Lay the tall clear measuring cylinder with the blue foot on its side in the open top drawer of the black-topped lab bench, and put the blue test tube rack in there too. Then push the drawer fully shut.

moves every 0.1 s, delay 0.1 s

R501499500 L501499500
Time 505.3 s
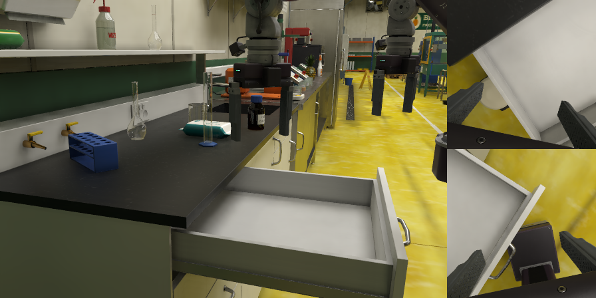C514 R614539519500600500589500546110e665449485 L519542458500600500589500546110e575451436

R504499502500501500500 L501497506501500501500
R508500505500503500500 L499495516502499502500
R515499511500505500500 L498492531504498503500
R521499517500507500500 L497490544507498504500
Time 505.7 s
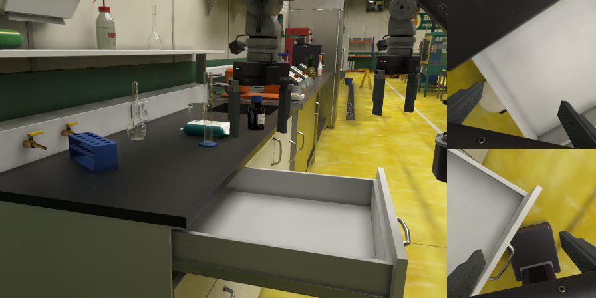C514 R617539522500600500591500542110e666449486 L518541465498600503588500547110e575452438

R526499521500509500500 L495488552508498506500
R529499524500511500500 L495487555508497506500
R530499525500512499500 L495486555509497506500
R530499524500511499500 L495486555509497506500
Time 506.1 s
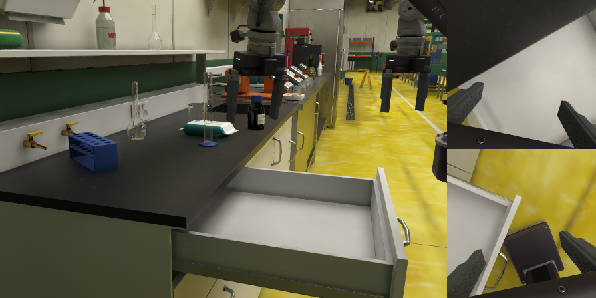C514 R629538532500600499596500527110e671448490 L516536488489598514586502551110e576454445

R531499524500511499500 L495486556509497506500
R532499524500512499500 L496486556510497506500
R532499523500512500500 L496486556510498506500
R532499523501511500500 L497486556510498506500
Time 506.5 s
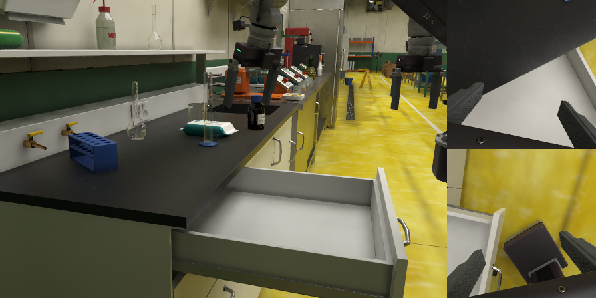C514 R642538542500600498599500510110e676448494 L514530513481595526584502555110e575459454

R532500523501511499500 L497486556511497507500
R532500522501511499500 L498485556512497508500
R530500521501511500500 L499485555512497507500
R528500519501510500500 L499486554512498507500
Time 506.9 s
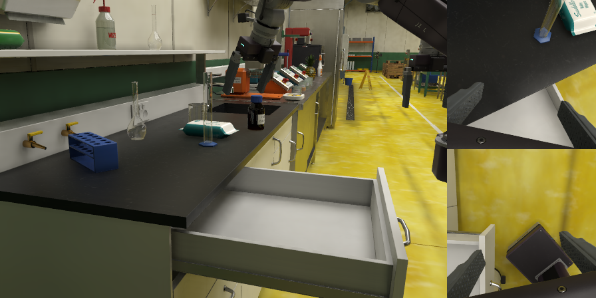C514 R656539552500600499600500493110e681448498 L513524537471588538581501559110e576465463

R522500514501507499500 L499488546511498507500
R515499509501505499500 L500491534508498505500
R508499505501503500500 L499493519505499503500
R504499501
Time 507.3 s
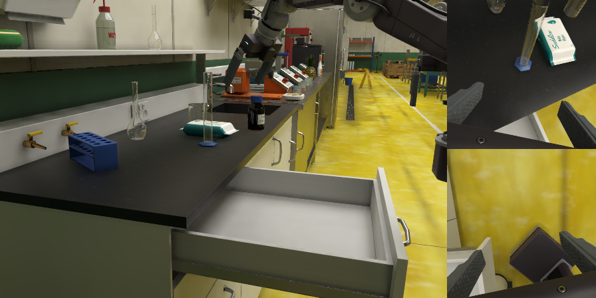C514 R663539557500600500599500485110e684449500 L513521552464581547579500561110e576472470

R501499499 L500498500
hold
hold
hold
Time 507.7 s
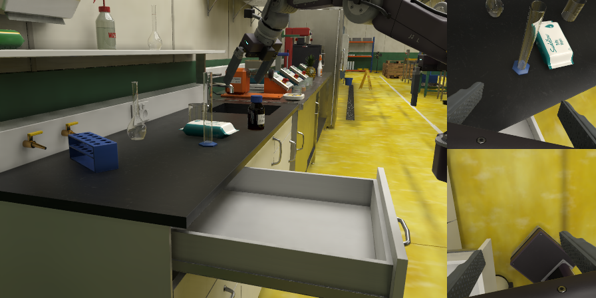C514 R663539557500600500599500485110e684449500 L513520553464580548579500561110e576472470

hold
L501499498
hold
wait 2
L501500499
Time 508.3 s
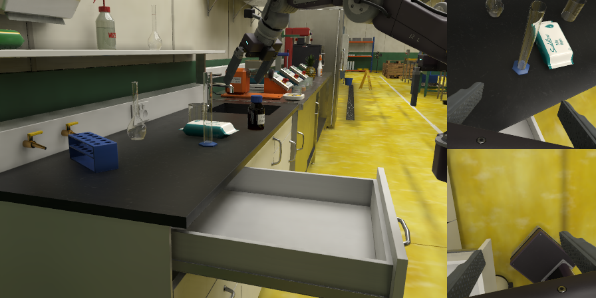C514 R663539557500600500599500485110e684449500 L513520552464580548579500561110e577472469

R501503499e499504501 L501503499e500503500
R501508499e499510501 L501508499e500509500
R501514499e499516501 L501514499e500516500
R500519499e499520501 L501519499e500519500
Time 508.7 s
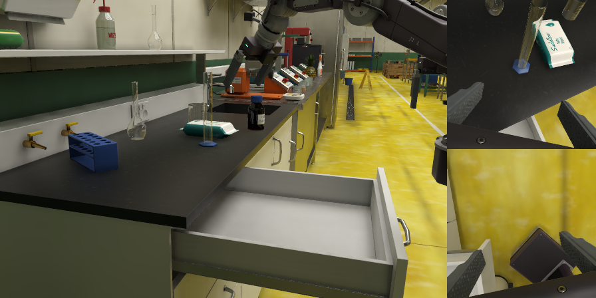C514 R663542557500600500599500485110e684453500 L513524552464580548579500561110e577475469

R500524499e499522502 L501523499e500519500
R501524499e499522502 L501523498e500519500
R501520499e500521501 L501520498e500520500
R501518499e500521501 L501518499e500521500
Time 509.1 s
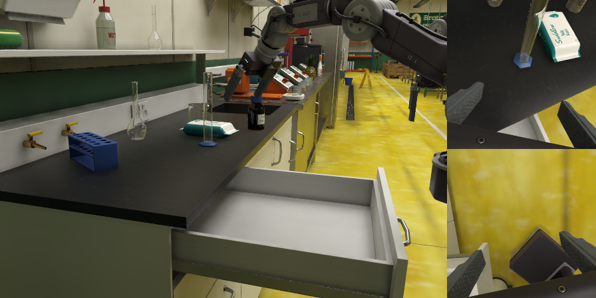C514 R663553557500600500599500485110e683462501 L513534552464580548579500561110e577483469

R500519499e499521501 L501519499e500521501
R500519499e499521501 L500518499e500521501
R501519499e499521501 L500519499e500520500
R501518499e500520501 L501518499e500520500
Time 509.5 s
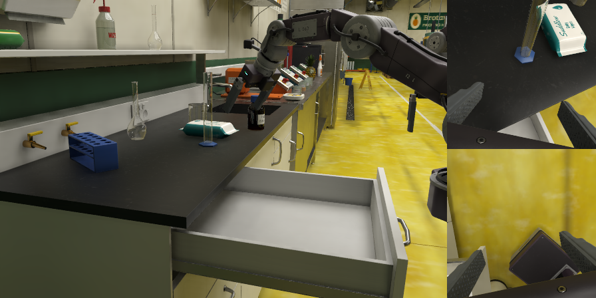C514 R663561557500600500599500485110e683470501 L513543552463580548579500561110e577492469

R501517499e500520501 L501517499e500520500
R500518499e499520501 L501517499e500520500
R500518499e499520501 L501517499e500520500
R501518499e500520501 L501518499e500520500
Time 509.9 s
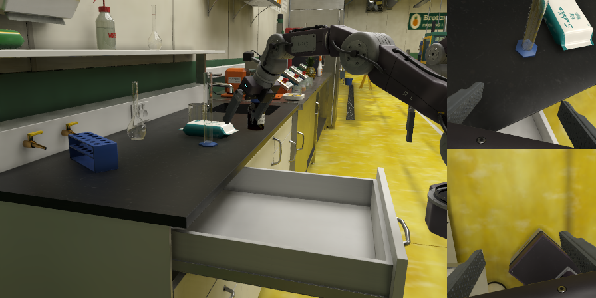C514 R663570557500600500599500485110e683479501 L513551552464580548579500561110e577500469

R501519499e500521501 L501519499e500520500
R501519499e499521501 L500519499e500521500
R500518499e499521501 L500517499e500521500
R500518499e499521501 L501518499e500520500
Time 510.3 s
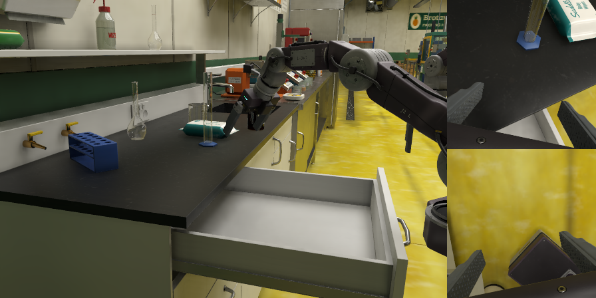C514 R663578557500600500599500485110e683487501 L513560552463580548579500561110e577509469

R501516499e500520500 L501517499e500521500
R501512500e500519499 L501512499e500521501
R501506500e500513500 L501506499e499514501
hold
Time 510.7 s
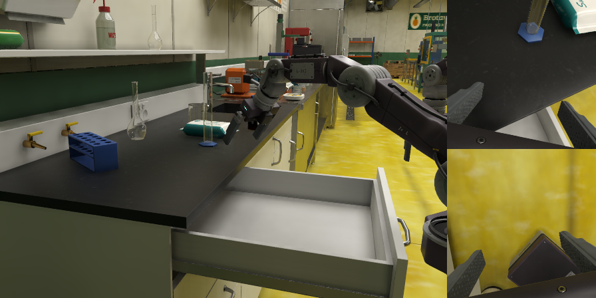C514 R663584557500600500599500485110e684494500 L513565552464580548579500561110e577517469

R500500499 L500499499
hold
hold
L501500499
L498500502502500502500
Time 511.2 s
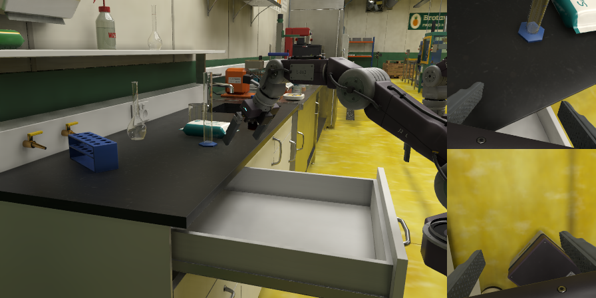C514 R663584557500600500599500485110e684494500 L513565552464580548579500561110e577517469

L493499509505500504500
L487498516508501505500
L484499524512502507500
L484499528514504507500
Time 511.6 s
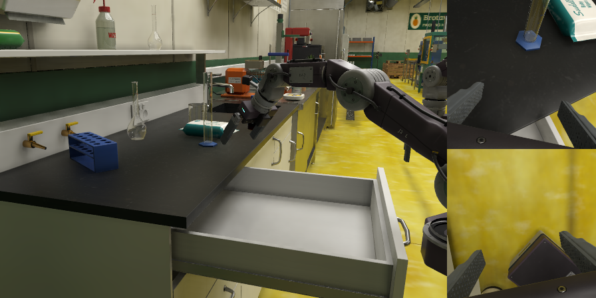C514 R663584557500600500599500485110e684494500 L509565558460573555580499560110e575519470

L487500528515505506500
L491499527516505505500
L495500526517506504500
L497500525517506503500
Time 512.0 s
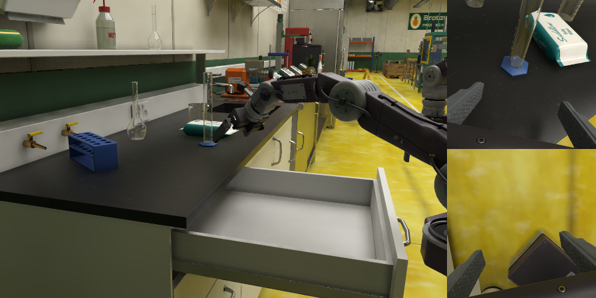C514 R663584557500600500599500485110e684494500 L504566570459557572584493553110e572526472

L498500524517504502500
L499500525517503502500
L500501524517502502500
L499502522516500502500
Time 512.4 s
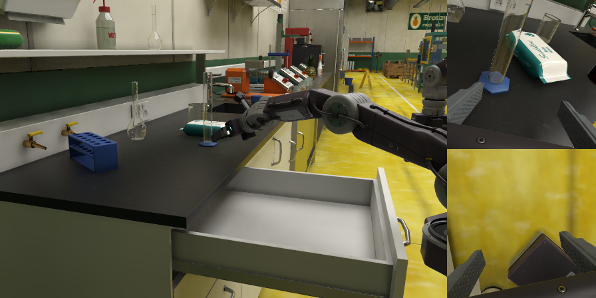C514 R663584557500600500599500485110e684494500 L504567581463537585587483545110e570536474

L498502518515498503500
L498502513513497504500
L498501508511497505500
Re499501501 L498500504509498504500e501523503
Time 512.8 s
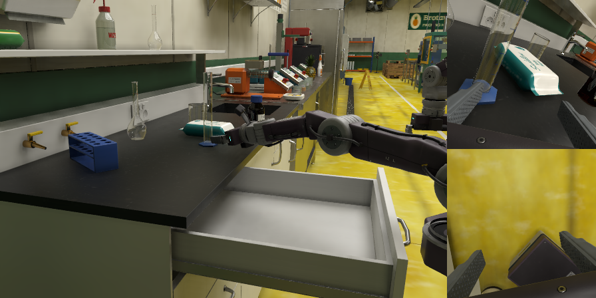C514 R663584557500600500599500485110e684495500 L503568588459518589587478544110e570549477

L499499501506499503500
L500497499504500502500
hold
hold
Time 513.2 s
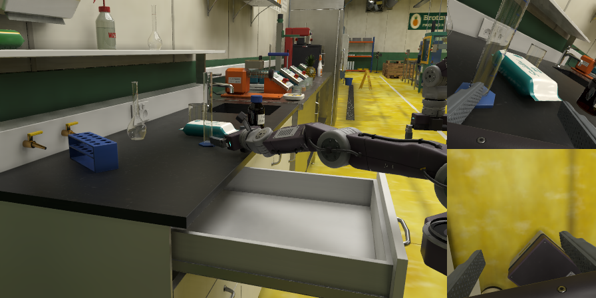C514 R663584557500600500599500485110e684494500 L502569589458510590587477543110e570553478

hold
R501499499
hold
L501501499
L501503499
L501503498
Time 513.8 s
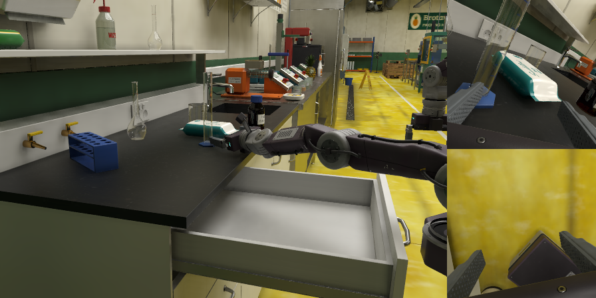C514 R663584557500600500599500485110e684494500 L502569589458510590587477543110e570554478

L501501498
hold
L501501498500499500500
hold
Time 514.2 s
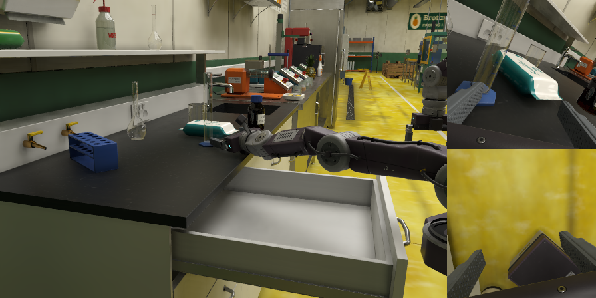C514 R663584557500600500599500485110e684494500 L502570589458509590588478543110e570554478

hold
hold
L501501498499500499500
L502501497
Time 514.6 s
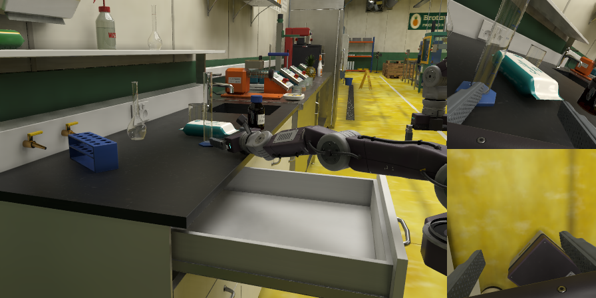C514 R663584557500600500599500485110e684494500 L502570589458509590587478543110e570554478

L504501495499500498500
L505501493498499498500
L506501491497499497500
L508501490497500497500
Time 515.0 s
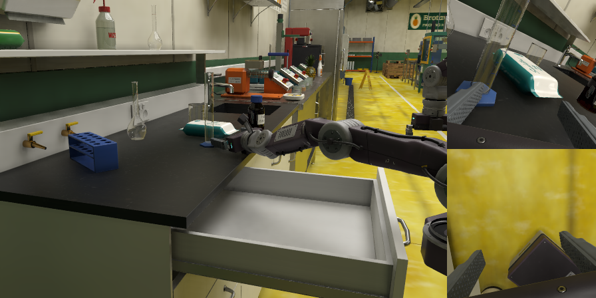C514 R663584557500600500599500485110e684494500 L504570587457512590587478544110e570544477

L510501488497500496500
L511501486496500496500
L512501484495500495500
L514501482494500495500
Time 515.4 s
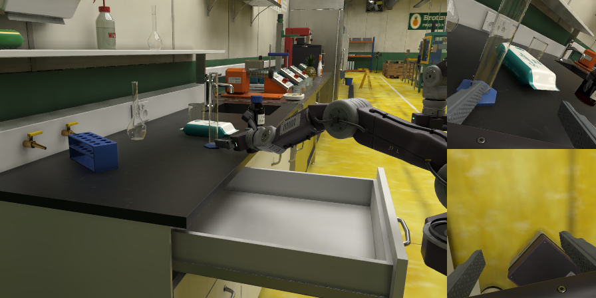C514 R663584557500600500599500485110e684494500 L507570582458518589586477545110e572534475

L515501481494500495500
L515501482494500495500
L514501483495500495500
L514501484495500495500
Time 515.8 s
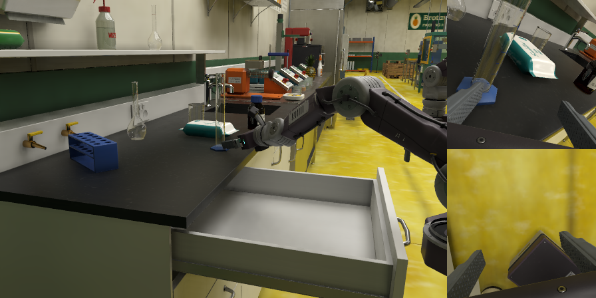C514 R663584557500600500599500485110e684494500 L514569574459529587584475548110e576519470

L512502485495500495500
L511502486495501495500
L509502488496501496500
L507502491497500497500
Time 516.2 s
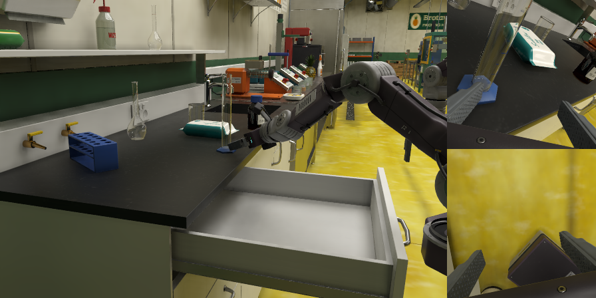C514 R663584557500600500599500485110e684494500 L518569568461536585583474549110e578512467

L505502494
L504502495499500498500
hold
hold
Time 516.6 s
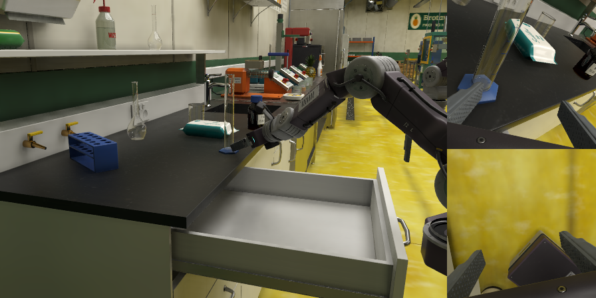C514 R663584557500600500599500485110e684494500 L520569566462538584583474549110e579510466

hold
L502500498
L502497497
L503493496
L505487494500500499500
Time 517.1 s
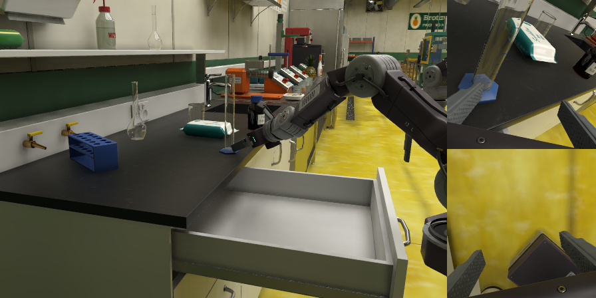C514 R663584557500600500599500485110e684494500 L520568565462539584583473550110e580509465

L506478490500503499500
L504469486500505500500
L498462485500505501500
L492458487499504502500
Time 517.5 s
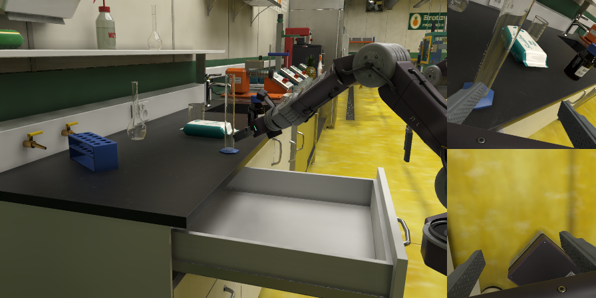C514 R663584557500600500599500485110e684494500 L522558561466539586585473546110e581504460

L486458492496502503500
L481459497495499505500
L480461501494496507500
L481463502494494508500
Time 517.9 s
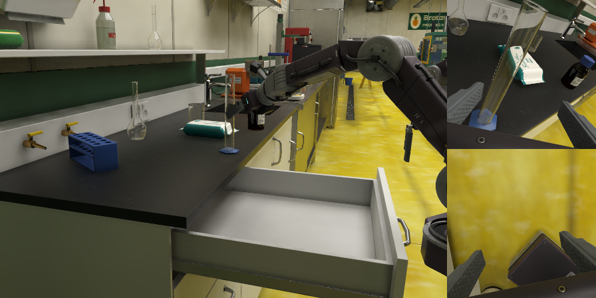C514 R663584557500600500599500485110e684494500 L515541559465541584587481546110e582500455

L482466502494491509500
L484469501494490509500
L486478503496491507500
L487493507498493505500
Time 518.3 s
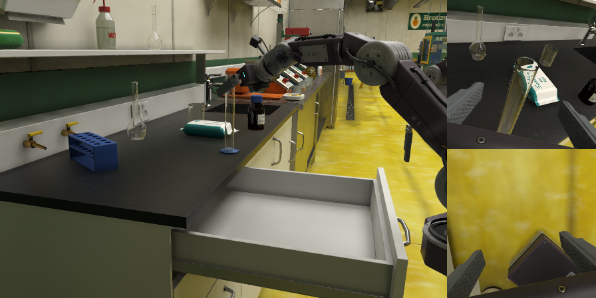C514 R663584557500600500599500485110e684494500 L507527560450543575582496557110e582503459

L488502509499495503500
L491504509500498502500
L496503505
L499501501
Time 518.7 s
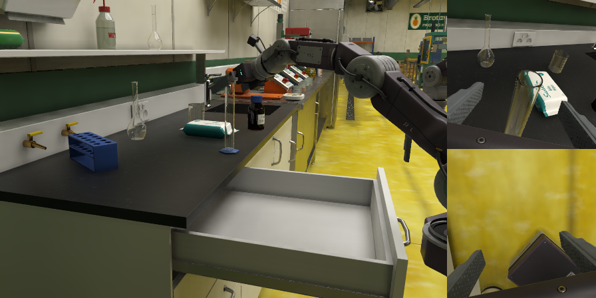C514 R663584557500600500599500485110e684494500 L503528564444543571579500561110e579510465

hold
hold
L501500499500500500492
hold
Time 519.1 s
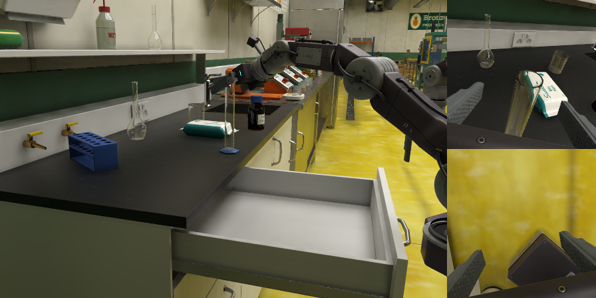C514 R663584557500600500599500485110e684494500 L502528564444542572579500561110e579511466

hold
L501499498500500500492
hold
L500499499500500500492
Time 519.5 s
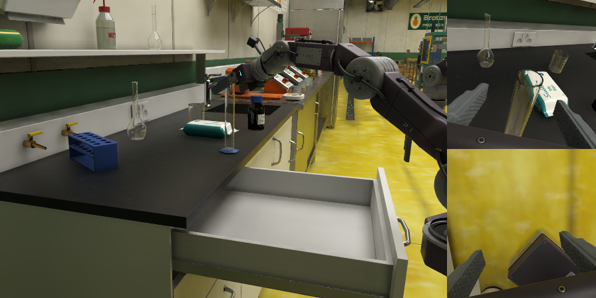C514 R663584557500600500599500485110e684494500 L503528564444542571579500561097e579511466

hold
L501499499500500500492
hold
L501499499500500500492
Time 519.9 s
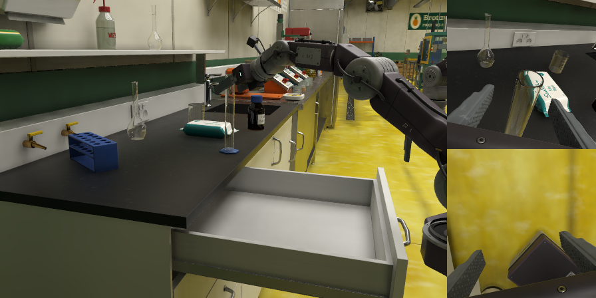C514 R663584557500600500599500485110e684494500 L502528564444542571579500561081e579511466

hold
L501499499500500500492
hold
L501499499500500500492
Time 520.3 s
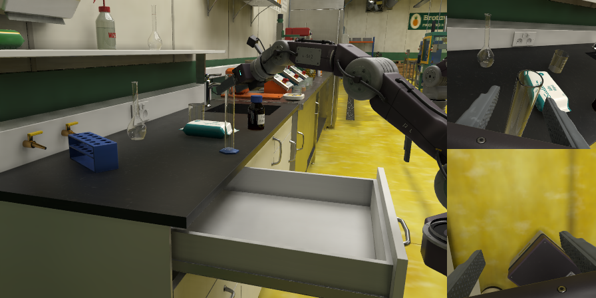C514 R663584557500600500599500485110e684494500 L503528564444543571579500561065e579511466

hold
L501499499501500500492
hold
L501499498500500500492
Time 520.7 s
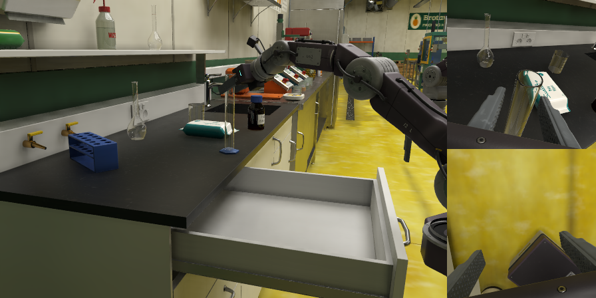C514 R663584557500600500599500485110e684494500 L503528565444542572579500561049e579511466

hold
L500499499500500500492
hold
L501499499500500500492
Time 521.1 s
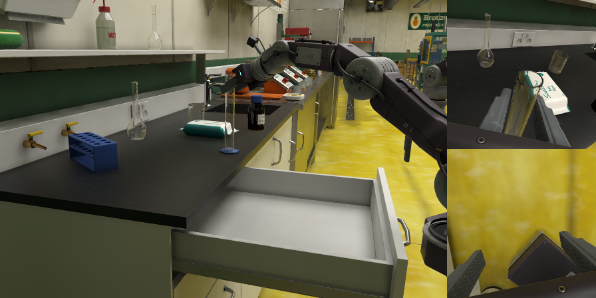C514 R663584557500600500599500485110e684494500 L502528564444542572579500561033e579511466

hold
L501499499500500500492
hold
L501495499
L501490498
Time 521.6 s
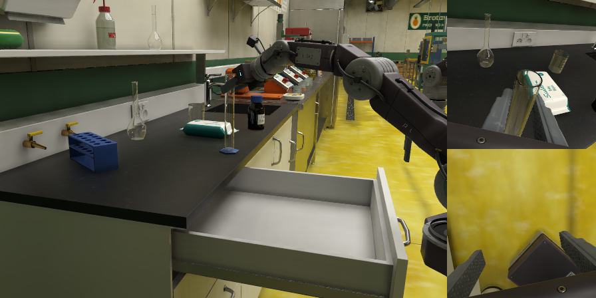C514 R663584557500600500599500485110e684494500 L503527565445543571579500561030e578512466

L497484495502499501500
L492480490503497502500
L485481481503495502500
L479485472502494501500
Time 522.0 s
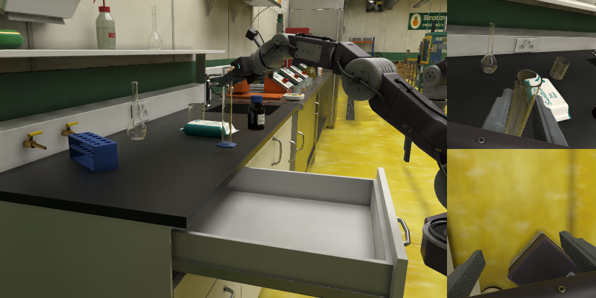C514 R663584557500600500599500485110e684494500 L500521562442540571577499564030e578511466

L477490463499493498500
L477495456496493495500
L479498451494492494500
L483501448493491494500
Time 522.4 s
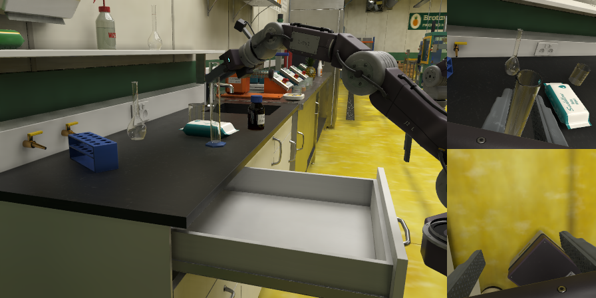C514 R663584557500600500599500485110e684494500 L488518543437546562569498572030e575507458

L487502448493492495500
L489502451495493495500
L491501461497494497500
L494501473498495498500
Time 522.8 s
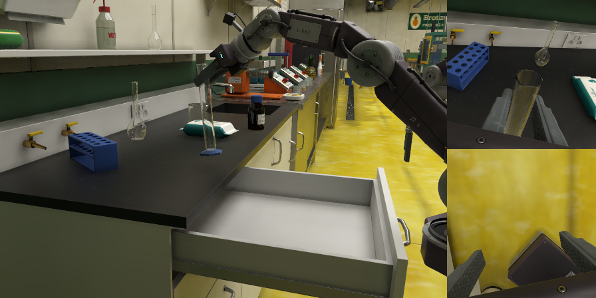C514 R663584557500600500599500485110e684494500 L483519523434555552562500579030e575502451

L498500485
hold
hold
L501499499
hold
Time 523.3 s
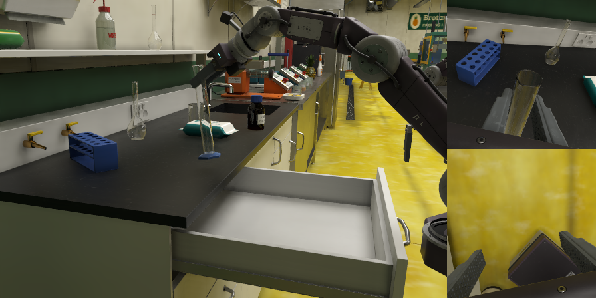C514 R663584557500600500599500485110e684494500 L482520519433556549560500580030e576501449

L499496499500500501500
L493490498502499504500
L486483495505498507500
L477474492508497511500
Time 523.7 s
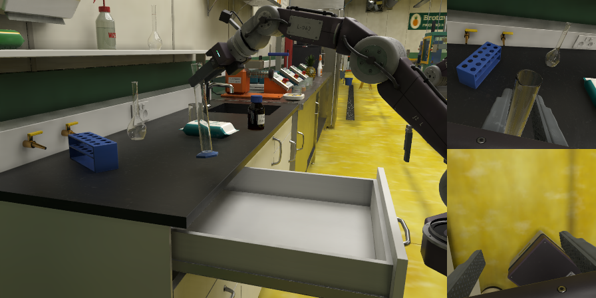C514 R663584557500600500599500485110e684494500 L479517519431552550559500581030e575501449

L471468490509496514500
L469467490510496515500
L468469490510495516500
L468473490510495516500
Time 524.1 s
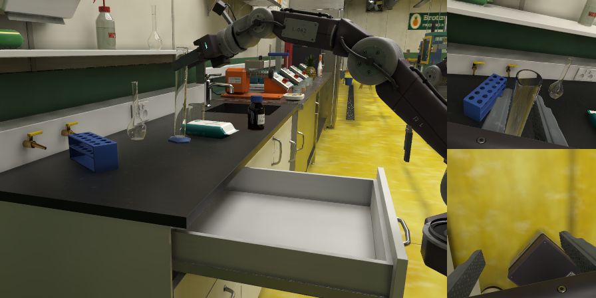C514 R663584557500600500599500485110e684494500 L468506516421534552555500584030e573502447

L469478490510496516500
L471484490510497517500
L472491490509497517500
L472501491509497517500
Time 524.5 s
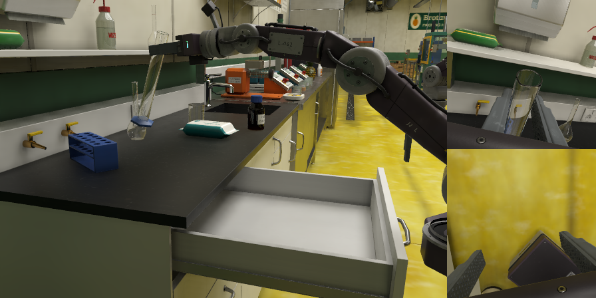C514 R663584557500600500599500485110e684494500 L452497512413502549549500587030e565509448

L474510491509497516500
L479520493508497515500
L485527494507498513500
L492528495505499510500
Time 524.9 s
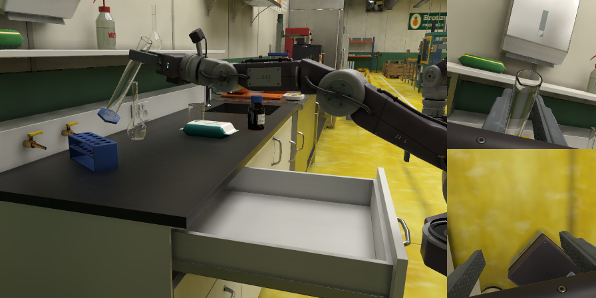C514 R663584557500600500599500485110e684494500 L441503509413477544545500589030e556522450

L497524497503499507500
L500517499502499504500
L501510500
hold
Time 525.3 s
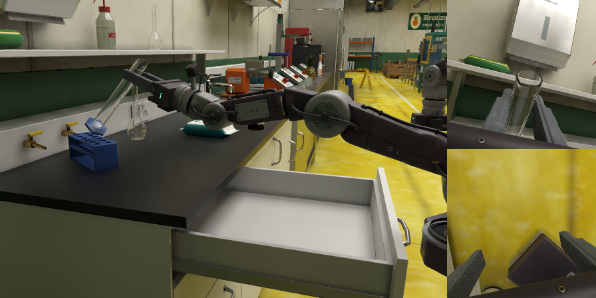C514 R663584557500600500599500485110e684494500 L439513508415467542544500590030e554529451

L501500499
L502499499500500501500
hold
hold
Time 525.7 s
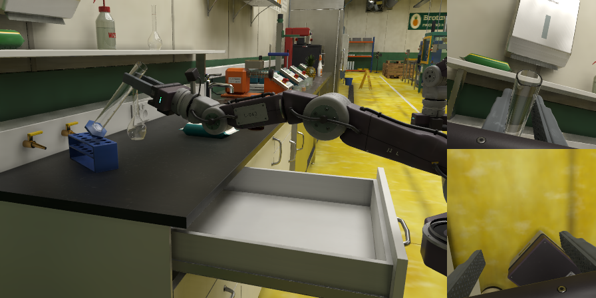C514 R663584557500600500599500485110e684494500 L439514508415467542544500590030e554529451

hold
hold
L502496500
hold
hold
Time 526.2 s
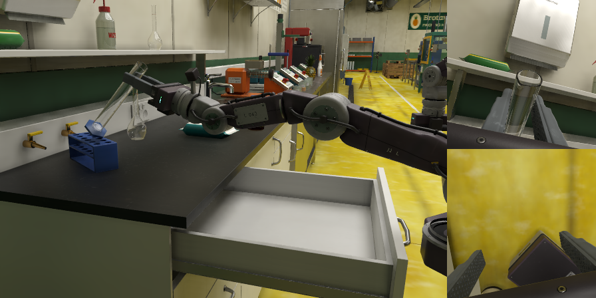C514 R663584557500600500599500485110e684494500 L439514509415467542544500590030e554529451

L505499499
L507501499
L506502500
L503502500
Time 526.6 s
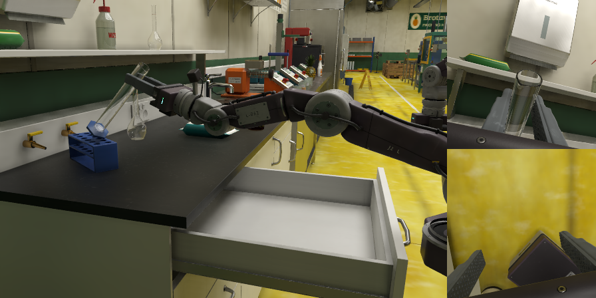C514 R663584557500600500599500485110e684494500 L441514509416467542544500590030e555527451

L502503500
L502502499
hold
hold
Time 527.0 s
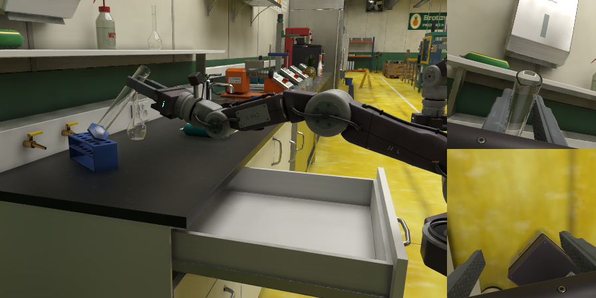C514 R663584557500600500599500485110e684494500 L441516509416467542544500590030e554527451

L503498499
L504498498
L506497497500501500500
L507496496500500499500
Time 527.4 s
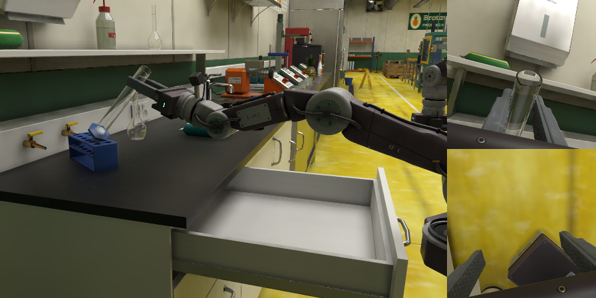C514 R663584557500600500599500485110e684494500 L442516508416467542545500590030e555526451

L510496495499500498500
L513495495499500498500
L515495493499500498500
L518495492499500497500
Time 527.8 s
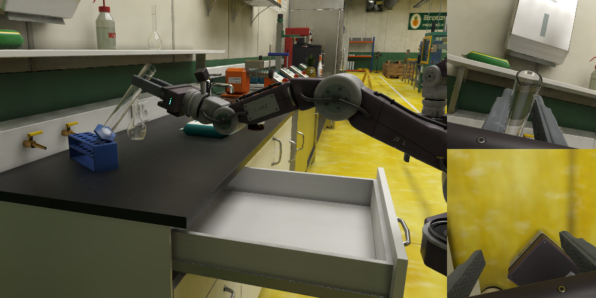C514 R663584557500600500599500485110e684494500 L446515506415470543545500589030e558519449

L520495490498500497500
L523494489498500497500
L525494488499500497500
L526494487499500496500
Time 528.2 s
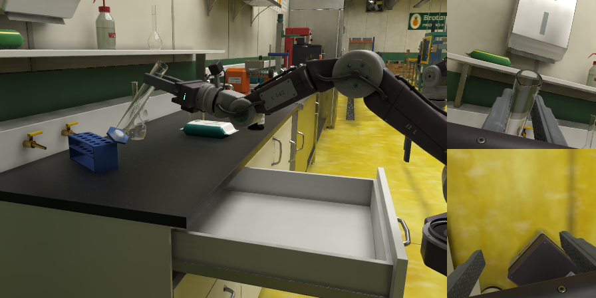C514 R663584557500600500599500485110e684494500 L455514502413476544545500589030e565507445

L527494487498500496500
L528494486498500497500
L529495486498500497500
L529495486499500497500
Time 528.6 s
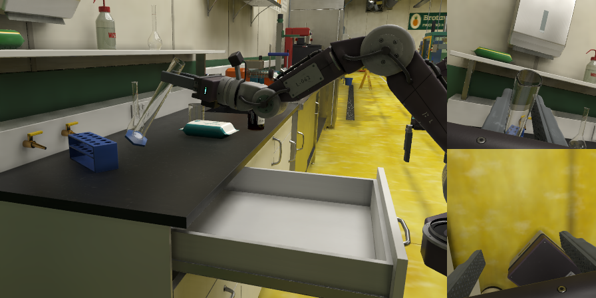C514 R663584557500600500599500485110e684494500 L468512495412484544545500589030e579494439

L528496487499500497500
L526497488499500498500
L524497489499500499500
L521497490499500499500
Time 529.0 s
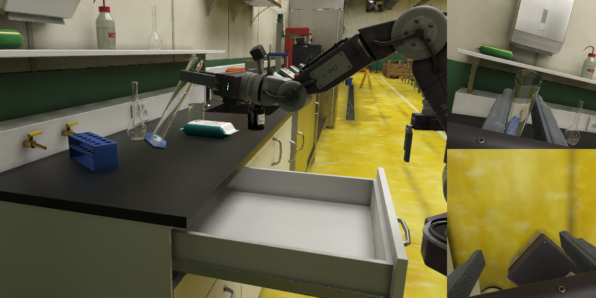C514 R663584557500600500599500485110e684494500 L479511490411488544545500589030e589488434

L518497491
L515498492
L511498494500500500500
L509498496
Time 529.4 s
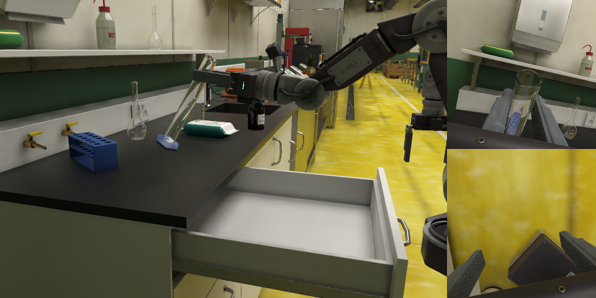C514 R663584557500600500599500485110e684494500 L485511486411489544545500589030e595486431

L507498497
L504498497
L502498498
hold
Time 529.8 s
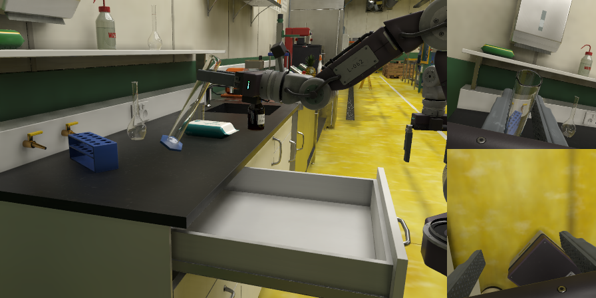C514 R663584557500600500599500485110e684494500 L487511486411489544545500589030e596486430

hold
hold
hold
L501499499
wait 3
L498498497503499499500
L493497495507498498500
L488496492511496496500
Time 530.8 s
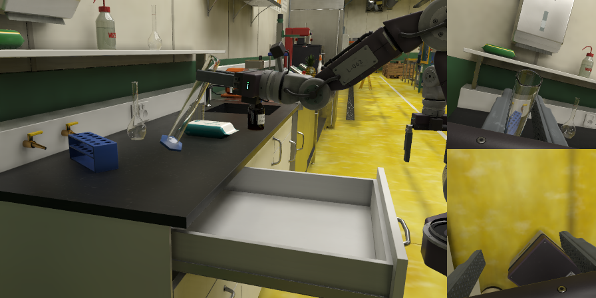C514 R663584557500600500599500485110e684494500 L485511485410489543543495590030e595486430

L485496490514494495500
L484498489516493494500
L484499489516493494500
L484499489516494494500
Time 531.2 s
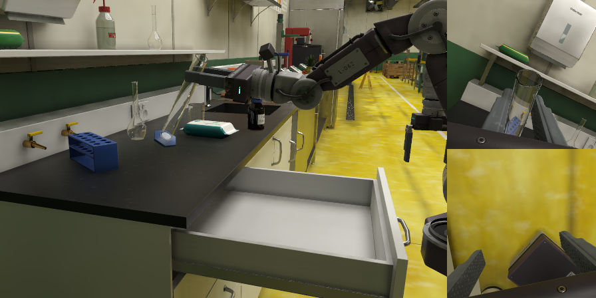C514 R663584557500600500599500485110e684494500 L479510481406489533535475590030e593487432

L484500489516494494500
L485502489516493494500
L485503491516493494500
L485504492516494494500
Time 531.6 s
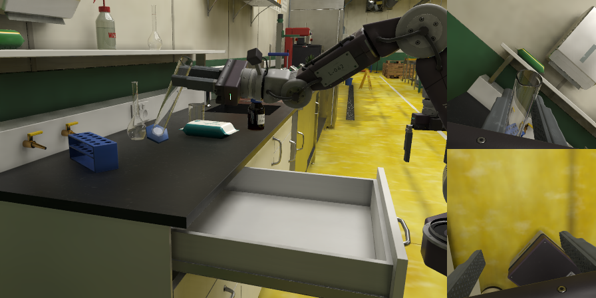C514 R663584557500600500599500485110e684494500 L470511477402492520521448583030e588489435

L485506491516494494500
L486507491516493494500
L486507492516493494500
L486508493516494493500
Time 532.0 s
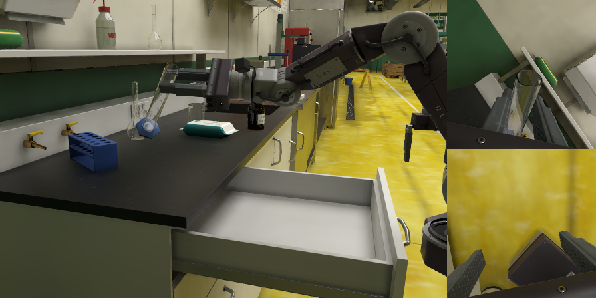C514 R663584557500600500599500485110e684494500 L463515473400499510508428569030e583492438

L487510494516494493500
L488510495516493494500
L488512496516493494500
L489513497516494494500
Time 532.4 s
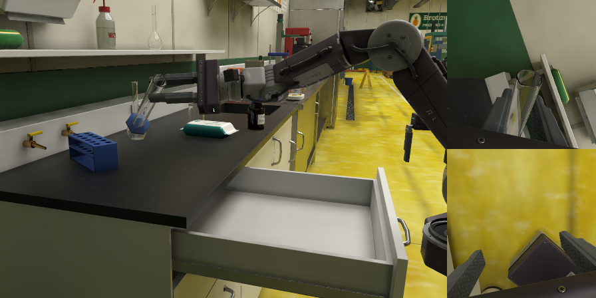C514 R663584557500600500599500485110e684494500 L458519472400507501495415553030e579495440

L490513498516494494500
L490514499516494494500
L490515501516494494500
L491515502516494494500
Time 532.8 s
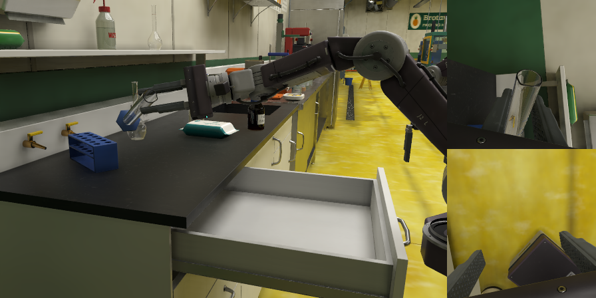C514 R663584557500600500599500485110e684494500 L452527471402519494480406527030e573500444

L492516503516494494500
L492517503516494495500
L493518504516494495500
L493519506516494494500
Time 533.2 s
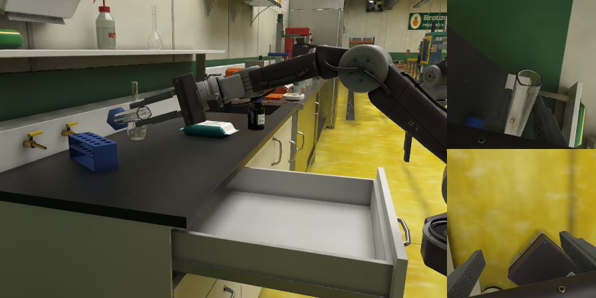C514 R663584557500600500599500485110e684494500 L448536473405529491470405502030e567507448

L494519507516494494500
L495519507515495495500
L495517507513496495500
L495515507510496496500
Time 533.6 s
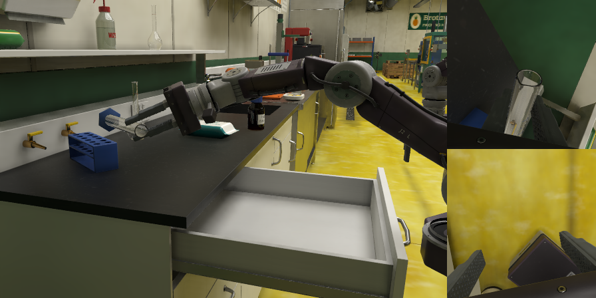C514 R663584557500600500599500485110e684494500 L445545476409541490462410479030e562515451

L495514507508497498500
L495511505
L495507503502500500500
L498503501
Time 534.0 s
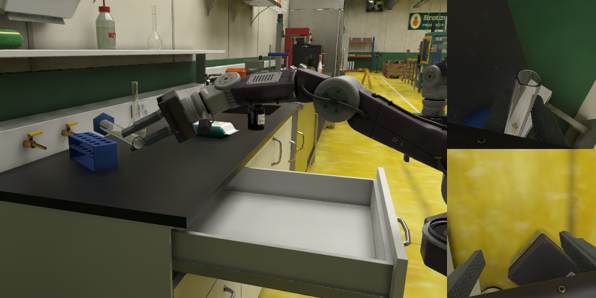C514 R663584557500600500599500485110e684494500 L442550479411544491460413471030e558522453

hold
hold
hold
L501498500
hold
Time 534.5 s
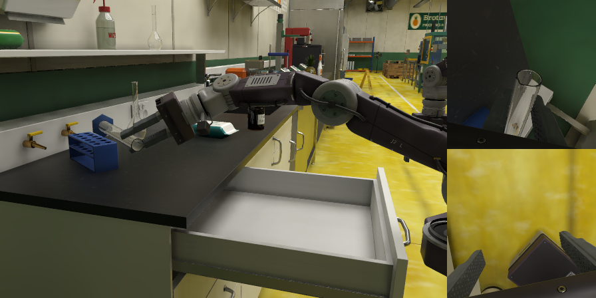C514 R663584557500600500599500485110e684494500 L442551479411544491460413471030e558522453

L501499500
L501502500
L501504500
L501505500
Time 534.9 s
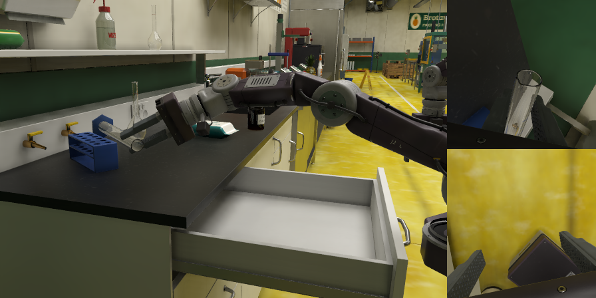C514 R663584557500600500599500485110e684494500 L442552479411544491460413471030e558523453

L501505500
L501503500
L502501500
hold
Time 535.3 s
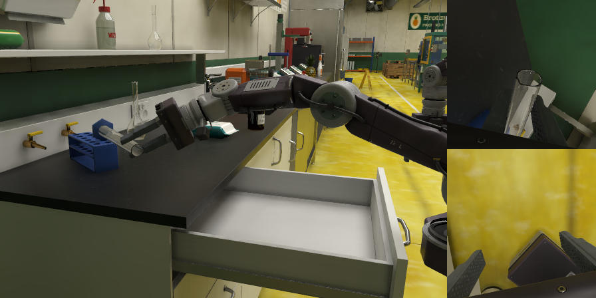C514 R663584557500600500599500485110e684494500 L441554479410544491461413471030e558523453

L502499499
hold
hold
hold
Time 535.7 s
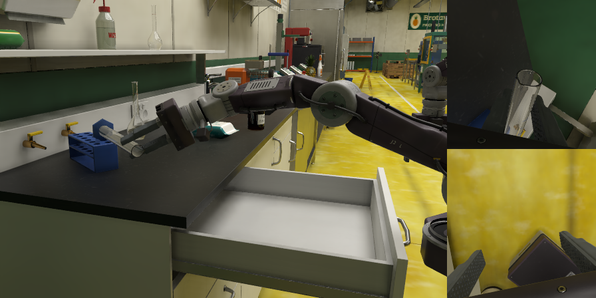C514 R663584557500600500599500485110e684494500 L442554479410543491461413471030e558523453

L502500499
L503500498
L505499497
L506499496
L507499496
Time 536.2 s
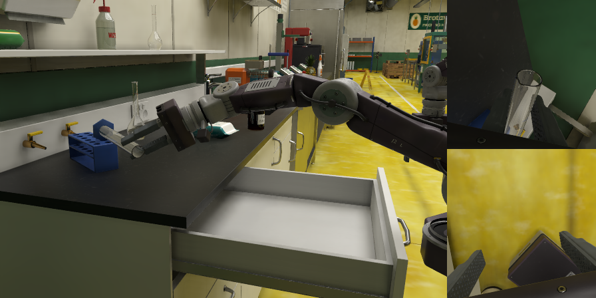C514 R663584557500600500599500485110e684494500 L442555479410543491461413470030e559520452

L507499495
L508499495
L508499495499500499500
L508499495
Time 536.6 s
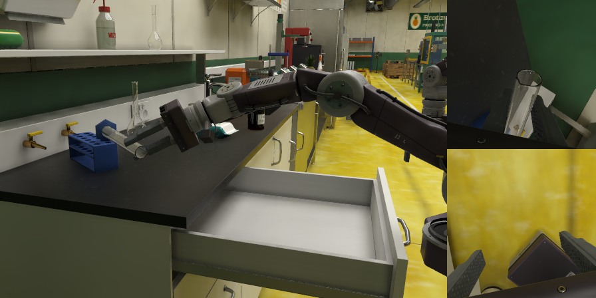C514 R663584557500600500599500485110e684494500 L444555477410543491461413470030e561517451

L506500496
L505500497
hold
hold
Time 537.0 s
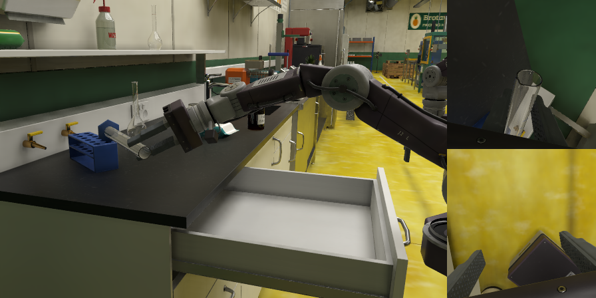C514 R663584557500600500599500485110e684494500 L447555476410543491461413470030e562514450

hold
L501491499
L501481500
L504472503497504501500
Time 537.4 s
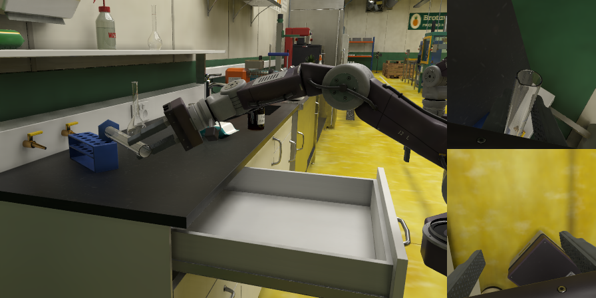C514 R663584557500600500599500485110e684494500 L447551476411544491460413472030e562514450

L507469504494508502500
L510471505491511502500
L512476505489512502500
L513480505489513502500
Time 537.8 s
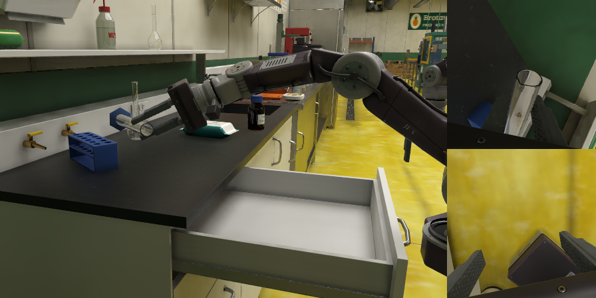C514 R663584557500600500599500485110e684494500 L450541478409542498459410487030e566508448

L514481506489514502500
L516483505489514502500
L518484505490514503500
L519486504490514503500
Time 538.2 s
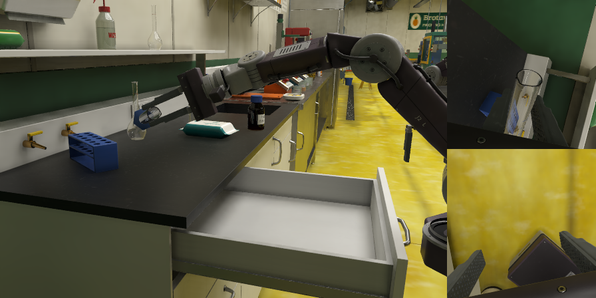C514 R663584557500600500599500485110e684494500 L457533481409539512463408515030e575498442

L520487504490514503500
L522488504490514504500
L524489504491514504500
L525490504491514504500
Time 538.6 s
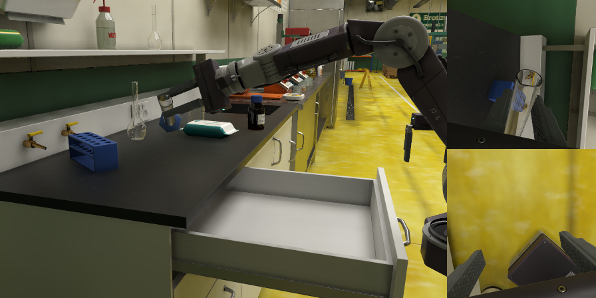C514 R663584557500600500599500485110e684494500 L466528483411537526474411536030e583492436

L526492504491514504500
L527493504491514505500
L527494503491514506500
L528495503491514506500
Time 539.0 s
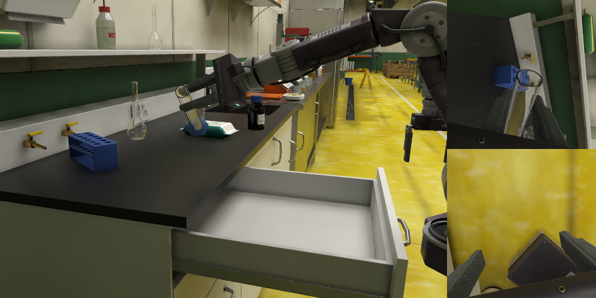C514 R663584557500600500599500485110e684494500 L477526484415535539490416554030e592487431

L528496503492514507500
L527497503492514508500
L526498503491513508500
L525499503491513508500
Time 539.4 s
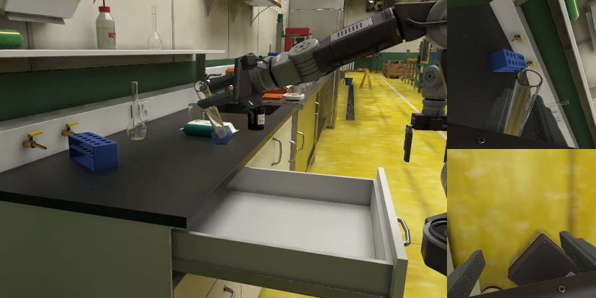C514 R663584557500600500599500485110e684494500 L489524486421532552512425565030e599485427

L525501503491513508500
L523503502490513508500
L521504502490513508500
L520505502490512509500
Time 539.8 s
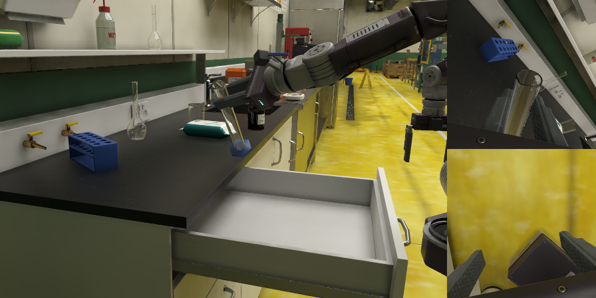C514 R663584557500600500599500485110e684494500 L499526487428531562534438571030e605483424

L519507502490511509500
L518508502490512509500
L517510502490512509500
L516512502490511509500
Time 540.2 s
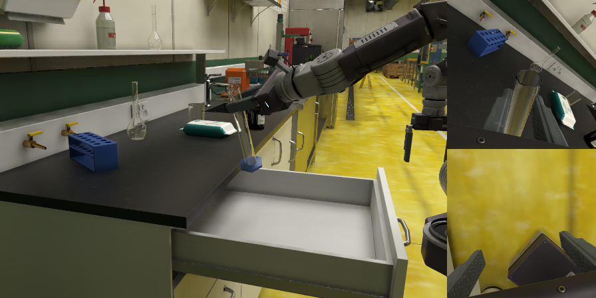C514 R663584557500600500599500485110e684494500 L507530488435532569554456571030e607483423

L515514502489511509500
L515515502489512508500
L515517502490512508500
L515520502490512509500
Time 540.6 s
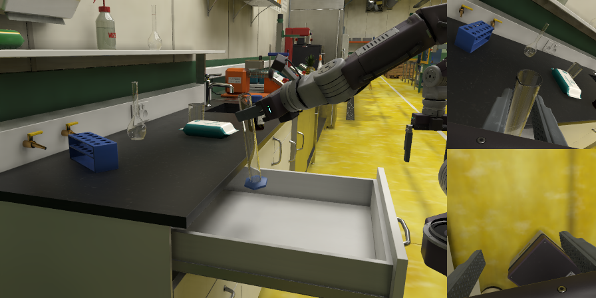C514 R663584557500600500599500485110e684494500 L513537489443535574571476566030e606483423

L514523503490512508500
L514525503490512507500
L514527503491512507500
L512531503493510506500
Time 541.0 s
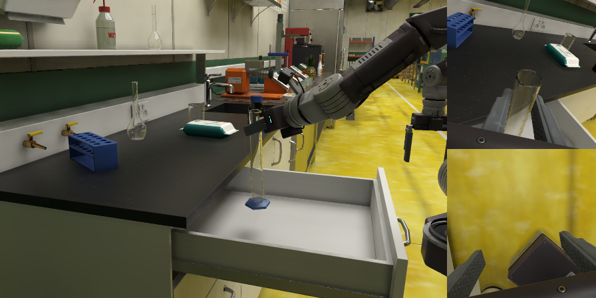C514 R663584557500600500599500485110e684494500 L519548491452540578584495554030e602484424

L509532502495508504500
L505529501
L502524500499501500500
L502516499
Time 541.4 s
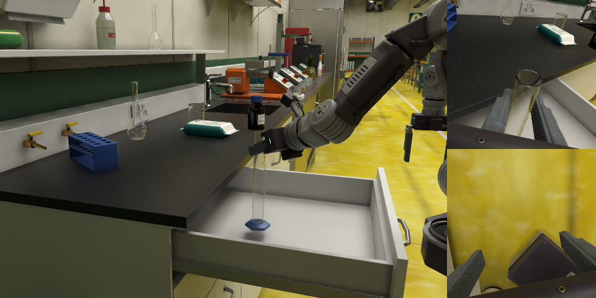C514 R663584557500600500599500485110e684494500 L521561491456542580588500548030e593486426

L502510499
L501505499
L501503499
L501502499
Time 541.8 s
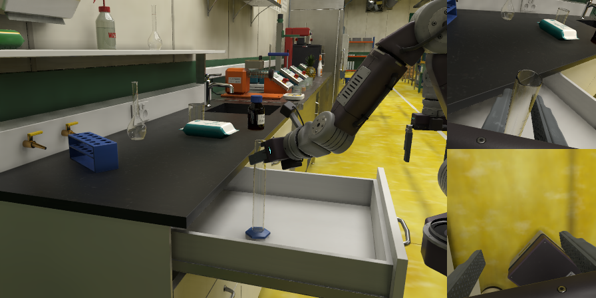C514 R663584557500600500599500485110e684494500 L521564491456542579587500548030e591487427

hold
hold
L501499500500500500540
L501499500500500500540
L501499499500500500540
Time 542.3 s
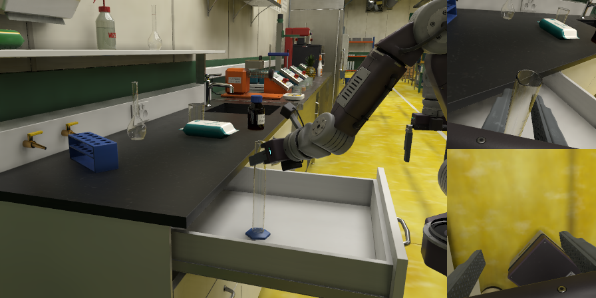C514 R663584557500600500599500485110e684494500 L521564491456542579587500549032e591487427

L501499499500500500540
L500499499500500500512
hold
L501499500499502499500
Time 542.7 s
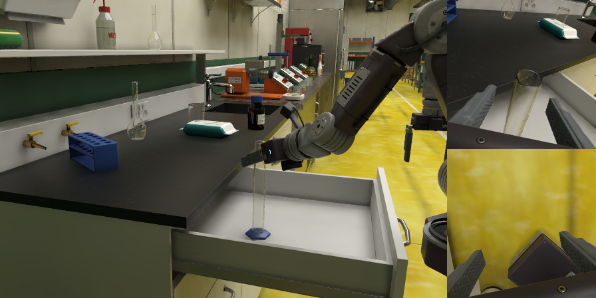C514 R663584557500600500599500485110e684494500 L521564491456542579587500549075e591487427

L501498501497504498500
L501497501493507497500
L502496500490510496500
L502496499488512495500
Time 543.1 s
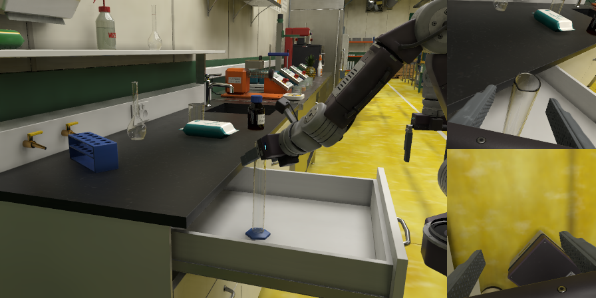C514 R663584557500600500599500485110e684494500 L522563492466551579592500539075e591487426

L501497499487513495500
L501497499486513495500
L502497498486513496500
L502497498486513497500
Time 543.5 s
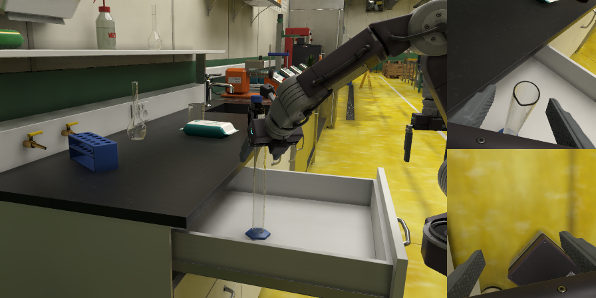C514 R663584557500600500599500485110e684494500 L522562492483566573597500523075e589488427

L502497498485512498500
L502497499485512499500
L502497498486513499500
L501497498486513500500
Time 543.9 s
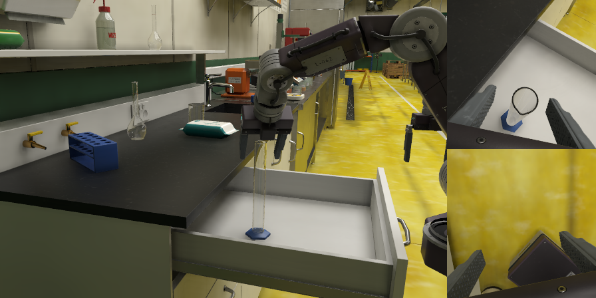C514 R663584557500600500599500485110e684494500 L522561491497581558600501504075e583490431

L501496498486513501500
L501496498486513501500
L501496498486512502500
L502496499486512502500
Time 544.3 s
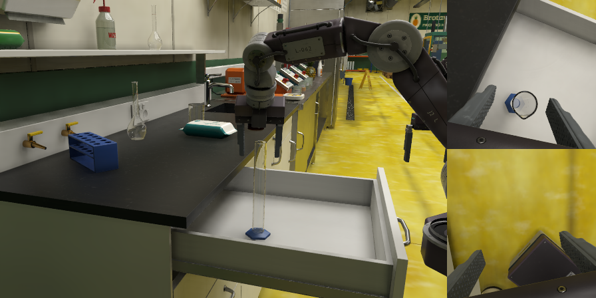C514 R663584557500600500599500485110e684494500 L522560490506593536598501482075e576496438

L502496499487513503500
L501496498487513504500
L501496498487513505500
L501496498487513505500
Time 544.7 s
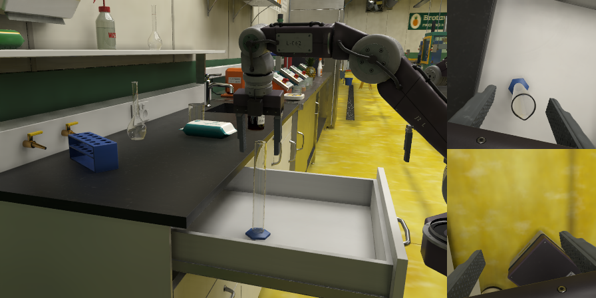C514 R663584557500600500599500485110e684494500 L522558490506599516593501463075e572502446

L501496498488511505500
L500497499491509504500
L501498499494507503500
L501498499497504502500
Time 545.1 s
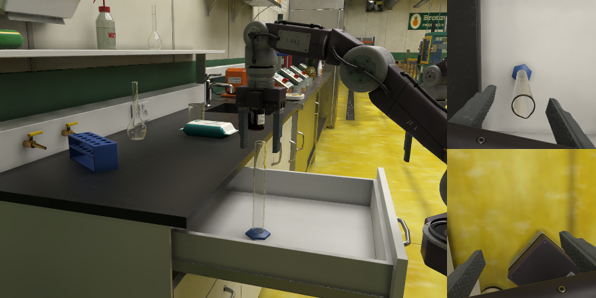C514 R663584557500600500599500485110e684494500 L522557489501600501587500450075e571506452

hold
hold
L501500500500500500500
hold
L501500499500500500460
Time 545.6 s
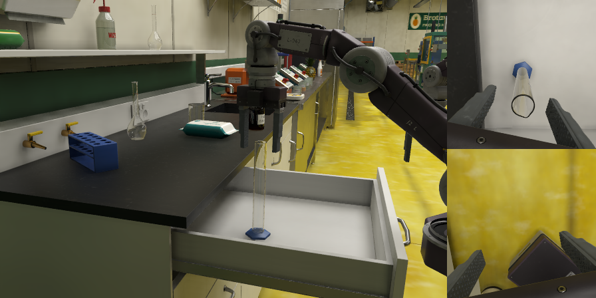C514 R663584557500600500599500485110e684494500 L522557489500600500586500449075e571506452

L502500498500500500460
L502500498500500500460
L502500498500500500460
L502499499500500500467
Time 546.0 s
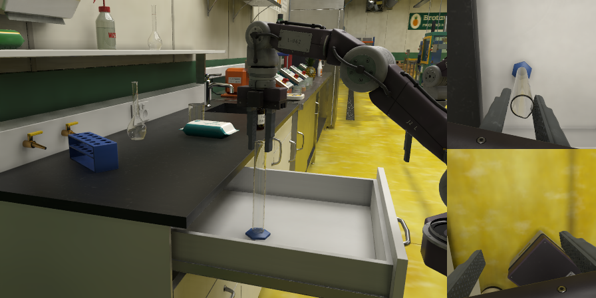C514 R663584557500600500599500485110e684494500 L522557489500600500586500449030e572505452

hold
L501496499
L501489499
L503479499501500501500
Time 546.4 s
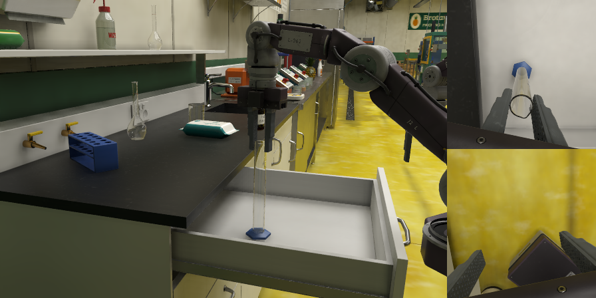C514 R663584557500600500599500485110e684494500 L522556489500600500586500449030e571506452

L507470500503501503500
L511461500506501504500
L514452500508502506500
L514449500510502509500
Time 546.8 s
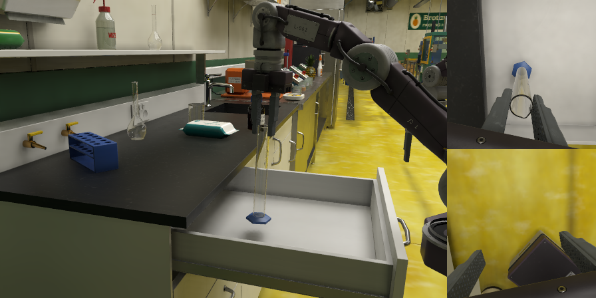C514 R663584557500600500599500485110e684494500 L525542489496600506585507448030e575501450

L512448503512502511500
L508451505513502512500
L501458507512501513500
L495468508510500512500
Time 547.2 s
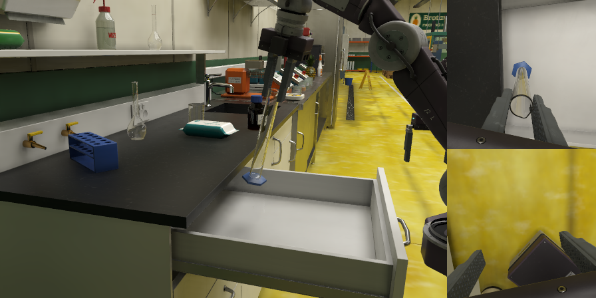C514 R663584557500600500599500485110e684494500 L529523491482596522581527449030e583494444

L493478506508500509500
L495487504505500505500
L498494501
hold
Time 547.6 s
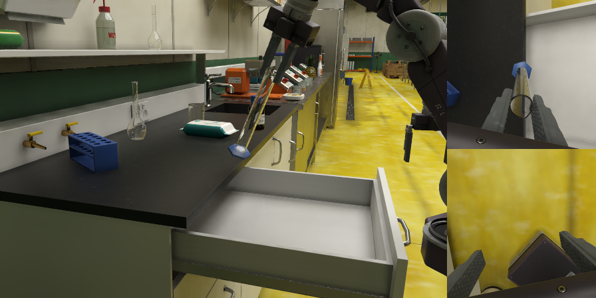C514 R663584557500600500599500485110e684494500 L527513494469589533577544453030e588491440

hold
hold
L497495501502500503500
L492491505504500506500
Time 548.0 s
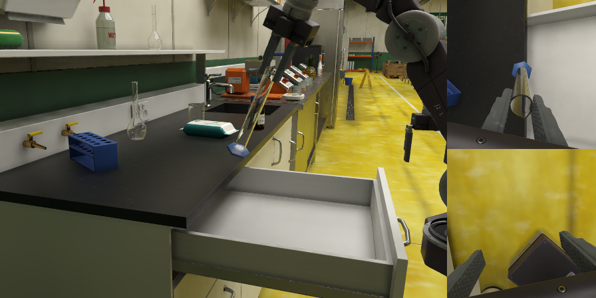C514 R663584557500600500599500485110e684494500 L526512494468588534576545453030e588490440

L483487509507499509500
L474484514508498511500
L465486518509498513500
L457489522509498515500
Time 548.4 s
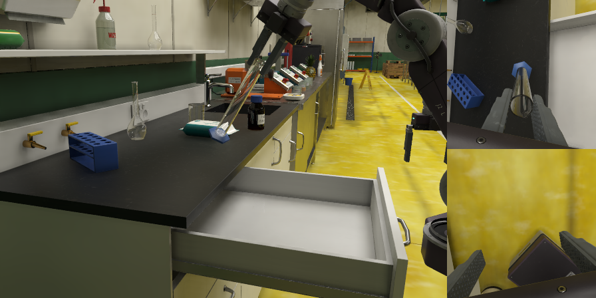C514 R663584557500600500599500485110e684494500 L515507500454578542569561461030e587491440

L453492521509497515500
L452496521508497515500
L451501520507498514500
L451505520506498513500
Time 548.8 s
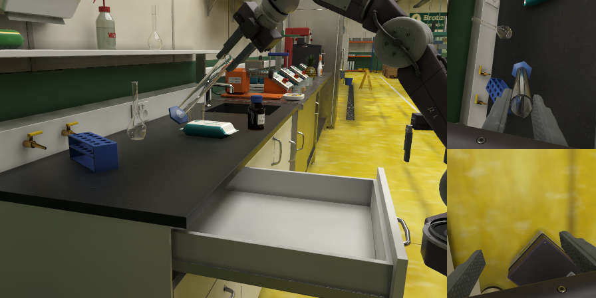C514 R663584557500600500599500485110e684494500 L494506510438562549555578471030e582495444

L452509519506498513500
L453512518506498513500
L455516516505498513500
L457520515504498512500
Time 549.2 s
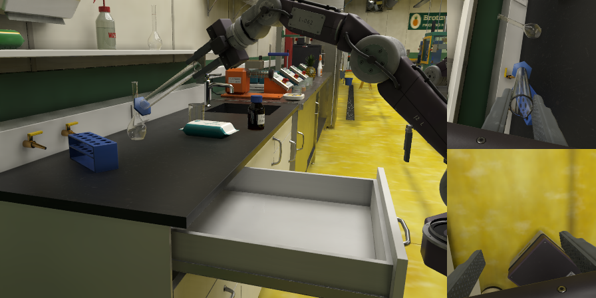C514 R663584557500600500599500485110e684494500 L474512518427545551541589479030e573503449

L459523514505499512500
L460526512505499512500
L462530509505499512500
L464532507505499512500
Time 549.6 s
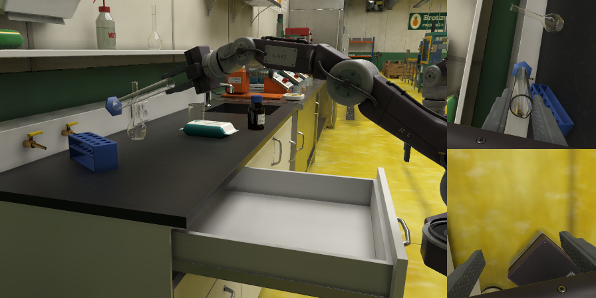C514 R663584557500600500599500485110e684494500 L456524524420528552525596486030e563516454

L468535504505498512500
L471536501506498512500
L477535498506499511500
L481533493505498509500
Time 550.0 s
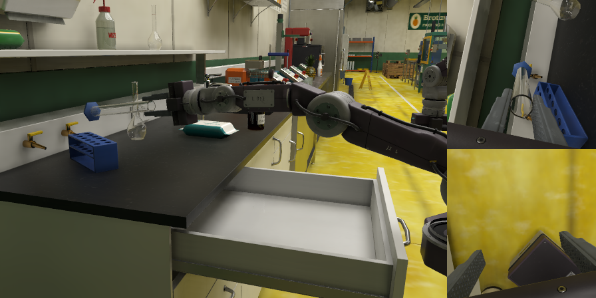C514 R663584557500600500599500485110e684494500 L443539526415510552508600495030e555533457

L487527491505498508500
L492521490504498507500
L495515492503498505500
L498509494502499504500
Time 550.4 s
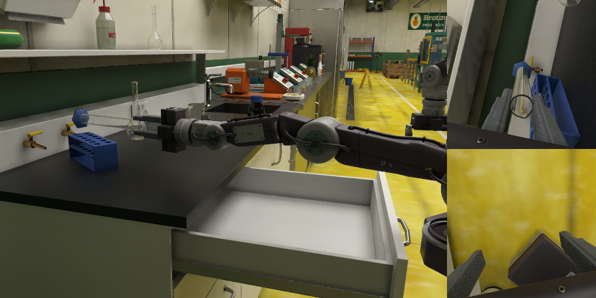C514 R663584557500600500599500485110e684494500 L438550523413499550499600501030e552545457

L500503497
hold
L502498499
hold
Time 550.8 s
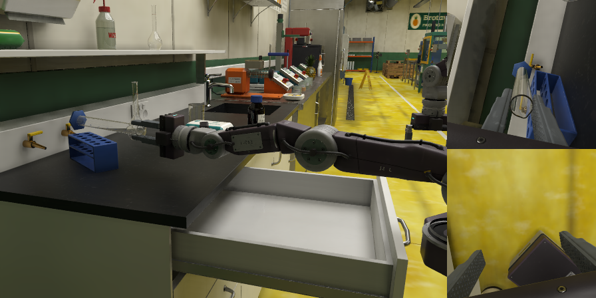C514 R663584557500600500599500485110e684494500 L437551522413497550497600501030e552547456

hold
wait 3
L503497500
hold
hold
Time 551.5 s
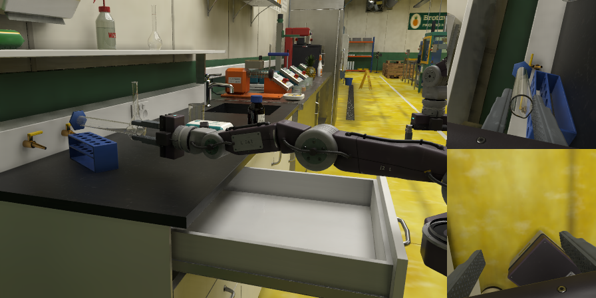C514 R663584557500600500599500485110e684494500 L437551522413497550497600501030e552546456

L502498499501500501500
hold
L501499498
L501501497500500500500
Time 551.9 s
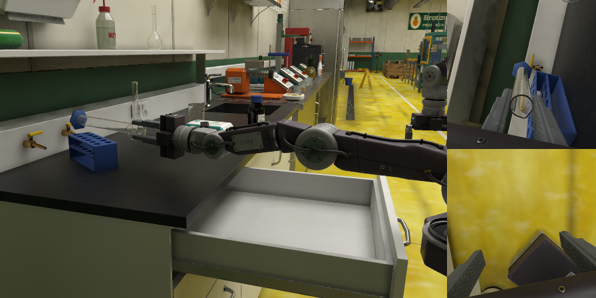C514 R663584557500600500599500485110e684494500 L438551522413496550497600502030e552546456

L501502497499499499500
L501502497499499499500
L501502497499500499500
L500502496499500499500
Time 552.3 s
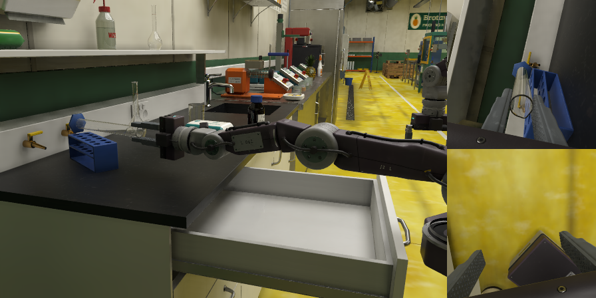C514 R663584557500600500599500485110e684494500 L437553521413499549499600500030e552546456

hold
hold
hold
L503498498
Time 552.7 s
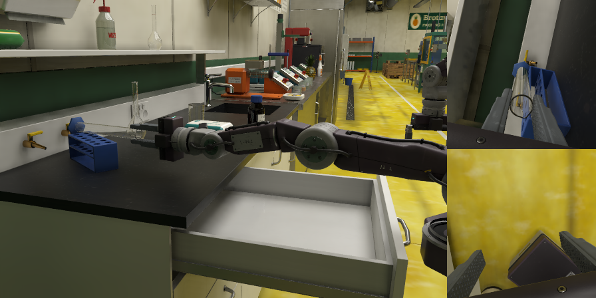C514 R663584557500600500599500485110e684494500 L437554521413501549500600499030e551546456

L504498497
L506498495500500499500
L507498494
L508496492
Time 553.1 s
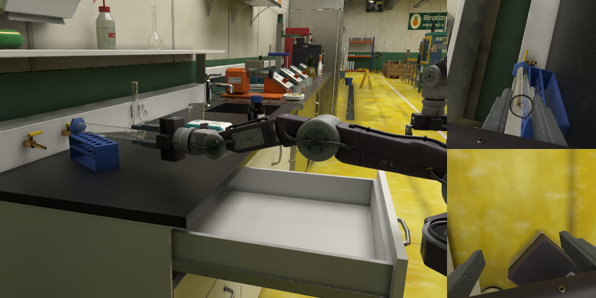C514 R663584557500600500599500485110e684494500 L438554519413501549501600499030e552539455

L510496490499499499500
L512495489
L515494488499500499500
L516494485499500498500
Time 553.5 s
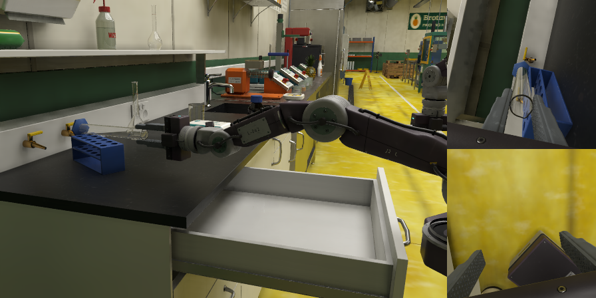C514 R663584557500600500599500485110e684494500 L443552515413504549503600498030e555527453

L517493483499500498500
L518493483499500498500
L518493483499500498500
L517493484
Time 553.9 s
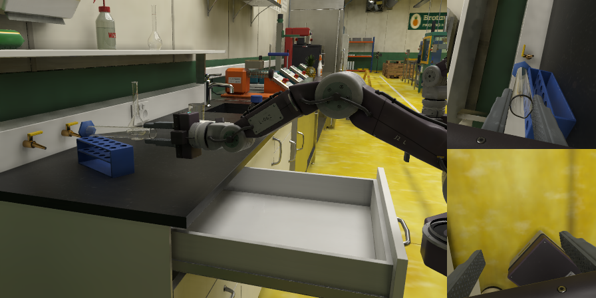C514 R663584557500600500599500485110e684494500 L449551508413508549506600496030e559518449

L515494486499500499500
L511495489
L508496492500500499500
hold
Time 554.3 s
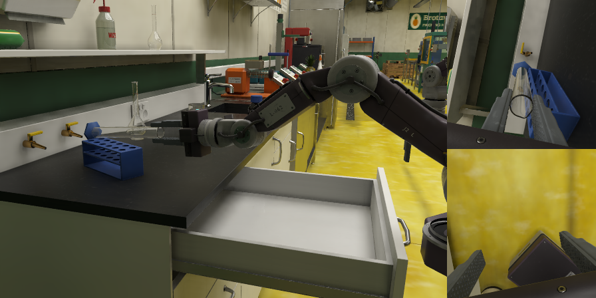C514 R663584557500600500599500485110e684494500 L455549502413510549509599495030e564509445

hold
hold
hold
L504497498
L507496495
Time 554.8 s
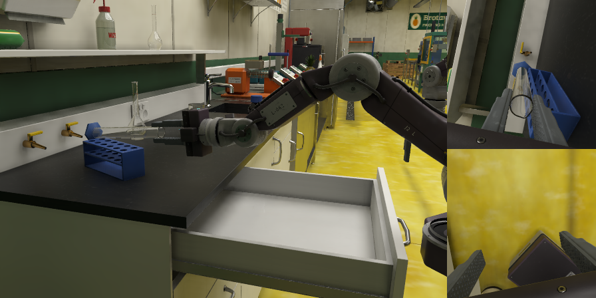C514 R663584557500600500599500485110e684494500 L456549502413511549509599495030e564508445

L510495492500500500500
L513495490499500499500
L517494487499500498500
L520493485499500498500
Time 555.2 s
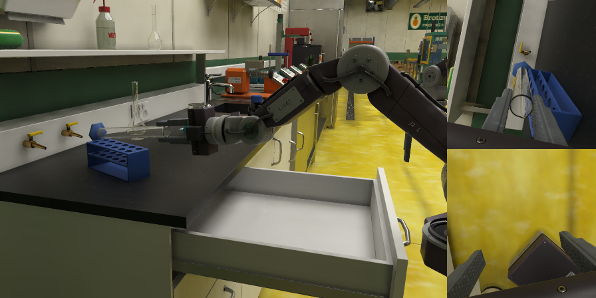C514 R663584557500600500599500485110e684494500 L461547498414513549512599494030e568503442

L523492483499500498500
L525491481499500498500
L525491481498500498500
L525492481498500498500
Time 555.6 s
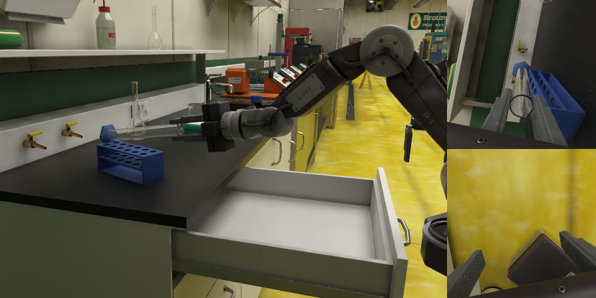C514 R663584557500600500599500485110e684494500 L471544490414518549515598491030e577495437

L523493482499500498500
L521493484499499498500
L518494487
L514495489500500499500
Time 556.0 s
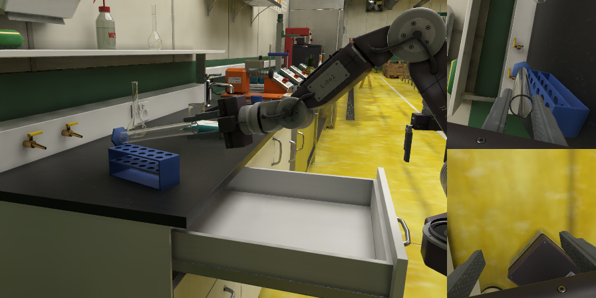C514 R663584557500600500599500485110e684494500 L479542484415521548519598489030e584490433

L510496492
L507497494500500499500
hold
hold
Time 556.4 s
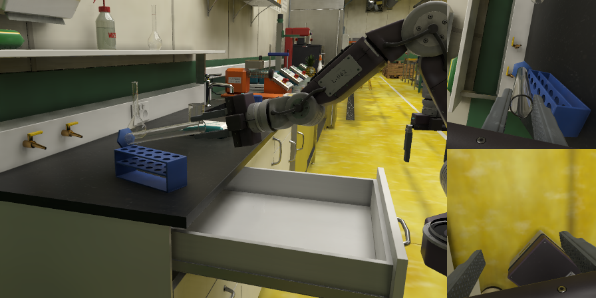C514 R663584557500600500599500485110e684494500 L483542481415523548521597489030e589488430

L501498500500500501500
hold
hold
L501492500
L501486501
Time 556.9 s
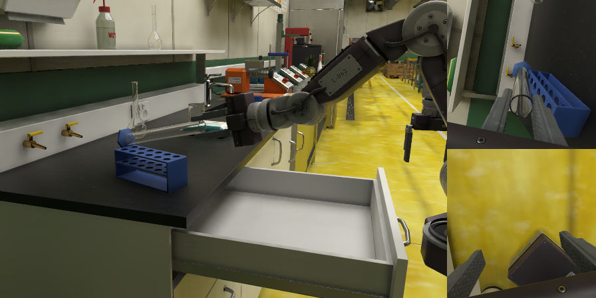C514 R663584557500600500599500485110e684494500 L483541481415524548521597488030e589488430

L505478503
L511473504500500500500
L523470503500500498500
L535470502500500496500
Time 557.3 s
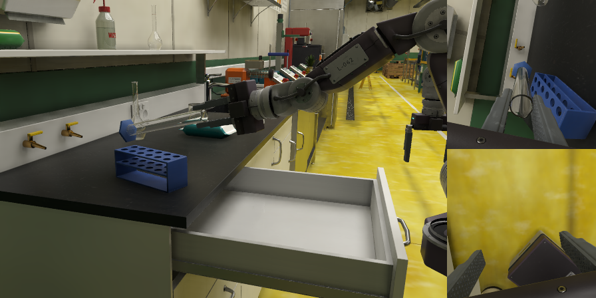C514 R663584557500600500599500485110e684494500 L486532483415525547522597488030e598485428

L540471497500497492500
L540474493501495487500
L535480493502495485500
L529486494503494484500
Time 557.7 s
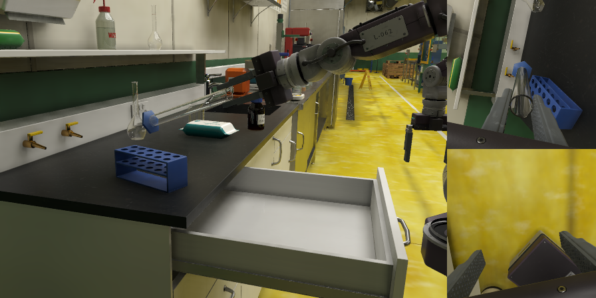C514 R663584557500600500599500485110e684494500 L503521481419539543539592489030e614483421

L524490496504495483500
L522491498504497482500
L521492501503498482500
L520493503503498482500
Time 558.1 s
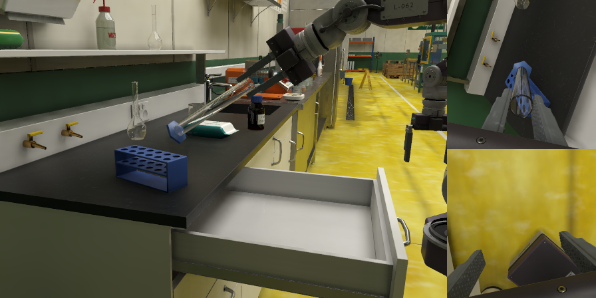C514 R663584557500600500599500485110e684494500 L513517479430559539563578495030e615483420

L519495505502499482500
L518495505501500482500
L516497505501501482500
L514500505500501482500
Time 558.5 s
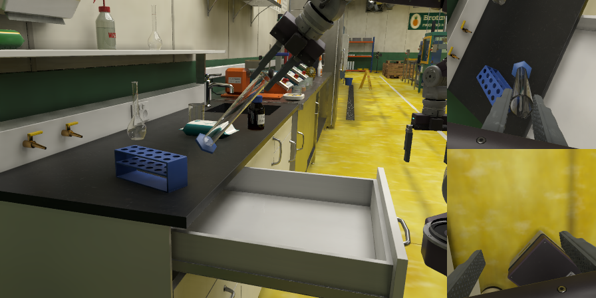C514 R663584557500600500599500485110e684494500 L522515481449577539582557497030e607483424

L511504503498501482500
L508508501496501483500
L504515498495500483500
L500522494493500483500
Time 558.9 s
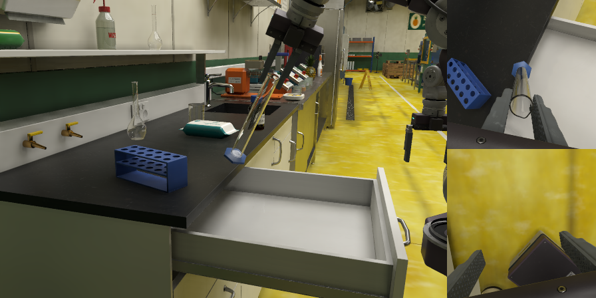C514 R663584557500600500599500485110e684494500 L527517482473589535595532493030e593487432

L494530491491499484500
L489538490489497486500
L486544489487496489500
L485545488486497492500
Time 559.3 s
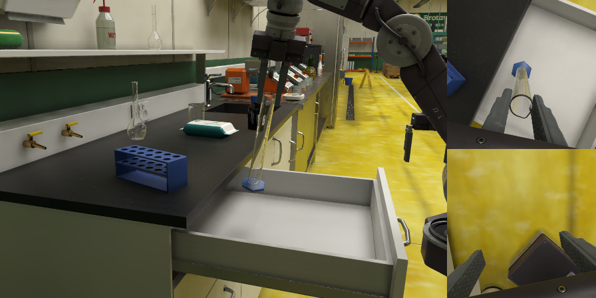C514 R663584557500600500599500485110e684494500 L523532478494598520599508493030e576496440

L486541490487498496500
L488536492490498498500
L493530495494499500500
L497524497497500500500
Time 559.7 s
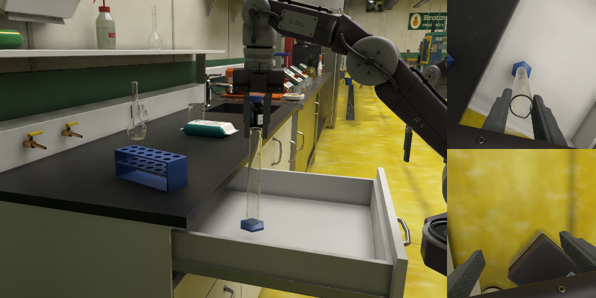C514 R663584557500600500599500485110e684494500 L517550475500600502600500496030e571502444

L500516498
L501510499
L501505499
L501503500
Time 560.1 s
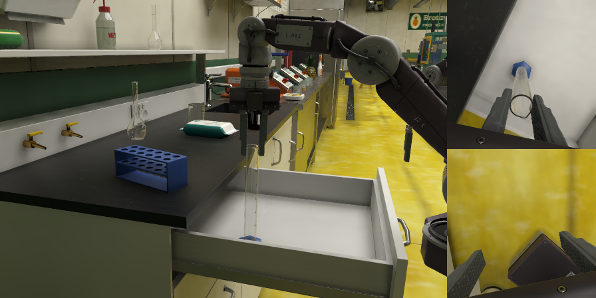C514 R663584557500600500599500485110e684494500 L516557474499600501600501495030e572501444

hold
hold
L501501499500500500500
hold
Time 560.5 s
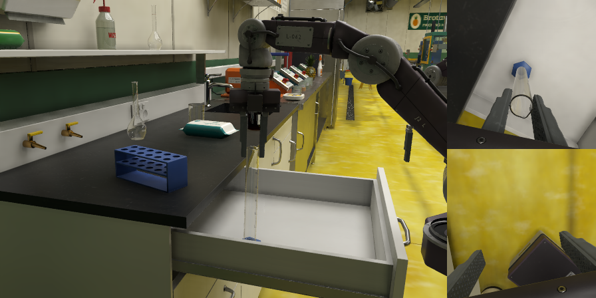C514 R663584557500600500599500485110e684494500 L517557474499600501600501495030e572501444

hold
L500501499499500499540
L500501499499500499540
L501501500500500500537
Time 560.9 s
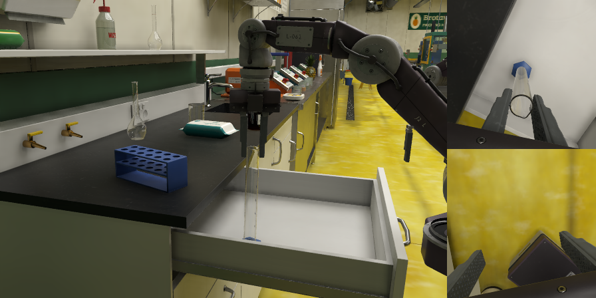C514 R663584557500600500599500485110e684494500 L516557474500600500600500495054e571502444

hold
L502498499
hold
hold
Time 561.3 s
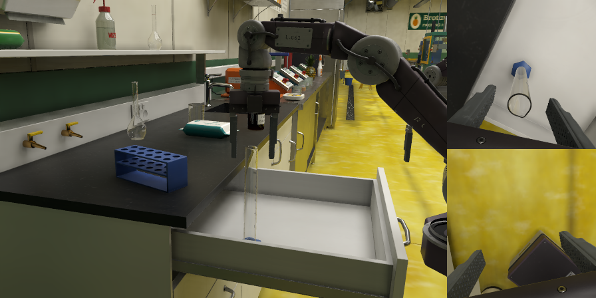C514 R663584557500600500599500485110e684494500 L517558474500600500600500495075e572501444

L501501500503502500500
L502504500506504499500
L503507501510507499500
L502511502514509499500
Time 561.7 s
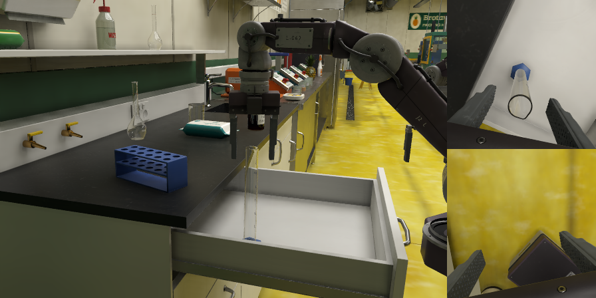C514 R663584557500600500599500485110e684494500 L517559475501600506600500491075e573499441

L501513502515510498500
L500513502515510497500
L500513502516510497500
L501513502516511497500
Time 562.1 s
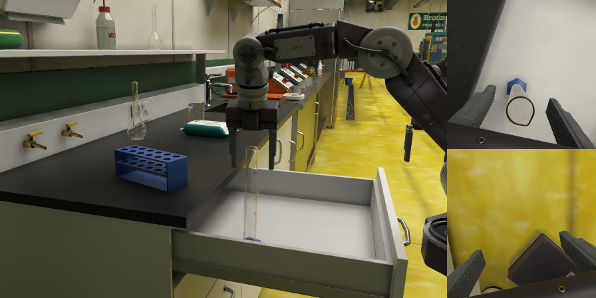C514 R663584557500600500599500485110e684494500 L517565476507596527597500476075e572498435

L501513501515511496500
L502513501514510495500
L502513501514510494500
L502512501514510494500
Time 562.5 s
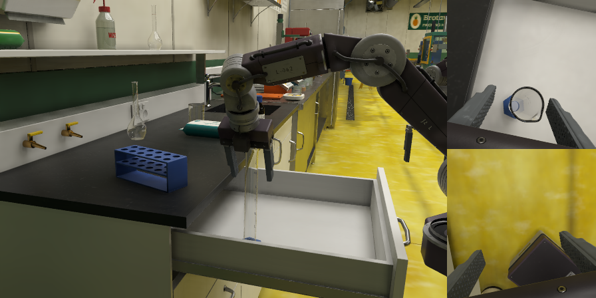C514 R663584557500600500599500485110e684494500 L517571477519587546592500461075e564504431

L502512500513510494500
L502510500512508494500
L503507500509506495500
L502505500505504497500
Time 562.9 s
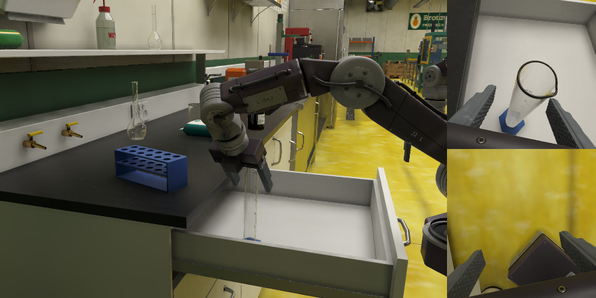C514 R663584557500600500599500485110e684494500 L517577477534575557586500449075e555513429

L502502500503502499500
hold
L502499499500500500500
hold
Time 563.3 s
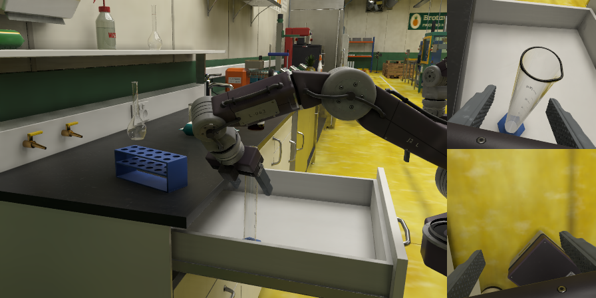C514 R663584557500600500599500485110e684494500 L518578477537572559584501446075e554515429

L501499500500500500492
hold
hold
L501499499500500500492
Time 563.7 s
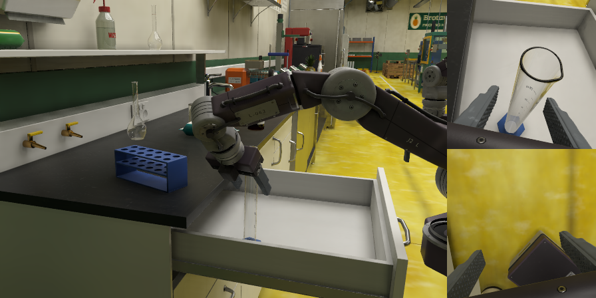C514 R663584557500600500599500485110e684494500 L518578477537572559584500446067e554515429

hold
L501499500500500500492
hold
L501498500500500500492
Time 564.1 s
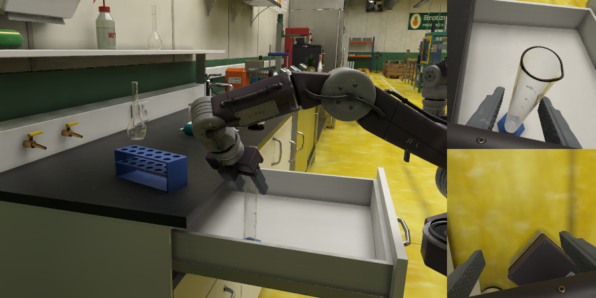C514 R663584557500600500599500485110e684494500 L518578477537572559584500446051e554515429

hold
L501499499500500500492
hold
L501499499500500501492
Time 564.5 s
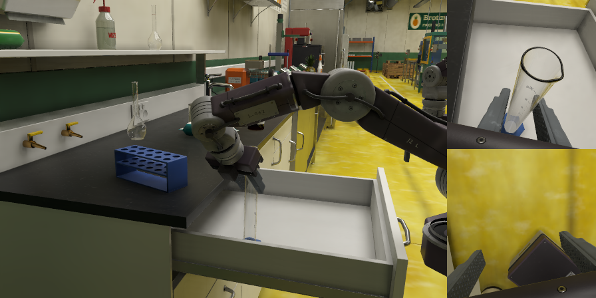C514 R663584557500600500599500485110e684494500 L518578477538572559584500446035e554516429

hold
L501499500500500500492
hold
hold
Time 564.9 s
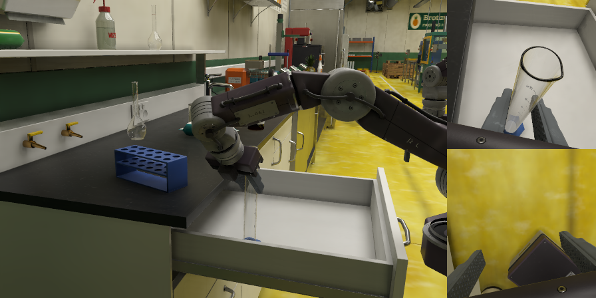C514 R663584557500600500599500485110e684494500 L518578477538572559584500446030e554516429

L502498500
L501493500
L501487500499500501500
L502485499497501503500
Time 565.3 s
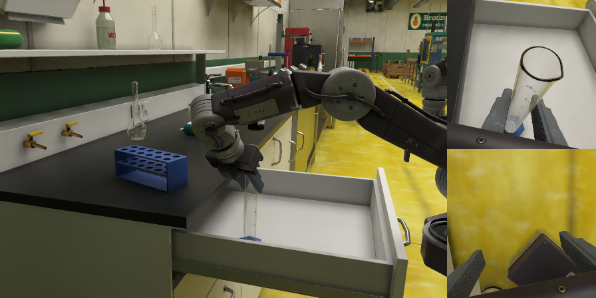C514 R663584557500600500599500485110e684494500 L517575477537572558584500446030e554515429

L502485499495502505500
L503488499493503508500
L505493500490504511500
L507496501488504512500
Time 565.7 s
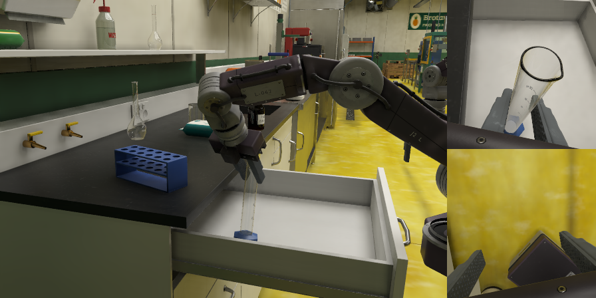C514 R663584557500600500599500485110e684494500 L518571477530582548582504442030e560508431

L508497502488504513500
L509498502488504513500
L509500502488504512500
L509501502489505512500
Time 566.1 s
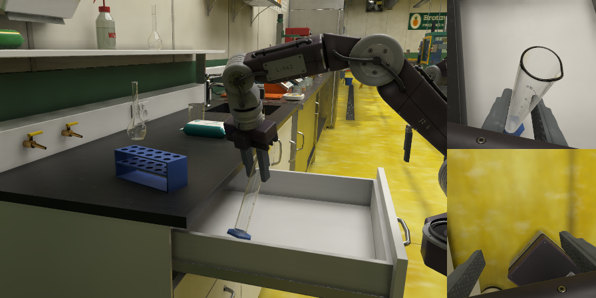C514 R663584557500600500599500485110e684494500 L522571478516594531577508436030e571499436

L508502502489505511500
L507502502492503509500
L505501501495502506500
L503500500497501503500
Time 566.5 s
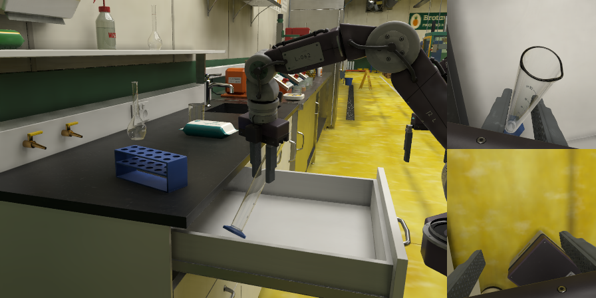C514 R663584557500600500599500485110e684494500 L524572479504598518572510431030e578495438

hold
L501499499
hold
hold
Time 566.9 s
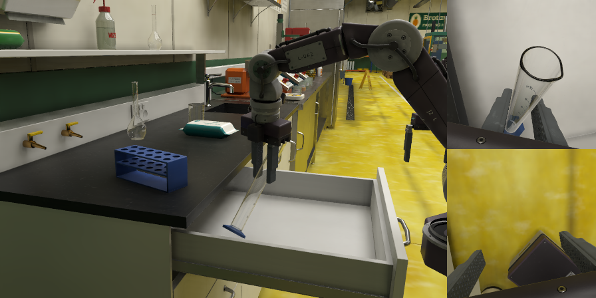C514 R663584557500600500599500485110e684494500 L524573479503598517572510431030e578495439

hold
L501499499
L500500499
hold
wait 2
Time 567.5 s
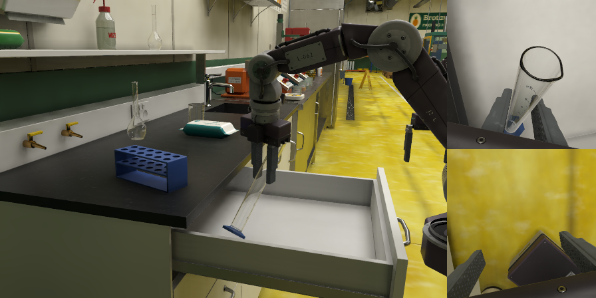C514 R663584557500600500599500485110e684494500 L524573479503598517572510431030e578495439

L503500500498501502500
L504502501495502505500
L506504501492503509500
L508506501490504511500
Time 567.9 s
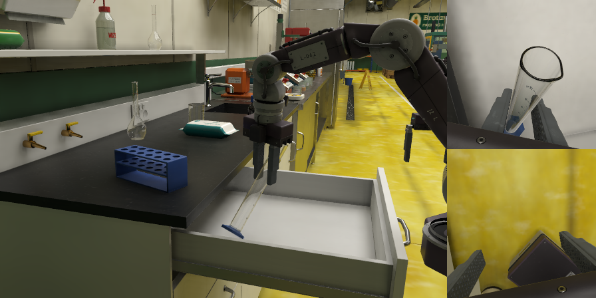C514 R663584557500600500599500485110e684494500 L525574479496599510569510429030e581493440

L509508501489505512500
L509510501489505512500
L509511500489506512500
L509512500489506513500
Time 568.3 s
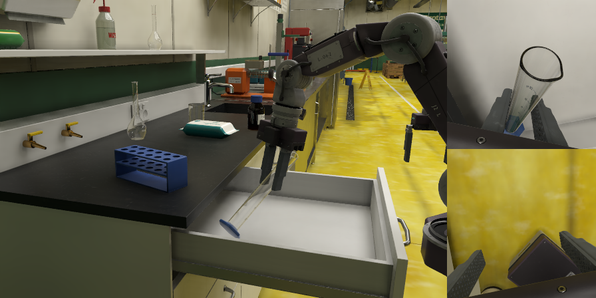C514 R663584557500600500599500485110e684494500 L529579480478597495561510422030e589491443

L510514499490506513500
L510515499490507512500
L510517498490508512500
L511519497490508513500
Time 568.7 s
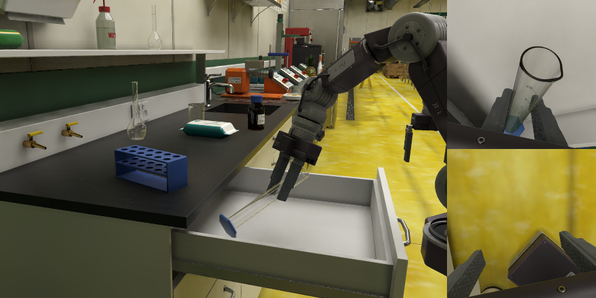C514 R663584557500600500599500485110e684494500 L533586479458589484551508414030e593491447

L513521497491508513500
L514522497492509512500
L513522497493509511500
L512522497493509510500
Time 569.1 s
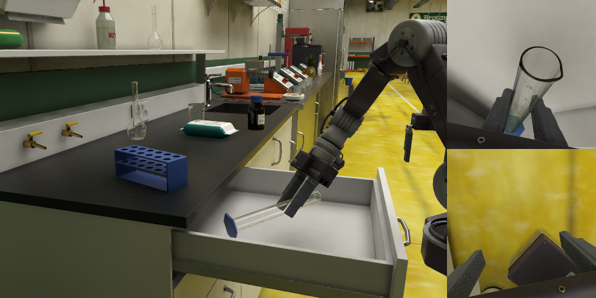C514 R663584557500600500599500485110e684494500 L538596478440578480537505407030e597494456

L510520497493508509500
L508518497495508509500
L506515498496507508500
L504513499497506506500
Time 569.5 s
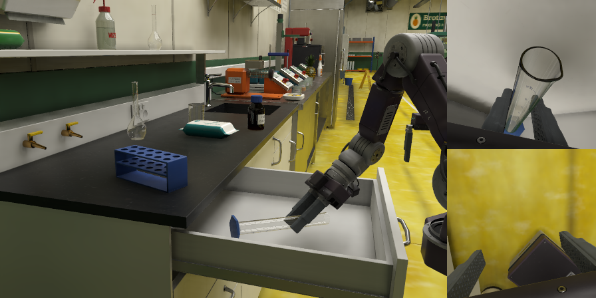C514 R663584557500600500599500485110e684494500 L542605478428567482525501403030e599501466

L501513499498504503500
L500514499499502501500
L500511499
L501508499
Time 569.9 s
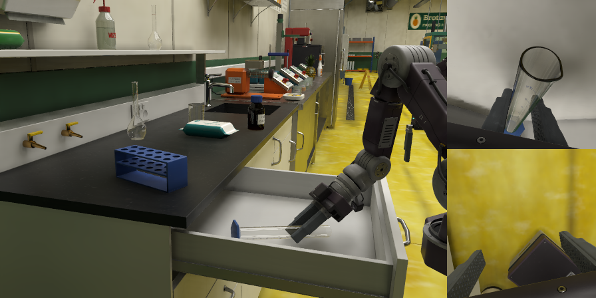C514 R663584557500600500599500485110e684494500 L542610478425564483522500402030e598505470

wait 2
L500500499500500500500
hold
L500501499500500500540
L500501499500500500540
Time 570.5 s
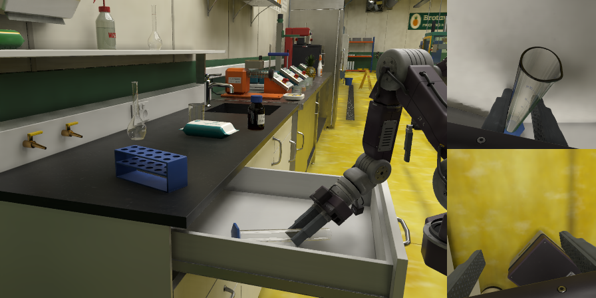C514 R663584557500600500599500485110e684494500 L542612478425564484521500402030e598507472

L500501499500500500540
L499500499500500500540
L500499499500500500540
hold
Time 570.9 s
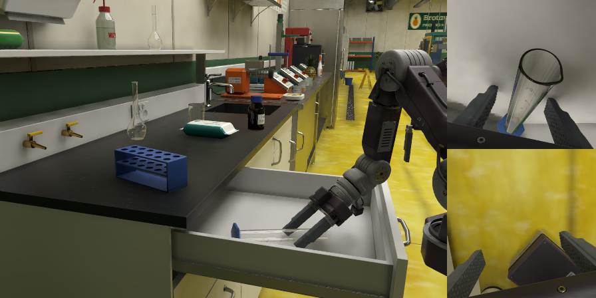C514 R663584557500600500599500485110e684494500 L542612478425564483522500402070e598507472

hold
hold
L500497499
L501489500
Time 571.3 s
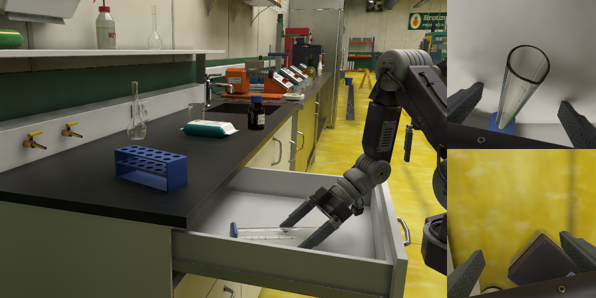C514 R663584557500600500599500485110e684494500 L542612478425564483521500402110e598507472

L501480500501499500500
L501472499502497500500
L500469498503494501500
L500472497506489502500
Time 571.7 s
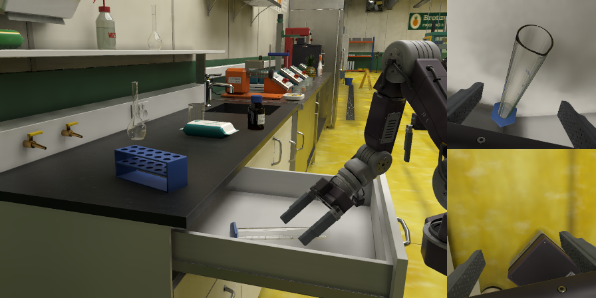C514 R663584557500600500599500485110e684494500 L542603478426564483524502403110e601499464

L500478496508485502500
L499481494508483502500
L499483494508482502500
L499484493509482502500
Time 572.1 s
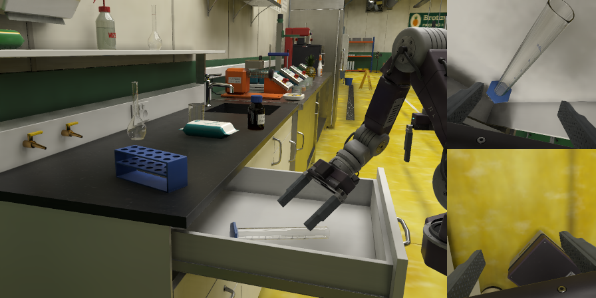C514 R663584557500600500599500485110e684494500 L542593476429565474545514412110e601495460

L498485492509483502500
L498486492508483503500
L498488492508483502500
L497489492509483502500
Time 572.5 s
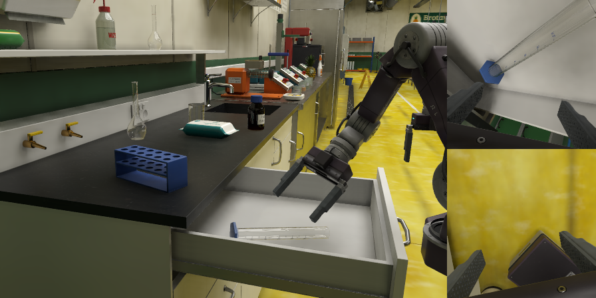C514 R663584557500600500599500485110e684494500 L541587473435567464566526429110e600494456

L497490492509483502500
L497491492508483502500
L497491492508483502500
L497492492509483502500
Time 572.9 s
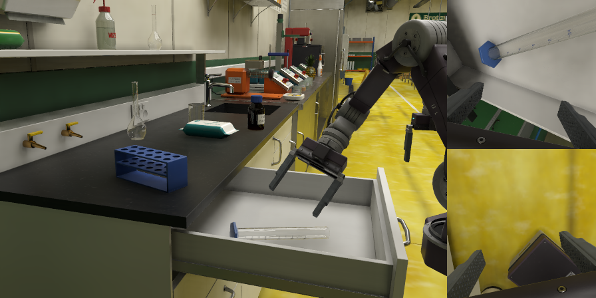C514 R663584557500600500599500485110e684494500 L540583470444571458580536452110e598493454

L496492492509484502500
L496493493508484502500
L496493494508483502500
L496494495508483502500
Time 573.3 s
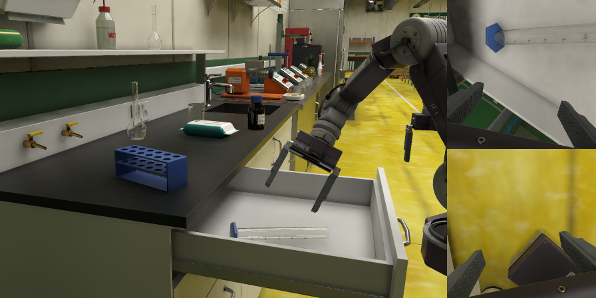C514 R663584557500600500599500485110e684494500 L538580467453576454588542479110e596492452

L495494495509483502500
L495495495509483502500
L495495495509483501500
L495495496509484501500
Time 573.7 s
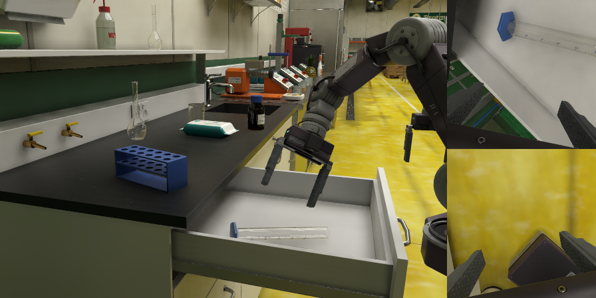C514 R663584557500600500599500485110e684494500 L536578465463581454589545508110e593493450

L495495497509484502500
L494495498508483502500
L494495498508483501500
L494496499509483501500
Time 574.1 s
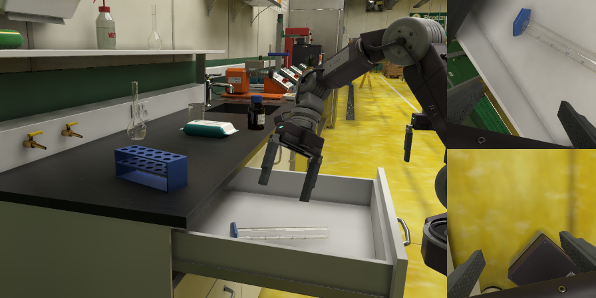C514 R663584557500600500599500485110e684494500 L533576464473586457582544536110e589493449

L493496500509483502500
L493496500509484502500
L493496501509484501500
L493495501509483501500
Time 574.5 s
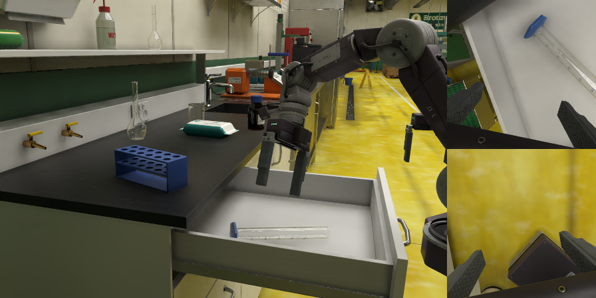C514 R663584557500600500599500485110e684494500 L530574465482591463569538562110e586494447

L493495502509483501500
L493495503509483501500
L492495503509484501500
L492495503509484501500
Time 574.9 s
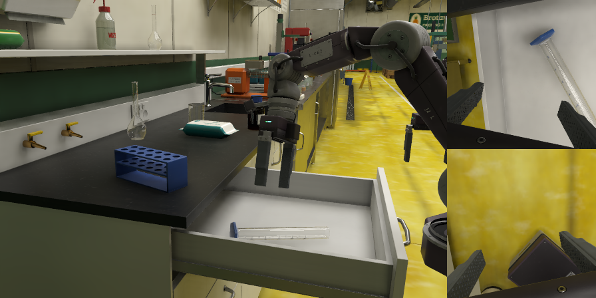C514 R663584557500600500599500485110e684494500 L527572466489596472550529582110e582495445

L492495504509483501500
L491495505509483501500
L491495505509483501500
L491494506509484501500
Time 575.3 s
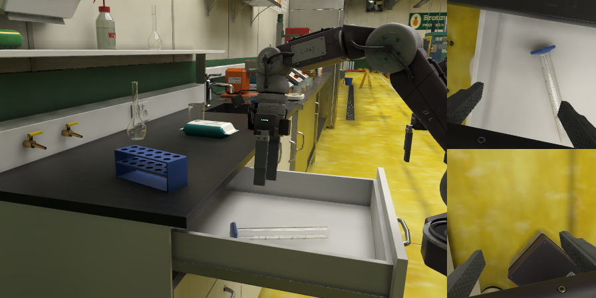C514 R663584557500600500599500485110e684494500 L523571468494598483526518595110e579496444

L490494506509484501500
L490494506509483501500
L490494506509483501500
L489494506509483500500
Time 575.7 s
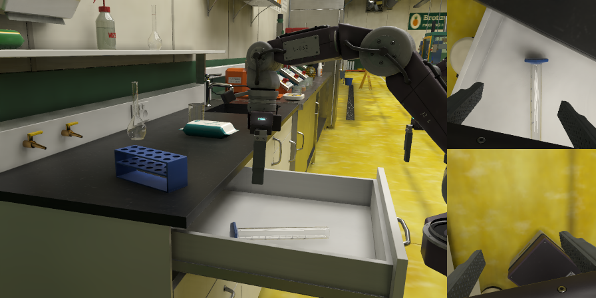C514 R663584557500600500599500485110e684494500 L518568471496600495501505600110e576497442

L489494507510484500500
L489494507510484500500
L489493507509483500500
L488493507509483500500
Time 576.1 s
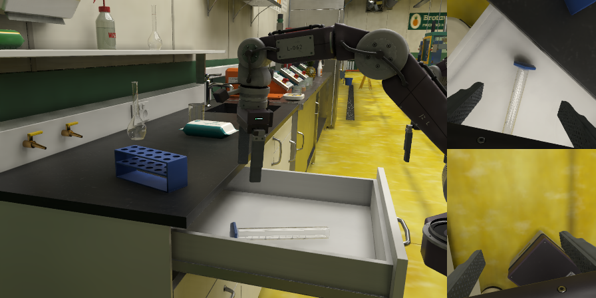C514 R663584557500600500599500485110e684494500 L514566474496600507479492598110e573499441

L488493508509484500500
L488493507510484500500
L488493507510483500500
L487493507509483500500
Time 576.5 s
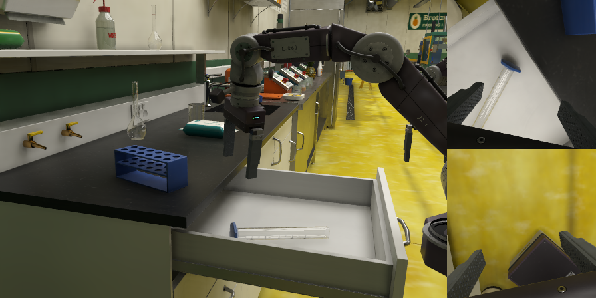C514 R663584557500600500599500485110e684494500 L507563478493598521453478585110e571500439

L487493507509484499500
L486493507510484499500
L486492506510483499500
L487492506510483499500
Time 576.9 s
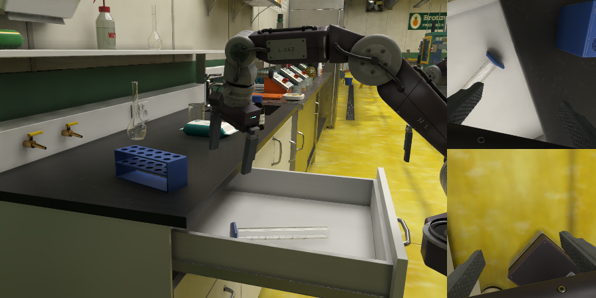C514 R663584557500600500599500485110e684494500 L502561481489595531435470570110e569501438

L486493506510484499500
L485493505510484499500
L485493505510484499500
L486493505510484499500
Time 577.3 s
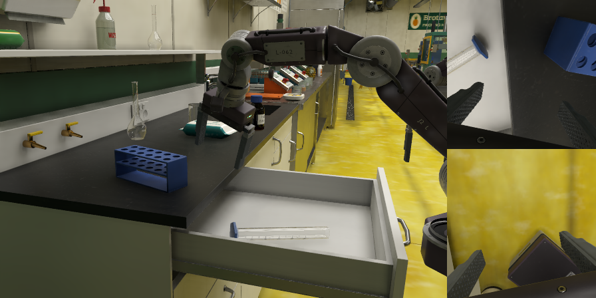C514 R663584557500600500599500485110e684494500 L495558484483590541419463546110e568501436

L485492504510484498500
L485492503510484498500
L484493503510484498500
L484493503510484498500
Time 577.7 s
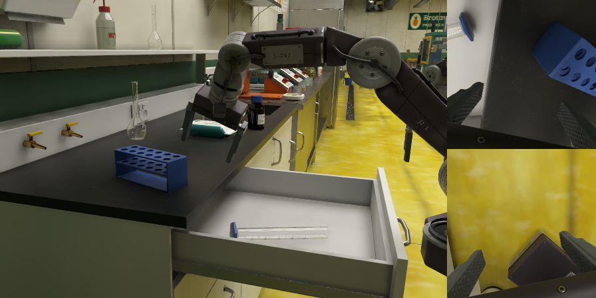C514 R663584557500600500599500485110e684494500 L489556486475584548410462519110e567502435

L484493503510484498500
L484493502511484498500
L484493501511484498500
L484493501510484498500
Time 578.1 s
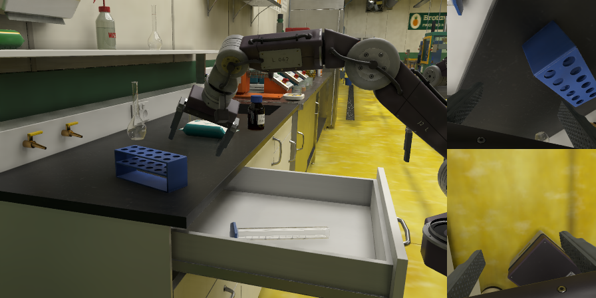C514 R663584557500600500599500485110e684494500 L481553487466577553407465491110e566502434

L485493500510485498500
L491495500506491499500
hold
hold
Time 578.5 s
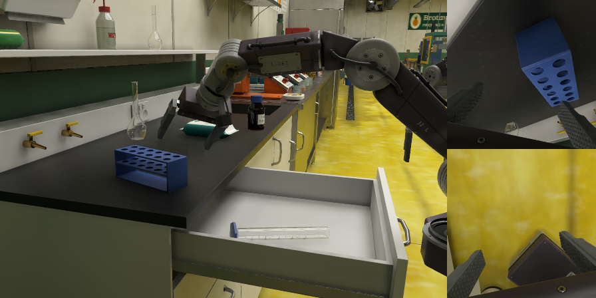C514 R663584557500600500599500485110e684494500 L475551488457572555410471468110e566503433

L501499500500500501500
hold
hold
L494496499505493499500
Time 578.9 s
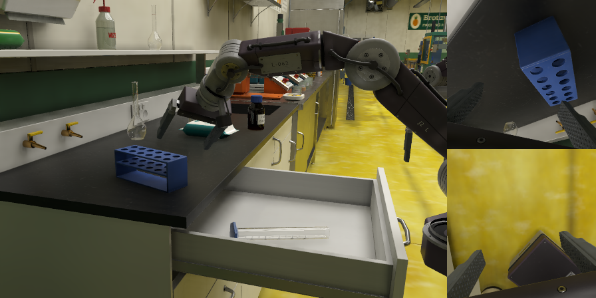C514 R663584557500600500599500485110e684494500 L475551488457571555410470468110e566503434

L486494499509487498500
L483494498511485497500
L483494498511484497500
L483494498511484497500
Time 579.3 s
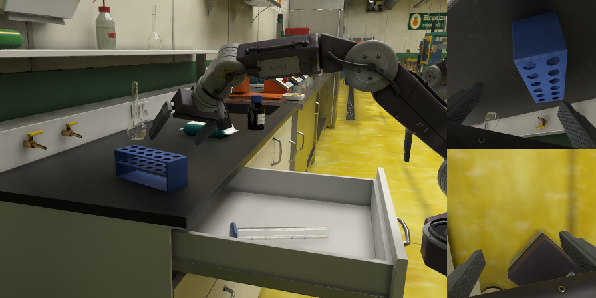C514 R663584557500600500599500485110e684494500 L467549487448565555418481446110e565504434

L483494498511484498500
L483494497511485498500
L484495497510486497500
L487495497508488498500
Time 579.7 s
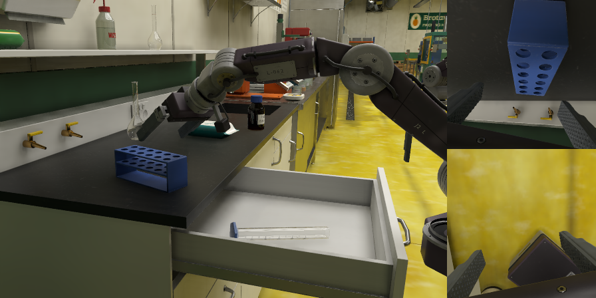C514 R663584557500600500599500485110e684494500 L460548486439560552432495427110e563506434

L491495498506491499500
L496497499503495500500
hold
hold
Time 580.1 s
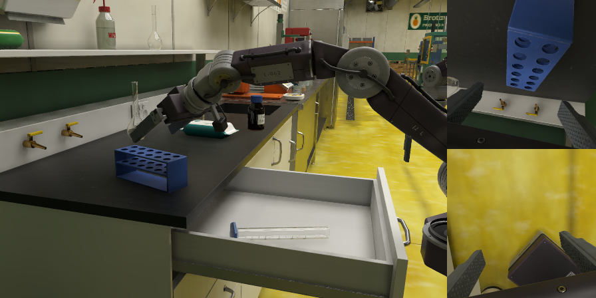C514 R663584557500600500599500485110e684494500 L457547486435557550439500421110e562506435

hold
L497507503
L492517505500499500500
L491527505
L494534504500499500500
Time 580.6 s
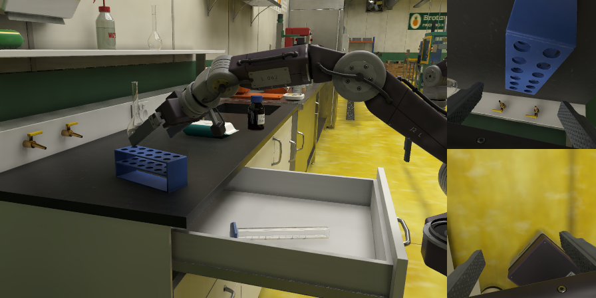C514 R663584557500600500599500485110e684494500 L454552488435558549439500420110e559510436

L498533501
L501527499
L502519499
L502512499
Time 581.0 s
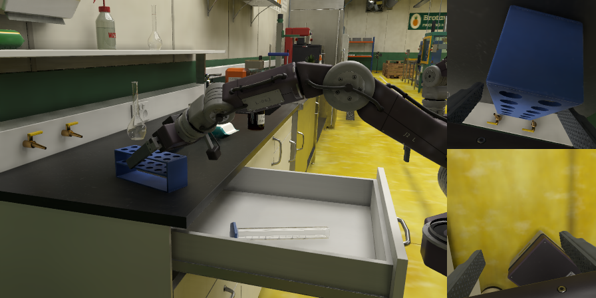C514 R663584557500600500599500485110e684494500 L453565489435558549440500420110e558513437

L501506499
L501501499
hold
hold
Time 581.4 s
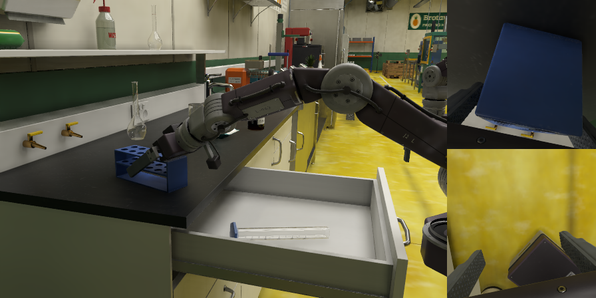C514 R663584557500600500599500485110e684494500 L453568488435558549440500420110e557513437

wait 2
L502498501
hold
L501498500
hold
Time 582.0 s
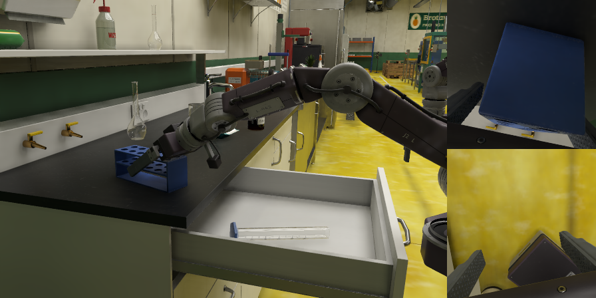C514 R663584557500600500599500485110e684494500 L453568489435558549440500420110e557513438

hold
L502498499500500501492
hold
hold
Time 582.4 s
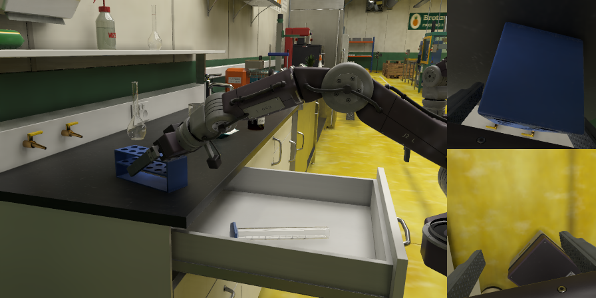C514 R663584557500600500599500485110e684494500 L453568489434557549440499420102e557513437

L501499500500500500492
hold
L501499500500500500492
hold
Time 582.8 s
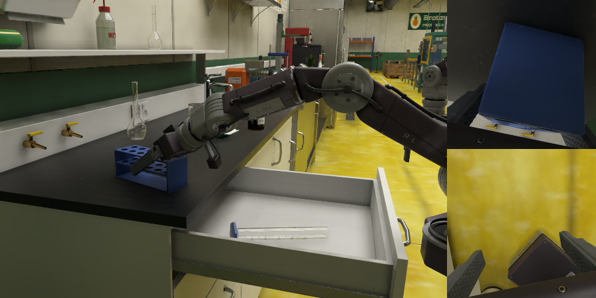C514 R663584557500600500599500485110e684494500 L453568489434557549440499420086e557513438

L501498500501500500492
hold
L502499499500500500492
hold
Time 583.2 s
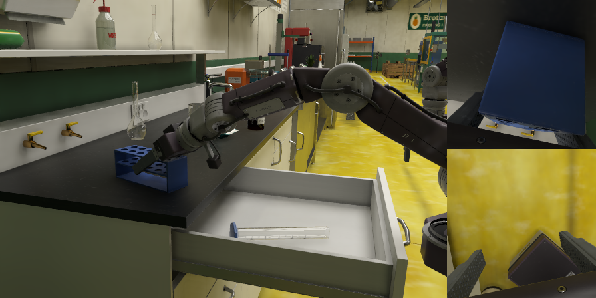C514 R663584557500600500599500485110e684494500 L453568489434557549440500420070e557513437

L501498499500500500492
hold
hold
hold
L502492500500500500492
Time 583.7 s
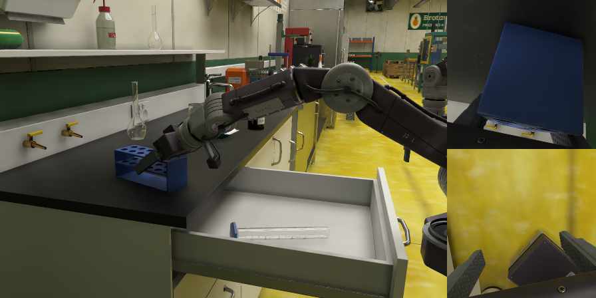C514 R663584557500600500599500485110e684494500 L453568489434557549440500420068e557513437

L502486500
L505481501500503500500
L508479503500507500500
L512484505500508500500
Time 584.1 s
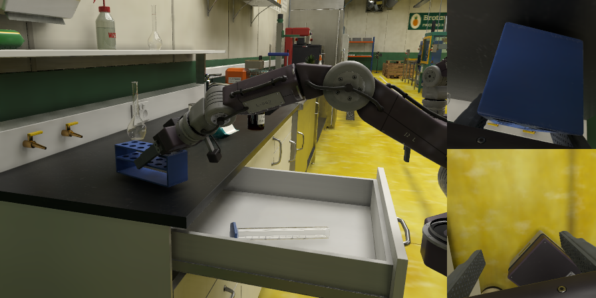C514 R663584557500600500599500485110e684494500 L454562489436558551438500422068e558512436

L514490506500507500500
L510495504501504500500
hold
hold
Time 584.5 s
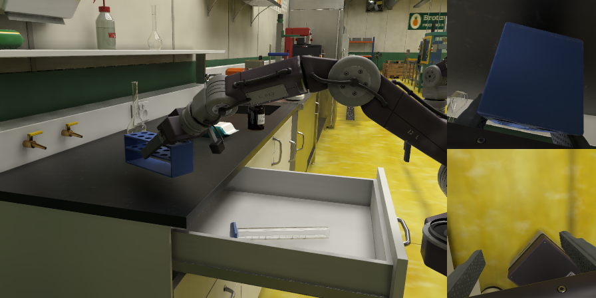C514 R663584557500600500599500485110e684494500 L458559491441557556431501427068e559510436

hold
hold
L511497504500504500500
L523496508500507500500
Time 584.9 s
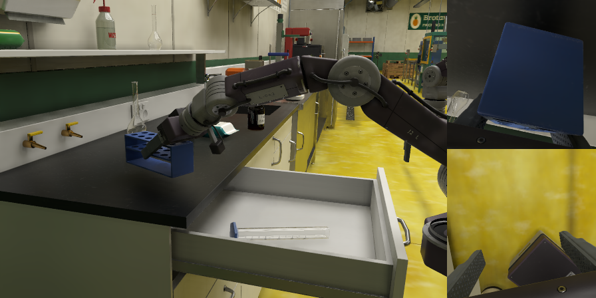C514 R663584557500600500599500485110e684494500 L459559492442557558430501429068e560509435

L537496512500510499500
L548496516501513499500
L554497517501514499500
L555497515501514499500
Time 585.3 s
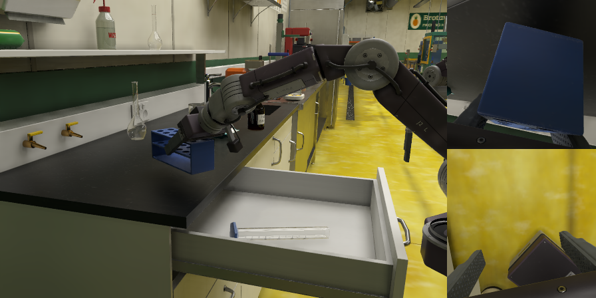C514 R663584557500600500599500485110e684494500 L478558498452557567419501441068e569500434

L556497514501514498500
L556496514501514498500
L557497514501514499500
L557499515502515499500
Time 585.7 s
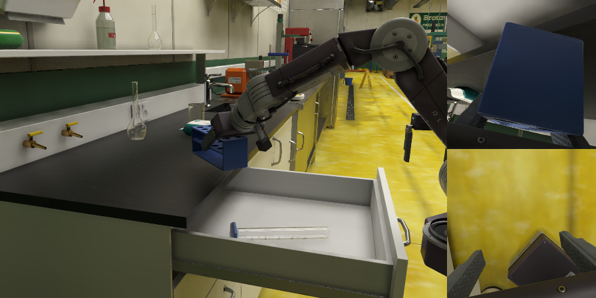C514 R663584557500600500599500485110e684494500 L502557504467556576409503458068e579493433

L556503516502516499500
L553508517501515499500
L549516520501515499500
L543525523500515500500
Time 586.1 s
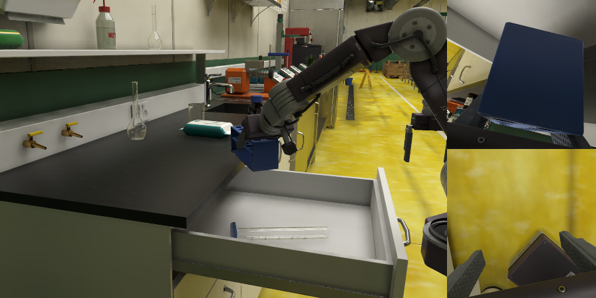C514 R663584557500600500599500485110e684494500 L524561511484555582402504479068e584490433

L533535524500513500500
L524541524500511501500
L516543521500509501500
L511544518499507501500
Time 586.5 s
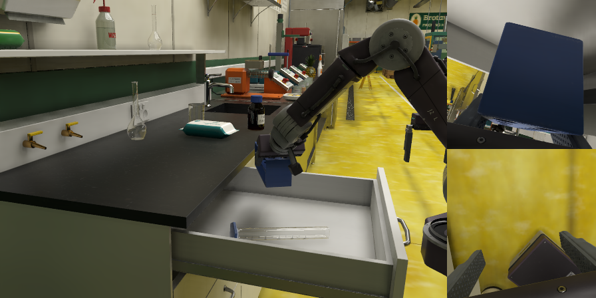C514 R663584557500600500599500485110e684494500 L535578522498555583400503496068e577497442

L506541515499505502500
L503538512499504502500
L502534507499504502500
L501529504499503502500
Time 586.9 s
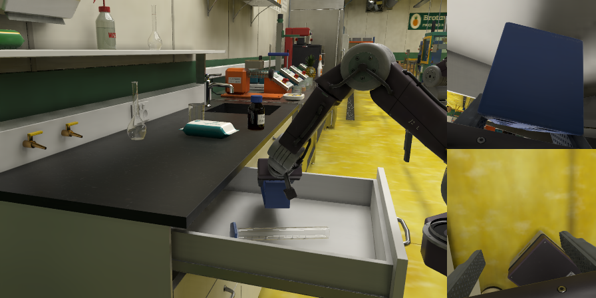C514 R663584557500600500599500485110e684494500 L537595527503557582400500503068e569507449

L501524501499501501500
L501519499
L501514499
L501509499
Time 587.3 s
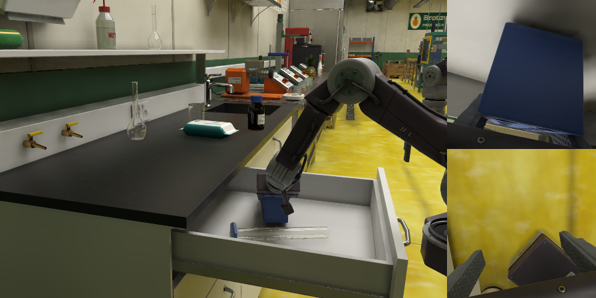C514 R663584557500600500599500485110e684494500 L537604528503557582400500504068e565512452

L500504499
hold
hold
hold
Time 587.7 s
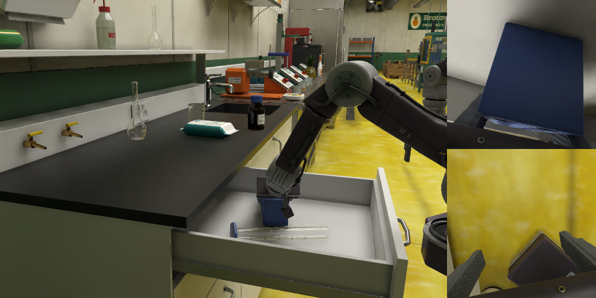C514 R663584557500600500599500485110e684494500 L537605528503557582400500504068e564513452

L501502500500500500532
hold
hold
L500499500
hold
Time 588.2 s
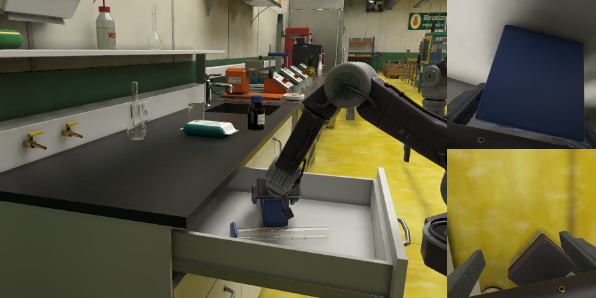C514 R663584557500600500599500485110e684494500 L537606528503557582400500504100e564513453

hold
L501494499
L501486500
L501476500499501501500
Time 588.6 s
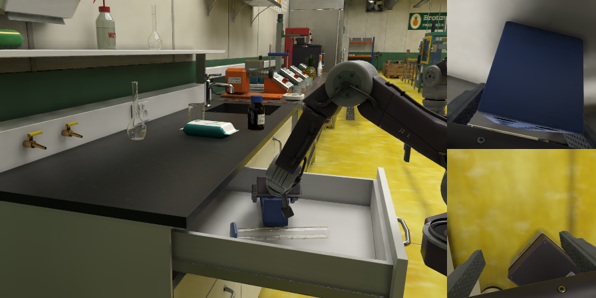C514 R663584557500600500599500485110e684494500 L537603528503557582400500504100e565511452

L501467499499502502500
L504467497497506503500
L510474493495511506500
L515481490493514508500
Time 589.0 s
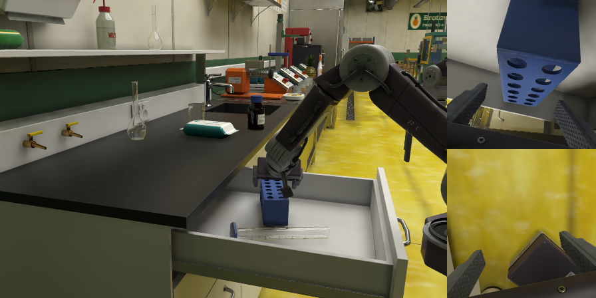C514 R663584557500600500599500485110e684494500 L539590526507561579401495513100e572503448

L521485487492515508500
L526488485493515508500
L529490484493516508500
L531491484493516507500
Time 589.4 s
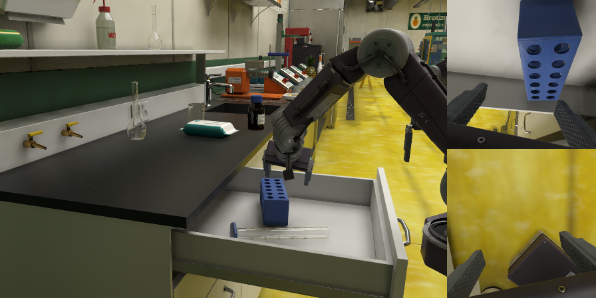C514 R663584557500600500599500485110e684494500 L549585520515571569408485535100e579496445

L533491486493516507500
L534492487493517507500
L534492488494517507500
L535492490494517506500
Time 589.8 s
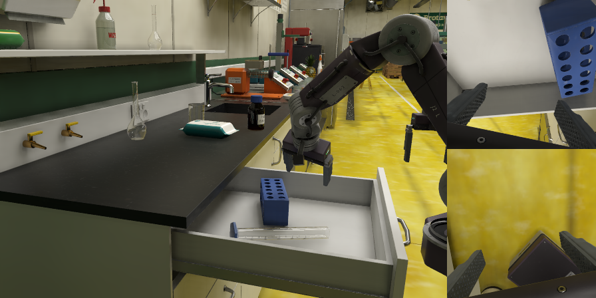C514 R663584557500600500599500485110e684494500 L562581515521579558421479557100e588491442

L535491491494517506500
L534491491494517506500
L534491492494518506500
L533492493494518506500
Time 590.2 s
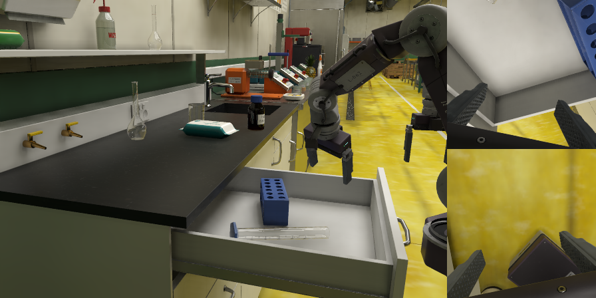C514 R663584557500600500599500485110e684494500 L577578511526586545440478577100e596487440

L532492493494517506500
L532492493494517506500
L531493492494517506500
L530494492494516506500
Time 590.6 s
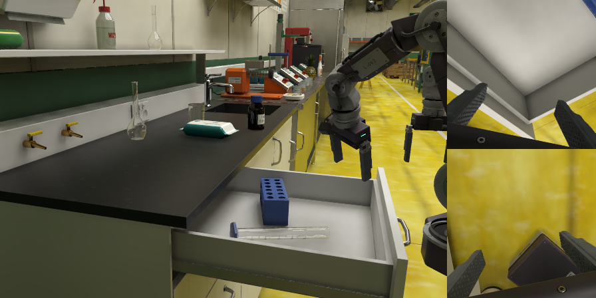C514 R663584557500600500599500485110e684494500 L590575508526592530464481591100e603486438

L529495491493515505500
L525496491494513505500
L518497492496510504500
L511498494498506502500
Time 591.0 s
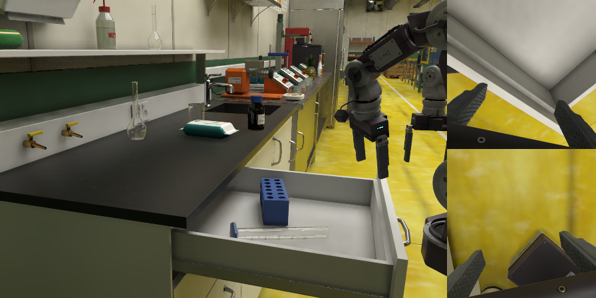C514 R663584557500600500599500485110e684494500 L601573504523596517484487598100e607485437

L504499497499503500500
hold
hold
hold
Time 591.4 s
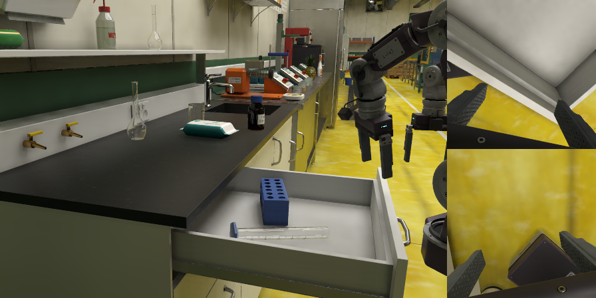C514 R663584557500600500599500485110e684494500 L602573504523596515486488598100e607485438

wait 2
L501500498
hold
L500500499
hold
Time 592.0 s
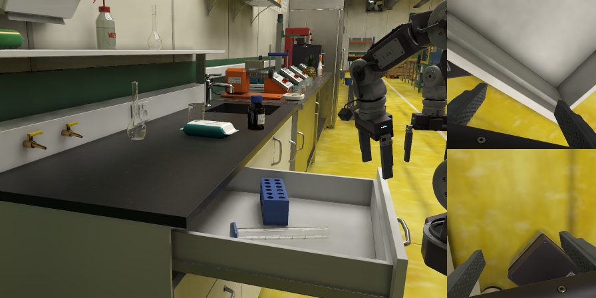C514 R663584557500600500599500485110e684494500 L602573504523596515486488598100e607485438

hold
L506499496499503502460
L513500492497507503460
L519501487495510505460
L524503482493512507460
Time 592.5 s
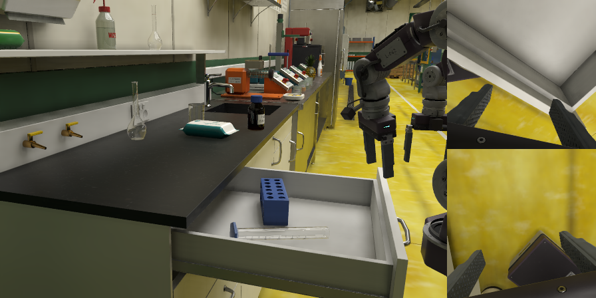C514 R663584557500600500599500485110e684494500 L605574502521597511493490599060e609485437

L526507476492513508460
L526511471491513509460
L524516467490512510460
L522522463490511510479
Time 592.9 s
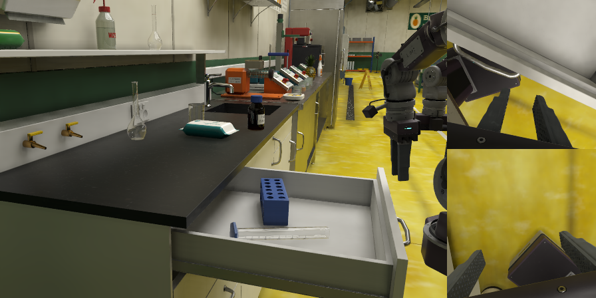C514 R663584557500600500599500485110e684494500 L616578491508600496513503599020e614484435

L519527461490509511500
L515531461490507512500
L509535464490505512500
L504535470491503512500
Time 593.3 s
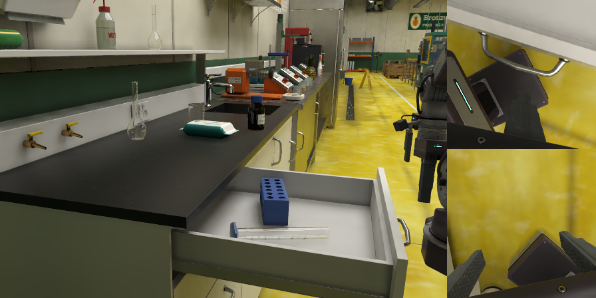C514 R663584557500600500599500485110e684494500 L624591475488598482523521595000e619486440

L498535483493502509500
L493534494495502506500
L487528500
L483519503
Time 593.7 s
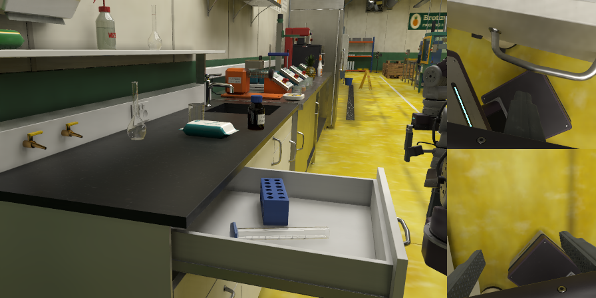C514 R663584557500600500599500485110e684494500 L622606469474593473523533591000e626492453

L482509504
L483502505501500501500
L484499505
L483499505502500502500
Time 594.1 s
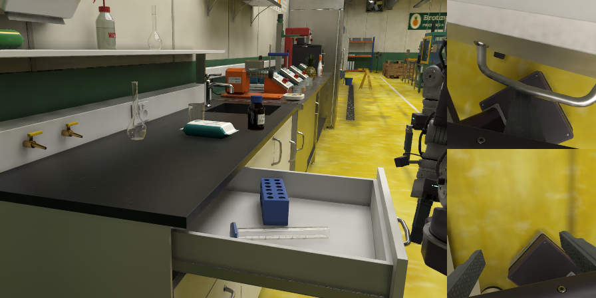C514 R663584557500600500599500485110e684494500 L615610471474593473522533592000e623493456

L477500507503501503500
L472500508503501504500
L466500510503501505500
L462500511503501505500
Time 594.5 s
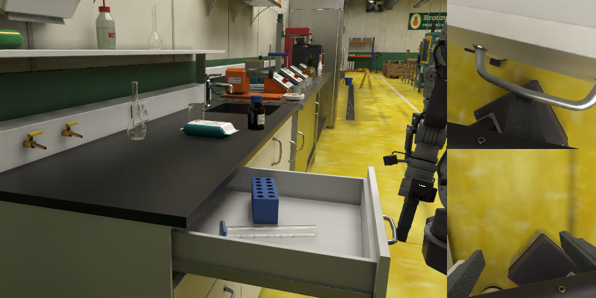C514 R663584557500600500599500485110e684494500 L605610474470592476522531593000e619493457

L457500513504501506500
L452500514504501507500
L449500515505501507500
L447500516505501507500
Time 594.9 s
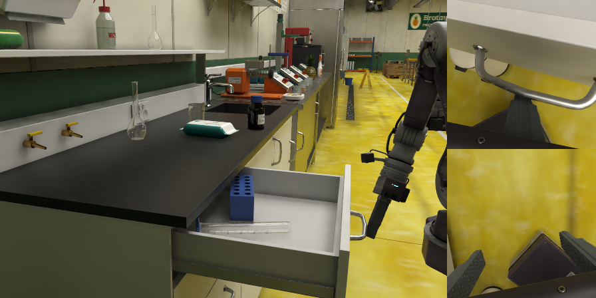C514 R663584557500600500599501485110e684494500 L586610480462591482520528594000e611494460

L447500516505502508500
L447500516505502508500
L447500517505501508500
L447499517506501508500
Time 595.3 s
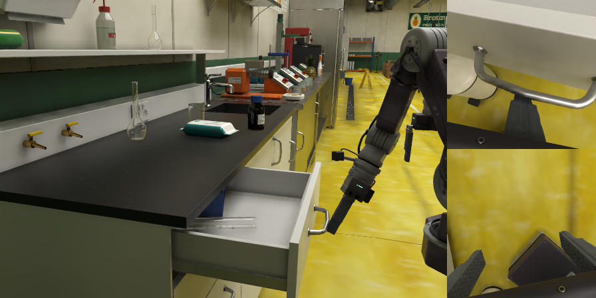C514 R663584557500600500599500485110e684494500 L563611487452587489519523595000e602498463

L447499517506502508500
L447499516505502508500
L448499516505501507500
L450498516505501507500
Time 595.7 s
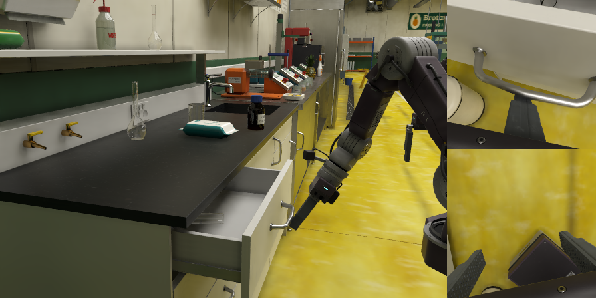C514 R663584557500600500599500485110e684494500 L543611494444583495519518596000e595501465

L453498515505501507500
L457498514505501507500
L462498512
L466498510
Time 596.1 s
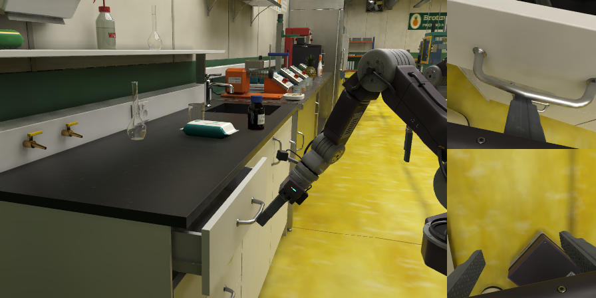C514 R663584557500600500599500485110e684494500 L520611501436577502519513597000e583509467

L471498509501500502500
L475497507
L480497506
L483497505
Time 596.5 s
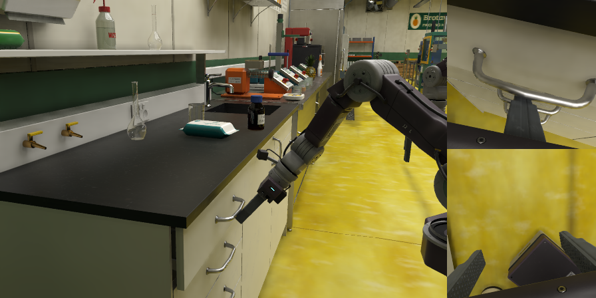C514 R663584557500600500599500485110e684494500 L508611505435576502519513597000e578514468

L488497504
L492498502
L494498501
hold
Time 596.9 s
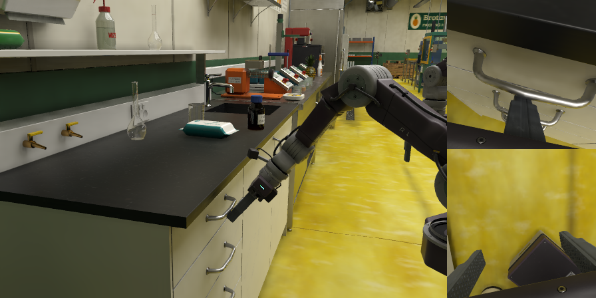C514 R663584557500600500599500485110e684494500 L504611506435576502519513597000e577516469

hold
L495498501
L496498501501500500540
L502496499501500500540
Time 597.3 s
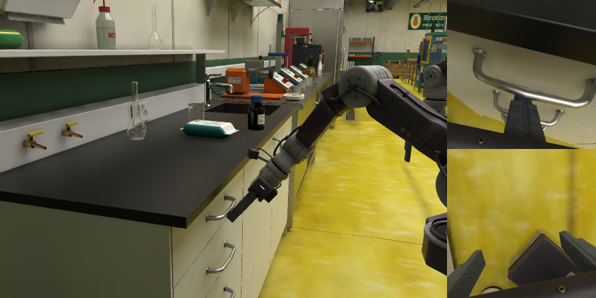C514 R663584557500600500599500485110e684494500 L504611506435576502519513597000e577516468

L510493497500500500540
L525489495500501500540
L538487489500500500540
R502499499 L541487487500500500540
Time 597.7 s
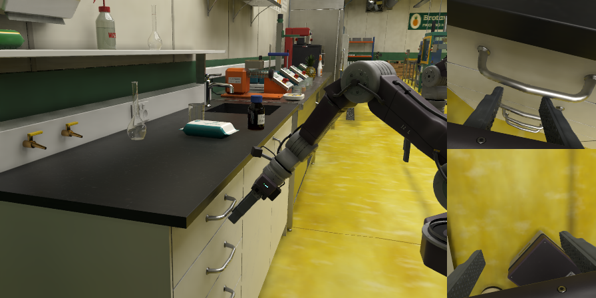C514 R663584557500600500599500485110e684494500 L511608505435576503519513597073e582509466

L539488487500500500530
L530492489
L520495492
L510498495
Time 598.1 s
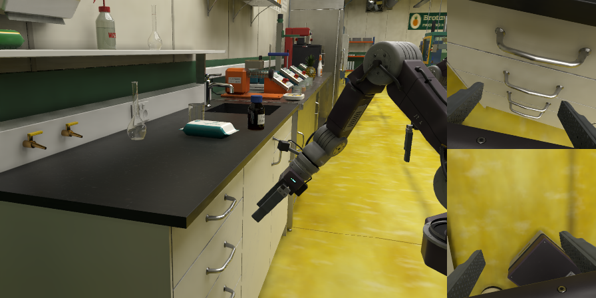C514 R663584557500600500599500485110e684494500 L525604500434575504519512597110e590502463

L504499498
hold
hold
hold
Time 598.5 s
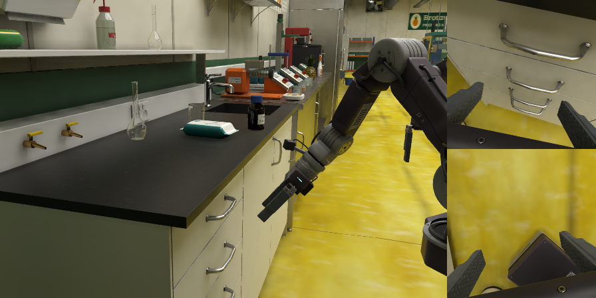C514 R663584557500600500599500485110e684494500 L526603500435576503519512597110e590501463

hold
hold
hold
hold
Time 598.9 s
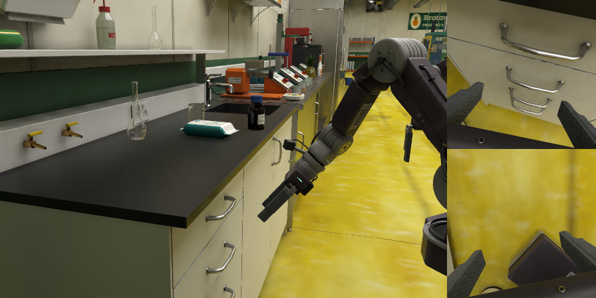C514 R663584557500600500599500485110e684494500 L527603499435576503519513597110e590501463

hold
hold
hold
hold
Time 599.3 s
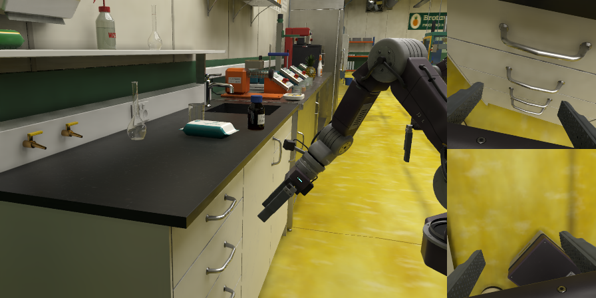C514 R663584557500600500599500485110e684494500 L527603499435576503519513597110e590501463

done
